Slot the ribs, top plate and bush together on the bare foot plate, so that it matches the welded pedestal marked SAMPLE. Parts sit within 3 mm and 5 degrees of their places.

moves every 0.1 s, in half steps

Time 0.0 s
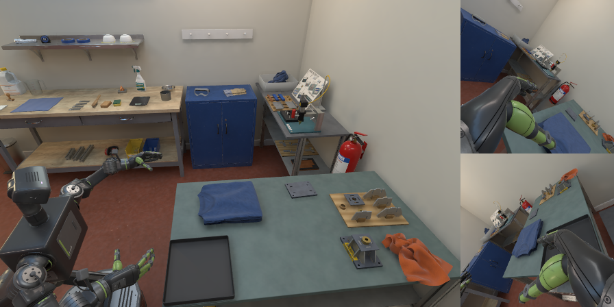C535 R419692375492522597599512506096t515488623i521606624m504606625r487607622l472604602e377752317 L403692510596521483480511403096t515512623i521394624m504394625r487393622l472396602e320730545

R498498500 L498498500
R498496500 L498496500
R500488500e500490500 L500488500e500490500
R500478498e500480500 L500478500e500478500
R500468498e498470500 L498468498e498468500
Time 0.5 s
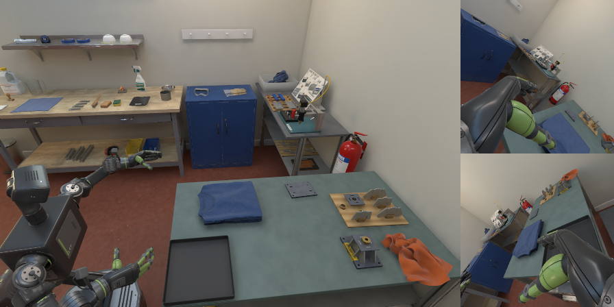C535 R419690375492522597599512506096t515488623i521606624m504606625r487607622l472604602e377750317 L403690510596521483480511403096t515512623i521394624m504394625r487393622l472396602e320728545

R498460500e498462500 L498460498e500462500
R498452500e500454500 L498450500e502454500
R498446500e504448498 L500444500e506454498
R498444500e506446498 L500444500e508454498
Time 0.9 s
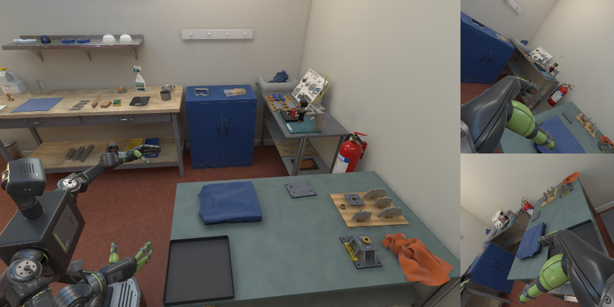C535 R419680375492522597599512506096t515488623i521606624m504606625r487607622l472604602e377740317 L403680510596521483480511403096t515512623i521394624m504394625r487393622l472396602e321718545

R498452500e502456500 L498454500e502458500
R500458500e500460500 L498458500e498460500
R498458500e500460500 L498458500e500458500
R498458498e500460500 L498458500e500460500
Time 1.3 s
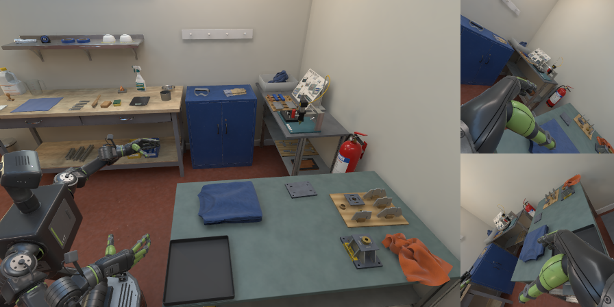C535 R419670375492522597599512506096t515488623i521606624m504606625r487607622l472604602e378730317 L403670510596521483480511403096t515512623i521394624m504394625r487393622l472396602e321709545

R498458498e500460500 L498458500e500460500
R498458500e500460500 L498456498e500460500
R498460500e498462500 L498460498e500460500
R498458500e500460500 L498458498e500460500
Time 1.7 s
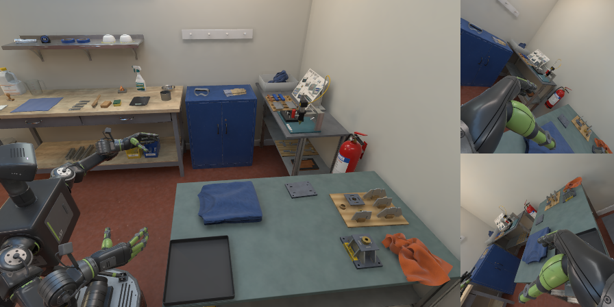C535 R419662375492522597599512506096t515488623i521606624m504606625r487607622l472604602e378722317 L403662510596521483480511403096t515512623i521394624m504394625r487393622l472396602e322701545

R498458500e500460500 L498458500e498460500
R498458500e500460500 L498456500e500460500
R496460498e498462500 L496460500e498460500
R496456498e500458500 L496456500e500458500
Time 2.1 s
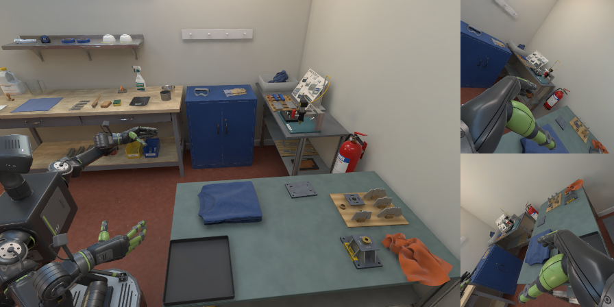C535 R419653375492522597599512506096t515488623i521606624m504606625r487607622l472604602e378713317 L403653510596521483480511403096t515512623i521394624m504394625r487393622l472396602e322692545

R498456500e500458500 L498456500e500458500
R498460500e500460502 L498458498e498460500
R498458500e500460502 L498458498e498458500
R496454500e500456500 L496454500e500456500
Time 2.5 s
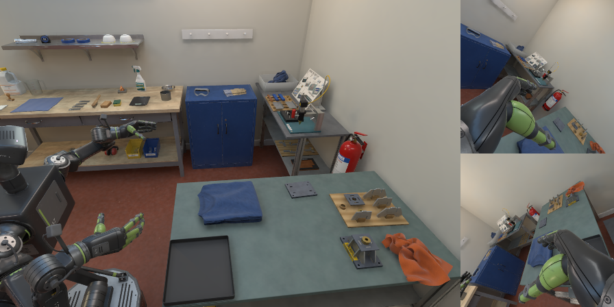C535 R419644375492522597599512506096t515488623i521606624m504606625r487607622l472604602e378704317 L403644510596521483480511403096t515512623i521394624m504394625r487393622l472396602e321683545

R496456498e500458498 L496456500e500458500
R496460498e500462500 L496460500e498462500
R498468500e496470502 L498468498e494464500
R498478500e494478502 L498476500e490470502
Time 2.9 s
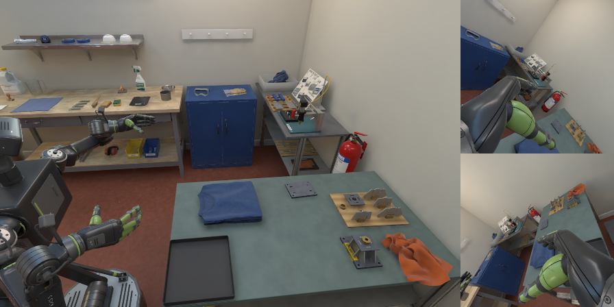C535 R419636375492522597599512506096t515488623i521606624m504606625r487607622l472604602e377696317 L403636510596521483480511403096t515512623i521394624m504394625r487393622l472396602e321674545

R498488500 Le494484500
hold
L496496498
hold
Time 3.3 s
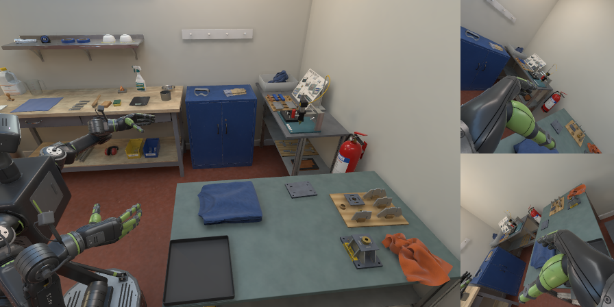C535 R419635375492522597599512506096t515488623i521606624m504606625r487607622l472604602e377695317 L403635510596521483480511403096t515512623i521394624m504394625r487393622l472396602e320672545

hold
hold
hold
Ri501500500r500487501l500497502
Ri502500500m501500500r500460494l502476507
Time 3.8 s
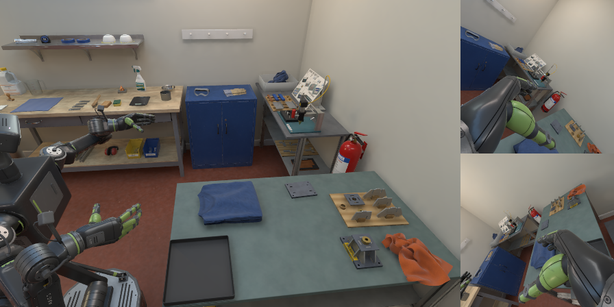C535 R419635375492522597599512506096t515488623i522605624m504606625r487598622l472602604e377695317 L403635510596521483480511403096t515512623i521394624m504394625r487393622l472396602e320672545

Ri502500500m502500500r502439468l506444494
Rm502500500r503450451l507440465
Rr502476458l504464454
Rr501496479l501492468
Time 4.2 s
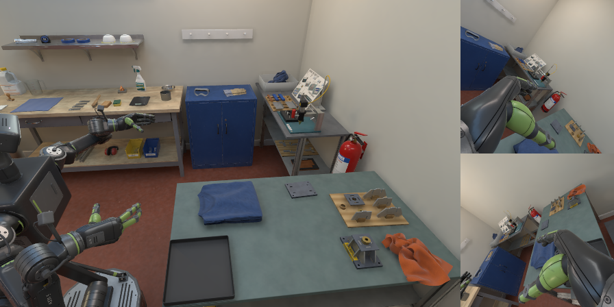C535 R419635375492522597599512506096t515488623i523606624m506606625r490539574l478538568e377695317 L403635510596521483480511403096t515512623i521394624m504394625r487393622l472396602e320672545

Rr500500494l500501486
R498498498t500502501i500497501m500498500r500501494l501501494
R506492488498502500500t500512501i500485501m500488500 L490496504508502506500
R518484476496506502500t500511501 L478492510520504516500
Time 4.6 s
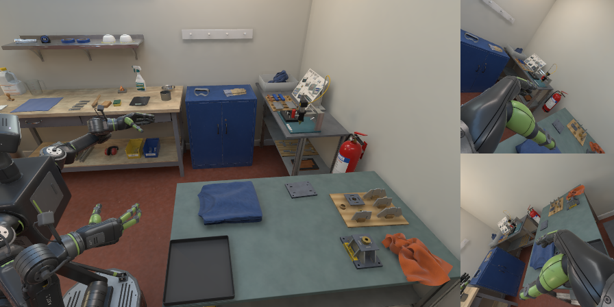C535 R420634373493523597599512504086t515495624i523595626m506599625r490540567l479539559e377694317 L402635510595525483479514403096t515512623i521394624m504394625r487393622l472396602e319672545

R535486455494512504500t500513501i501489500m500488500 L466488512528504520500
R551494437492520504500t500512500i501490500m500488500 L462488513530504522500
R563500425488524506500t500512500i500489500m500488500 L462490513530506522500
R567504419486526508500t500511500i500489500m500488500 L462492513528506522500
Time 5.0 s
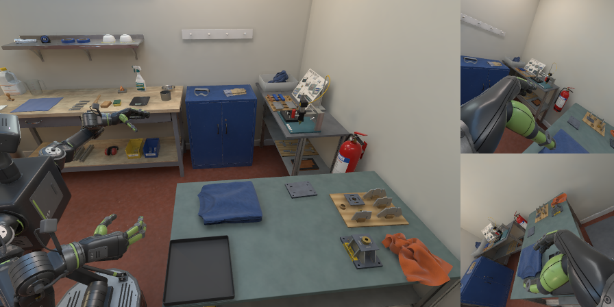C535 R433634360505530595598516489057t515510625i524581626m506584625r490540566l479539559e376687312 L394633513589543487472531409096t515512623i521394624m504394625r487393622l472396602e310665548

R567508419486528508500t500511500i500488500m500488500 L458492513528506522500
R567512423486528508500t500510500i500488500m500488500 L454492511528506524500
R567516425486530508500t500509500i500488500m500488500 L452492511528508524500
R567520423484530508500t500510500i500494500m500495500 L450492509528508522500
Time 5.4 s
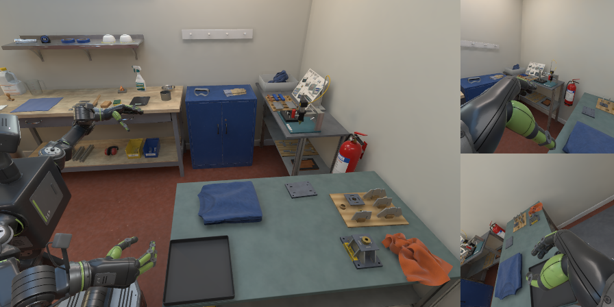C535 R448638343522540589592520468031t515522625i524567626m506569626r490540566l479539559e375680307 L385633516580560494461544419096t515512623i521394624m504394625r487393622l472396602e299659548

R565526425484532508500t500509500i500496500m500495500 L446492507528508522500
R563530427484532508500t500504500m500496500 L444494505528510522500
R561536429484532508500t500501499i500498499m500498499 L442494503526510522500
R561542433482534508500t500501500i500499500m500498500 L438496501526510522500e430482483
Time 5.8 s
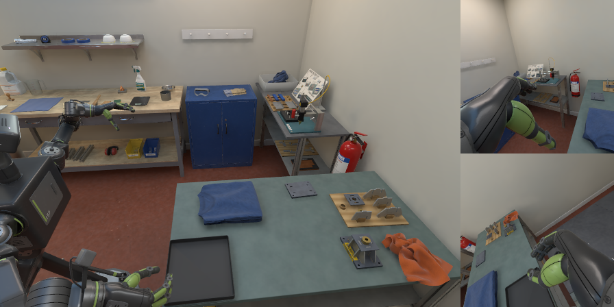C535 R463646326538552576581521446021t515528624i524564625m506565625r490540566l479539559e376675306 L372632517569572502448552432096t515512623i521394624m504394625r487393622l472396602e283653546

R559552437482534508500 L436496499526512522500e436488479
R557558441484532508500 L436498497526514522500e438494477
R553566445484532508500t500501500 L434498493526514522500e444500479
R549572451482532508500 L432498489526514522500
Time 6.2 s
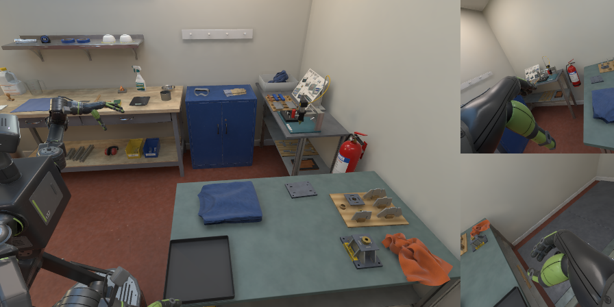C535 R475660313549564559565518426020t515529625i524564626m506564626r490540566l479539559e377674307 L358632516558581512434554449096t515512623i521394624m504394625r487393622l472396602e269652541

R543580457482532508500 L430500485526516522500
R539588461484532508500 L430502483526516520500
R534592470484532508500 L430504479526518518500
R530596476484530508500 L430504475526520520500
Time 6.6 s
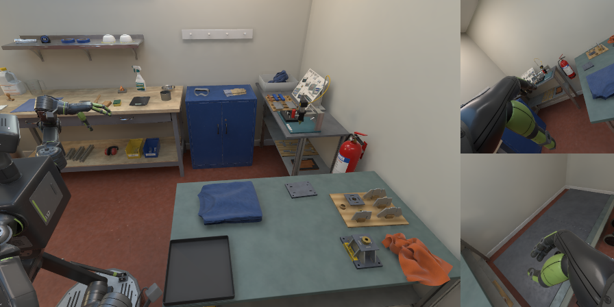C535 R484679304556573538545512411020t515529625i524564626m506564626r490540566l479539559e378679310 L343633512548585522421553469096t515512623i521394624m504394625r487393622l472396602e261654537

R524600482484528508500 L430504471526520518500
R520604488486528506500 L434506467526520516500
R514602492486526506500 L439508465524520514500
R510598496488524506500 L448508467520520510500
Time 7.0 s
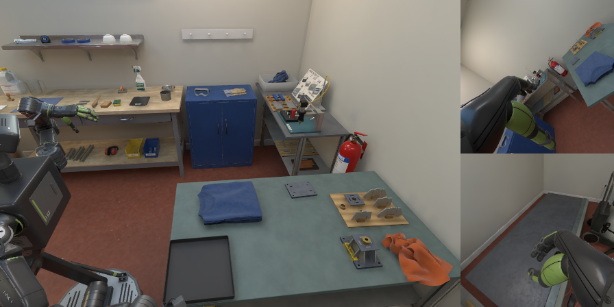C535 R488702300557580519527504404020t515529625i524564626m506564626r490540566l479539559e380686315 L329635505543585532413548491096t515512623i521394624m504394625r487393622l472396602e257657535

R504582500490520506500 L466504478512514506500
R502568502492514504500 L486500492
R500538502494510502500 L498498500500500502500
R498516502
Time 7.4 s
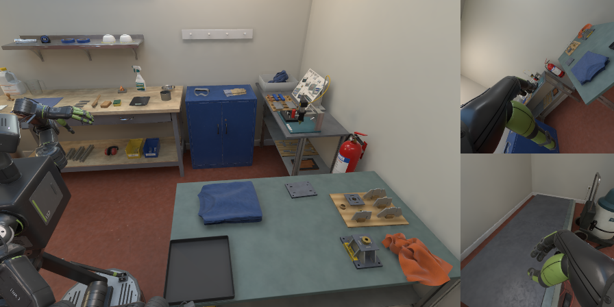C535 R488714300557582510517500401020t515529625i524564626m506564626r490540566l479539559e381690320 L326635503543584533411546497096t515512623i521394624m504394625r487393622l472396602e257657535

hold
hold
hold
R500496500
hold
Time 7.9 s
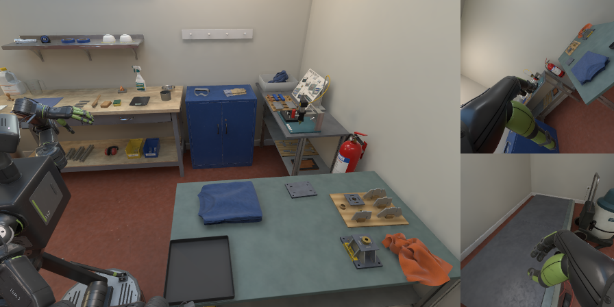C535 R488714299557582509517500401020t515529625i524564626m506564626r490540566l479539559e381690320 L326635503543584533411546496096t515512623i521394624m504394625r487393622l472396602e257657535

L498498500
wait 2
L498498500
B501502500
B503506500
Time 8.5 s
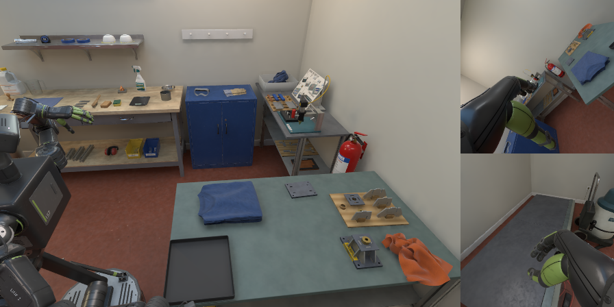C535 R488714300557582510517500401020t515529625i524564626m506564626r490540566l479539559e381690320 L326635503543584533411546496096t515512623i521394624m504394625r487393622l472396602e257657535

B505512500
B507518500
B509523500
B512529500
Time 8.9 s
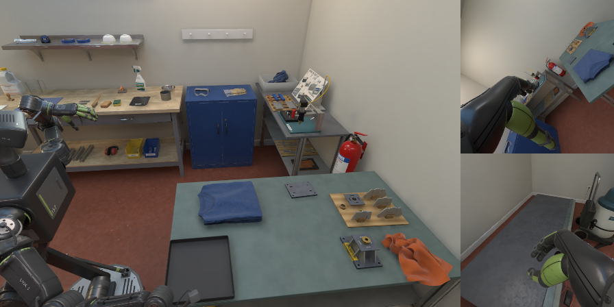C535 R490714309557582510517500401020t515529625i524564626m506564626r490540566l479539559e383690327 L328635512543584533411546496096t515512623i521394624m504394625r487393622l472396602e258657542

B514534500
L500500504 B516539500
B518544500
B520548500
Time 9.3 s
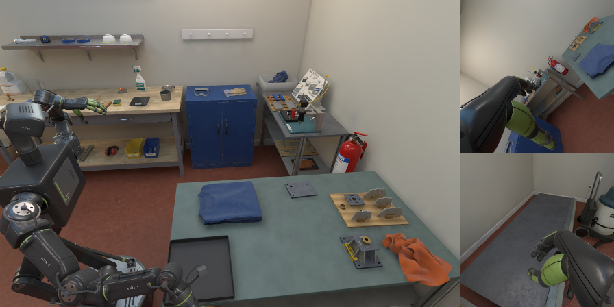C535 R494714327557582510517500401020t515529625i524564626m506564626r490540566l479539559e386690345 L332635530543584533411546496096t515512623i521394624m504394625r487393622l472396602e262657560

B522551501
B523555501
B525559500
B525561500
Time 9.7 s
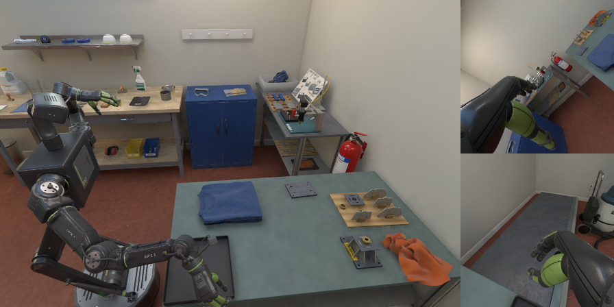C535 R500714353557582510517500401020t515529625i524564626m506564626r490540566l479539559e392690370 L338635556543584533411546496096t515512623i521394624m504394625r487393622l472396602e268657584

B526564500
B527566500
B528567500
B528568501
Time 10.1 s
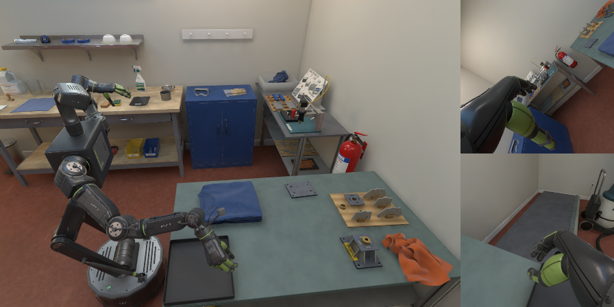C535 R507714384557582510517500401020t515529625i524564626m506564626r490540566l479539559e399690400 L344635586543584533411546496096t515512623i521394624m504394625r487393622l472396602e274657614

B529568501
B529569500
B528568500
B528567500
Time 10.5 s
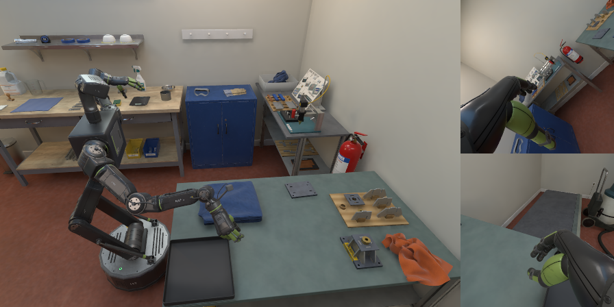C535 R514714415557582510517500401020t515529625i524564626m506564626r490540566l479539559e406690431 L351635618542584533411546496096t515512623i521394624m504394625r487393622l472396602e281657645

B528566500
B527565500
B525562500
B524558501
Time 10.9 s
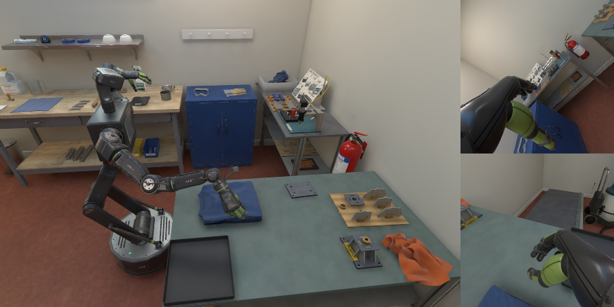C535 R521714444557582510517500401020t515529625i524564626m506564626r490540566l479539559e412690460 L358635647542584533411546496096t515512623i521394624m504394625r487393622l472396602e287657675

B523555501
B521551500
B520548500
B518544500
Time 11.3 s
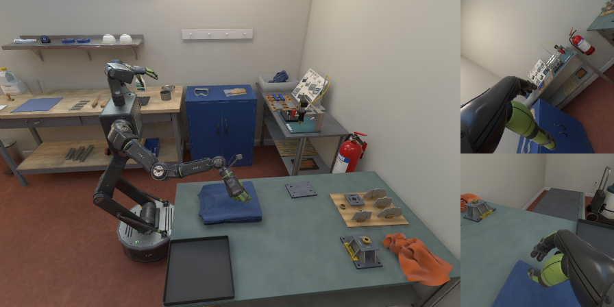C535 R526714468557582510517500402020t515529625i524564626m506564626r490540566l479539559e418690484 L362635670542584533411546496096t515512623i521394624m504394625r487393622l472396602e292657699

B516539500
B514534500
B512529500
B510524500
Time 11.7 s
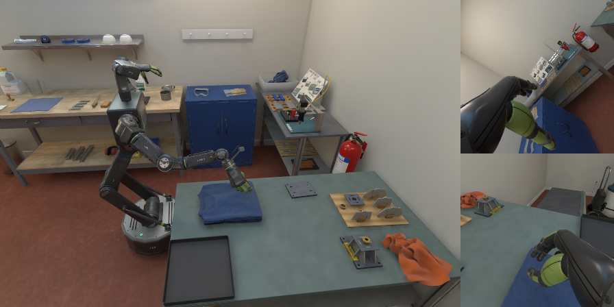C535 R529714483557582510517500402020t515529625i524564626m506564626r490540566l479539559e421690501 L366635685542584533411546496096t515512623i521394624m504394625r487393622l472396602e296657715

B508517500
B505512500
B502506500
B502502500
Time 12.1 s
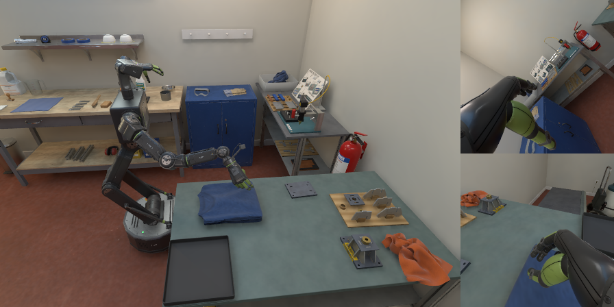C535 R530714487557582510517500402020t515529625i524564626m506564626r490540566l479539559e422690506 L367635690542584533411546496096t515512623i521394624m504394625r487393622l472396602e297657721

B505499500
B509498499
B514498499
B519498499
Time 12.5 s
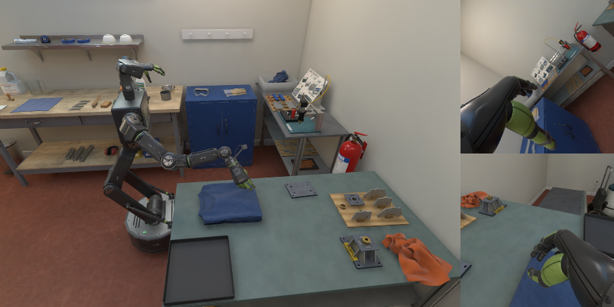C535 R534714486557582510517500401020t515529625i524564626m506564626r490540566l479539559e426690506 L371635689543584533412547496096t515512623i521394624m504394625r487393622l472396602e301657721

B524497498
B529496497
B533496497
B537495498
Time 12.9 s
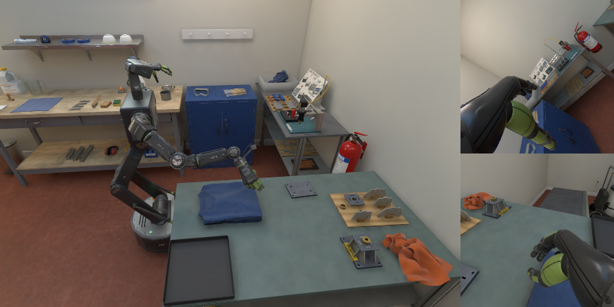C535 R546714486557582509516500401020t515529625i524564626m506564626r490540566l479539559e437690507 L385635690543584533411546497096t515512623i521394624m504394625r487393622l472396602e314657722

B541494497
B545494496
B549494496
B552493496
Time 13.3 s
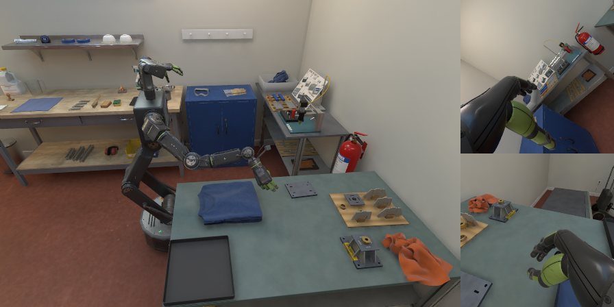C535 R565714484557582509515500401020t515529625i524564626m506564626r490540566l479539559e455690506 L405635690543584533412547498096t515512623i521394624m504394625r487393622l472396602e334657723

B555492496
B558492496
B561492495
B562492495
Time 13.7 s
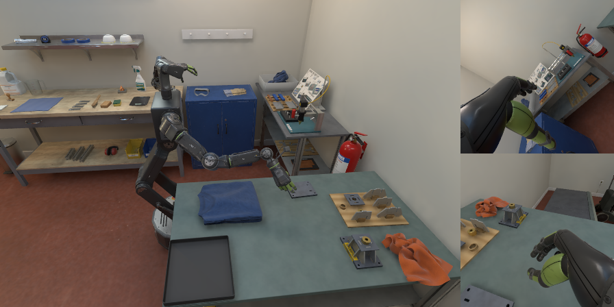C535 R589714482557582508514500401020t515529625i524564626m506564626r490540566l479539559e479690506 L433635690544584532411546499096t515512623i521394624m504394625r487393622l472396602e361657724

B564491495
B566491495
B566491495
B566491495
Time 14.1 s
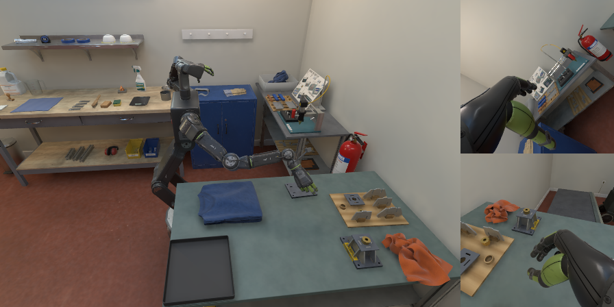C535 R616714480557582507513500401020t515529625i524564626m506564626r490540566l479539559e506690505 L463635690544584531411546500096t515512623i521394624m504394625r487393622l472396602e391657725

B567491495
B568491495
B567491495
B566491494
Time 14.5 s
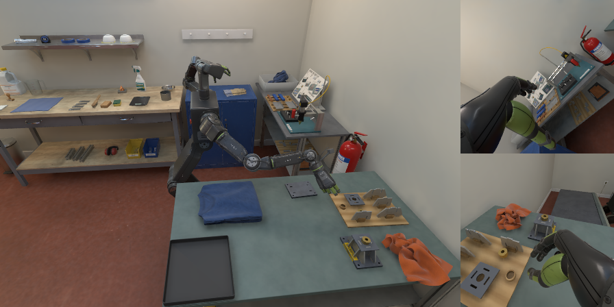C535 R643714477557582506511500401020t515529625i524564626m506564626r490540566l479539559e534690504 L493635689544584531411546502096t515512623i521394624m504394625r487393622l472396602e422657725

B565491495
B563491495
B562491495
B560492495
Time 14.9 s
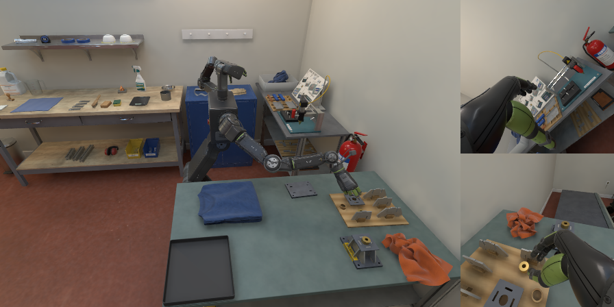C535 R669714473557582505509500400020t515529625i524564626m506564626r490540566l479539559e560690502 L522635688545584530411546503096t515512623i521394624m504394625r487393622l472396602e452657725

B557493496
B554493496
B551493496
B548493496
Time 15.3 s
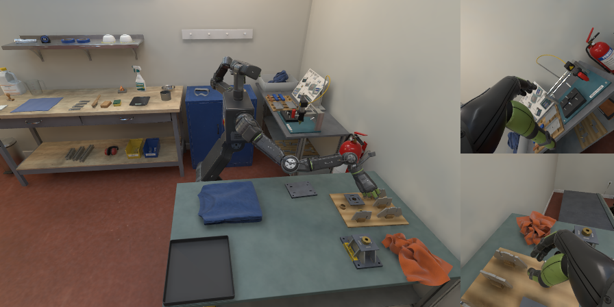C535 R690714471557582505508500400020t515529625i524564626m506564626r490540566l479539559e583690500 L546635687545584529411546504096t515512623i521394624m504394625r487393622l472396602e477657725

B544494497
B539495497
B536495497
B531496497
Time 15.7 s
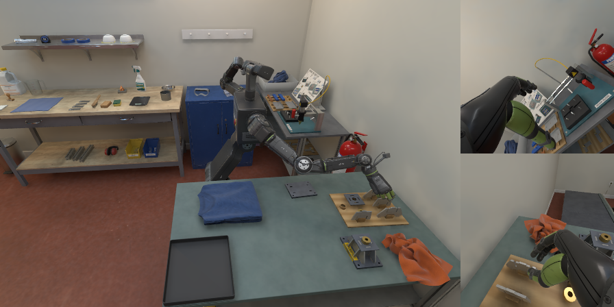C535 R706714468557582504507500400020t515529625i524564626m506564626r490540566l479539559e599690499 L564635686546584529411546505096t515512623i521394624m504394625r487393622l472396602e496657724

B527496498
B522497498
B518498499
B513498499
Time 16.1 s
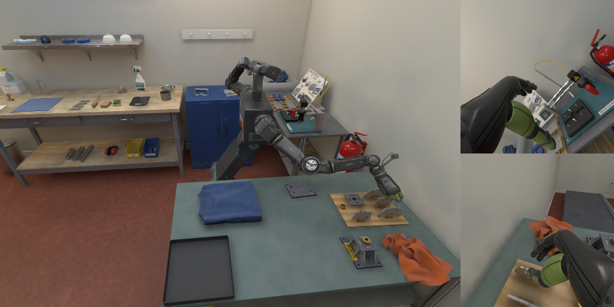C535 R714714467557582504507500400020t515529625i524564626m506564626r490540566l479539559e609690498 L574635685546584529411546505096t515512623i521394624m504394625r487393622l472396602e507657724

B508499500
hold
hold
hold
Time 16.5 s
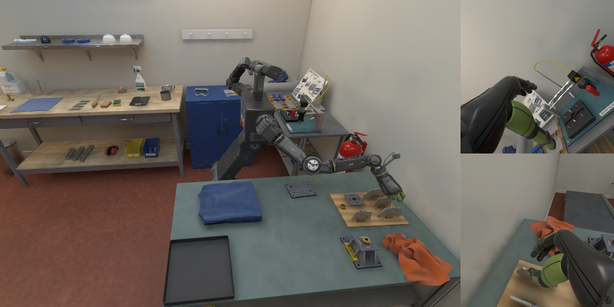C535 R715714467557582504507500400020t515529625i524564626m506564626r490540566l479539559e611690497 L574635685546584529412546505096t515512623i521394624m504394625r487393622l472396602e509657724

R498520492
R500544484
R500556488
R500550496502502500500
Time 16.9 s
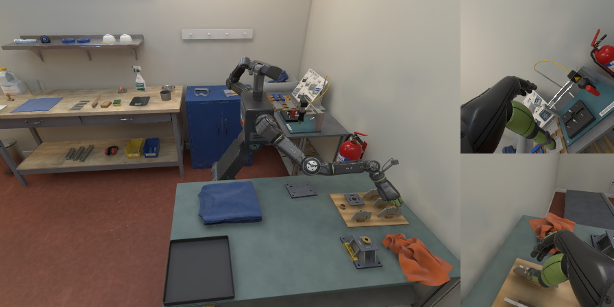C535 R715723464557582504507500400020t515529625i524564626m506564626r490540566l479539559e610692498 L575635685546584529411546505096t515512623i521394624m504394625r487393622l472396602e509657724

R498530500
R498506500500500500500
hold
hold
hold
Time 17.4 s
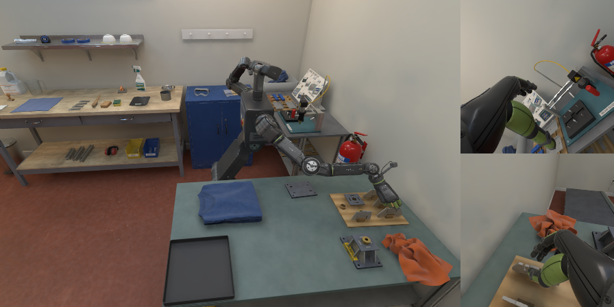C535 R715726464557582504506501400020t515529625i524564626m506564626r490540566l479539559e610693499 L575635685546584529412546505096t515512623i521394624m504394625r487393622l472396602e509657724

hold
hold
R500496500
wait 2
R498498500
hold
R498506500
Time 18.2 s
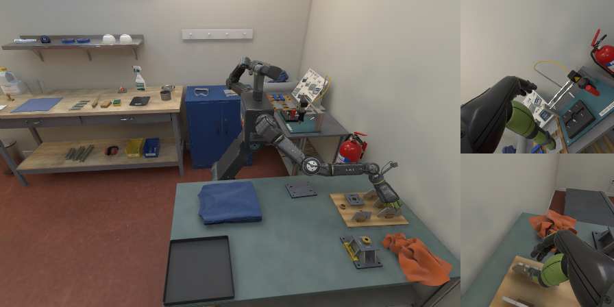C535 R715726464557582504506501400020t515529625i524564626m506564626r490540566l479539559e610693499 L575635685546584529412546505096t515512623i521394624m504394625r487393622l472396602e509657724

R500520500
R500536500
R500542502
R498542502
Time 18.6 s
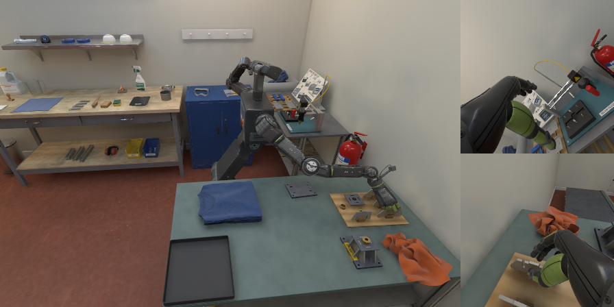C535 R716732464557582504506501400020t515529625i524564626m506564626r490540566l479539559e611695501 L575635685546584529412546505096t515512623i521394624m504394625r487393622l472396602e509657724

R498534500
R500522500
hold
hold
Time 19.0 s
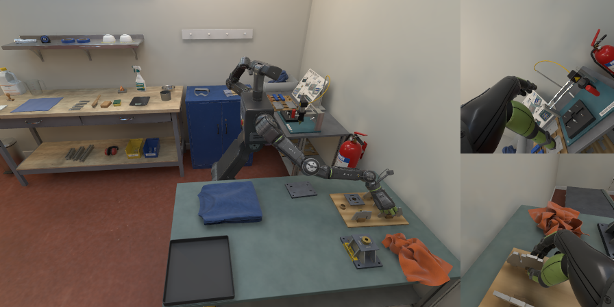C535 R715738464557582504506501400020t515529625i524564626m506564626r490540566l479539559e611696502 L575635685546584529412546505096t515512623i521394624m504394625r487393622l472396602e509657724

hold
Rt500506500i500494500m500495500
hold
Rt500506500i500493500m500494500
Rt500505500i500493500m500494500
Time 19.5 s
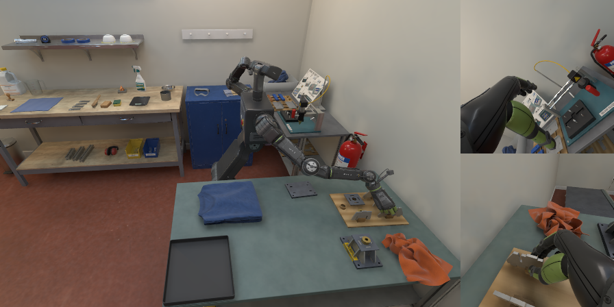C535 R715738464557582504506501400009t515535625i524558626m506559626r490540566l479539559e611696502 L575635685546584529412546505096t515512623i521394624m504394625r487393622l472396602e509657724

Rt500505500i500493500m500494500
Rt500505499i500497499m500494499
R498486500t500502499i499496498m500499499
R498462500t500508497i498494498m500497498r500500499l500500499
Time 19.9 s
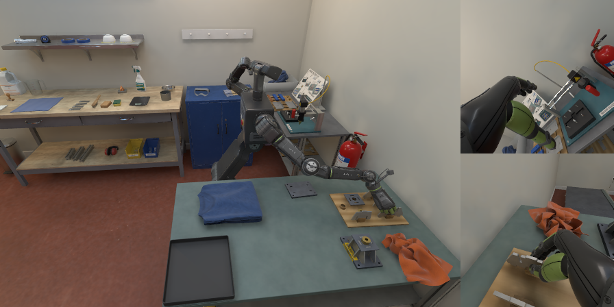C535 R715737464557582504506501400002t515537625i524554626m506555626r490540566l479539559e611696502 L575635685546584529412546505096t515512623i521394624m504394625r487393622l472396602e509657724

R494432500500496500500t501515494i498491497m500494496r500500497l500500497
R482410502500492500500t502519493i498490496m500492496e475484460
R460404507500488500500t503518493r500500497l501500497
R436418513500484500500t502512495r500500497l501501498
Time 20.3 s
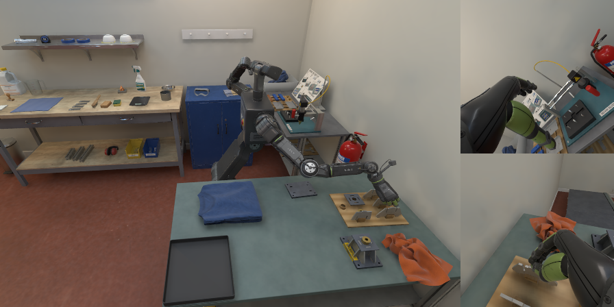C535 R712721465557582507511500401000t515544622i524549625m507552624r490540563l479540556e606694494 L575635685546584529411546505096t515512623i521394624m504394625r487393622l472396602e509657724

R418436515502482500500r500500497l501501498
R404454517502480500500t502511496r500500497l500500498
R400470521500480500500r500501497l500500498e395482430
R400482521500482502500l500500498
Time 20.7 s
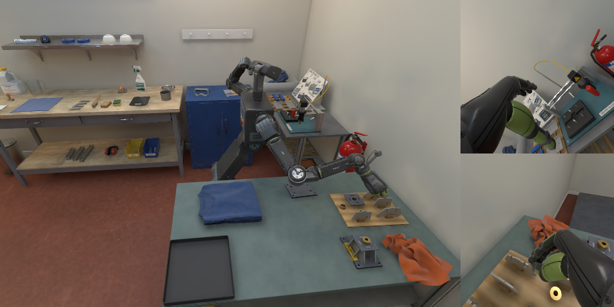C535 R693710469556582514524500403000t515544622i524550625m507552624r490540559l479540553e586693480 L575635685546584529412546505096t515512623i521394624m504394625r487393622l472396602e509657724

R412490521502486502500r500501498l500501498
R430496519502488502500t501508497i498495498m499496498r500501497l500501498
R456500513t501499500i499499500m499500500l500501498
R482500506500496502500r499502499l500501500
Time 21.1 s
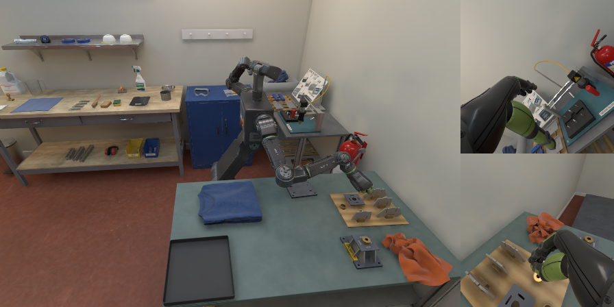C535 R677709472554582519532501405000t515543623i524550625m506552624r490541556l478541551e570685471 L574635685546584529412546505096t515512623i521394624m504394625r487393622l472396602e509657724

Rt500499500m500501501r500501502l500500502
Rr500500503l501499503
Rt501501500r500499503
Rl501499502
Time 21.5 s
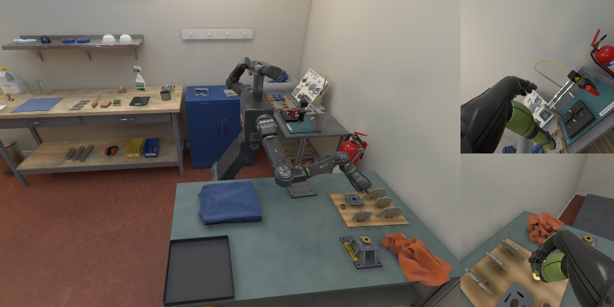C535 R677709473554582519533501405000t514541623i524550625m506553625r490542559l479541553e569685471 L574635685546584529412546505096t515512623i521394624m504394625r487393622l472396602e509657724

Rr500500501
R500500502r500500501
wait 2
R514492498500502500500t501500500i499500500l500500501
R532486492500504500500t500495500i501505500m500505500r500500502l500500502
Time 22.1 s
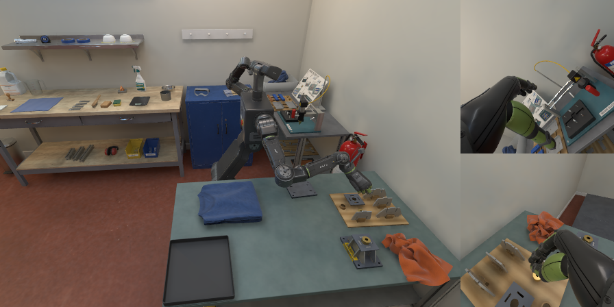C535 R678709472554582519532501405000t515542623i523550625m506553625r490541560l479540555e570685471 L574635685546584529412546505096t515512623i521394624m504394625r487393622l472396602e509657724

R556490485500508498500t500490501i502512501m500510500r500500503
R576500483500512500500t500489501i501513500m500511500r500501503l500500502
R590508483500516500500i499509500r500500502
R594512483500518500500r500500502l500500502
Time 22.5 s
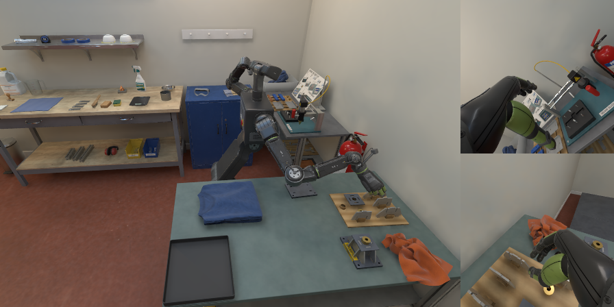C535 R693708469555582515525501403017t515531624i524563625m506564625r490542564l478540557e587692479 L574635685546584529412546505096t515512623i521394624m504394625r487393622l472396602e509657724

R592524483500518500500
R584536483498518498500r500499501
R568552487498516498500r500499501l500499501
R550560489498514498500
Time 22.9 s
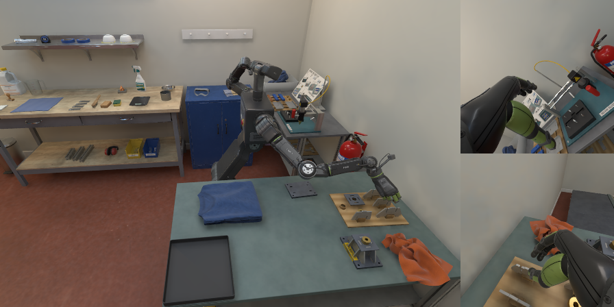C535 R711716465556582509513501401019t515530624i523564625m506565625r490541565l478540559e605693493 L575635685546584529412546505096t515512623i521394624m504394625r487393622l472396602e509657724

R528558494500512498500
R510548498500508498500
R500530498
hold
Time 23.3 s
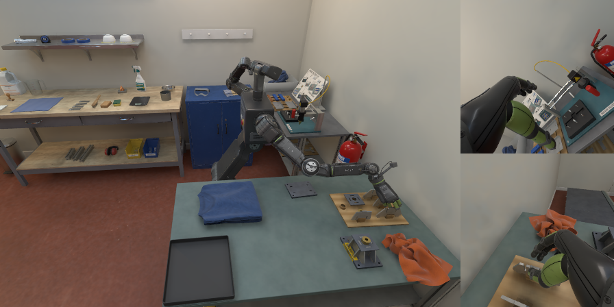C535 R715726464557582505508501400020t515530624i523564625m506565625r490541566l478539559e609694498 L575635685546584529412546505096t515512623i521394624m504394625r487393622l472396602e509657724

hold
hold
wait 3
R498496500
hold
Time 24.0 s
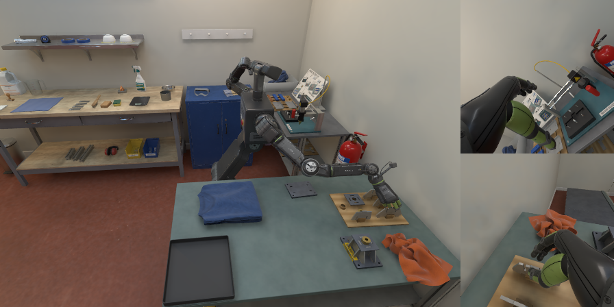C535 R715726464557582505507501400020t515530624i523564625m506565625r490541566l478539559e609694498 L575635685546584529412546505096t515512623i521394624m504394625r487393622l472396602e509657724

hold
R498498500
hold
R498506500
R498522500
R500534502500502500500e502504504
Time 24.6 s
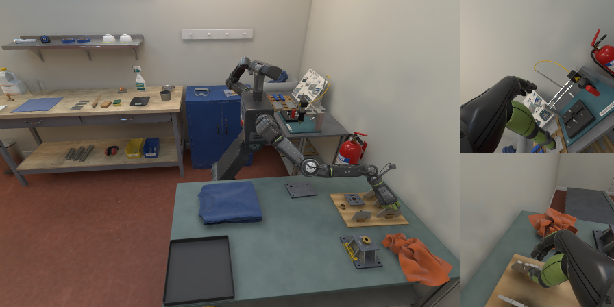C535 R714729464557582505507501400020t515530624i523564625m506565625r490541566l478539559e609695499 L575635685546584529412546505096t515512623i521394624m504394625r487393622l472396602e509657724

R500540500
R498540500
R498534500
R500522500
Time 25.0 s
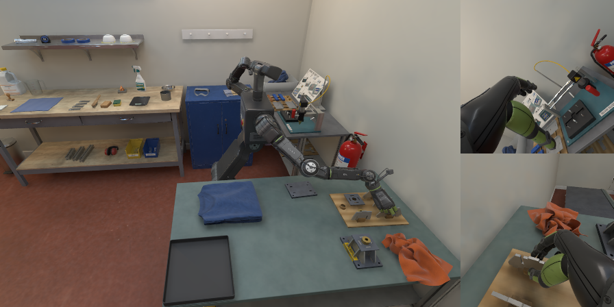C535 R714737464557582504506501400020t515530624i523564625m506565625r490541565l478539559e609696500 L575635685546584529412546505096t515512623i521394624m504394625r487393622l472396602e509657724

hold
R500502502
Rr500499501
hold
Rt500505500i500495500m500496500r500500501
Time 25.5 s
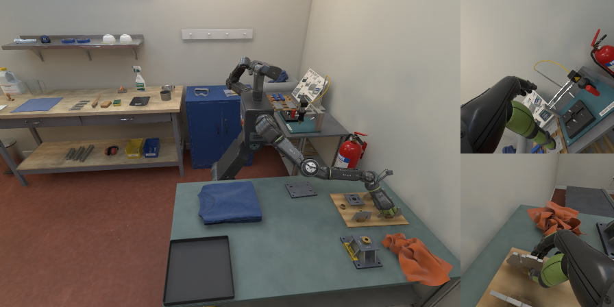C535 R714738464557582504506501400019t515530624i523564625m506565625r490540566l478539559e609697500 L575635685546584529412546505096t515512623i521394624m504394625r487393622l472396602e509657724

hold
Ri500495500m500496500
Rt500504500i500495500m500496500
Rt500504500i500495500m500496500
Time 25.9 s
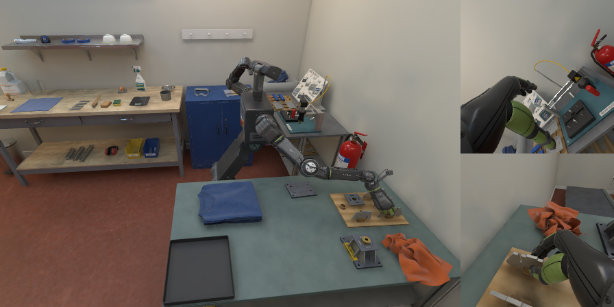C535 R714738464557582504506501400007t515536624i523557626m506559625r490540566l478539559e609697500 L574635685546584529412546505096t515512623i521394624m504394625r487393622l472396602e509657724

Rt500504500i500495500m500496500
Rt500504500i500494500m500496500
Rt500501500i500499499m500496500
Rt500499500i500500499m500495500
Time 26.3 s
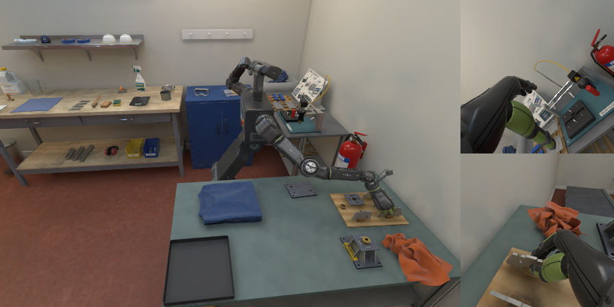C535 R714738464557582504506501400002t515537625i524554626m506555626r490540566l478539559e609697500 L575635685546584529412546505096t515512623i521394624m504394625r487393622l472396602e509657724

Rt501505498i499495498m500499499
Rt501514496i498491498m500496498r500500498l501500498
Rt502521492i497488496m499493495r500500497
Rt502521492i497488496m499492496l501501497
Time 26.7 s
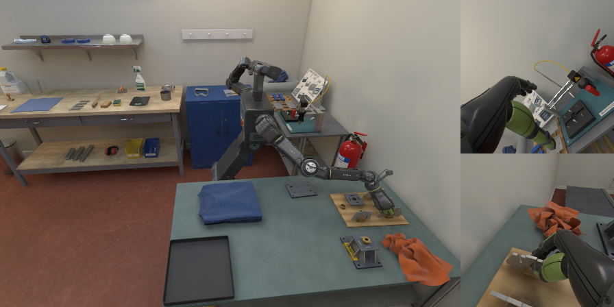C535 R714738464557582504506501400000t515539624i523553626m506554625r490540564l479539558e609697500 L575635685546584529412546505096t515512623i521394624m504394625r487393622l472396602e509657724

Rm499491495r500500497
Rm500492496r500500497l501500498
Rr500500497l500500498
Rr500500497l500500498
hold
Rr500501497l500501498
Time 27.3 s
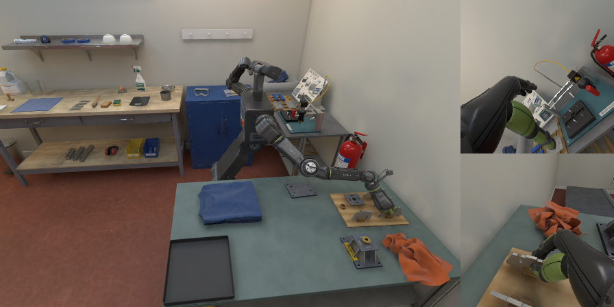C535 R714738464557582504506501400000t515539624i524553626m507554625r491540559l479540553e609697500 L575635685546584529412546505096t515512623i521394624m504394625r487393622l472396602e509657724

R500500502
hold
Rr499501498l500501498
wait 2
R500476502r500502499
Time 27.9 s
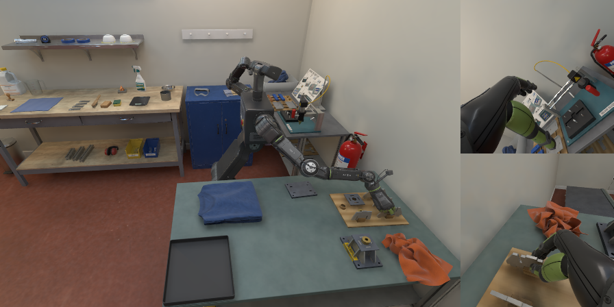C535 R714738464557582504506501400000t515539624i524553626m507554625r490542556l478542551e609697501 L575635685546584529412546505096t515512623i521394624m504394625r487393622l472396602e509657724

R498448502500498502500
R490418500500494500500
R474404502500488500500
R450408507500486498500
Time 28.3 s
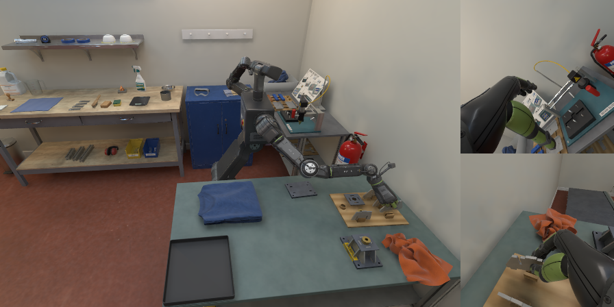C535 R712724465556582507511501401000t514539624i523552626m507554625r490543555l478542551e606695495 L575635685546584529411546505096t515512623i521394624m504394625r487393622l472396602e509657724

R430420513500484498500e427492433
R412442515500482500500
R402458517500480500500
R400474519500482500500
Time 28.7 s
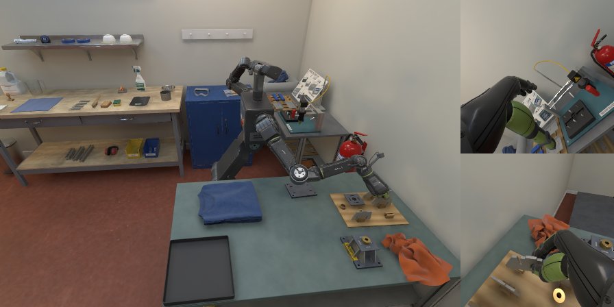C535 R695712468556582514523501403000t514539624i523552626m507555625r490543555l478542551e588693481 L575635685546584529412546505096t515512623i521394624m504394625r487393622l472396602e509657724

R406480519502484500500
R422488519502488500500e415452453
R444492517500490500500e437450465
R470496510
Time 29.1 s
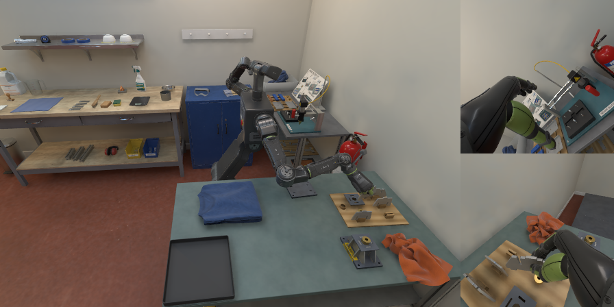C535 R678710471555582519531501405000t514539624i523552626m507555625r490543555l478542551e570684471 L574635685546584529412546505096t515512623i521394624m504394625r487393622l472396602e509657724

hold
Rt504521492m499491495
hold
hold
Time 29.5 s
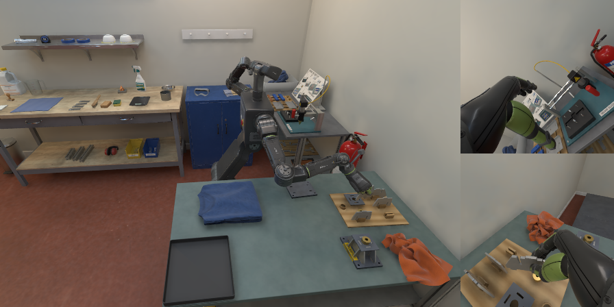C535 R677710472554582519532501405000t514539624i523552626m507555625r490543555l478542551e569683470 L575635685546584529412546505096t515512623i521394624m504394625r487393622l472396602e509657724

hold
B499502499
B495508497
B490518495
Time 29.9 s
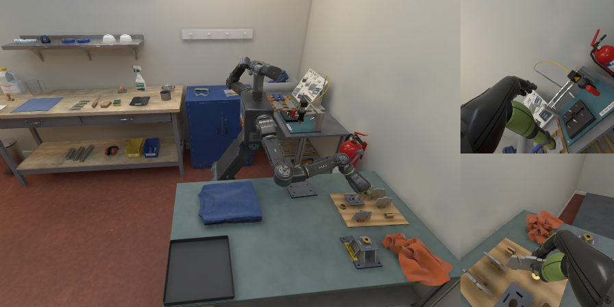C535 R676711472554582519531502405000t514539624i523552626m507555625r490543555l478542551e567683471 L574635686546584529411546506096t515512623i521394624m504394625r487393622l472396602e508657725

B484528492
B479536489
R492488510 B474543487
B471550485
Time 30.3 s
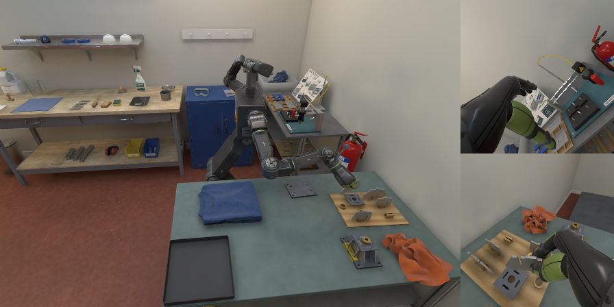C535 R660710485555582517528501404000t514539624i523552626m507555625r490543555l478542551e554683484 L566635701547584527412546509096t515512623i521394624m504394625r487393622l472396602e503658740

B468554483
B467557482
B466558482
B466558482
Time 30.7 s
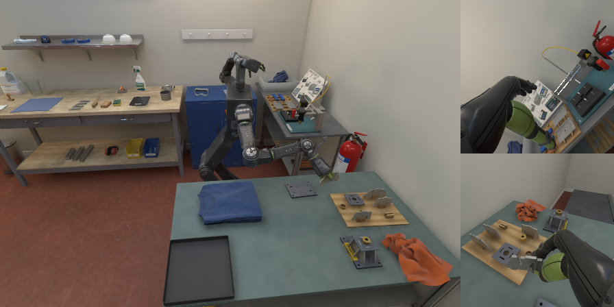C535 R638710502556582514523501403000t514539624i523552626m507555625r490543555l478542551e533683507 L555635724548584524412546513096t515512623i521394624m504394625r487393622l472396602e495657765

B467557483
B470553484
B473547486
Rt505520492 B476541487
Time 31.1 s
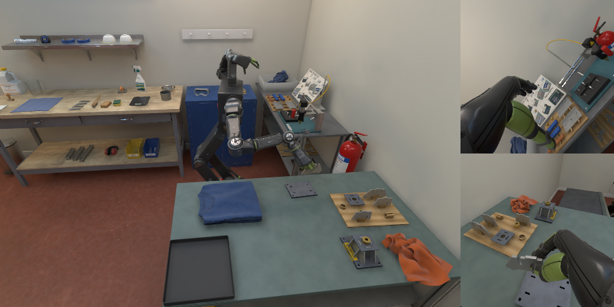C535 R619709519557582511519501402000t514539624i523552626m507555625r490543555l478542551e513683530 L547635745549584522413547517096t515512623i521394624m504394625r487393622l472396602e488657789

B481532490
B486523493
B491515496
hold
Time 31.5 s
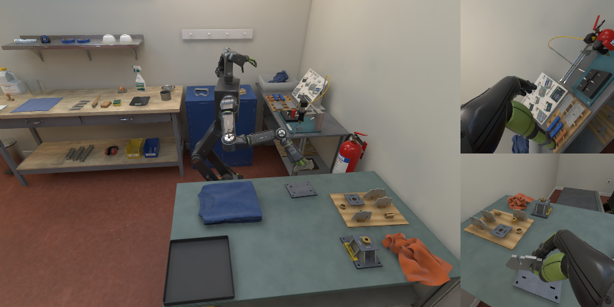C535 R611709526557582510517501401000t515539624i523553626m507555625r490543555l478542551e505683541 L543635753550584521414546519096t515512623i521394624m504394625r487393622l472396602e485657801

hold
hold
hold
hold
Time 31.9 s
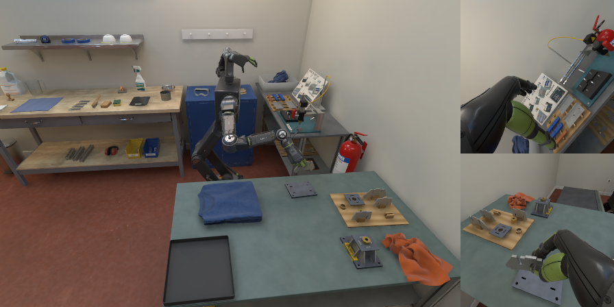C535 R612710525557582511517501401000t515539624i523553626m507555625r490543555l478542551e504683541 L544635752550584521413546519096t515512623i521394624m504394625r487393622l472396602e485657801

hold
R490510500500502498500
R484532496500506498500
R486554494500508496500
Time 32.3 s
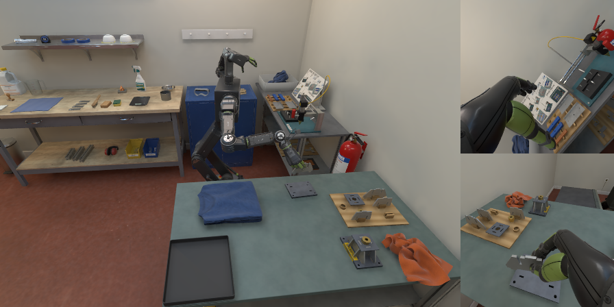C535 R609715525558581509514501401000t515539624i523553626m507555625r490543555l478542551e502684541 L544635752550584521413546519096t515512623i521394624m504394625r487393622l472396602e485657801

R492568498500510494500
R494576500500512496500
R496572502500512496500e500546520
R500558502500510496500e500538518
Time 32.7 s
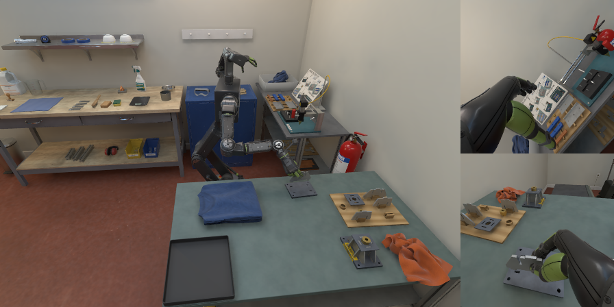C535 R608731524561579504506501400000t515539624i523553626m507555625r490543555l478542551e501694545 L544635752550584521413546519096t515512623i521394624m504394625r487393622l472396602e485657801

R500542502500506496500e502528514
R500522502
R500506500500502500500
R500496500
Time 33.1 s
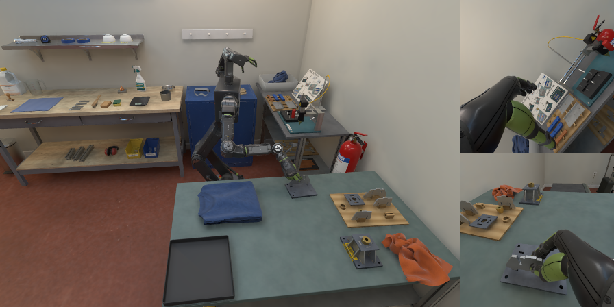C535 R609735524562578503503501400000t515539624i523553626m507555625r490543555l478542551e501698547 L544635752550584521413546519096t515512623i521394624m504394625r487393622l472396602e485657801

Ri498490496m498490495
hold
hold
Rm500492496
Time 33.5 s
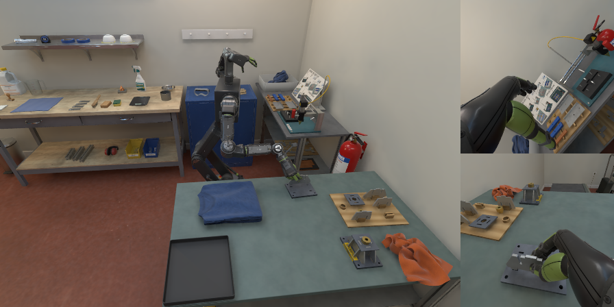C535 R609735524562578503503501400000t515539624i524553626m505554625r490543555l478542551e501698547 L544635752550584521413546519096t515512623i521394624m504394625r487393622l472396602e485657801

R500494500
hold
hold
hold
R500500500502498500500
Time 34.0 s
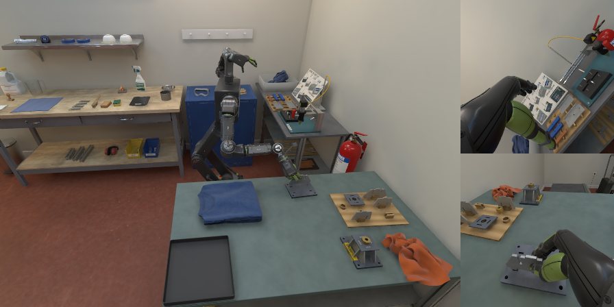C535 R608735524562578503503501400000t515539624i524553626m505554625r490543555l478542551e501697547 L544635752550584521413546519096t515512623i521394624m504394625r487393622l472396602e485657801

R502504496508498502500
R502506494512498502500
R502506494514498502500
R500506494514496504500
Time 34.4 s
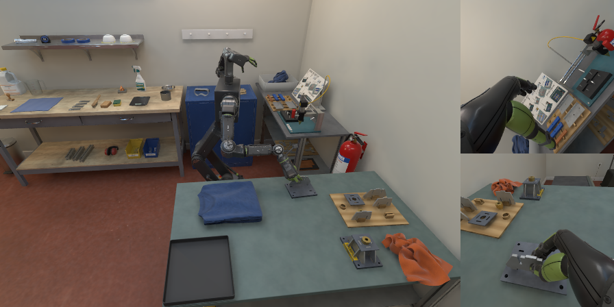C535 R609737523561579510505509401000t515539624i524553626m505554625r490543555l478542551e502696546 L544635752550584521413546519096t515512623i521394624m504394625r487393622l472396602e485657801

R500504494510498502500
R500504498
R502504502496500500500
R504500502488500500500
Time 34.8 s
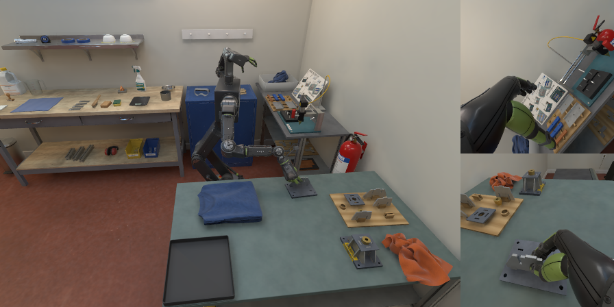C535 R609738522560579513506512401000t515539624i524553626m505554625r490543555l478542551e502696546 L544635752550584521413546519096t515512623i521394624m504394625r487393622l472396602e485657801

R502500502484500498500
R498500502480500496500
R498500502480502496500
R504500502482502496500
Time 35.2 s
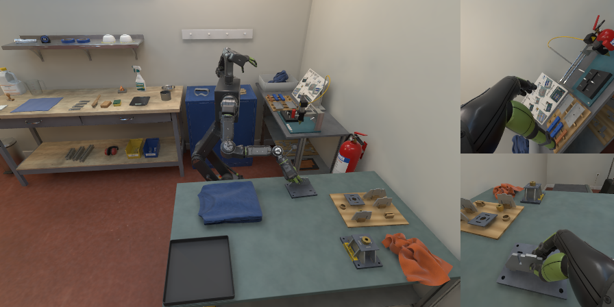C535 R609738522562579502506498400000t516539624i524553626m505554625r490543555l478542551e501699548 L544635752550584521413546519096t515512623i521394624m504394625r487393622l472396602e485657801

R504500500486500498500
R500498500490500498500
R498498502500500500500t502520492i497488495e496492496
R500498504508498500500
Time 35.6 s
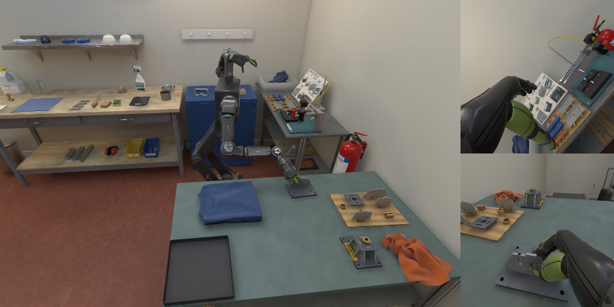C535 R609739523562578497506492400000t516539624i524554626m505554625r490543555l478542551e501700549 L544635752550584521413546519096t515512623i521394624m504394625r487393622l472396602e485657801

R500496506510498502500
R500498506510498502500
R500500504
R500506504502500500500
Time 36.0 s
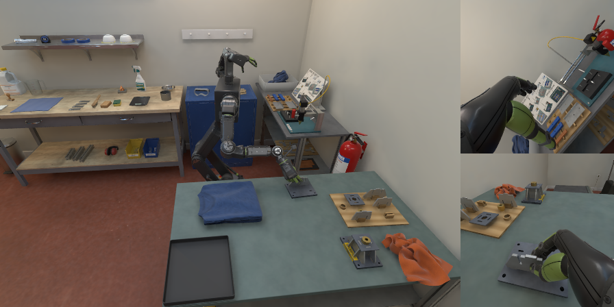C535 R609739523562579503507499400000t515539624i525553626m505554625r490543555l478542551e501699548 L544635752550584521413546519096t515512623i521394624m504394625r487393622l472396602e485657801

R500508504
hold
hold
R502502500t501512496i498493498m500495498
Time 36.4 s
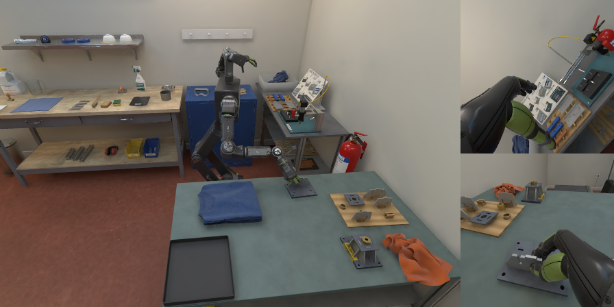C535 R609740524562579503507499400000t515539624i525553626m505554625r490543555l478542551e501699548 L544635752550584521413546519096t515512623i521394624m504394625r487393622l472396602e485657801

Rt500502500i500499500m500499500
Rt500498500i500502500m500502500
Rt500497500i501507501m500504500
Rt500493499i501510499m500508499r500499501l500499501
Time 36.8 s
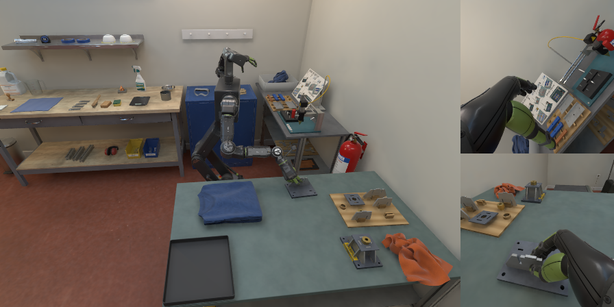C535 R609740524562579503507499400004t515537625i525556627m505557625r490543555l478542551e501700548 L544635752550584521414546519096t515512623i521394624m504394625r487393622l472396602e485657801

Rt500491499i499511499m500510500r500499502
Rt500494500i498506499m500505501r500499505l500499504
Ri499502500m501502501r500497505l500499503
R500490502r500498506l501499506
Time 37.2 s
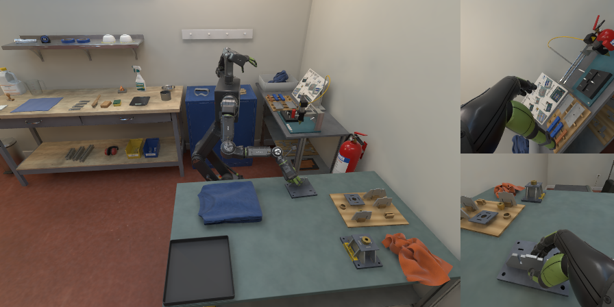C535 R609741524562579503507499400021t515529624i524565626m506565626r490541560l478540554e501700548 L544635752550584521413546519096t515512623i521394624m504394625r487393622l472396602e485657801

R500470502r500499505l501499504
R500446498500502500500l501499504
R502426492500506502500r500500502l500500502e508464480
R502418478500512502500e516464482
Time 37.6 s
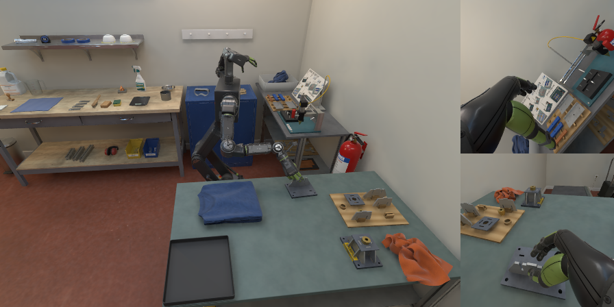C535 R609730523562579502505499400021t515529625i524565626m506565626r490540565l479539559e502695546 L544635752550584521413546519096t515512623i521394624m504394625r487393622l472396602e485657801

R501428452502520502500r500500501l500500501e524472488
R503442428502524502500e532482494
R505458414502526504500e540490497
R505472408502528504500e548494501
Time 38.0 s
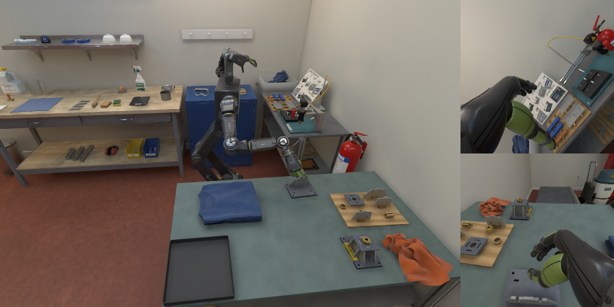C535 R609718509560580493488500401021t515529625i524565626m506565626r490540566l479539560e508690544 L544635752550584521413546519096t515512623i521394624m504394625r487393622l472396602e485657801

R505480406500530504500
R503486408500528504500
R503490410500524502500
R503494420500522502500
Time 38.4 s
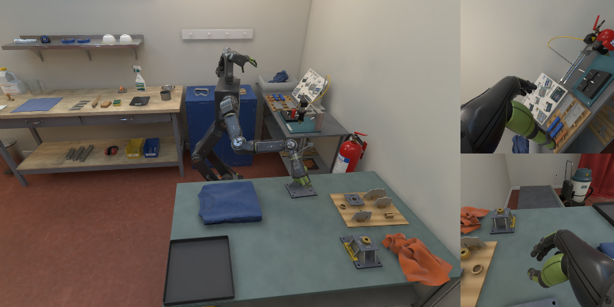C535 R610715488555582483469501405021t515529625i524565626m506565626r490540566l479539560e520690546 L544635752550584521413546519096t515512623i521394624m504394625r487393622l472396602e485657801

R503496436498516502500
R503498456498510502500
R502498478498506500500
hold
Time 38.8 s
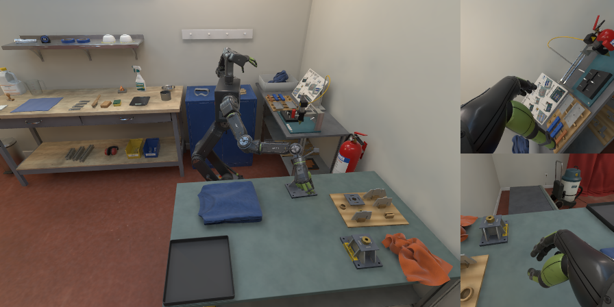C535 R611715478552582478461501408021t515529625i524565626m506565626r490540566l479539560e528688548 L544635752550584521413546519096t515512623i521394624m504394625r487393622l472396602e485657801

hold
hold
hold
B501498502
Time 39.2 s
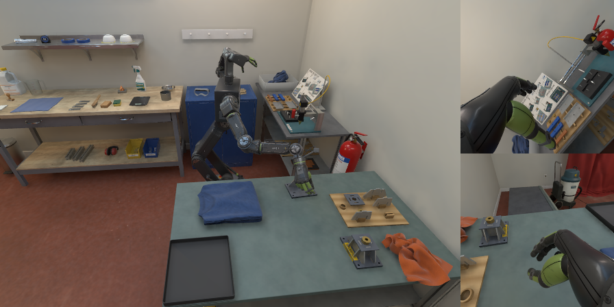C535 R611715478553582478461500408021t515529625i524565626m506565626r490540566l479539560e528689548 L544635752550584521413546519096t515512623i521394624m504394625r487393622l472396602e485657801

B504491511
B508480524
B513469538
B517459550
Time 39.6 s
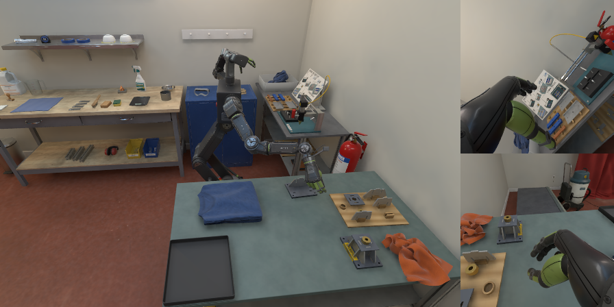C535 R629713479555582482469500405021t515529625i524565626m506565626r490540566l479539560e539689542 L540635747548584525412547512096t515512623i521394624m504394625r487393622l472396602e479657792

B521452559
B523447565
B525446568
B525446568
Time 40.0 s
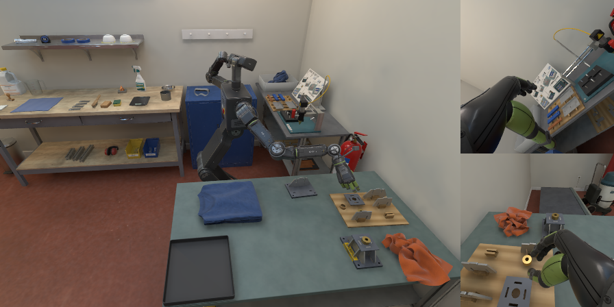C535 R674715484557582493488501401021t515529625i524565626m506565626r490540566l479539560e572689530 L534635729542584534412546494096t515512623i521394624m504394625r487393622l472396602e466657764

B523449563
B520454557
B516462548
B512471536
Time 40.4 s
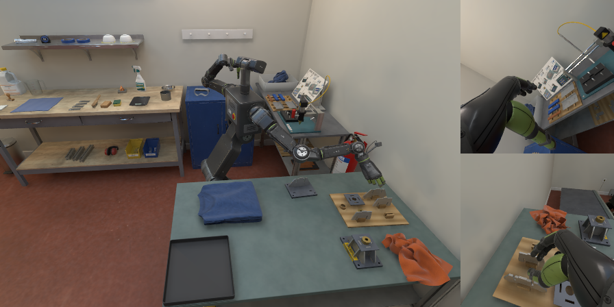C535 R710715496557582502504501400021t515529625i524565626m506565626r490540566l479539560e603689525 L532635715536584541413546480096t515512623i521394624m504394625r487393622l472396602e458657738

B507483521
hold
hold
hold
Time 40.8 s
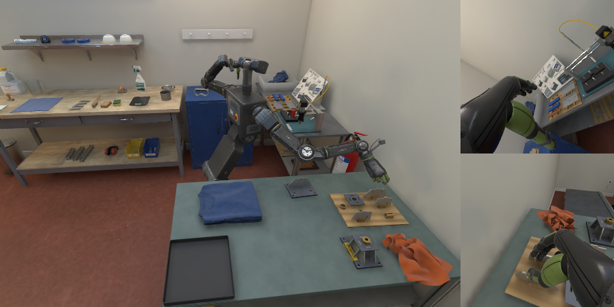C535 R714714499557582503506500400021t515529625i524565626m506565626r490540566l479539560e609689524 L531635715535584541414546478096t515512623i521394624m504394625r487393622l472396602e458658732

hold
hold
hold
hold
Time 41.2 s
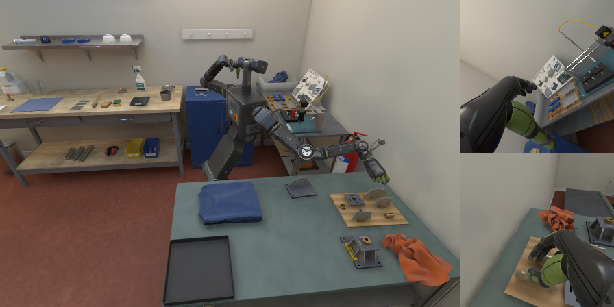C535 R714715498557582504506500400021t515529625i524565626m506565626r490540566l479539560e609689524 L532635714535584541414546478096t515512623i521394624m504394625r487393622l472396602e457657731

hold
hold
R496518506
R494542506
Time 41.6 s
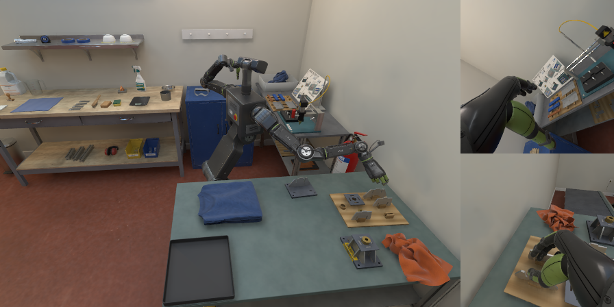C535 R714718499557582504506500400021t515529625i524565626m506565626r490540566l479539560e609689524 L531635714535584541414546478096t515512623i521394624m504394625r487393622l472396602e457657731

R496552506
R498548502
R500530502
hold
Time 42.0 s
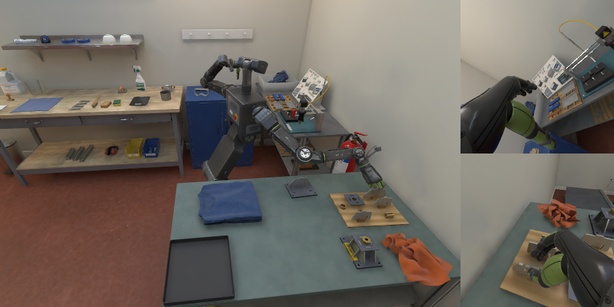C535 R713726499557582504506500400021t515529625i524565626m506565626r490540566l479539560e608693525 L532635714535584541414546478096t515512623i521394624m504394625r487393622l472396602e457657731

hold
hold
hold
R500512500
R500530500502498500500
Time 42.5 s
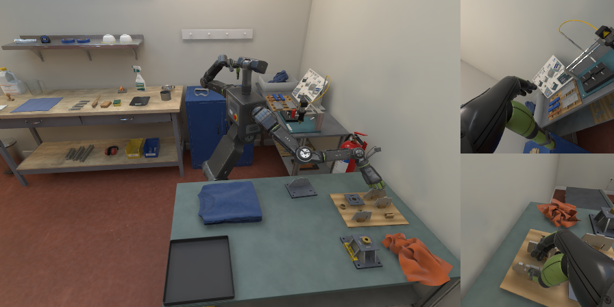C535 R713728499557582504506500400021t515529625i524565626m506565626r490540566l479539560e608693525 L531635714535584541414546478096t515512623i521394624m504394625r487393622l472396602e457657731

R498542500
R498542502
R500536502
R500528500
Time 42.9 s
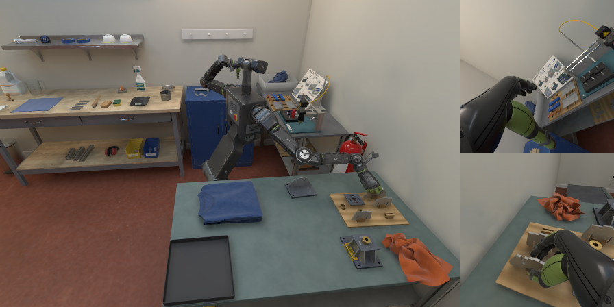C535 R713736499557582505507501400021t515529625i524565626m506565626r490540565l479539560e607696527 L531635714535584541414546478096t515512623i521394624m504394625r487393622l472396602e457657731

R500516500
hold
hold
hold
Rt500506500i500493500m500494500
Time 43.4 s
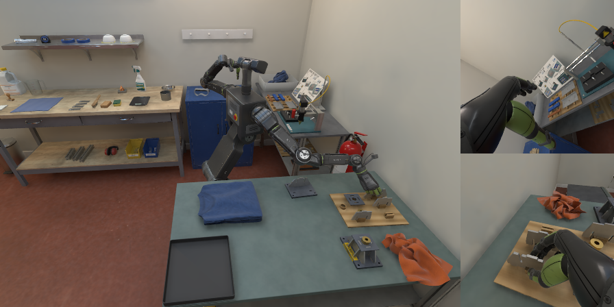C535 R713738499557582505507501400020t515529625i524564626m506565626r490540566l479539560e607697528 L531635714535584541414546478096t515512623i521394624m504394625r487393622l472396602e457657731

hold
Rt500505500i499493500m500494500
Rt500505500i499493500m500494500
Rt500505500i500493500m500494500
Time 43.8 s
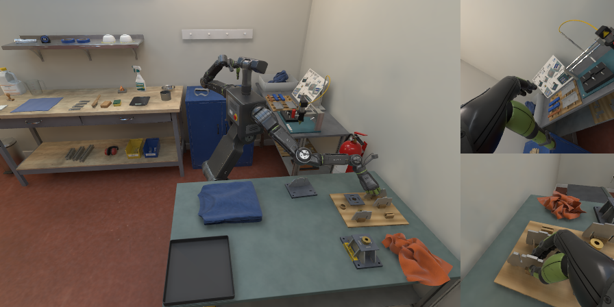C535 R713738499557582505507501400004t515536625i524556627m507556626r490540566l479539560e607697528 L531635714535584541414546478096t515512623i521394624m504394625r487393622l472396602e457657731

Rt500505500i500494499m500494499
Rt500502499m500498499
Rt501509496i498494497m499496497r500500499l500500499
Rt502517493i497491496m499493496r500500497l501500497
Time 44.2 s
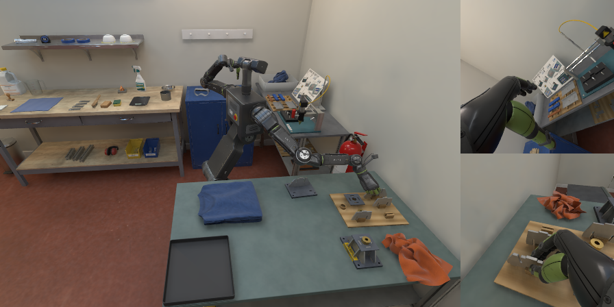C535 R713738499557582505507501400001t515537624i524553626m506554625r490540565l478539559e608697528 L531635714535584541414546478096t515512623i521394624m504394625r487393622l472396602e457657731

Rt503521491i497489495m499491495
Rt502520492r500500497l501501497
Rr500500497l501500497
Rr500500497l500500498
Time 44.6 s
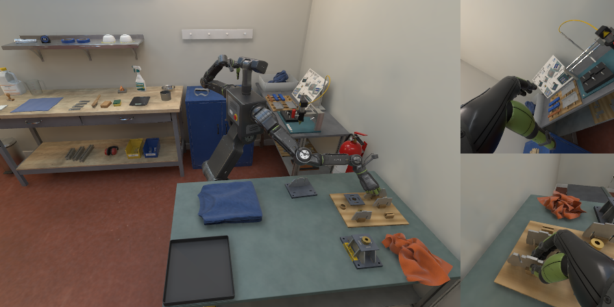C535 R713738499557582505507501400000t515538624i524553626m506553625r490540561l479539555e608697528 L532635714535584541414546478096t515512623i521394624m504394625r487393622l472396602e457657731

Rr500500497l500500498
hold
Rr500501497l500501498
hold
R498496502
Rr499501499l500501498
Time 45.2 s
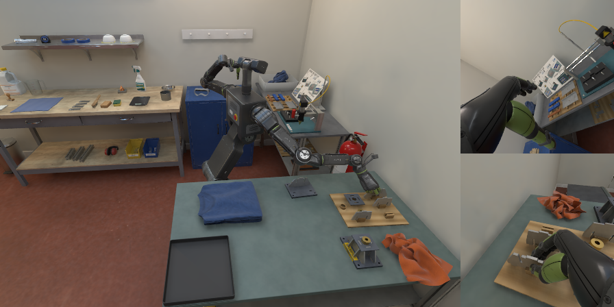C535 R713738499557582505507501400000t515538624i524553626m506553625r490541557l479540552e608697528 L532635714535584541414546478096t515512623i521394624m504394625r487393622l472396602e457657731

hold
hold
R498476502m499492496r500502499
R496452502
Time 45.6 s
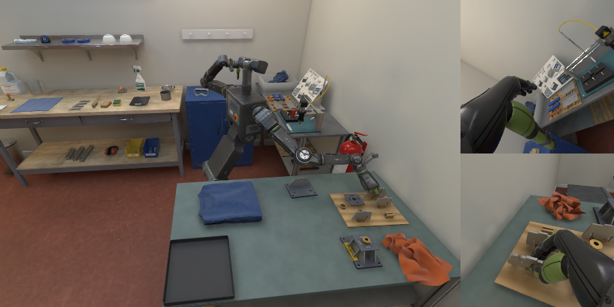C535 R713736499557582505507501400000t514538624i524552626m506553625r490542556l478541551e607697527 L532635714535584541414546478096t515512623i521394624m504394625r487393622l472396602e457657731

R492426506500494500500
R482414510500488500500e477470458
R466412518500482500500e457464441
R450422531500478500500
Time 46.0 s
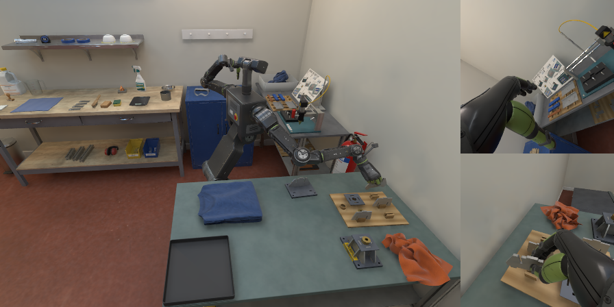C535 R708719502556582510516501401000t514538624i524552625m505554625r490543556l478541551e602691519 L532635714535584541414546478096t515512623i521394624m504394625r487393622l472396602e457657732

R437440541500476500500
R431452549500476500500e429466441
R427466555500476500500e433506465
R423476557502476500500e436542487
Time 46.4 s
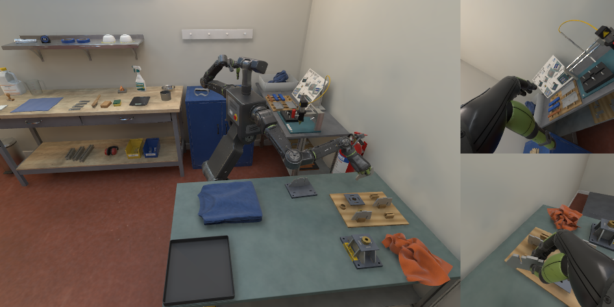C535 R693711512554582520533501406000t514538624i524552625m505554625r490543556l478541551e588687508 L531635714535584541414546478096t515512623i521394624m504394625r487393622l472396602e457657731

R423486551500478500500e438550495
R429488545500480500500e442540497
R441494537500486500500
R454494527500490500500
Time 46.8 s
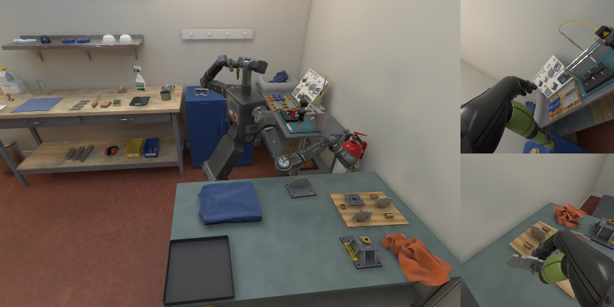C535 R679709521551582526544501410000t514538624i524552625m505554625r490543556l478541551e576696507 L531635714535584541414546478096t515512623i521394624m504394625r487393622l472396602e457657732

R474498516
hold
R500498502
hold
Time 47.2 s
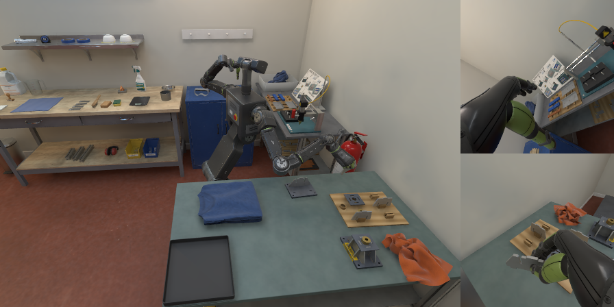C535 R677709523551582527546501411000t514538624i524552625m505554625r490543556l478541551e574698507 L531635714535584541414546478096t515512623i521394624m504394625r487393622l472396602e457657732

Rt504520493i497489496
hold
hold
R502498504
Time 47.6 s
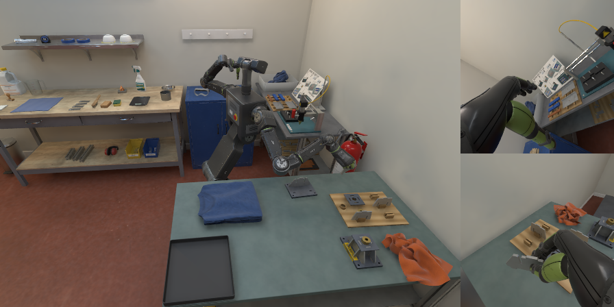C535 R677709523551582527546501411000t514539624i524553626m505554625r490543556l478541551e574698507 L531635714535584541414546478096t515512623i521394624m504394625r487393622l472396602e457657732

hold
hold
hold
B499503497
B494512485
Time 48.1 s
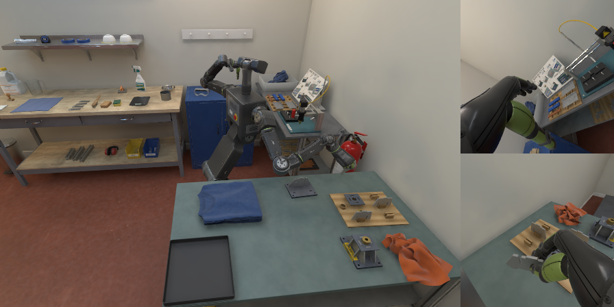C535 R676709522551582527545501411000t514539624i524553626m505554625r490543556l478541551e573698507 L532635714535584541414546479096t515512623i521394624m504394625r487393622l472396602e457657732

B487525469
B481538453
B478547443
B476552437
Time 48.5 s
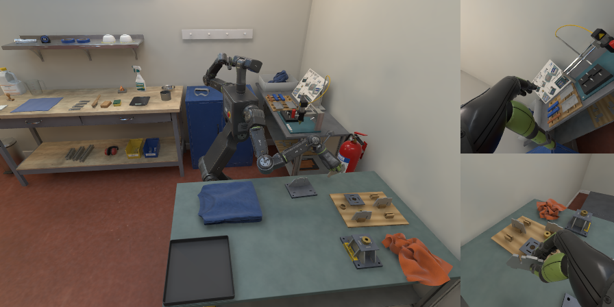C535 R651709516554582520534501406000t514539624i524553626m505554625r490543556l478541551e547697513 L531635723540584536412546490096t515512623i521394624m504394625r487393622l472396602e461658751

B476552438
B478546444
B483536455
B489523470
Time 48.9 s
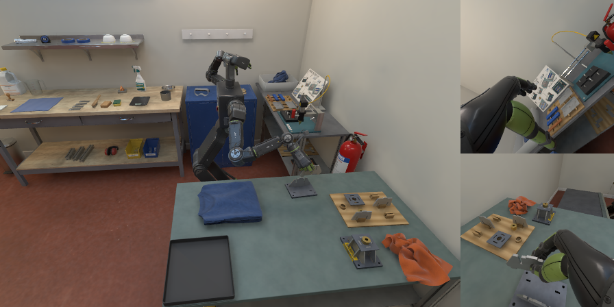C535 R615708513557582511518501402000t514539624i524553626m505554625r490543556l478541551e513698527 L531635739546584529412547504096t515512623i521394624m504394625r487393622l472396602e467657775

B495510487
hold
hold
hold
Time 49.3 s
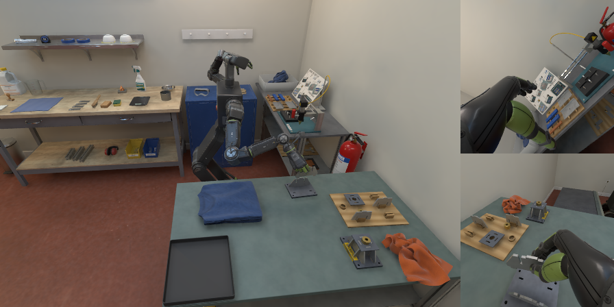C535 R612710511556582510516501401000t514539624i524553626m505554625r490543556l478541551e509698529 L534635738546584528411546506096t515512623i521394624m504394625r487393622l472396602e468657778

Rt504519492i497488495
hold
hold
hold
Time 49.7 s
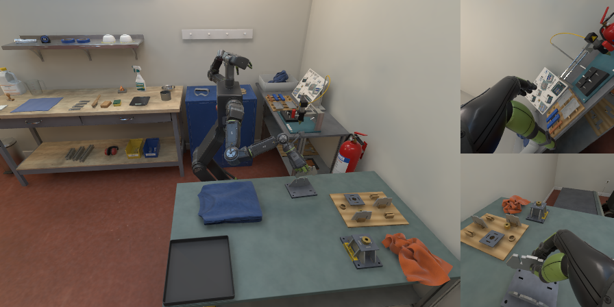C535 R611709512557582510516501401000t514539624i523553626m505554625r490543556l478541551e509698529 L533635739546584528412547506096t515512623i521394624m504394625r487393622l472396602e468657778

hold
R502518496500502500500
R502538496
R500558498500504498500
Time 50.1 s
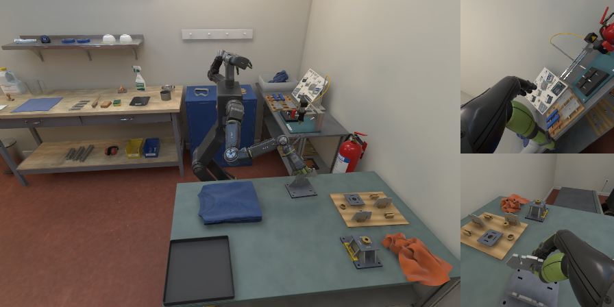C535 R611714511557582509515501401000t514539624i523553626m505554625r490543556l478541551e508699530 L533635738546584528412546506096t515512623i521394624m504394625r487393622l472396602e468657778

R500568500498508496500e486530520
R500576500498508498500e488530520
R502572502498506498500e492530522
R502562502500506498500e494528520
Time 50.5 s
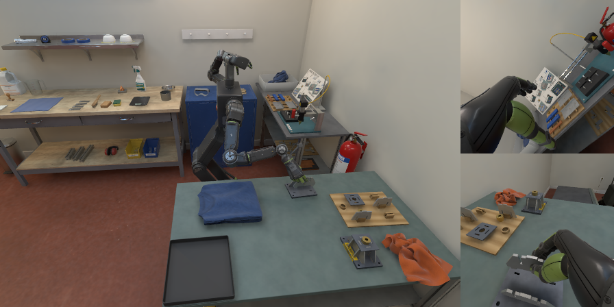C535 R611729510558581506510500400000t514539624i523553626m505554625r490543556l478541551e506706534 L533635739546584528412546506096t515512623i521394624m504394625r487393622l472396602e468657778

R500542502
R500522502
hold
hold
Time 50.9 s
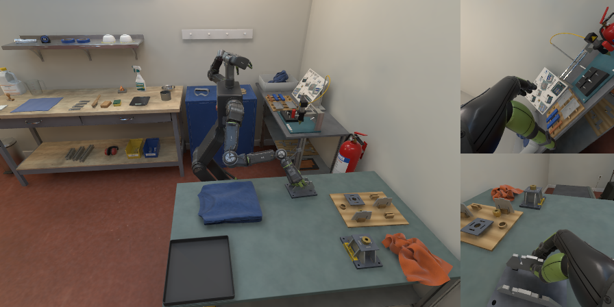C535 R611736511559581505508500400000t514539624i523553626m505554625r490543556l478541551e505709537 L533635739546584528412546506096t515512623i521394624m504394625r487393622l472396602e468657778

hold
hold
hold
R500496500
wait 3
R500500498504500500500
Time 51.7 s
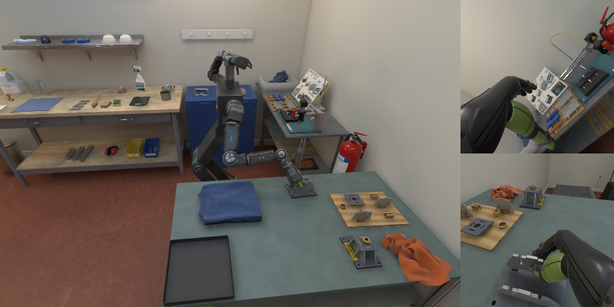C535 R611736510559581505508500400000t514539624i523553626m505554625r490543556l478541551e505709536 L533635739546584528412546506096t515512623i521394624m504394625r487393622l472396602e468657778

R500504496512502502500
R500506494518502502500
R500506494518502502500
R498506498
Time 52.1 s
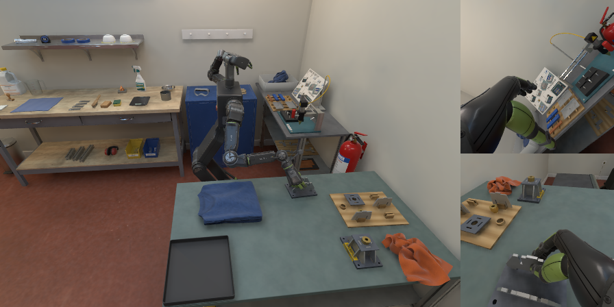C535 R611737509558580513507511401000t514539624i523553626m505554625r490543556l478541551e506708536 L533635739546584528412546506096t515512623i521394624m504394625r487393622l472396602e468657778

R500504500
R504502502492500500500
R504498502486500498500t503519492i497487494m500492496
R500498504482500496500
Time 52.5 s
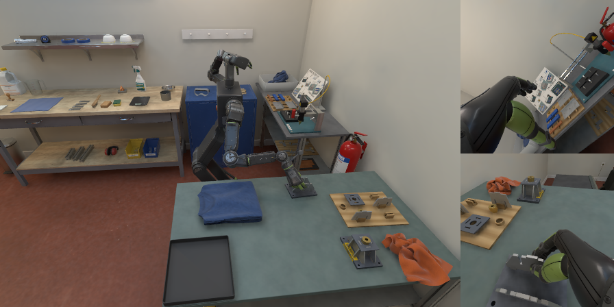C535 R611738509558581510507507400000t514539624i523552626m505554625r490543556l478541551e506709537 L533635739546584528412546506096t515512623i521394624m504394625r487393622l472396602e468657778

R498498502480502496500e490506506
R502498500482502498500
R506498500484500498500
R502498502488500498500
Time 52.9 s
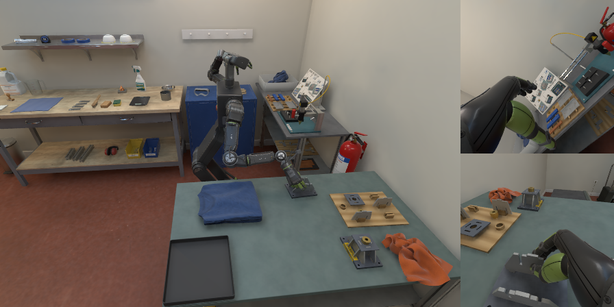C535 R612738509560580499506494400000t515539624i524553626m506553625r490543556l478541551e505710538 L533635739546584528412546506096t515512623i521394624m504394625r487393622l472396602e468657778

R498500502
R498500504502498500500
R500500504508498500500
R502498506510498502500
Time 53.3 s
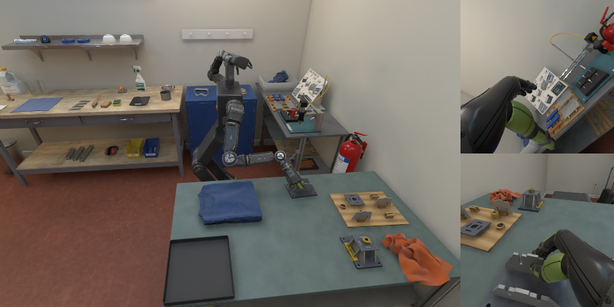C535 R611739510560580500507494400000t515539624i524553626m506553625r490543556l478541551e505711538 L533635739546584528412546506096t515512623i521394624m504394625r487393622l472396602e468657778

R502500506508498502500
R502504504
R500508502502500500500
R500504502
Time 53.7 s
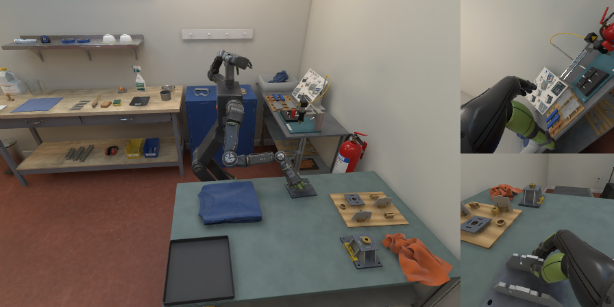C535 R611740510559580503508498400000t514539624i523553626m506554625r490543556l478541551e505711538 L533635739546584528412546506096t515512623i521394624m504394625r487393622l472396602e468657778

hold
hold
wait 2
R502500502
R502502502
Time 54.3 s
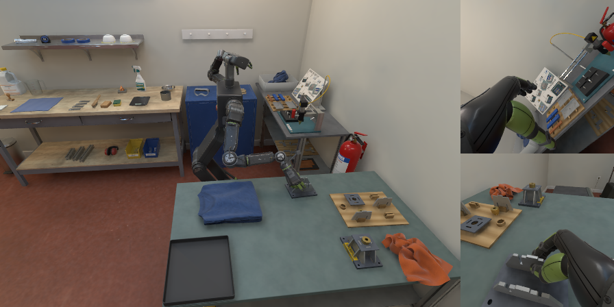C535 R611740511560580503508498400000t514539624i523553626m506554625r490543556l478541551e505711538 L533635739546584528412546506096t515512623i521394624m504394625r487393622l472396602e468657778

hold
hold
R502498500
hold
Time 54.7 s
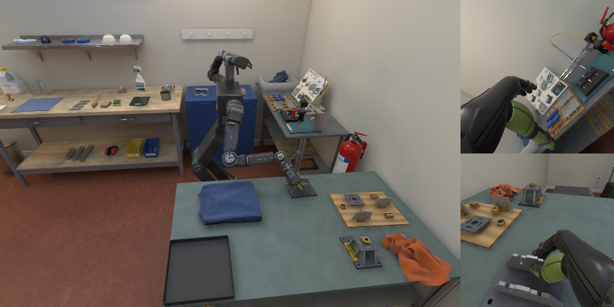C535 R611740511559580503508498400000t514539624i524553626m506554625r490543556l478541551e505711538 L533635739546584528412546506096t515512623i521394624m504394625r487393622l472396602e468657778

hold
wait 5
Rt502515494i497489495m500494497
Rt501506498i499496498m500498499
Rt500499500i500501500m500501500
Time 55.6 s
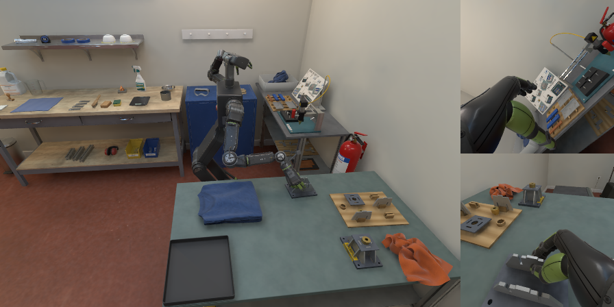C535 R611740511560580503508498400000t514538624i523553625m506554625r490543556l478541551e505711538 L533635739546584528412546506096t515512623i521394624m504394625r487393622l472396602e468657778

Rt500497500i500503500m500503500
Rt500496500i500505500m500505500
Rt501491500i500512500m500509500r500499502l501498502
Rt501493500i500509500r500498506l500498505
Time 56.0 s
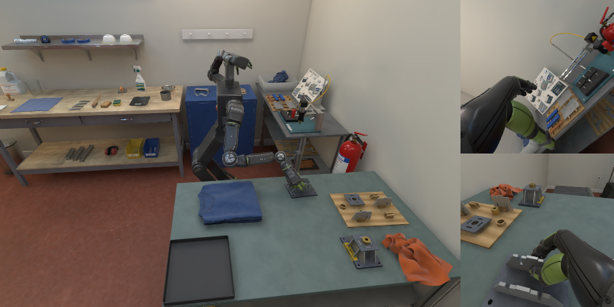C535 R611740511560580503508498400011t514533624i523559626m506560625r490543556l478541551e505711538 L533635739546584528412546506096t515512623i521394624m504394625r487393622l472396602e468657778

Rt501496500i500505500r500499504l500499504
R500498500r500497504l500500503
R500482502r500498504
R502460502l501500502
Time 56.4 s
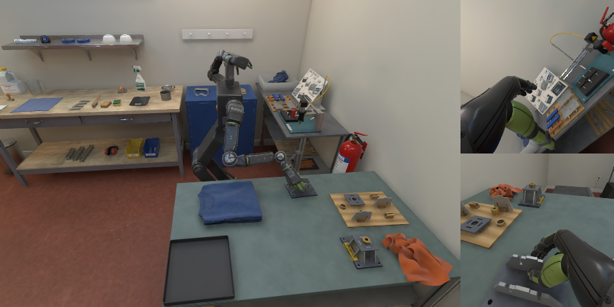C535 R611739511560580503508499400020t515529624i523564626m506564625r490539562l478540556e505711538 L533635739546584528412546506096t515512623i521394624m504394625r487393622l472396602e468657778

R506436496500504502500
R510422486502508504500r500501502l500500502e530466472
R519422464502512506500l500500502
R531436442502516510500
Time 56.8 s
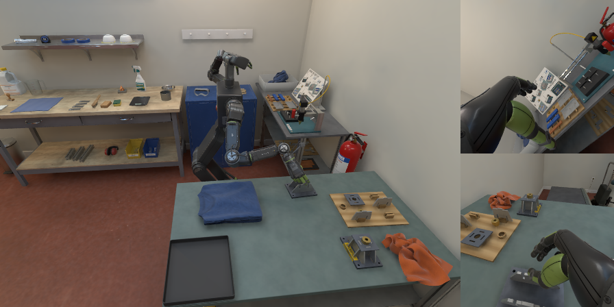C535 R613724507558581501502499400020t515529624i523564626m506564625r490540565l478539558e511704533 L533635739546584528412546506096t515512623i521394624m504394625r487393622l472396602e468657778

R539454425502518510500
R543466415500520510500l500500501
R541478413500520510500
R541482411502520510500
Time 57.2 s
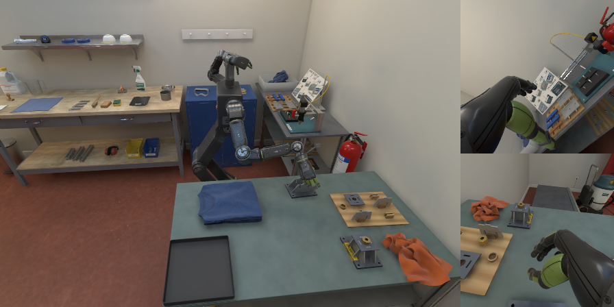C535 R621716489551586494488500401020t515529624i523564626m506564625r490540566l478539559e527694529 L533635739546584528412546506096t515512623i521394624m504394625r487393622l472396602e468657778

R541488413502518510500
R539492419500516508500
R533498436500512506500
R525500454498508504500
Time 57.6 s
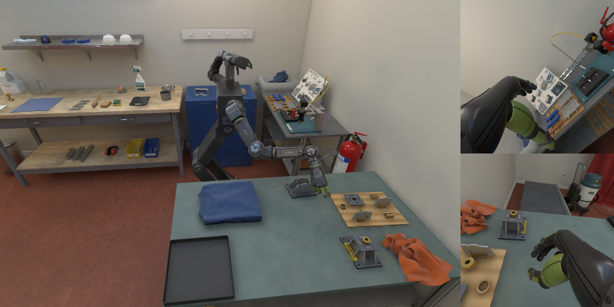C535 R629715471544589491477502403020t515529624i523564626m506564625r490540566l478539559e545688532 L533635738546584528412546506096t515512623i521394624m504394625r487393622l472396602e468657778

R514500476498504502500
R506498494498502500500
R502498502
hold
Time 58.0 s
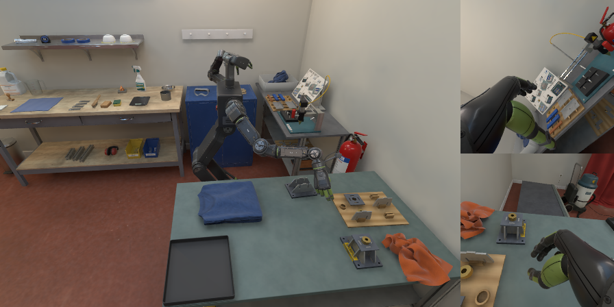C535 R631715468543589489475501403020t515529624i523564626m506564625r490540566l478539559e550686534 L533635739546584528412546506096t515512623i521394624m504394625r487393622l472396602e468657778

hold
hold
B501498502
B506490511
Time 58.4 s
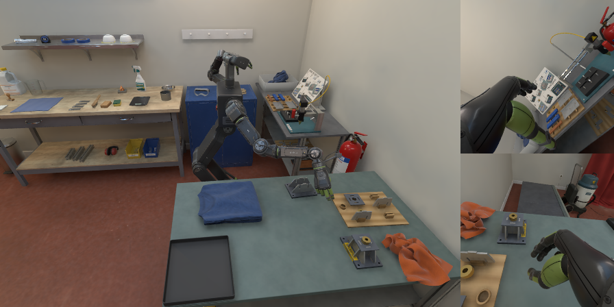C535 R632715469544589489475500403020t515529624i523564626m506564625r490540566l478539559e550686534 L533635739546584528412546506096t515512623i521394624m504394625r487393622l472396602e468657778

B514477523
B522466535
B528457544
B532451551
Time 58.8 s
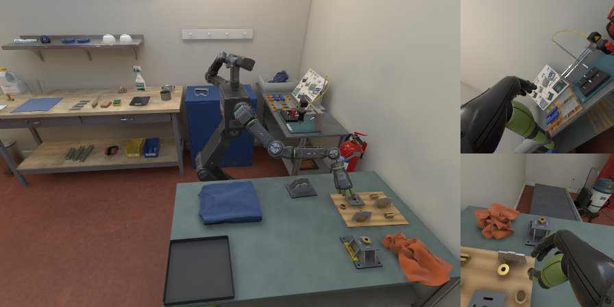C535 R663715470545589494486500401020t515529624i523564626m506564625r490540566l478539559e571686527 L534635727543584533412546496096t515512623i521394624m504394625r487393622l472396602e465656762

B533449553
B533450552
B529455546
B524462539
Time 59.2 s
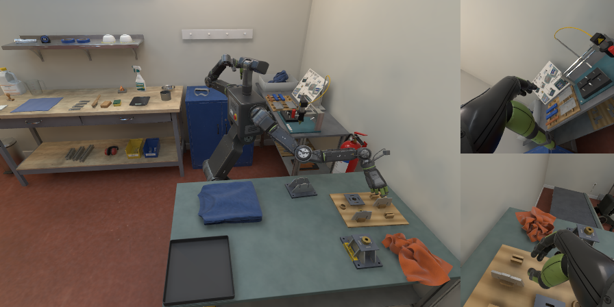C535 R704716476545589501501501400020t515529624i523564626m506564625r490540566l478539559e604686520 L539635711537584539413546483096t515512623i521394624m504394625r487393622l472396602e465657736

B518472529
B510484517
hold
hold
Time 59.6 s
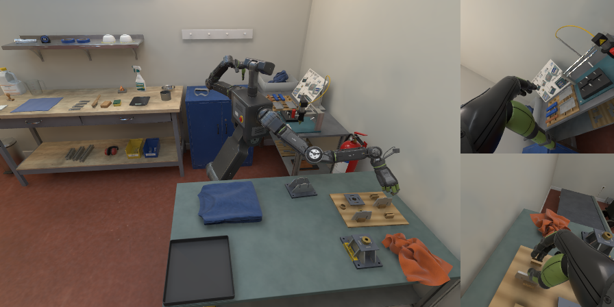C535 R716716480544590503505500400020t515529624i523564626m506564625r490540566l478539559e617687518 L541635708535584541414546479096t515512623i521394624m504394625r487393622l472396602e466658727

hold
hold
hold
hold
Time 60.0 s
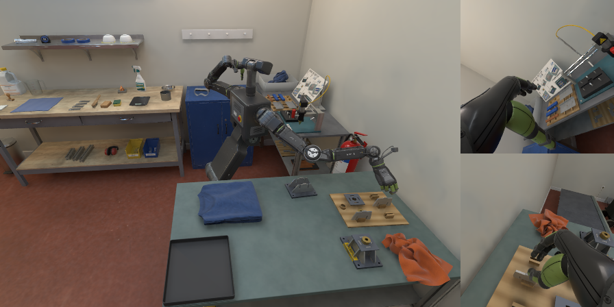C535 R714715480545589503505500400020t515529624i523564626m506564625r490540566l478539559e617686518 L540635708535584541414546479096t515512623i521394624m504394625r487393622l472396602e466657727

hold
hold
hold
hold
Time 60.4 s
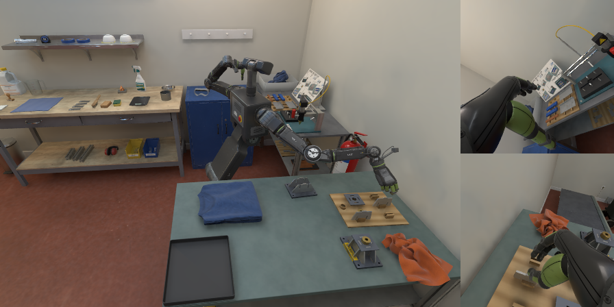C535 R715715480545589503505500400020t515529624i523564626m506564625r490540566l478539559e617686518 L540635708535584541414546479096t515512623i521394624m504394625r487393622l472396602e466657727

R502518508
R508540514
R506552512500498500500
R502548504
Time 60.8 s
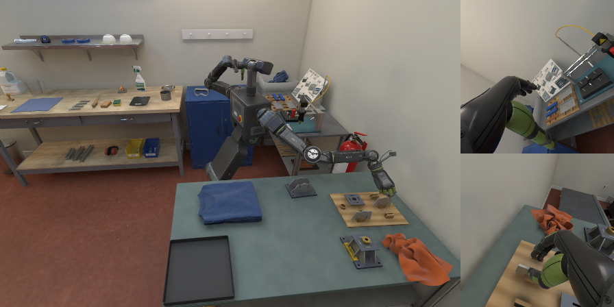C535 R716724482545589503506500400020t515529624i523564626m506564625r490540566l478539559e617689520 L540635708535584541414546479096t515512623i521394624m504394625r487393622l472396602e466657727

R500528502
hold
hold
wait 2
R498496500
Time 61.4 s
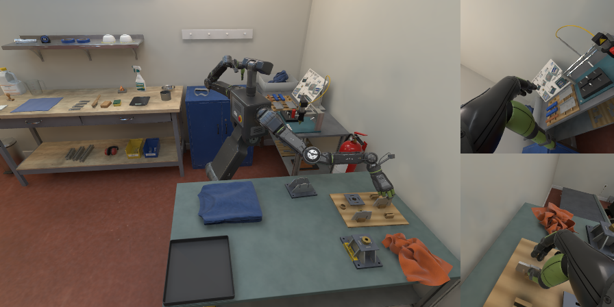C535 R716726482545589503506500400020t515529624i523564626m506564625r490540566l478539559e617690521 L540635708535584541414546479096t515512623i521394624m504394625r487393622l472396602e466657727

R498494500
hold
hold
hold
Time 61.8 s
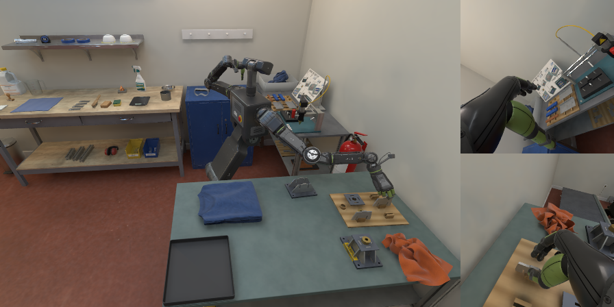C535 R715726482545589503506500400020t515529624i523564626m506564625r490540566l478539559e617690520 L540635708535584541414546479096t515512623i521394624m504394625r487393622l472396602e466657727

R502510502
R502522502
R502530502
R500532500
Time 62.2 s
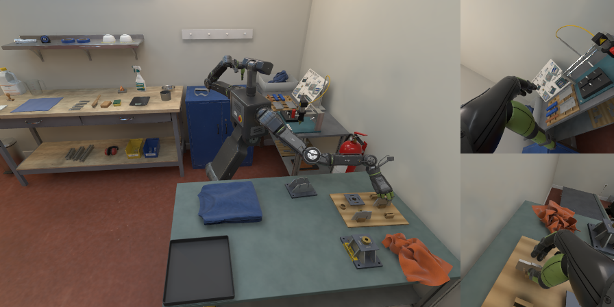C535 R716731482545589503506501400020t515529624i523564626m506564625r490540566l478539559e617691522 L540635708535584541414546479096t515512623i521394624m504394625r487393622l472396602e466657727

R500530502
R498522502
R498510500
R498502500
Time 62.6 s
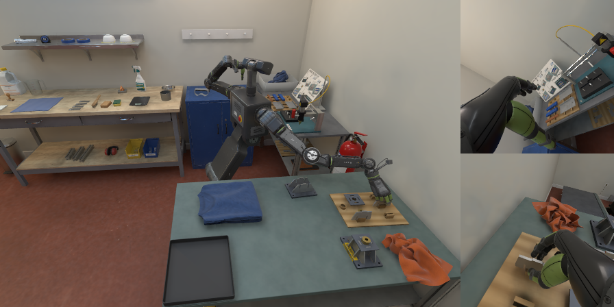C535 R716735482545589503506500400020t515529624i523564626m506564625r490540566l478539559e617693523 L540635708535584541414546479096t515512623i521394624m504394625r487393622l472396602e466657727

hold
hold
Rt500504501i500495500m500495500
hold
Rt500504500i500494500m500495500
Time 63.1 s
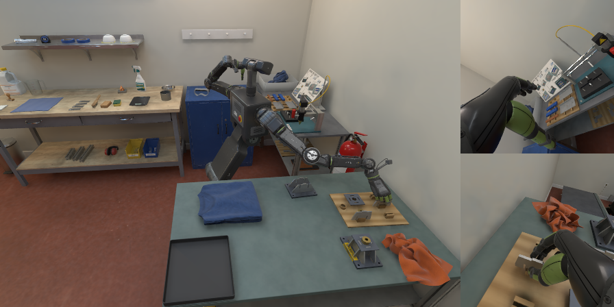C535 R716735482545589503506500400013t515532625i523560626m506560625r490540566l478539559e617693523 L540635708535584541414546479096t515512623i521394624m504394625r487393622l472396602e466657727

Rt500506500i500494500m500495500
Ri500494500m500495500
Rt500505500i500494500m500495500
Rt500506500i500495500m500495500
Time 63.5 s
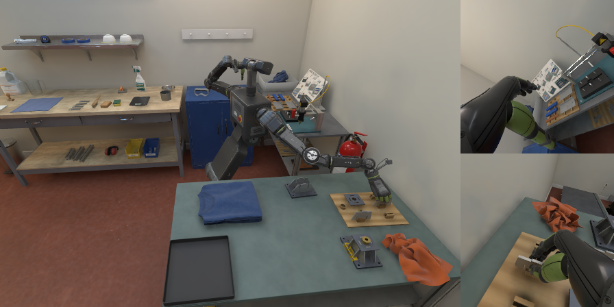C535 R716735482545589503506500400003t515536625i524554626m506555626r490540566l478539559e617693523 L540635708535584541414546479096t515512623i521394624m504394625r487393622l472396602e466657727

Rt500504499i500497499m500499499
Rt501511496i499495497m500497497r500500498l501500499
Rt502517493i498492496m500494496r500500497l501500497
Rt502518493i498492496m500493497
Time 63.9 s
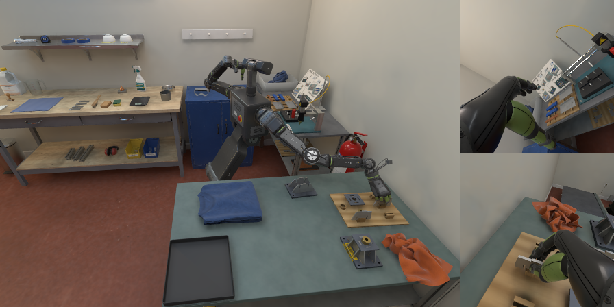C535 R716736482545589503506500400000t515539624i524553626m506554625r490540563l479540557e617693523 L540635708535584541414546479096t515512623i521394624m504394625r487393622l472396602e466657727

Rt502518493i497490496m499492497r500500497l501500497
Rt502517494r500500497
Rl500500498
Rr500500497l500500498
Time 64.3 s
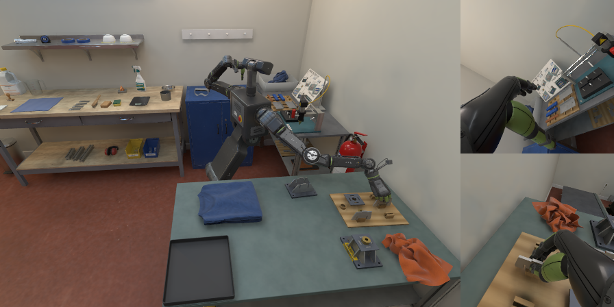C535 R716735482545589503506500400000t515539624i523553626m506554625r490540560l479540555e617693523 L540635708535584541414546479096t515512623i521394624m504394625r487393622l472396602e466657727

R500492502
R500472502500498500500r500501497l500501498
R496446502500494500500
R482428506500482498500
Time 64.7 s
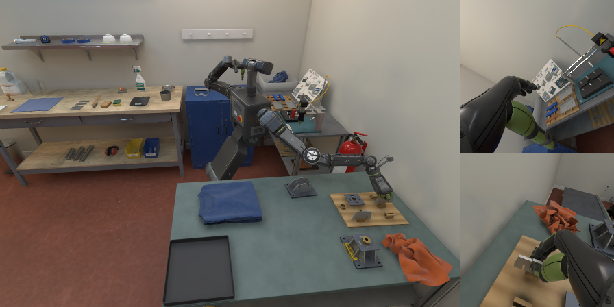C535 R715729482545589505509501400000t515539624i523553626m506554625r490541557l479541553e617692521 L540635708535584541414546479096t515512623i521394624m504394625r487393622l472396602e466657727

R464424513502468498500r499501499l500501498
R448434519500462500500e423482423
R440448527500460500500e417478427
R438462531500460500500r500502499e419488443
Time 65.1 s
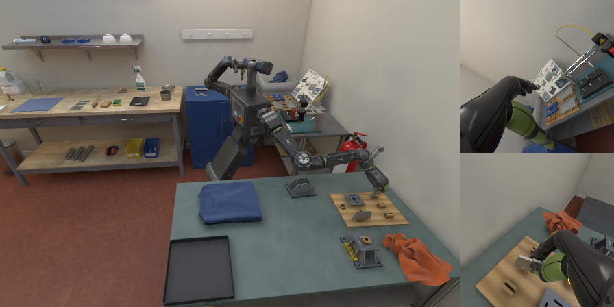C535 R704717486542589517536500407000t515539624i523553626m506554625r490541557l478541551e602689506 L540635708536584541414546479096t515512623i521394624m504394625r487393622l472396602e466657727

R438470533500460500500e425500459
R438476531502460502500
R438480529502460502500
R438484527500460500500
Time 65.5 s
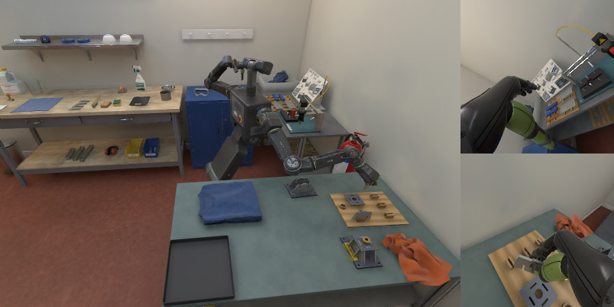C535 R691712493535589528561501421000t515539624i523553626m506554625r490543556l478541551e587691500 L540635708535584541414546479096t515512623i521394624m504394625r487393622l472396602e466657727

R440486525500460500500
R440488525500460500500
R440490525500462500500
R440492525500462500500
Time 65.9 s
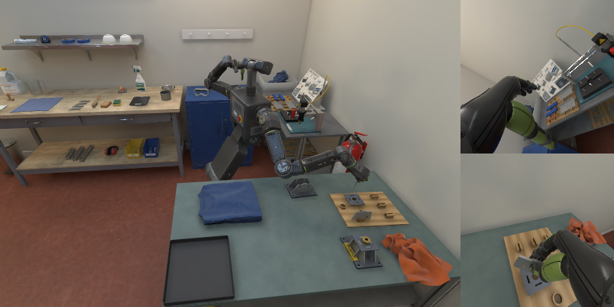C535 R678710498527589537581500441000t515539624i523553626m506554625r490543556l478541551e577698501 L540635708535584541414546479096t515512623i521394624m504394625r487393622l472396602e466657727

R442492527500460500500
R442494527500460500500
R442496527500462502500
R440496527502462502500
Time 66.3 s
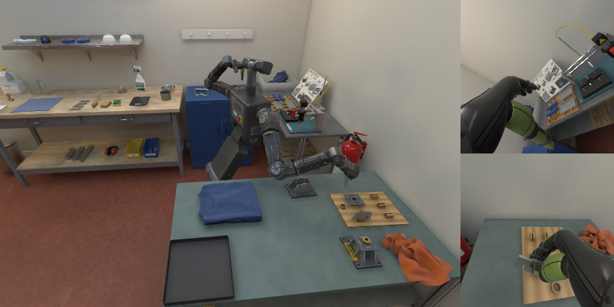C535 R664709504515589543594500466000t515539624i523553626m506554625r490543556l478541551e570702502 L539635708536584541414546479096t515512623i521394624m504394625r487393622l472396602e466657727

R440496529502460500500
R440496529500460500500
R438498529500462502500
R436498531500462502500
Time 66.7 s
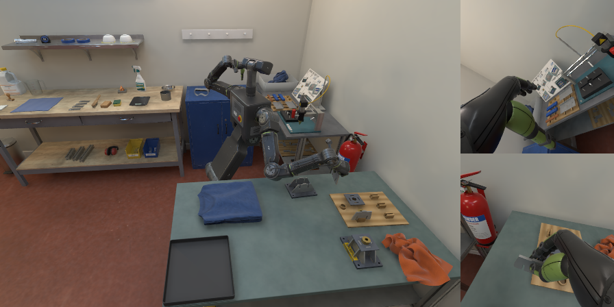C535 R650709509503589545600500494000t515539624i523553626m506554625r490543556l478541551e564705503 L539635708536584541414546479096t515512623i521394624m504394625r487393622l472396602e466657727

R434498531502460502500
R432498533502460500500e470506502
R432500533500462500500
R436500531500468502500
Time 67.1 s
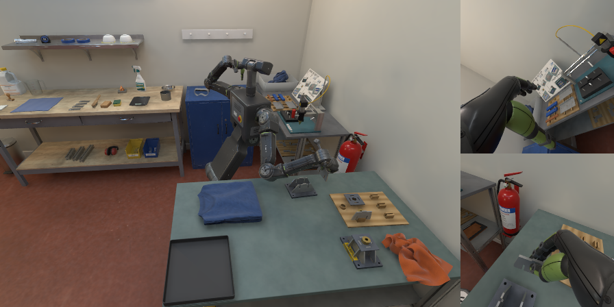C535 R635709516490589544598500522000t515539624i523553626m506554625r490543556l478541551e558707504 L539635708535584541414546479096t515512623i521394624m504394625r487393622l472396602e466657727

R448498527502476502500
R472498516502486502500
R492498506
hold
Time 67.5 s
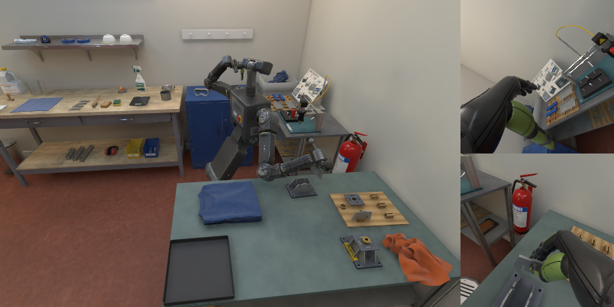C535 R630709519486589544595500530000t515539624i523553626m506554625r490543556l478541551e555708505 L539635708536584541414546479096t515512623i521394624m504394625r487393622l472396602e466657727

hold
hold
hold
R504498502
hold
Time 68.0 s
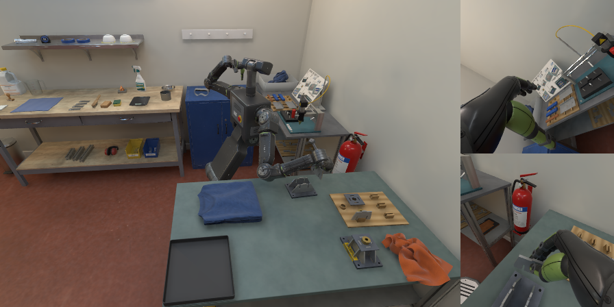C535 R630709519486589544595500530000t515539624i523553626m506554625r490543556l478541551e555707505 L539635708536584541414546479096t515512623i521394624m504394625r487393622l472396602e466657727

hold
R502498502
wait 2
B499503495
B496513481
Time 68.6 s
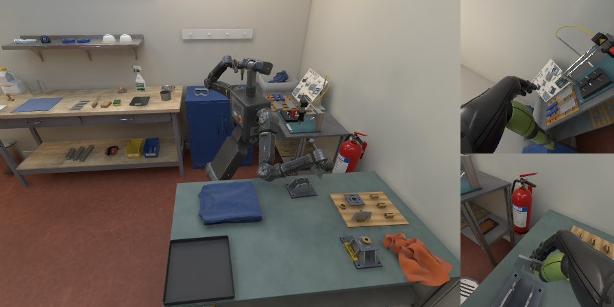C535 R629709518486589544595500530000t515539624i523553626m506554625r490543556l478541551e554707505 L540635708536584541414546480096t515512623i521394624m504394625r487393622l472396602e466657727

B493524464
B492531453
B492531455
B494523467
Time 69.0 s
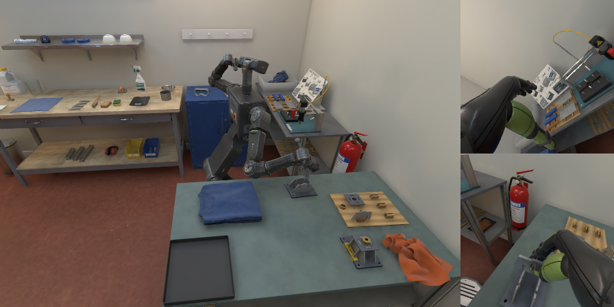C535 R609709518491589545598500518000t515539624i523553626m506554625r490543556l478541551e534708513 L543635718541584536412547490096t515512623i521394624m504394625r487393622l472396602e474658745

R508504496500500500500
hold
hold
hold
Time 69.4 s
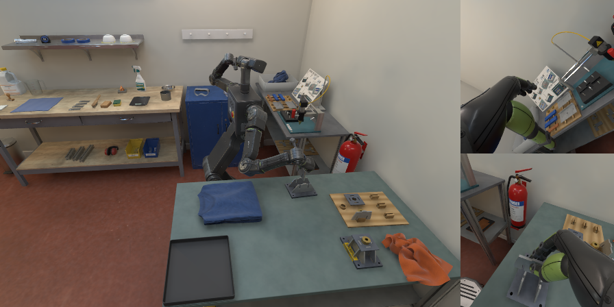C535 R607710517493589546599500516000t515539624i523553626m506554625r490543556l478541551e530708515 L546635718541584535412546493096t515512623i521394624m504394625r487393622l472396602e474656747

hold
hold
hold
L504500502
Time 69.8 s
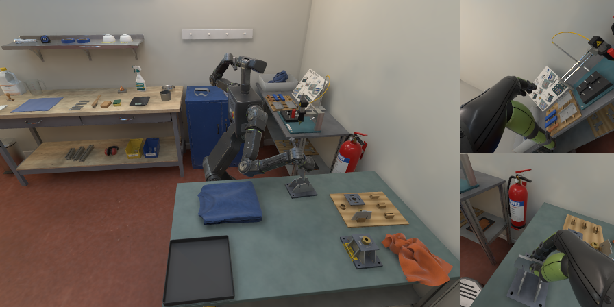C535 R606709518493589545599500516000t515539624i523553626m506554625r490543556l478541551e530708515 L544635719541584535412547492096t515512623i521394624m504394625r487393622l472396602e475657748

hold
hold
R500518496498502498500
R496538496494502494500
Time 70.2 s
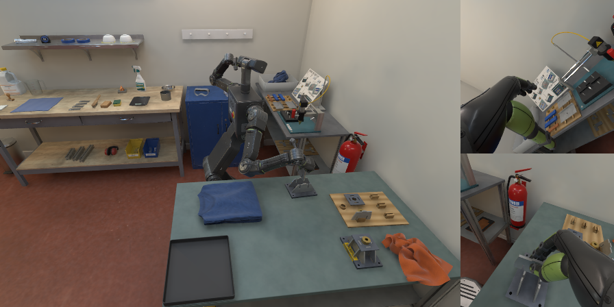C535 R606711517493589545599500515000t515539624i523553626m506554625r490543556l478541551e529708516 L545635718541584535412546492096t515512623i521394624m504394625r487393622l472396602e475657748

R496548500494502494500
R500542502494504496500
R502524502
R502506500498500498500
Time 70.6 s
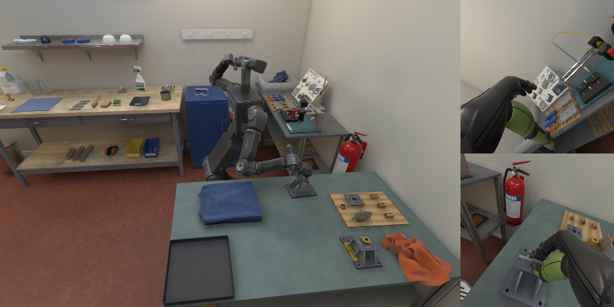C535 R606720517497591542599497513000t515539624i523553626m506554625r490543556l478541551e526713521 L545635718541584535412546492096t515512623i521394624m504394625r487393622l472396602e475657748

hold
Ri498489495
R502498502
R502502504
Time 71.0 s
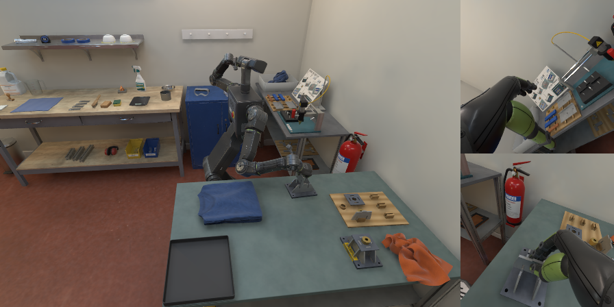C535 R606720517498591541599496514000t515539624i523553626m506554625r490543556l478541551e526713521 L545635718541584535412546492096t515512623i521394624m504394625r487393622l472396602e475657748

R502508504
R502508504
R502506502
R502506502
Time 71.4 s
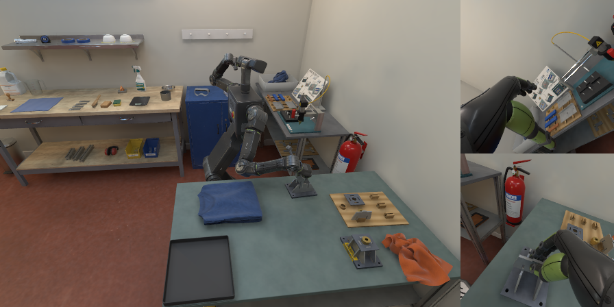C535 R606722517498591541599496514000t515539624i523553625m506554625r490543556l478541551e525714522 L545635718541584535412546492096t515512623i521394624m504394625r487393622l472396602e475657748

R500508502
R500508502
R502508502
R502510502
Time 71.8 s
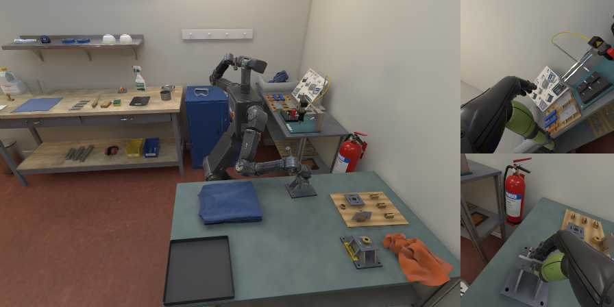C535 R606724517498591541599496514000t515539624i523553625m506554625r490543556l478541551e525714523 L545635718541584535412546492096t515512623i521394624m504394625r487393622l472396602e475657748

R502510500
R502508500
R502508502
R500510502
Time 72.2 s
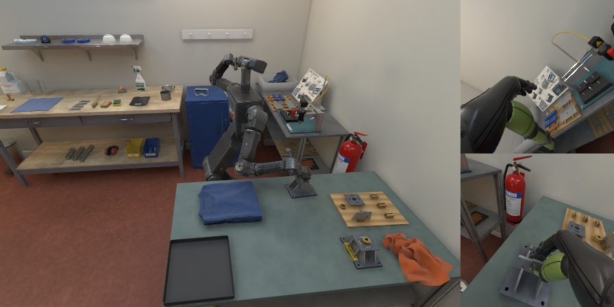C535 R606727517498591541599496514000t515539624i523553625m506554625r490543556l478541551e525715524 L545635718541584535412546492096t515512623i521394624m504394625r487393622l472396602e475657748

R500510500
R502508500
R502508502
R502506502
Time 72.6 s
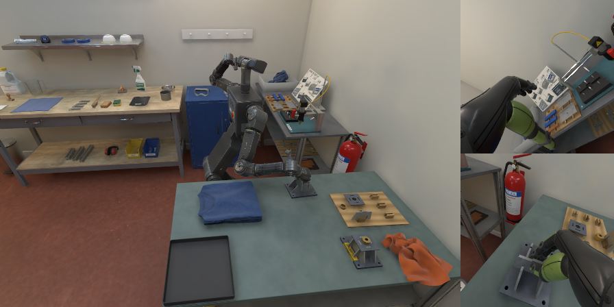C535 R606729517498591541599496514000t515539624i523553625m506554625r490543556l478541551e524716525 L545635718541584535412546492096t515512623i521394624m504394625r487393622l472396602e475657748

R502504502
R502504502
R502504502
R502506502
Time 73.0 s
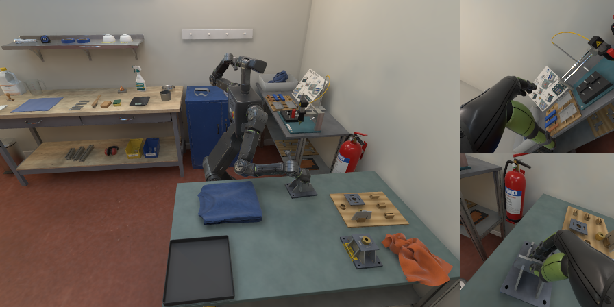C535 R606731517498591541599496514000t515538625i523553626m505553625r490543556l478541551e524716525 L545635718541584535412546492096t515512623i521394624m504394625r487393622l472396602e475657748

R502508500
R502510500
R502510500
R502508502
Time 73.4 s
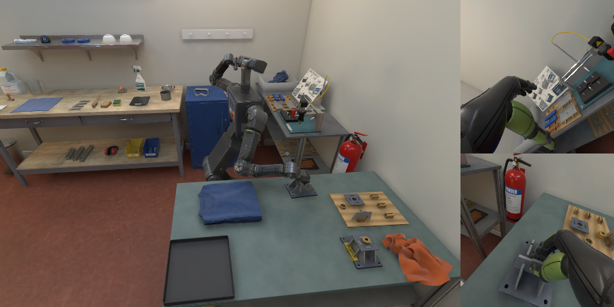C535 R606733517498591541599496514000t515538625i523553626m505553625r490543556l478541551e524717526 L545635718541584535412546492096t515512623i521394624m504394625r487393622l472396602e475657748

R502508502
R502510502
R502510502
R502510502
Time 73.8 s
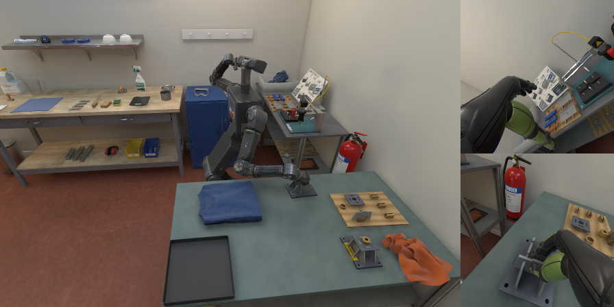C535 R606735517498591542599496514000t515538625i523553625m505553625r490543556l478541551e523718527 L545635718541584535412546492096t515512623i521394624m504394625r487393622l472396602e475657748

R502510500
R502508500
R502504502
hold
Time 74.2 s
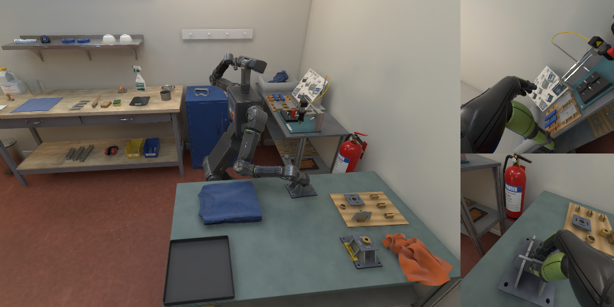C535 R606737517498591541599496514000t515538625i523553625m505553625r490543556l478541551e523718528 L545635718541584535412546492096t515512623i521394624m504394625r487393622l472396602e475657748

hold
R502504502500500502500
R502506502
R502508500502498502500
hold
R502508502
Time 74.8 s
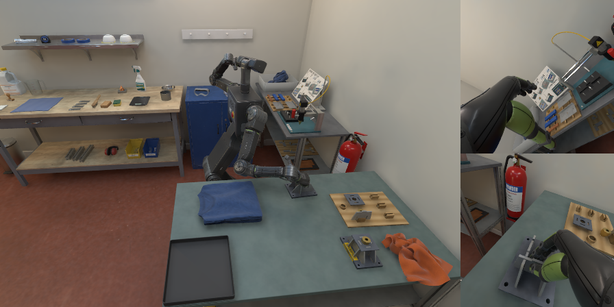C535 R606737517497591542599497514000t515538625i523553625m505553625r490543556l478541551e524718527 L545635719541584535412546492096t515512623i521394624m504394625r487393622l472396602e475657748

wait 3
R502512502500500502500
R502514502
hold
Rt500518493i498490496m500494497
hold
hold
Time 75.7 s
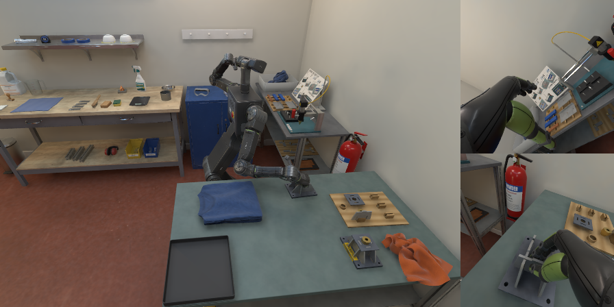C535 R606738517497591542599497514000t516538625i523552625m506553625r490543556l478541551e524718527 L545635719541584535412546492096t515512623i521394624m504394625r487393622l472396602e475657748

R502500500500500500500
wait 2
R502500500
hold
R502498500
hold
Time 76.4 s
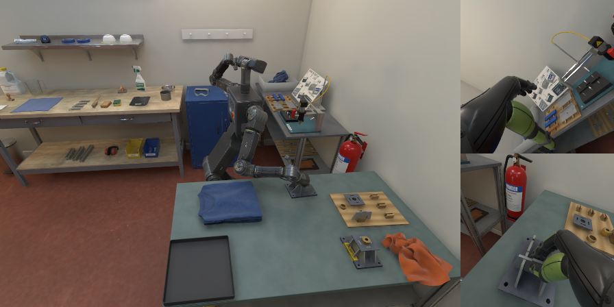C535 R606738517497591542599497514000t515538625i524553625m506553625r490543556l478541551e524718527 L545635718541584535412546492096t515512623i521394624m504394625r487393622l472396602e475657748

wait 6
Rt500514495i498493497m500496498
Rt500505498i500498499m500499499
Rt500499500i500501500m500501500
Rt500497500i500503500m500503500
Rt500495500i500505500m500505500
Rt500491500i500511500m500510500r500498504l500500503
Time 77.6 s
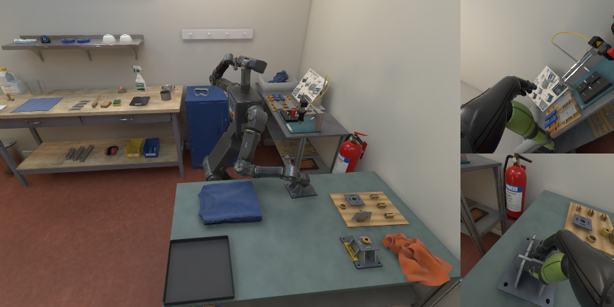C535 R606737517497591542599497514009t515533625i524557625m506558625r490543556l478541551e524718527 L545635718541584535412546492096t515512623i521394624m504394625r487393622l472396602e475657748

Rt500494500i500509500m500508500r500499503l500499503
Rt500497500i500505500r500498507l501498506
Rr500500504l500499503
Rr500500504
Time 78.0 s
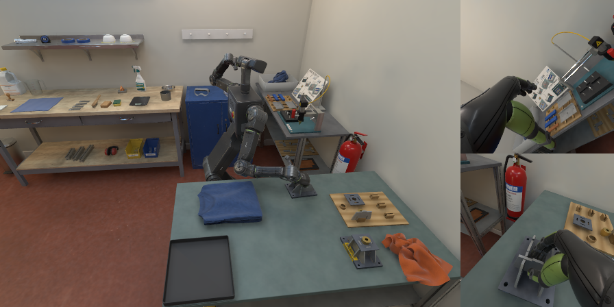C535 R606737517497591542599497514020t515529625i524564625m506564625r490541563l478540556e524718527 L545635718541584535412546492096t515512623i521394624m504394625r487393622l472396602e475657748

R502496502r500500502l500500502
R502480502500500502500r500500502
R504462500500502502500
R520452484500514502500r500499501l501500502
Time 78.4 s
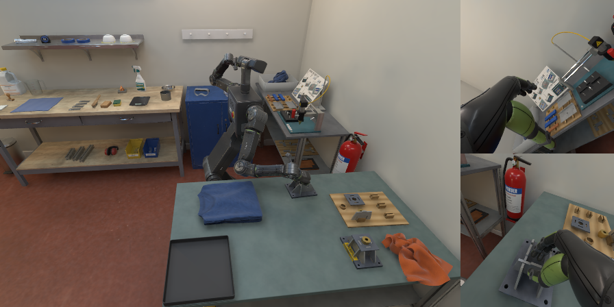C535 R606732517497591542599498513020t515529625i524564625m506564625r490541565l478540558e524717526 L545635718541584535412546492096t515512623i521394624m504394625r487393622l472396602e475657748

R539450465500528502500r500499501
R553464453500536500500r500499501
R559480449500538500500
R559492449500538500500
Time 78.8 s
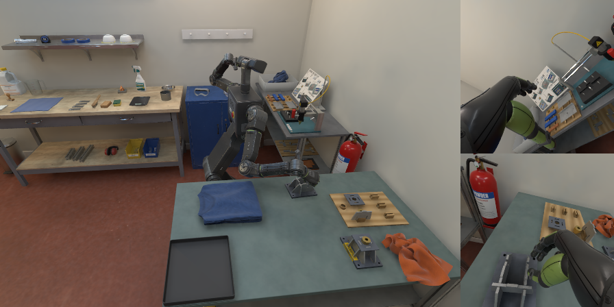C535 R618726507507590542599498487020t515529625i524564625m506564625r490540566l479540559e530714521 L545635718541584535412546492096t515512623i521394624m504394625r487393622l472396602e475657748

R557494451500538500500
R555496453500540500500
R553498455500540500500
R553498457500540498500
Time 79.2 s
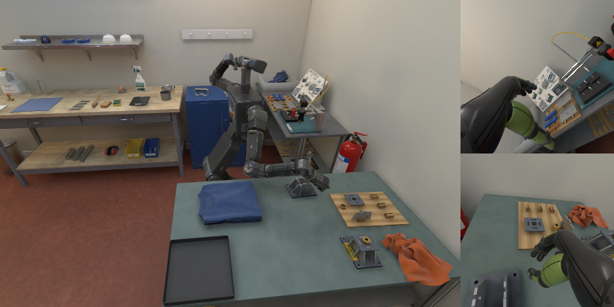C535 R630725496519590539591499459020t515529625i524564625m506564625r490540566l479540559e537713518 L545635718541584535412546493096t515512623i521394624m504394625r487393622l472396602e475657748

R551498457500540498500
R551500457500540500500
R551498459500538500500
R551498459500538500500
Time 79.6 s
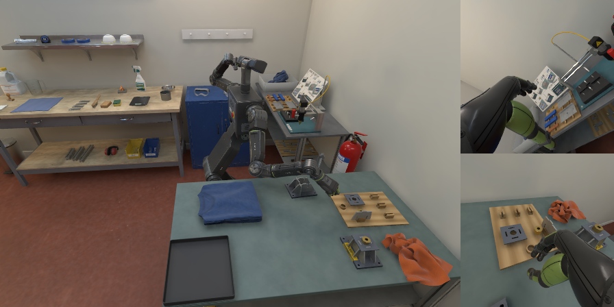C535 R641725487529590533576499435020t515529625i524564625m506564625r490540566l479540559e545712517 L545635718541584535412546492096t515512623i521394624m504394625r487393622l472396602e475657748

R551498459500540500500
R551498457500540500500
R551498457500538500500
R553498457500538500500
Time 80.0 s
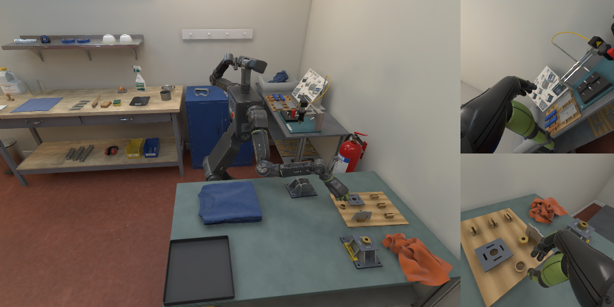C535 R652725477537590524554500416020t515529625i524564625m506564625r490540566l479540559e555709515 L545635718541584535412546492096t515512623i521394624m504394625r487393622l472396602e475657748

R555498457500540500500
R557498457500540500500
R559498455500540500500
R561498451500538500500
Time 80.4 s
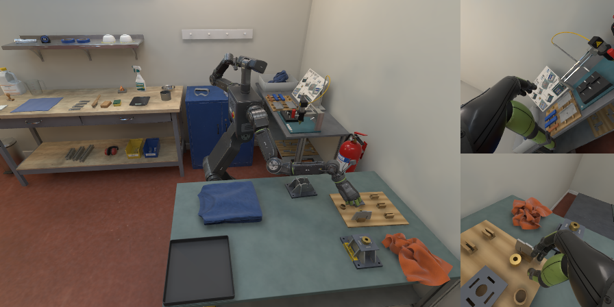C535 R665725466542590513527501404020t515529625i524564625m506564625r490540566l479540559e569704515 L545635718541584535412546492096t515512623i521394624m504394625r487393622l472396602e475657748

R561498449500538500500
R551504457500532500500
R538508469498524500500
R520506486498514500500
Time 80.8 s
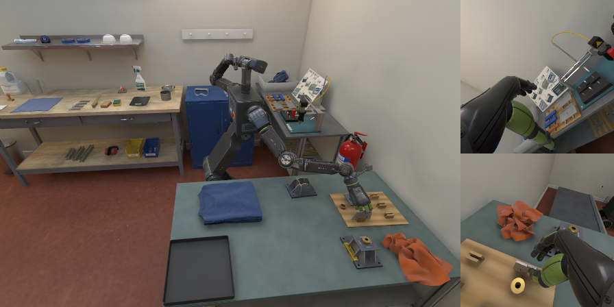C535 R675726457544590504507501400020t515529625i524564625m506564625r490540566l479540559e585696518 L545635718541584535412546492096t515512623i521394624m504394625r487393622l472396602e475657748

R508502498
hold
hold
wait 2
R500498504
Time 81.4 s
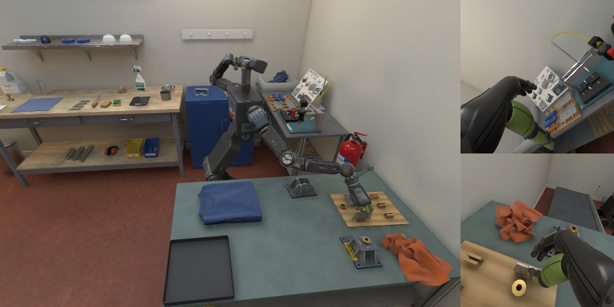C535 R675727457544590503506501400020t515529625i524564625m506564625r490540566l479540559e587695518 L545635718541584535412546492096t515512623i521394624m504394625r487393622l472396602e475657748

hold
hold
hold
R500508504
R502520506500500498500
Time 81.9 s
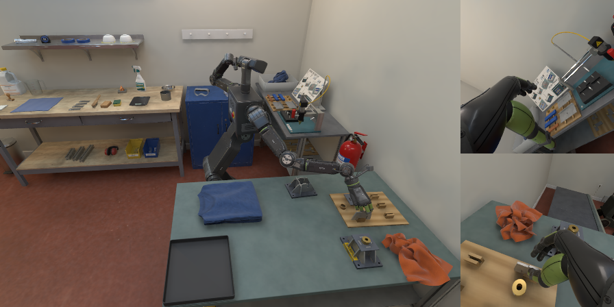C535 R675727458544590503506501400020t515529625i524564625m506564625r490540566l479540559e586696519 L545635718541584535412546492096t515512623i521394624m504394625r487393622l472396602e475657748

R504528504
R502530502
R502526502
R500520502
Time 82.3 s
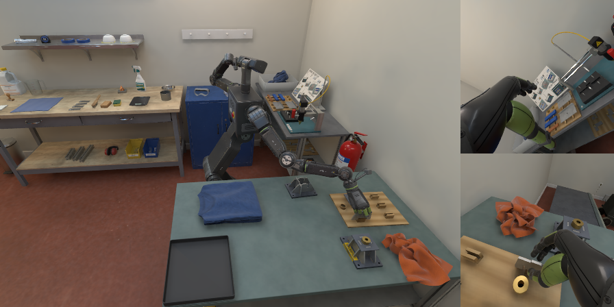C535 R676734458545589503506501400020t515529625i524564625m506564625r490540566l479540559e587698520 L545635718541584535412546492096t515512623i521394624m504394625r487393622l472396602e475657748

R500510502
hold
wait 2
R500496502
Rt500506500i500495500m500496501
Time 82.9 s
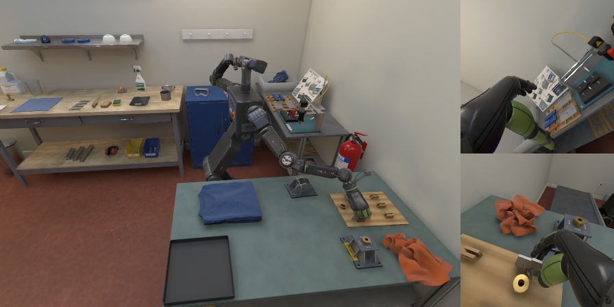C535 R676735458545589503506501400020t515529625i524564625m506564625r490540566l479540559e587698520 L545635718541584535412546492096t515512623i521394624m504394625r487393622l472396602e475657748

hold
Rt500506500i500495500m500495500
Rt500506500i500495500m500494500
Rt500505500i500495500m500494500
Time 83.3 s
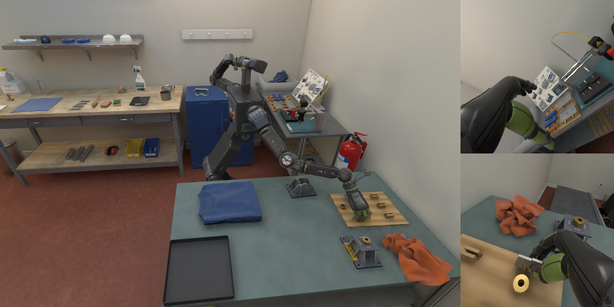C535 R676735458545589503506501400005t515537625i524557626m506557626r490540566l479540559e587698520 L545635718541584535412546492096t515512623i521394624m504394625r487393622l472396602e475657748

Rt500505500i500494500m500494500
Rt500504500i500494500m500494500
Rt500506498i499498499m500498498
Rt501513495i498496498m500496497r500501498l500500498
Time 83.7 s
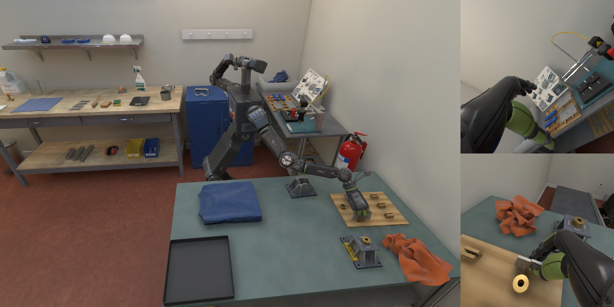C535 R676735458545589503506501400001t515538625i524554626m506555626r490540566l479540559e587698520 L545635718541584535412546492096t515512623i521394624m504394625r487393622l472396602e475657748

Rt502520492i498494496m499493495r500500497
Ri498492496r500500497l501500497
R500492502500498500500i498490496m499490495r500500497
R498470502r500500497l501500498
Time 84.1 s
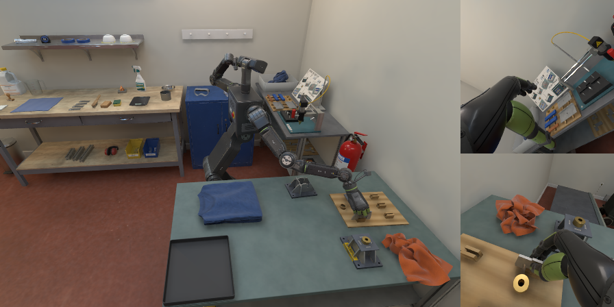C535 R676735458544590504507501400000t515540624i523555625m506555625r490540562l479540556e587698520 L545635718541584535412546492096t515512623i521394624m504394625r487393622l472396602e475657748

R496446504500494498500r500500497l500500498
R484434516500482500500m500491496r500500497l500500498
R468434532500468500500
R459446545500462500500r500501497l500501498
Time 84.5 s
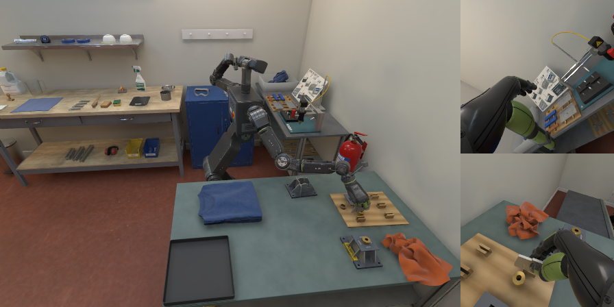C535 R672722462544589511522501403000t515540624i523554625m506555626r490540559l479540554e580698516 L545635718541584535412546492096t515512623i521394624m504394625r487393622l472396602e475657748

R453462551500460500500
R453474553500460500500
R453480551500460500500r499501499l500501498
R455484551502460500500
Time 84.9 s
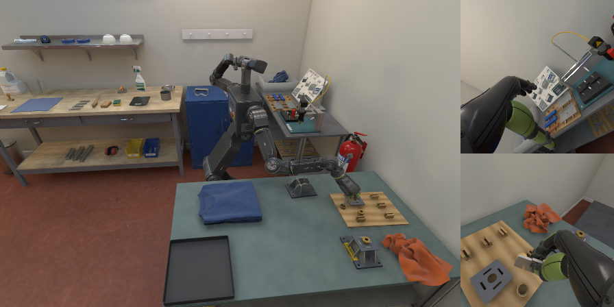C535 R661717473539589522549500413000t515540624i523554625m506555626r490541557l478541552e567702513 L545635718541584535412546492096t515512623i521394624m504394625r487393622l472396602e475657748

R455488549502462502500
R455490549500462502500r500502499
R457494549500460500500
R459494549502460500500
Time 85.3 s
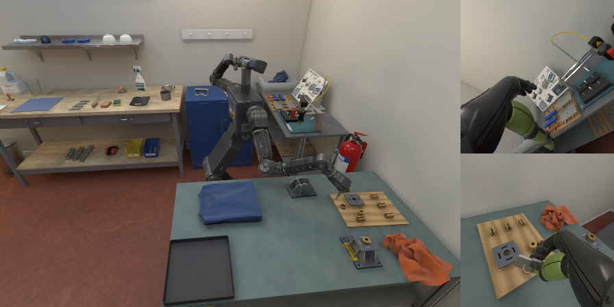C535 R651716484531589533572501430000t515540624i523554625m506555626r490543556l478542551e558706514 L545635718541584535412546492096t515512623i521394624m504394625r487393622l472396602e475657748

R459496549502460502500e468508500
R459496547500462502500e470506500
R457498547500462500500e472508504
R457498549502460500500
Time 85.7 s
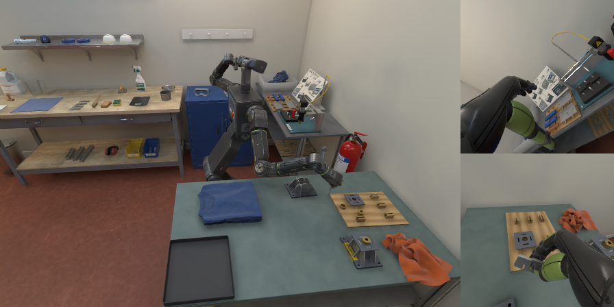C535 R641715494521589540588501453000t515540624i523554625m506555626r490543556l478542551e552708514 L545635718541584535412546492096t515512623i521394624m504394625r487393622l472396602e475657748

R459498549502460500500
R459498551500462502500
R457498553500462502500
R455498553502462502500
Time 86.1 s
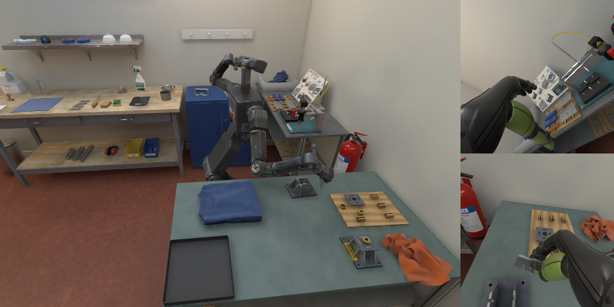C535 R631715505508589545598501480000t515540624i523554625m506555626r490543556l478542551e547710515 L545635718541584535412546492096t515512623i521394624m504394625r487393622l472396602e475657748

R453500555502460500500
R453500557502460500500
R453504557502462502500
R463516547500470502500
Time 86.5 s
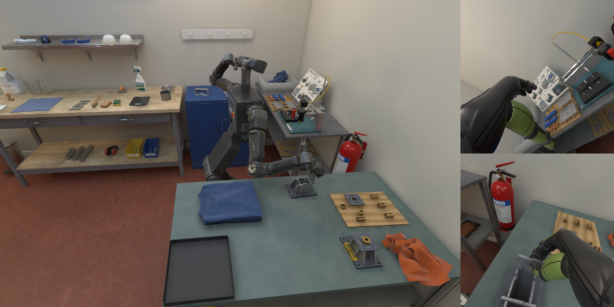C535 R620716516495589546600501508000t515540624i523554625m506555626r490543556l478542551e543712517 L545635718541584535412546492096t515512623i521394624m504394625r487393622l472396602e475657748

R476526530500478500500
R490520516502486500500
hold
hold
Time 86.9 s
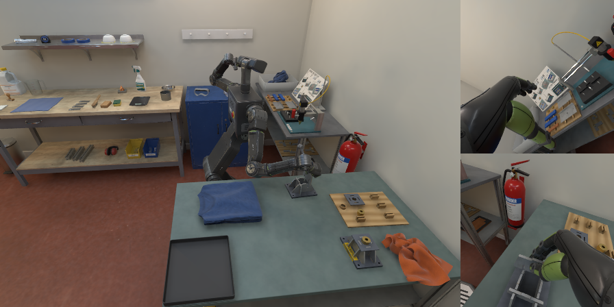C535 R618720519492589546599501516000t515540624i523554625m506555626r490543556l478542551e541714519 L545635718541584535412546492096t515512623i521394624m504394625r487393622l472396602e475657748

hold
hold
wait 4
R502502502498502500500
R502506502496504496500
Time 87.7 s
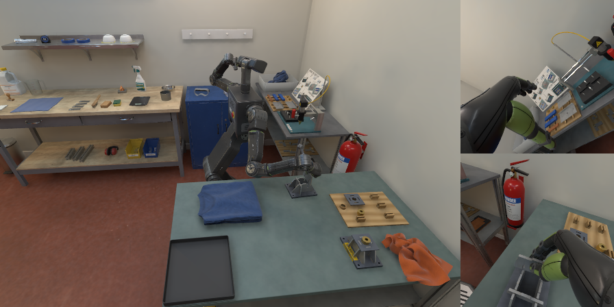C535 R618720519493589545599501515000t515540624i523554625m506555626r490543556l478542551e541714519 L545635718541584535412546492096t515512623i521394624m504394625r487393622l472396602e475657748

R502508502494506494500
R502506502
R502506502
R502508500
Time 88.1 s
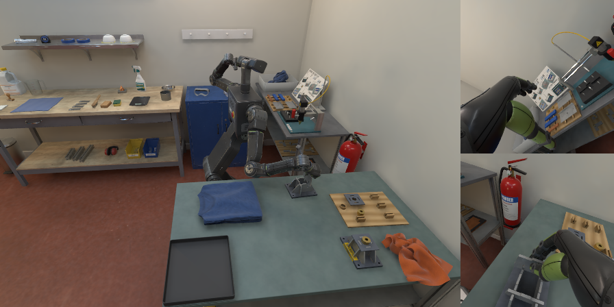C535 R618722519496590543599499513000t515540624i523554625m506555626r490543556l478542551e539716521 L545635718541584535412546492096t515512623i521394624m504394625r487393622l472396602e475657748

R502508500
R502508502
R502510502
R502510502t503517494i498491497m499490495
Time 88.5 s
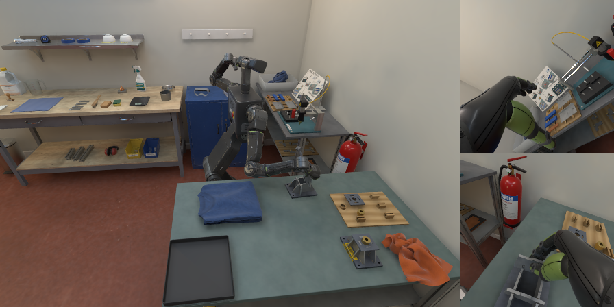C535 R618725519496590543599499513000t515540624i523555625m506555626r490543556l478542551e539717522 L545635718541584535412546492096t515512623i521394624m504394625r487393622l472396602e475657748

R502510502
R502510502
R500510502
R500508500
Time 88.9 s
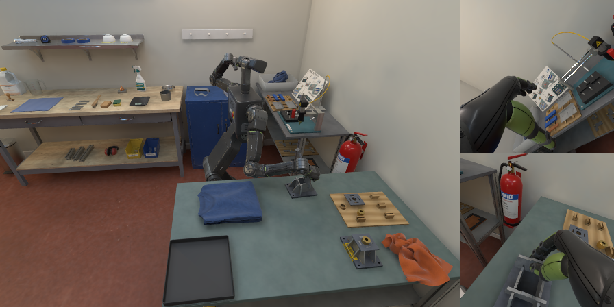C535 R618727519496590543599499513000t515539625i523554626m506554626r490543556l478542551e538718523 L545635718541584535412546492096t515512623i521394624m504394625r487393622l472396602e475657748

R502508500
R502510502
R502508502
R502506500
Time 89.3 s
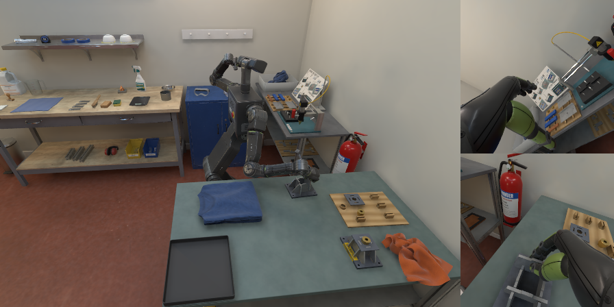C535 R618730519496590543599499513000t515539625i523554626m506554626r490543556l478542551e537718524 L545635718541584535412546492096t515512623i521394624m504394625r487393622l472396602e475657748

R502504500
R502504502
R502504502
R502506502
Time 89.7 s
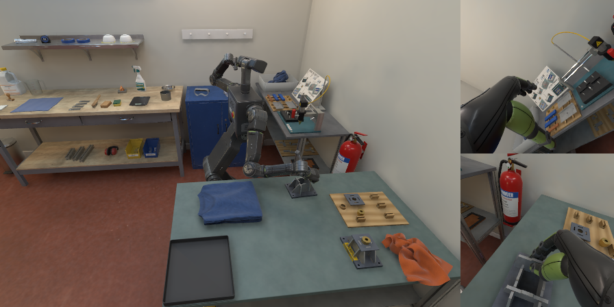C535 R618731519496590543599499513000t515539625i523554626m506554626r490543556l478542551e537719524 L545635718541584535412546492096t515512623i521394624m504394625r487393622l472396602e475657748

R500510500
R500510500
R502508502
R502508502
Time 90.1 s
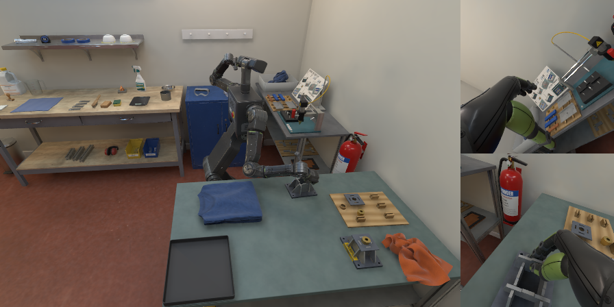C535 R618733519496590543599499513000t515540625i523554626m506555626r490543556l478542551e537719525 L545635718541584535412546492096t515512623i521394624m504394625r487393622l472396602e475657748

R502510500
R502510500
R502510500
R500510502
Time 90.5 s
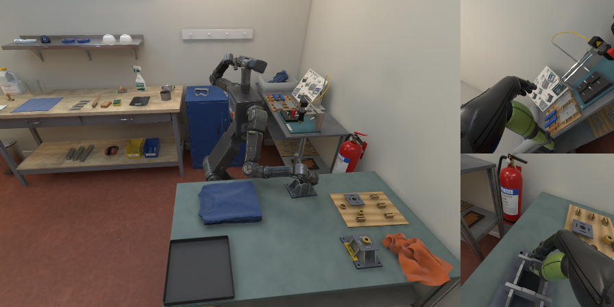C535 R618736519496590543599499513000t515540625i523554626m506555626r490543556l478542551e536720526 L545635718541584535412546492096t515512623i521394624m504394625r487393622l472396602e475657748

R500510502
R502508500
R502504500
hold
R502502500500500500500
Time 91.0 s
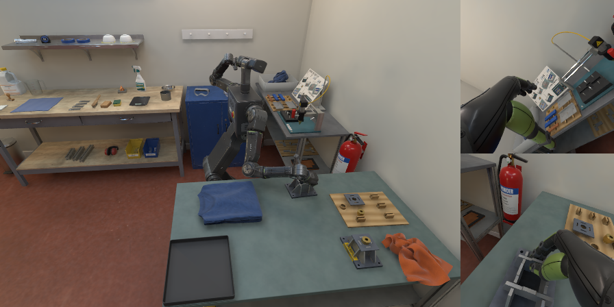C535 R618737519496590543599498513000t516540625i523554626m506555626r490543556l478542551e536720526 L545635719541584535412546492096t515512623i521394624m504394625r487393622l472396602e475657748

hold
R502500500
hold
hold
hold
R502498500
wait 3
Rt501515494i499493497m499492496
Rt501506498i500497499m500497498
Rt500499500i500501500m500501500
R502500500t500497500i500503500m500503500
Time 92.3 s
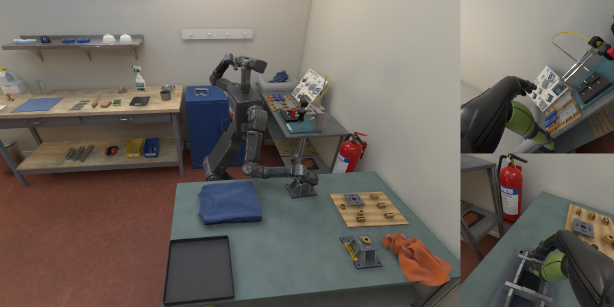C535 R618737519496590543599498513003t515538625i524556626m506556626r490543556l478542551e536720526 L545635718541584535412546492096t515512623i521394624m504394625r487393622l472396602e475657748

Rt500496500i500505500m500504500
Rt500491500i499509500m500509500r500498503l500499503
Rt500493500i500506500m500506500r500497504
Rt500496500r500498507l501498506
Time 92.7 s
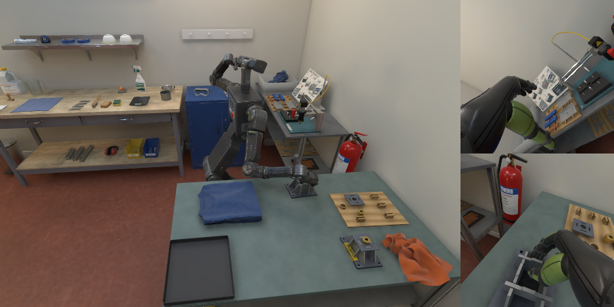C535 R618737519496590543599498513018t515530625i523563626m506563626r490541559l478540553e536720526 L545635718541584535412546492096t515512623i521394624m504394625r487393622l472396602e475657748

hold
Rr500499503l500500503
R502498502r500500502l500500502
R500488502r500500502l500500502
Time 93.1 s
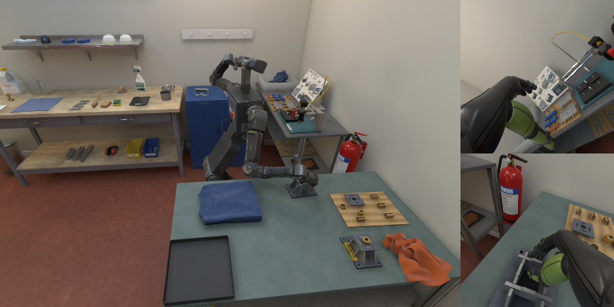C535 R618737519496590543599498513018t515530625i524563626m506563626r490540564l478539558e536720526 L545635718541584535412546492096t515512623i521394624m504394625r487393622l472396602e475657748

R500474502r500500502
R502466502
R502466502r500500501
R502476502
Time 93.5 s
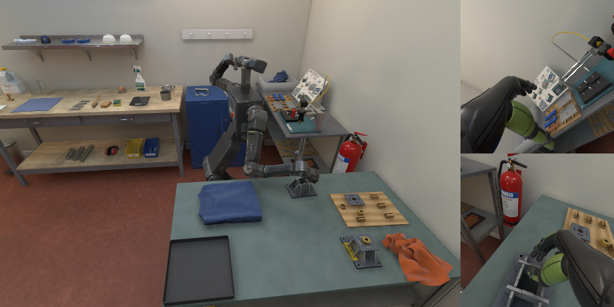C535 R618730519496590543599498513018t515530625i524563626m506563626r490540566l478539559e537719524 L545635718541584535412546492096t515512623i521394624m504394625r487393622l472396602e475657748

hold
hold
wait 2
R516492494498500500500t500498500i500502500m500502500
R534484488494500500500t500486500i500514500m500514500
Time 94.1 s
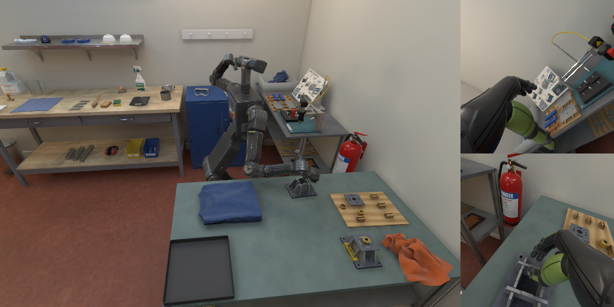C535 R619729519496590543599498513019t515530625i524564626m506564626r490540566l478539559e538718523 L545635718541584535412546492096t515512623i521394624m504394625r487393622l472396602e475657748

R558486477490502500500t500474500i500525500m500520500
R578494469486502500500t500466499i500534499m500534499
R589498465484502500500t500474499i500526499m500528500
R593498465482504498500t500483498m500520499
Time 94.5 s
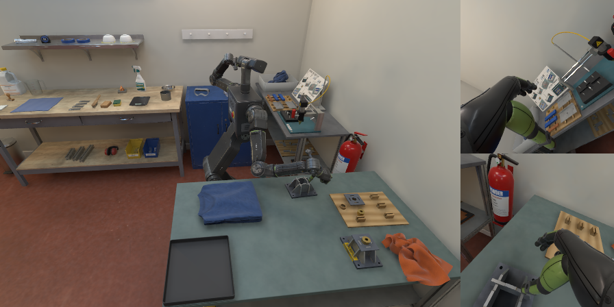C535 R634728512496594535599500512087t515496625i524599626m506598626r490540566l478539559e550712517 L545635718541584535412546492096t515512623i521394624m504394625r487393622l472396602e475657748

R593496465480504498500i500505499
R595496463478504498500i500502499
R595498463478504498500
R595500463478504498500
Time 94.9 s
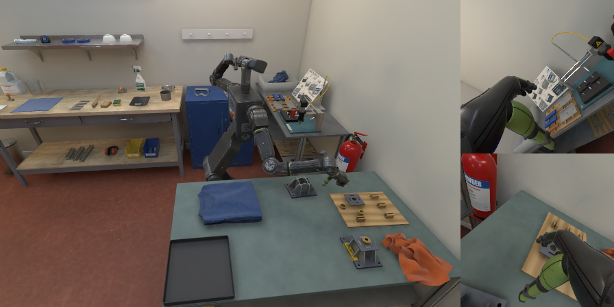C535 R654728504496598521599502510096t515489623i524604624m506606625r490540566l478539559e565702512 L545635718541584535412546493096t515512623i521394624m504394625r487393622l472396602e475657748

R593504463480504498500i500501500
R593508463480504496500
R588516467480504496500
R578526471484504498500
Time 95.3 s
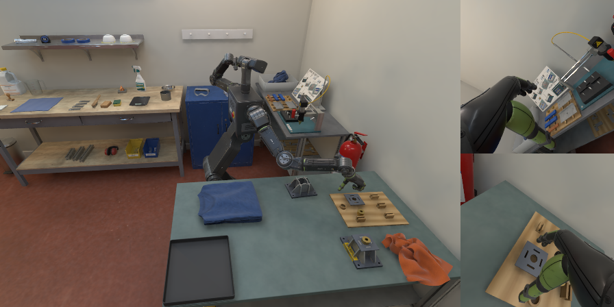C535 R674730495497600507600502507096t515489623i524605624m506606625r490540566l478539559e583693515 L545635718541584535412546493096t515512623i521394624m504394625r487393622l472396602e475657748

R554536481488502498500
R528536494490500498500
R510524500
R504508502
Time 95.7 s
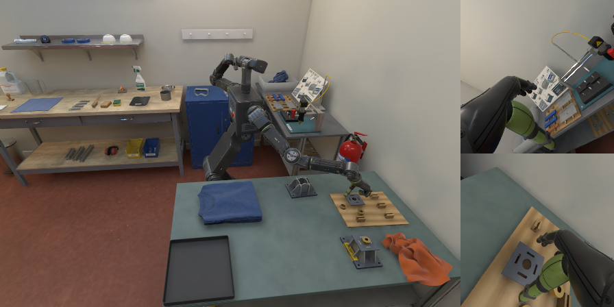C535 R681737492497600501600503507096t515489623i524605624m506606625r490540566l478539559e591692520 L545635718541584535412546492096t515512623i521394624m504394625r487393622l472396602e475657748

hold
hold
R500508504500502498500
R502520504500502496500
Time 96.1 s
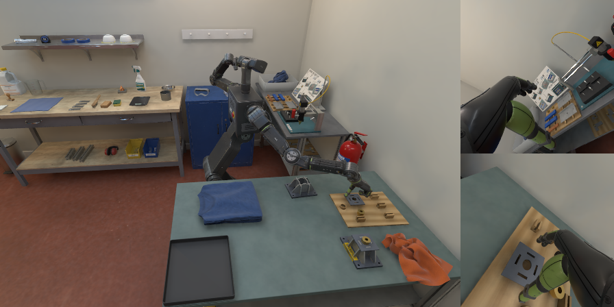C535 R681738492498600500600502506096t515489623i524605624m506606625r490540566l478539559e591692520 L545635718541584535412546492096t515512623i521394624m504394625r487393622l472396602e475657748

R502528504
R500528504
R500524504
R500518502
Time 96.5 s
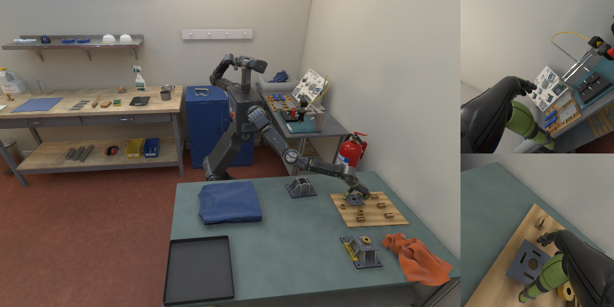C535 R682745493499600501600501506096t515489623i524605624m506606625r490540566l478539559e591694522 L545635718541584535412546492096t515512623i521394624m504394625r487393622l472396602e475657748

R500510502
hold
hold
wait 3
R498496500
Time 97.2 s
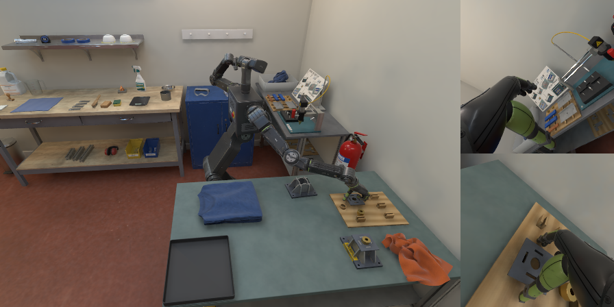C535 R682746493499600500600501506096t515489623i524605624m506606625r490540566l478539559e591695522 L545635718541584535412546492096t515512623i521394624m504394625r487393622l472396602e475657748

hold
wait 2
Rt500504501i500492501m500495500
hold
Rt500507501i500493501m500495500
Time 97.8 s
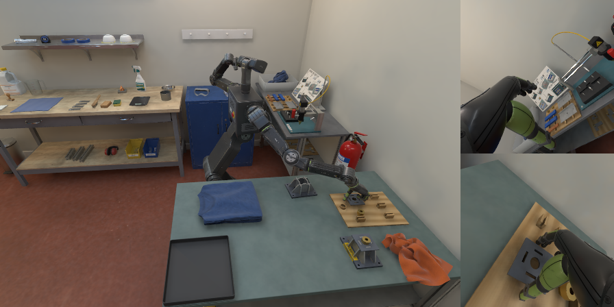C535 R681746493499600500600501506093t515492624i524598625m506602625r490540566l478539559e591695522 L545635718541584535412546492096t515512623i521394624m504394625r487393622l472396602e475657748

Rt500506500i500495500m500495500
Ri500495500m500495500
Rt500504500i500501500m500495500
Rt500506500m500495500
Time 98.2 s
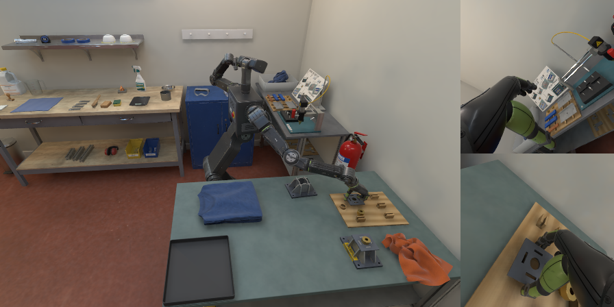C535 R682746493499600500600501506083t515497624i524595625m506596625r490540566l478539559e591695522 L545635718541584535412546492096t515512623i521394624m504394625r487393622l472396602e475657748

Rt500501500m500495500
Rt500506501i500497500m500497500
Rt500520501i499490501m500490500r500500498l501500498
Rt501534499i499484501m500484499r500500497
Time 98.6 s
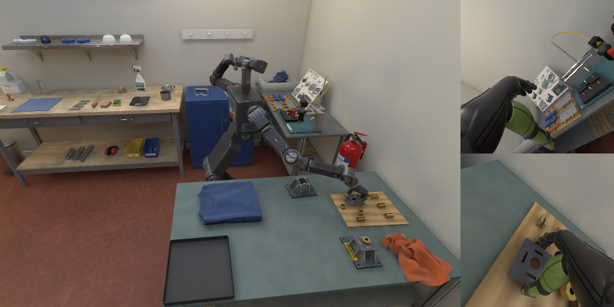C535 R681746493499600500600501506080t516500625i524594626m506594625r490540566l479539559e591695522 L545635718541584535412546492096t515512623i521394624m504394625r487393622l472396602e475657748

Rt501538497i499483501m500482498r500500497l501500497
Ri499483501m500481498r500500497
Rr500500497l500500498
Rr500500497l500500498
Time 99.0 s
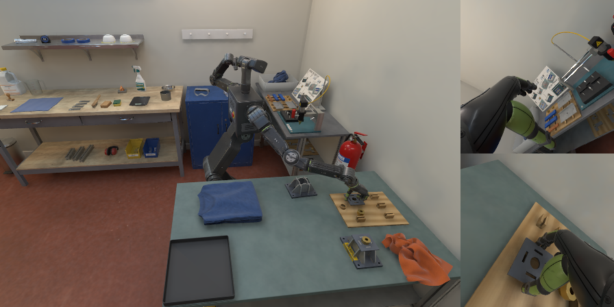C535 R681746493499600500600501506078t515501625i524594626m506594625r490540562l479539556e591695522 L545635718541584535412546492096t515512623i521394624m504394625r487393622l472396602e475657748

Ri499482500r500500497l500500498
hold
R498484502r500501497l500501498
R496462502500500498500
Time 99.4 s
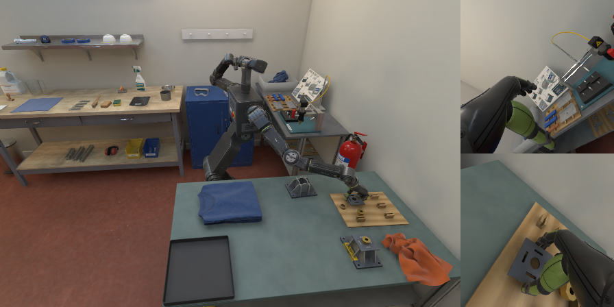C535 R681745493499600500600501506077t515501625i524594626m506594625r490540559l479540553e591695521 L545635718541584535412546492096t515512623i521394624m504394625r487393622l472396602e475657748

R482442506500498496500
R458432517500498496500r500501499l500501499
R434436525502496496500e417520463
R418448533502496494500e408528469
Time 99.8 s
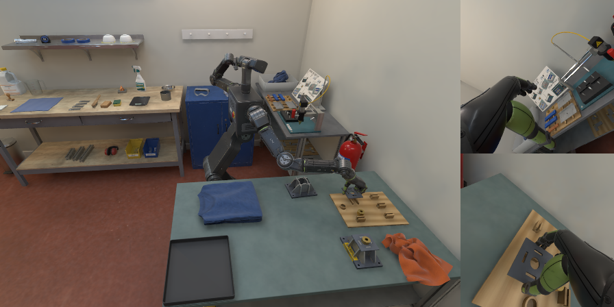C535 R674733495502600501600498507077t515501625i524594626m506594625r490541557l478541552e579697515 L545635718541584535412546492096t515512623i521394624m504394625r487393622l472396602e475657748

R409462535502496494500t502536496r499501499l500501499e402532477
R405470537502494496500e404534489
R403478537502494496500e408540503
R403484535502496496500e410542515
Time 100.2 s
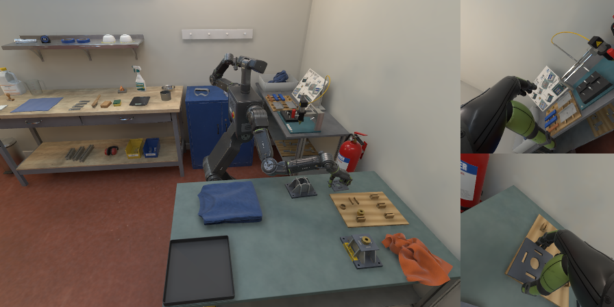C535 R654727502507600501599493511077t515501625i524594626m506594625r490542556l478542551e558705512 L545635718541584535412546492096t515512623i521394624m504394625r487393622l472396602e475657748

R401490535502496496500
R403492535502496496500
R401494535502496496500
R403496535502496496500
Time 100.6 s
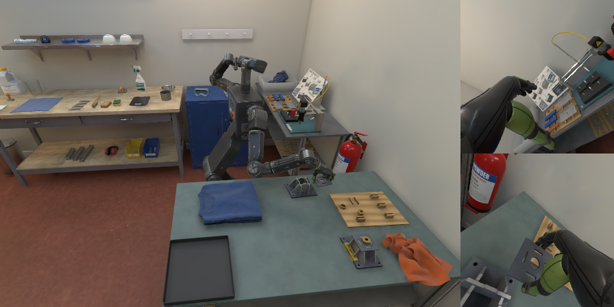C535 R633725510512599502598488513077t515501625i524594626m506594625r490542556l478542551e539714519 L545635718541584535412546492096t515512623i521394624m504394625r487393622l472396602e475657748

R405500535502496496500
R408504533502496496500
R426512527
R454524519500498500500
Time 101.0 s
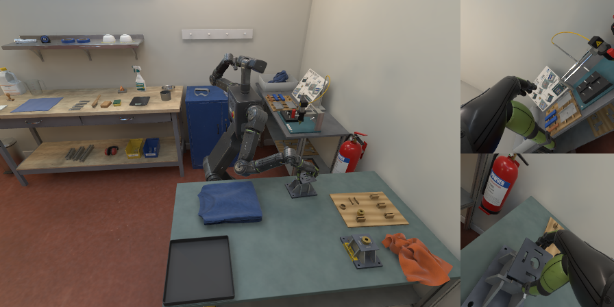C535 R614726516515599503598484515077t515501625i524594626m506594625r490542556l478542551e523719529 L545635718541584535412546492096t515512623i521394624m504394625r487393622l472396602e475657748

R478526508
R492514504502500500500
R500502500502500500500
R502498500
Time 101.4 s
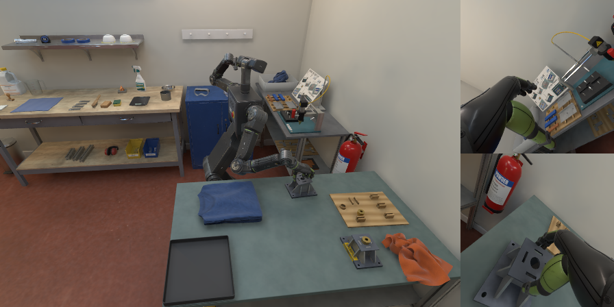C535 R611729517516599503598484515077t515501625i524594626m506594625r490542556l478542551e519720533 L545635718541584535412546492096t515512623i521394624m504394625r487393622l472396602e475657748

Rt503536497m499481498r500501500
hold
hold
R504500502
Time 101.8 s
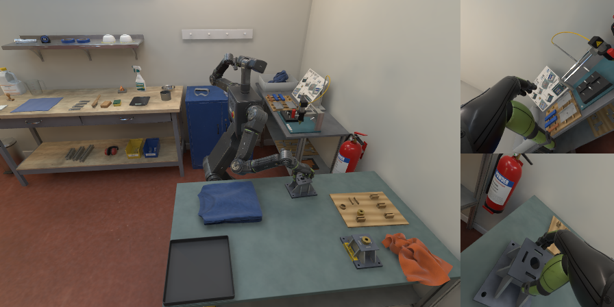C535 R610729517516599504597484516077t516501625i524594626m506594625r490543556l478542551e519720533 L545635718541584535412546492096t515512623i521394624m504394625r487393622l472396602e475657748

hold
hold
hold
R500500500498500500500
R500504500496500498500
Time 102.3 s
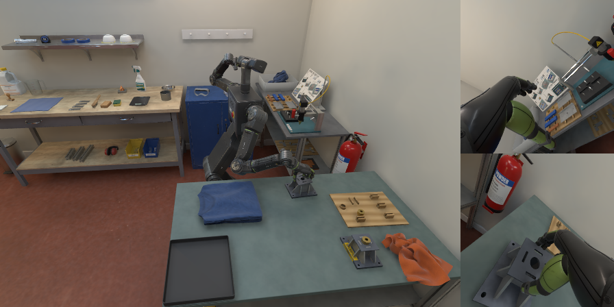C535 R611730517516599503597484516077t516501625i524594626m506594625r490543556l478542551e519720533 L545635718541584535412546492096t515512623i521394624m504394625r487393622l472396602e475657748

R502506500
R502506500
R502506500t500536497
R506502502
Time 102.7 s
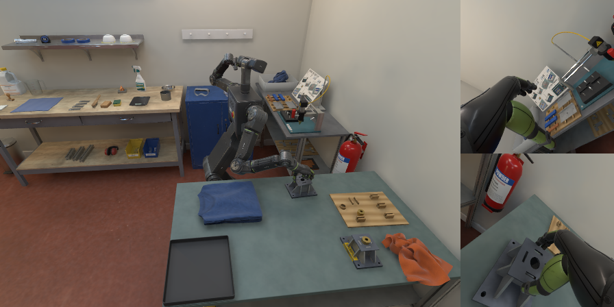C535 R611732517516599502597483516077t516501625i524594626m506594625r490543556l478542551e519721534 L545635718541584535412546492096t515512623i521394624m504394625r487393622l472396602e475657748

R508500502
R508502502500500498500
R506502502500500502500
R504502504498500506500
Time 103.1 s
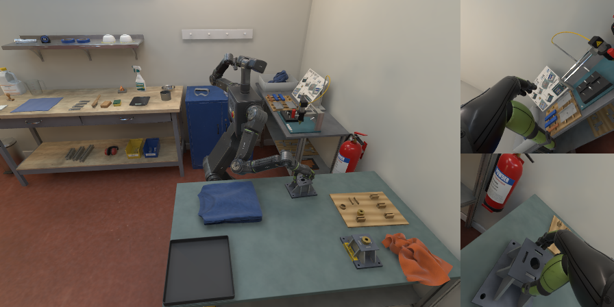C535 R612732518515599502598485516077t515500625i524593626m506593625r490543556l478542551e519721534 L545635718541584535412546492096t515512623i521394624m504394625r487393622l472396602e475657748

R504502506498500508500
R502502508498500508500
R502500506500500506500
R504500498
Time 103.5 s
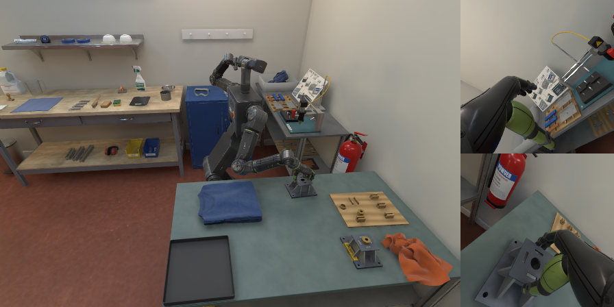C535 R612733518510599501598490516077t514500624i523593626m506593625r490543556l478542551e520720532 L545635718541584535412546492096t515512623i521394624m504394625r487393622l472396602e475657748

R504500492
R504500490
R504500490500500502500
R504500496498500504500
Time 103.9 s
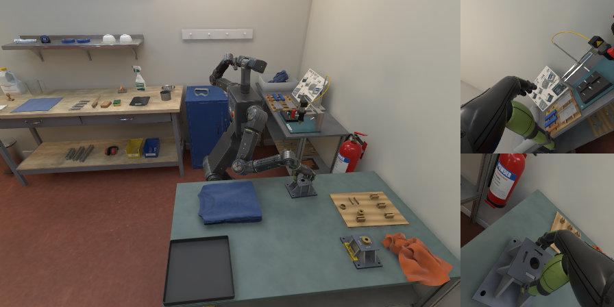C535 R612733517509600501598491516078t517500625i524593626m506593625r490543556l478542551e521719531 L545635719541584535412546492096t515512623i521394624m504394625r487393622l472396602e475657748

R504502500498500506500
R504502504498500508500
R504502504498500508500
R502500502498500506500
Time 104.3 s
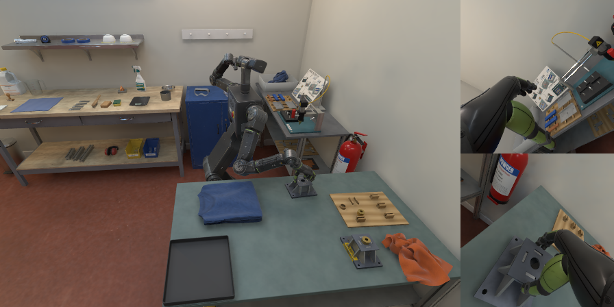C535 R612733517504600500599496516077t516500625i524593626m506593625r490543556l478542551e523718528 L545635718541584535412546492096t515512623i521394624m504394625r487393622l472396602e475657748

R498500500500500506500
R496500500
R496500500500500504500
R500500500
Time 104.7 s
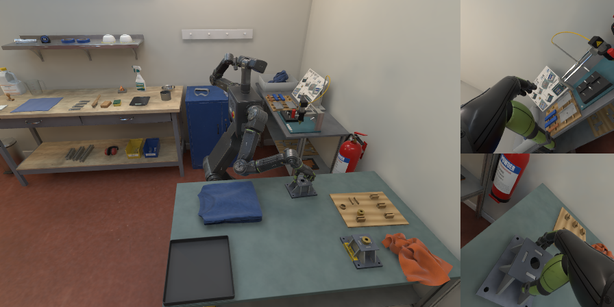C535 R611733517501600500599499516077t516501625i524594625m506594625r490543556l478542551e523717527 L545635718541584535412546492096t515512623i521394624m504394625r487393622l472396602e475657748

R504502502498500504500
hold
R504500500500500500500
hold
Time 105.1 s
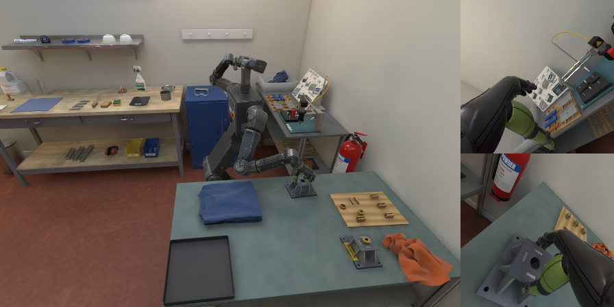C535 R612734517500600499599500516077t516501625i524594625m506594625r490543556l478542551e524717527 L545635718541584535412547492096t515512623i521394624m504394625r487393622l472396602e475657748

hold
Rt500526499i499488501m500487499
Rt500507500i500497500m500496500
Rt500499500i500501500m500501500
Rt500497500i500503500m500503500
Rt500495500i500504500m500505500
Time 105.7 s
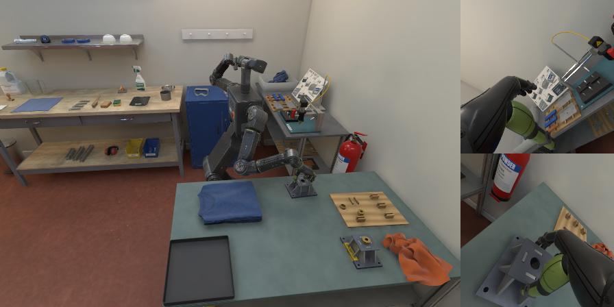C535 R612734517500600499599500516084t516497624i524596625m506596625r490543556l478542551e524717527 L545635718541584535412546492096t515512623i521394624m504394625r487393622l472396602e475657748

Rt500492499i500508500m500509500r500498504l500500503
Rm500507500r500499504l500499504
Rm500503500r500498507l501497506
Rt499499500l501498503
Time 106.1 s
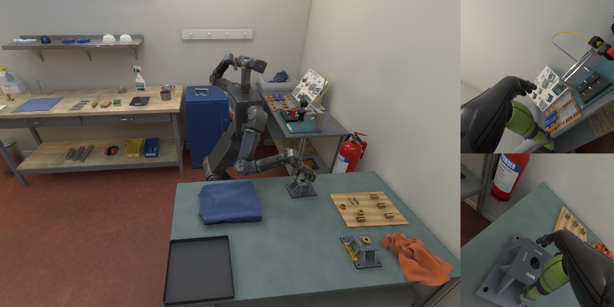C535 R612734517500600499599500516096t516490623i524603625m506603625r490541562l478540556e524717527 L545635718541584535412546492096t515512623i521394624m504394625r487393622l472396602e475657748

Rr500499505l500500502
R500496502r500500502l500500502
R500480502r500500502
R502466502
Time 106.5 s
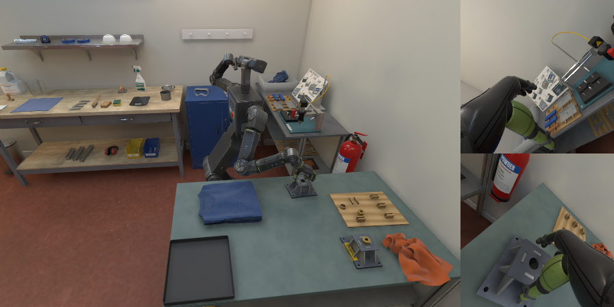C535 R612731517500600499599500516096t515490624i524602625m506603625r490540566l478540558e524717526 L545635718541584535412546492096t515512623i521394624m504394625r487393622l472396602e475657748

R502474500l501500501
hold
R502500500l500499501
Rl500499501
R506498498t500510501i500495500m500493500
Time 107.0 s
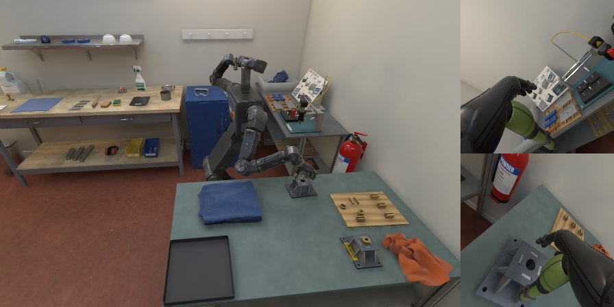C535 R612729517500600499599500516096t515490624i524602626m506603625r490540566l478539560e525716525 L545635718541584535412546492096t515512623i521394624m504394625r487393622l472396602e475657748

R518490488502506500500t500515501i500490500m500488500
R536484475504514498500t500513500m500488500
R555488459508524496500t500510500i500495498m500488500
R571496447510532496500i500493499m500488500
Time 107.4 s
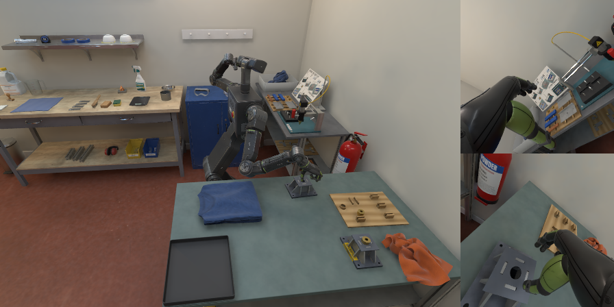C535 R620727511502600504600498503067t515507624i524591625m506587625r490540566l478539560e531715522 L545635718541584535412546492096t515512623i521394624m504394625r487393622l472396602e475657748

R575500443512534496500t500507500i500489500m500495500
R573500443512536496500i500495500m501495500
R571500445510538494500i500495500
R569498449510538494500t500503500i500499500m500497500
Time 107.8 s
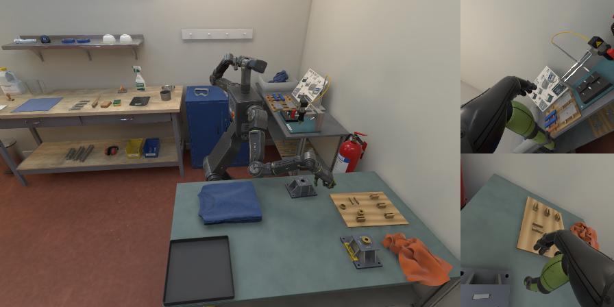C535 R636727499507599511597496475054t515512624i523582626m507581625r490540566l478539560e544713518 L545635718541584535412546493096t515512623i521394624m504394625r487393622l472396602e475657748

R567498451510536494500t501510499i500494500m500494499r500501498l501501498
R565498451510536494500t500503500i500498500m500498500r500500499l501500500
R565500451510538494500t500498500m500502500r500500501
R565500451510538494500i500501500r500500501l500500501
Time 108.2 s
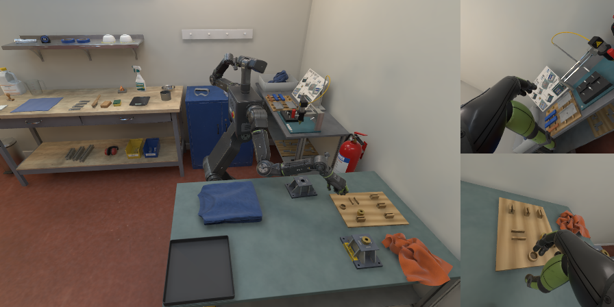C535 R650728488514598517587496450049t515515624i524579626m506579625r490540566l479539559e556710516 L545635718541584535412546492096t515512623i521394624m504394625r487393622l472396602e475657748

R565500451510536494500m500502500
R567500449510536494500
R571500449510538494500
R571502449510538494500
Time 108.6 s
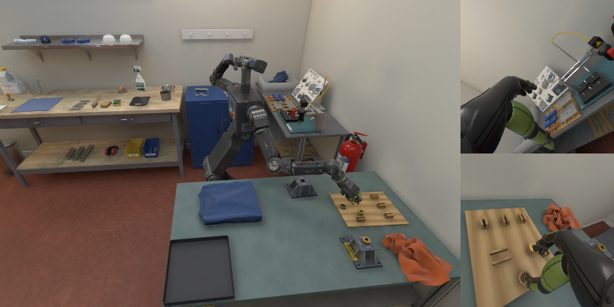C535 R665728477522595520570499429051t515514624i524580626m506580625r490540566l479539560e570705516 L545635718541584535412546492096t515512623i521394624m504394625r487393622l472396602e475657748

R571508447510538494500
R569516447510534496500
R551528463508526496500
R530534480504520496500
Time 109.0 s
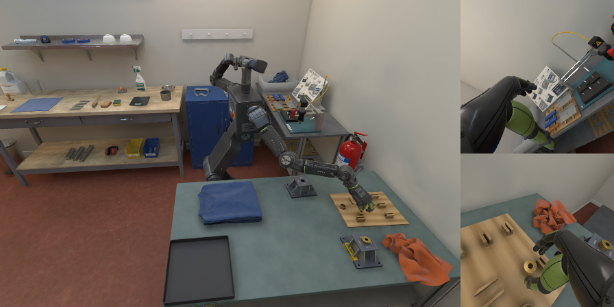C535 R678733468529593522553503415051t515514624i524580626m506580625r490540566l479539560e586696519 L545635718541584535412546492096t515512623i521394624m504394625r487393622l472396602e475657748

R512524494
R504506500
hold
hold
hold
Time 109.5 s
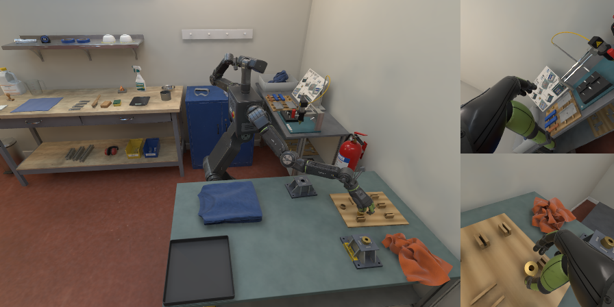C535 R679735467531593521550502414051t515514624i524580626m506580625r490540566l479539560e588696520 L545635718541584535412546492096t515512623i521394624m504394625r487393622l472396602e475657748

hold
hold
R498498502
hold
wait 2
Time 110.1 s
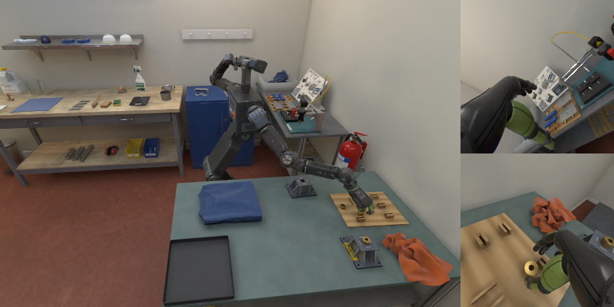C535 R679735467531593521550502414051t515514624i524580626m506580625r490540566l479539560e588696520 L545635718541584535412546492096t515512623i521394624m504394625r487393622l472396602e475657748

R500508504
R502520504
R502528502
R502528502500502500500
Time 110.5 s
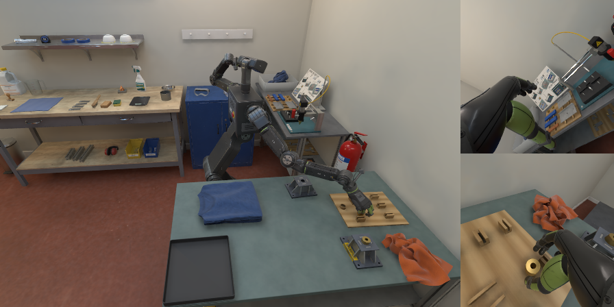C535 R679740467531593521550503414051t515514624i524580626m506580625r490540566l479539560e588697521 L545635718541584535412546492096t515512623i521394624m504394625r487393622l472396602e475657748

R500526502
R500520502500500500500
R498510502
hold
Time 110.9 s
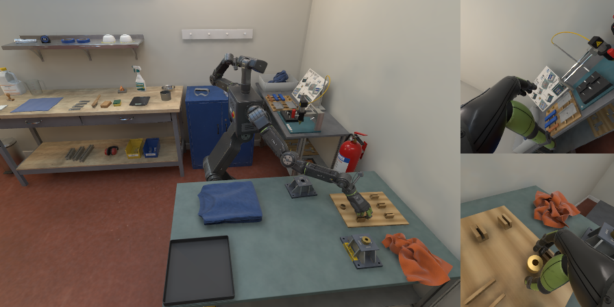C535 R679744467531593521550503414051t515514624i524580626m507581625r490540566l479539560e589698522 L545635718541584535412546492096t515512623i521394624m504394625r487393622l472396602e475657748

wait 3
Rm499499500
hold
hold
R498498500t500505500i500495500m500495500
hold
Rt500505500i500495500m500495500
Rt500504500i500494500m500494500
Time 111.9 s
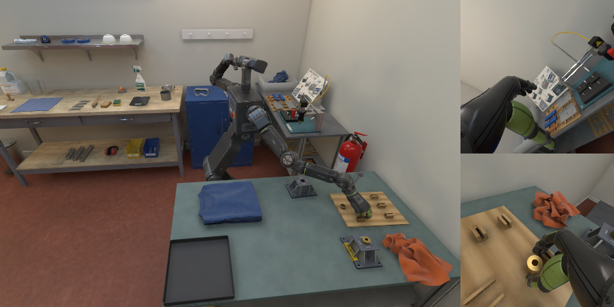C535 R679744467531593521550503414044t515518624i524575626m507579626r490540566l479539560e589698522 L545635718541584535412546492096t515512623i521394624m504394625r487393622l472396602e475657748

Rt500504500m499494499
Rt500504500i500494500m499493499
Rt500504500i500494500m499493499
Rt500504500i500494500
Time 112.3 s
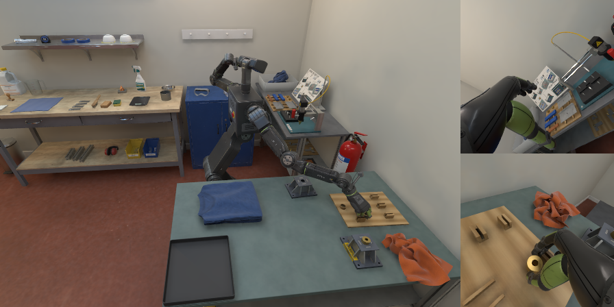C535 R679744467531593521550503414035t515522624i524568626m507577626r490540566l479539560e589698522 L545635718541584535412546492096t515512623i521394624m504394625r487393622l472396602e475657748

Rt500504500i500499500m499493499
Rt500499500m499493499
hold
Rm500492499
Rm500492499
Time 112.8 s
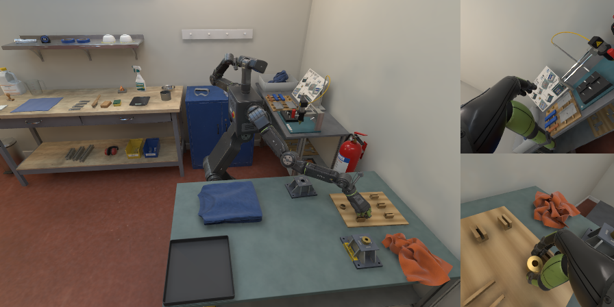C535 R679743467531593521550503414034t515522625i524568626m507574627r490540566l479539560e589698522 L545635718541584535412546492096t515512623i521394624m504394625r487393622l472396602e475657748

hold
Rm499491499
hold
Rm499490498
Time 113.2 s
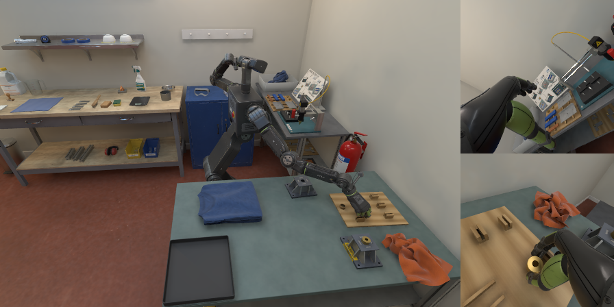C535 R679744467531593521550503414031t515522625i524567626m507569627r490540566l479539560e589698522 L545635718541584535412546492096t515512623i521394624m504394625r487393622l472396602e475657748

Rm499491498
Rm499491498
Rt500507499i500496499m499494498
Rt501518496i499491498m499490496r500500498l500500498
Rt502528492i498487496m499485493r500500497
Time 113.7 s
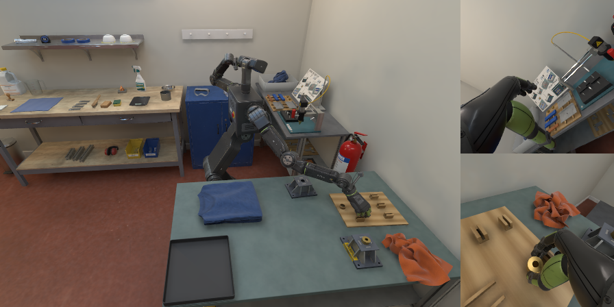C535 R679744467531593521550503414027t515524624i524565625m507567627r490540566l479539559e589698522 L545635718541584535412546492096t515512623i521394624m504394625r487393622l472396602e475657748

Rt503528491i498487496m499483492r500500497l501500497
Rt503528491i498485495m498482492r500500497
Rm498482492r500500497l501501498
Rr500500497l500500498
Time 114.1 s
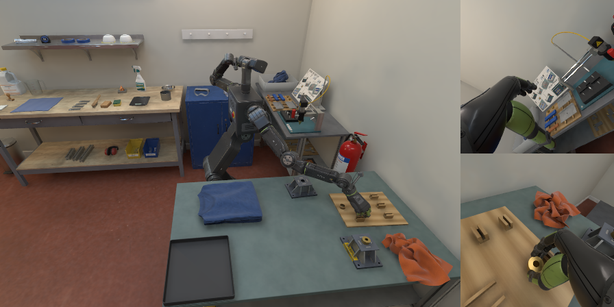C535 R679744467531593521550503414025t515525624i524564625m506567626r490540562l479540556e589698522 L545635718541584535412546492096t515512623i521394624m504394625r487393622l472396602e475657748

Ri498487496r500500497l500500498
R496484500
R496462502r500501497l500501498
R486440508498498498500
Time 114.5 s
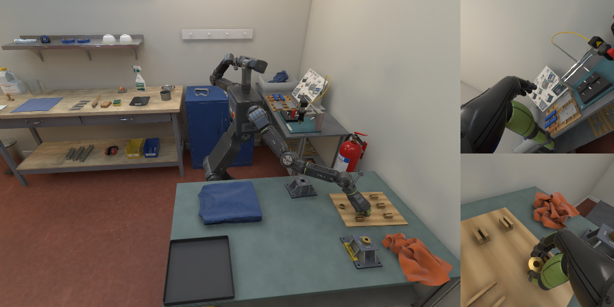C535 R679741467531593521550503414024t515525624i524563625m506566626r490540559l479540554e588697521 L546635718541584535412546493096t515512623i521394624m504394625r487393622l472396602e475657748

R470430524496494496500t502525492i498489496m500485493l500501498
R451434541496492496500t501521494i499491497m500486495r500501498l500501498
R435446553494490494500t502524493i498490497m500485494
R425462559494488494500t502527491i498489496m500484493r499501499l500501499
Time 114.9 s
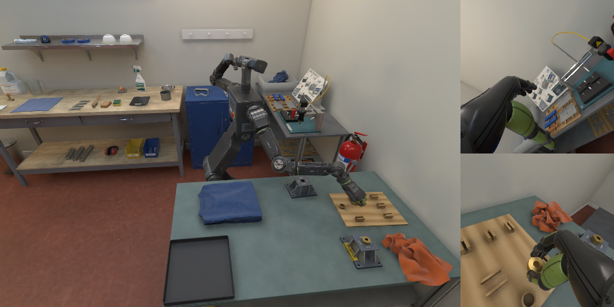C535 R669728474533593518554498416025t515525624i524563625m506566626r490542556l478541551e574705518 L545635718541584535412546492096t515512623i521394624m504394625r487393622l472396602e475657748

R421474563496486496500t502528490i498488496m500483493r499502500
R419480563496486496500
R419486563494486494500r500501500
R419490563494486494500
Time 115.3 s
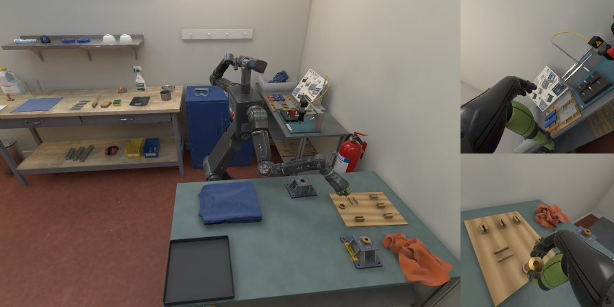C535 R652724487535592517562491422024t515525624i524563625m506566626r490543556l478542551e555715521 L545635718541584535412546492096t515512623i521394624m504394625r487393622l472396602e475657748

R419492563494486496500
R419494563494486496500
R419498563494486494500
R419500563494488494500
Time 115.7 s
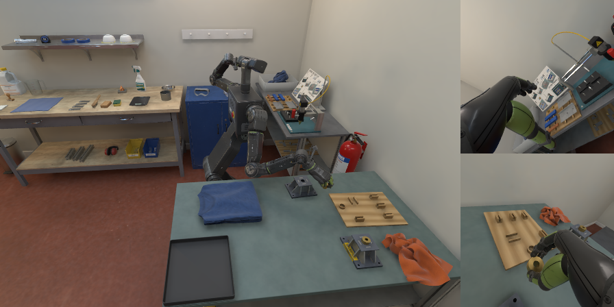C535 R634722500537591516568484429024t515525624i524563625m506566626r490543556l478542551e538722529 L545635718541584535412546492096t515512623i521394624m504394625r487393622l472396602e475657748

R419500563494488496500
R421500561496488496500
R425500559496488496500
R439504549496490496500
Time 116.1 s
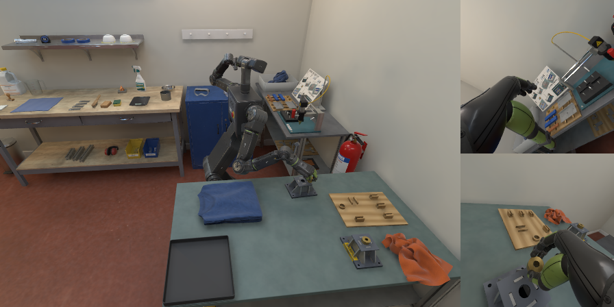C535 R617722513539591515573479435024t515525624i524563625m506566626r490543556l478542551e520725541 L545635718541584535412546492096t515512623i521394624m504394625r487393622l472396602e475657748

R459512535498494498500
R478512520
R494506508500498500500
hold
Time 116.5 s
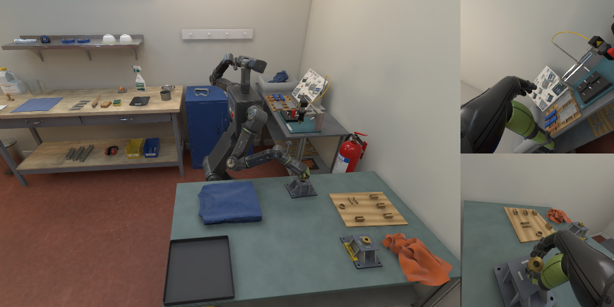C535 R611724518540590514574477437024t515525624i524563625m506566626r490543556l478542551e512726548 L545635719541584535412546492096t515512623i521394624m504394625r487393622l472396602e475657748

hold
R500500500
R502502500
R506504502498500502500
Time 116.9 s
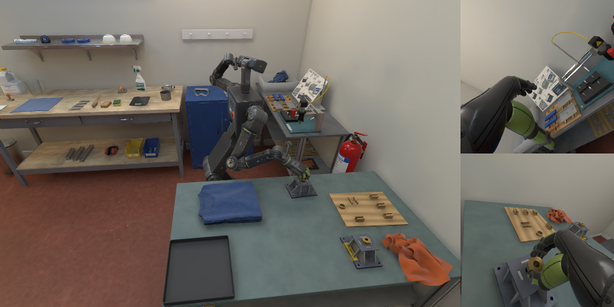C535 R610725517540590515575477438024t515525624i524563625m506566626r490543556l478542551e512726548 L545635718541584535412546492096t515512623i521394624m504394625r487393622l472396602e475657748

R508508502496502502500
R508508502496502502500
R506508502498502502500
R504508500
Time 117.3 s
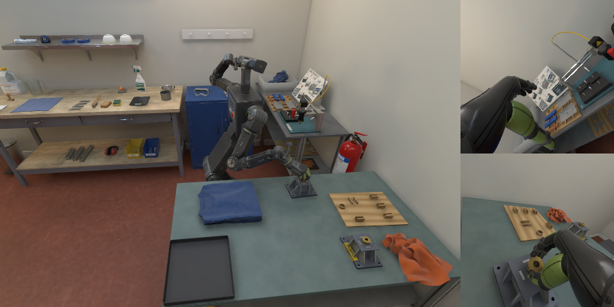C535 R612727518539591512574477437024t515525624i524563625m506566626r490543556l478542551e513726549 L545635719541584535412546492096t515512623i521394624m504394625r487393622l472396602e475657748

R500506502
R496506502
R496506502500500502500
R498506502504500504500
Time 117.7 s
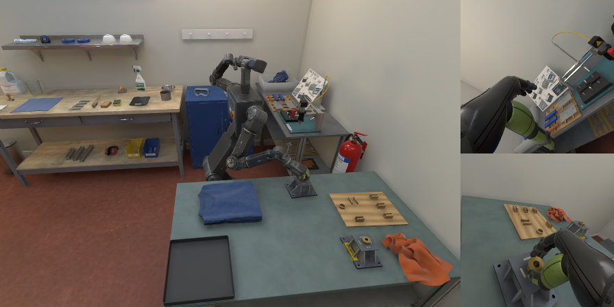C535 R611728518538592512574477437024t515525624i524563625m506566626r490543556l478542551e512727550 L545635719541584535412546492096t515512623i521394624m504394625r487393622l472396602e475657748

R504502500510500512500
R508500496516500520500
R510500494516498522500t503527491i497487495
R510500494516500520500
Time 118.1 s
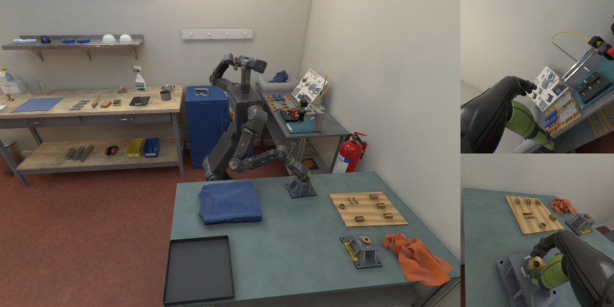C535 R611729518528594521576492436024t514525624i524563625m506567626r490543556l478542551e517725541 L545635718541584535412546492096t515512623i521394624m504394625r487393622l472396602e475657748

R508502494512500516500
R506504496508500510500
R506506498504500506500
R504508500
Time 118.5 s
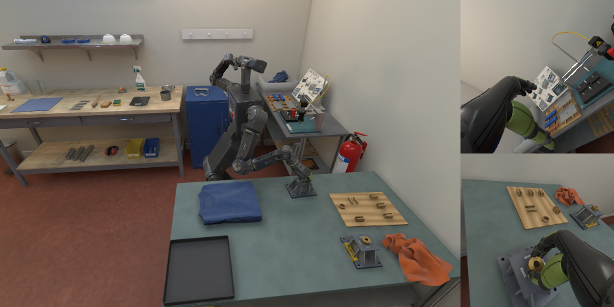C535 R612729517520594527577503436024t515525624i524563625m506566626r490543556l478542551e521723536 L545635719541584535412546492096t515512623i521394624m504394625r487393622l472396602e475657748

hold
hold
hold
R502500498
hold
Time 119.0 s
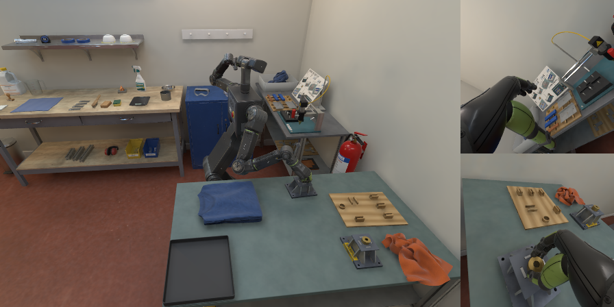C535 R612730517520594527577503436024t515525624i524563625m506566626r490543556l478542551e521723535 L545635719541584535412546492096t515512623i521394624m504394625r487393622l472396602e475657748

hold
R502500500
hold
hold
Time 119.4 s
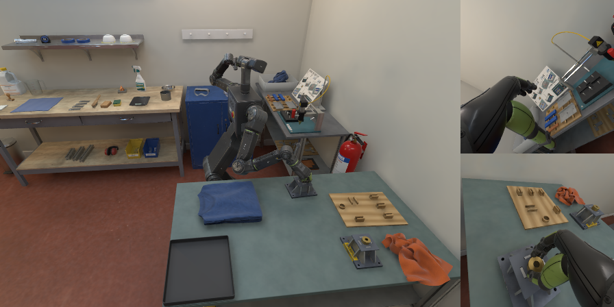C535 R612730517519594527577503436024t515525624i524563625m506566626r490543556l478542551e522723535 L545635719541584535412546492096t515512623i521394624m504394625r487393622l472396602e475657748

hold
hold
R502498500
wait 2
R502500500
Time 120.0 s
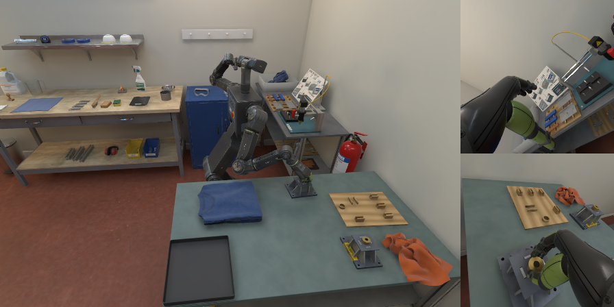C535 R612729517519594527577503436024t515525624i524563625m506566626r490543556l478542551e522723535 L545635718541584535412546492096t515512623i521394624m504394625r487393622l472396602e475657748

Rt501524493i498489497m500486495
Rt500510498i499496499m500494498
Rt500499500i500501500m500501500
Rt500498500i500503500m500503500
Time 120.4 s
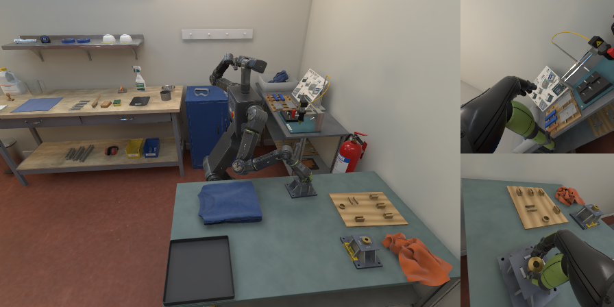C535 R612729517519594527577503436028t515523624i524564625m506568626r490543556l478542551e522723535 L545635719541584535412546492096t515512623i521394624m504394625r487393622l472396602e475657748

Rt500496500i500504500m500505500
R502500500t500491500i500512500m500512499r500498503l500499503
Ri500511500m500509499r500499503
Rt500496500m500505499r500498507l501498506
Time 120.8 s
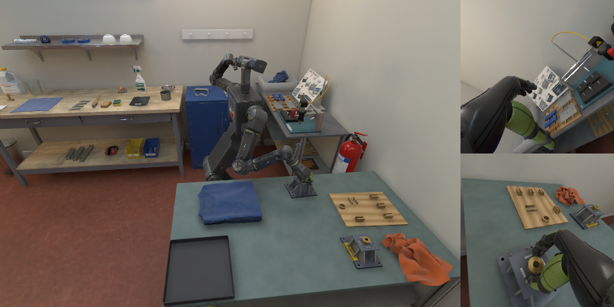C535 R612730517520594527577503436047t515515624i524576625m507578625r490542559l478541553e522723535 L545635718541584535412546492096t515512623i521394624m504394625r487393622l472396602e475657748

Rt500501500l500499503
Rm500499500r500500504l500500503
Rr500500502l500500502
R502486500r500500502
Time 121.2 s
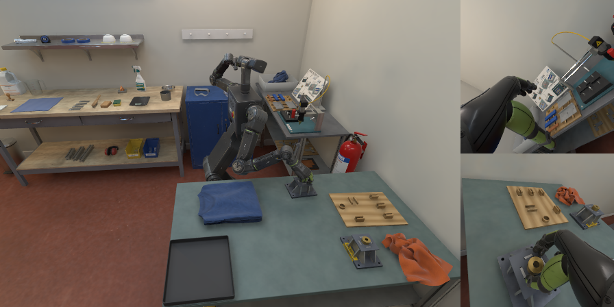C535 R612729517519594527577503436046t515516624i524577625m507577625r490541564l478540558e522723535 L545635718541584535412546492096t515512623i521394624m504394625r487393622l472396602e475657748

R502468500
R502446502l501500501
R502432502r500499501
R502434500
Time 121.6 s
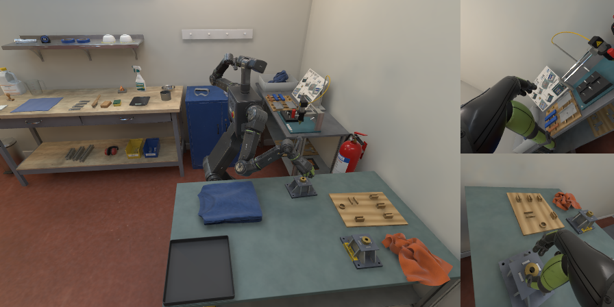C535 R612718517520594527577503436045t515516624i524577625m507577625r490540566l479540559e525720530 L545635718541584535412546492096t515512623i521394624m504394625r487393622l472396602e475657748

R502446500l500499501
R502468502
R502488502
hold
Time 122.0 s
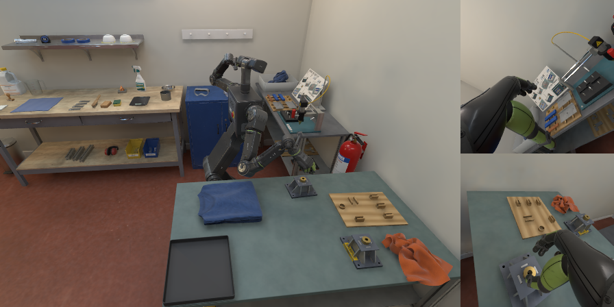C535 R612712517520594527577503436045t515516624i524577625m507577625r490540566l478539560e529717525 L545635718541584535412546492096t515512623i521394624m504394625r487393622l472396602e475657748

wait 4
R504502500
hold
R504500500
hold
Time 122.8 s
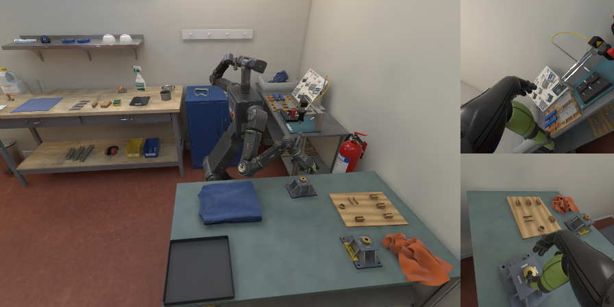C535 R613712517519594527577503436045t515516624i524577625m507577625r490540566l478539560e529717525 L545635718541584535412546492096t515512623i521394624m504394625r487393622l472396602e475657748

hold
hold
hold
hold
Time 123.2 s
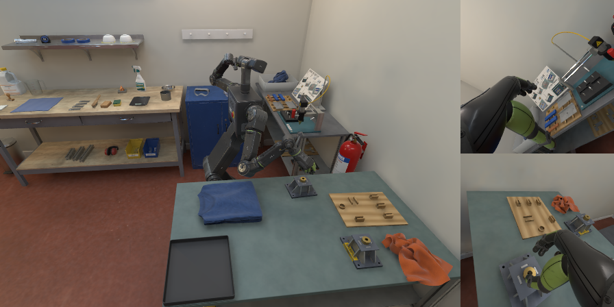C535 R613712517519594527577503436045t515516624i524577625m507577625r490540566l478539560e529717525 L545635718541584535412546492096t515512623i521394624m504394625r487393622l472396602e475657748

hold
hold
hold
hold
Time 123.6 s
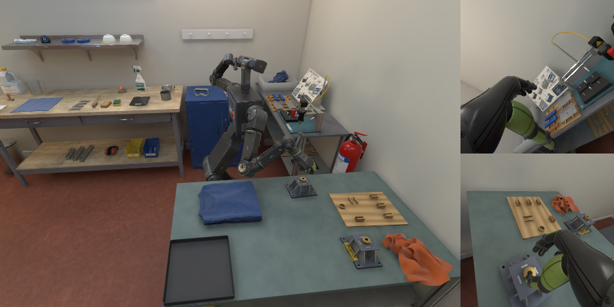C535 R613712517519594527577503436045t515516624i524577625m507577625r490540566l478539560e529717525 L545635718541584535412546492096t515512623i521394624m504394625r487393622l472396602e475657748

done
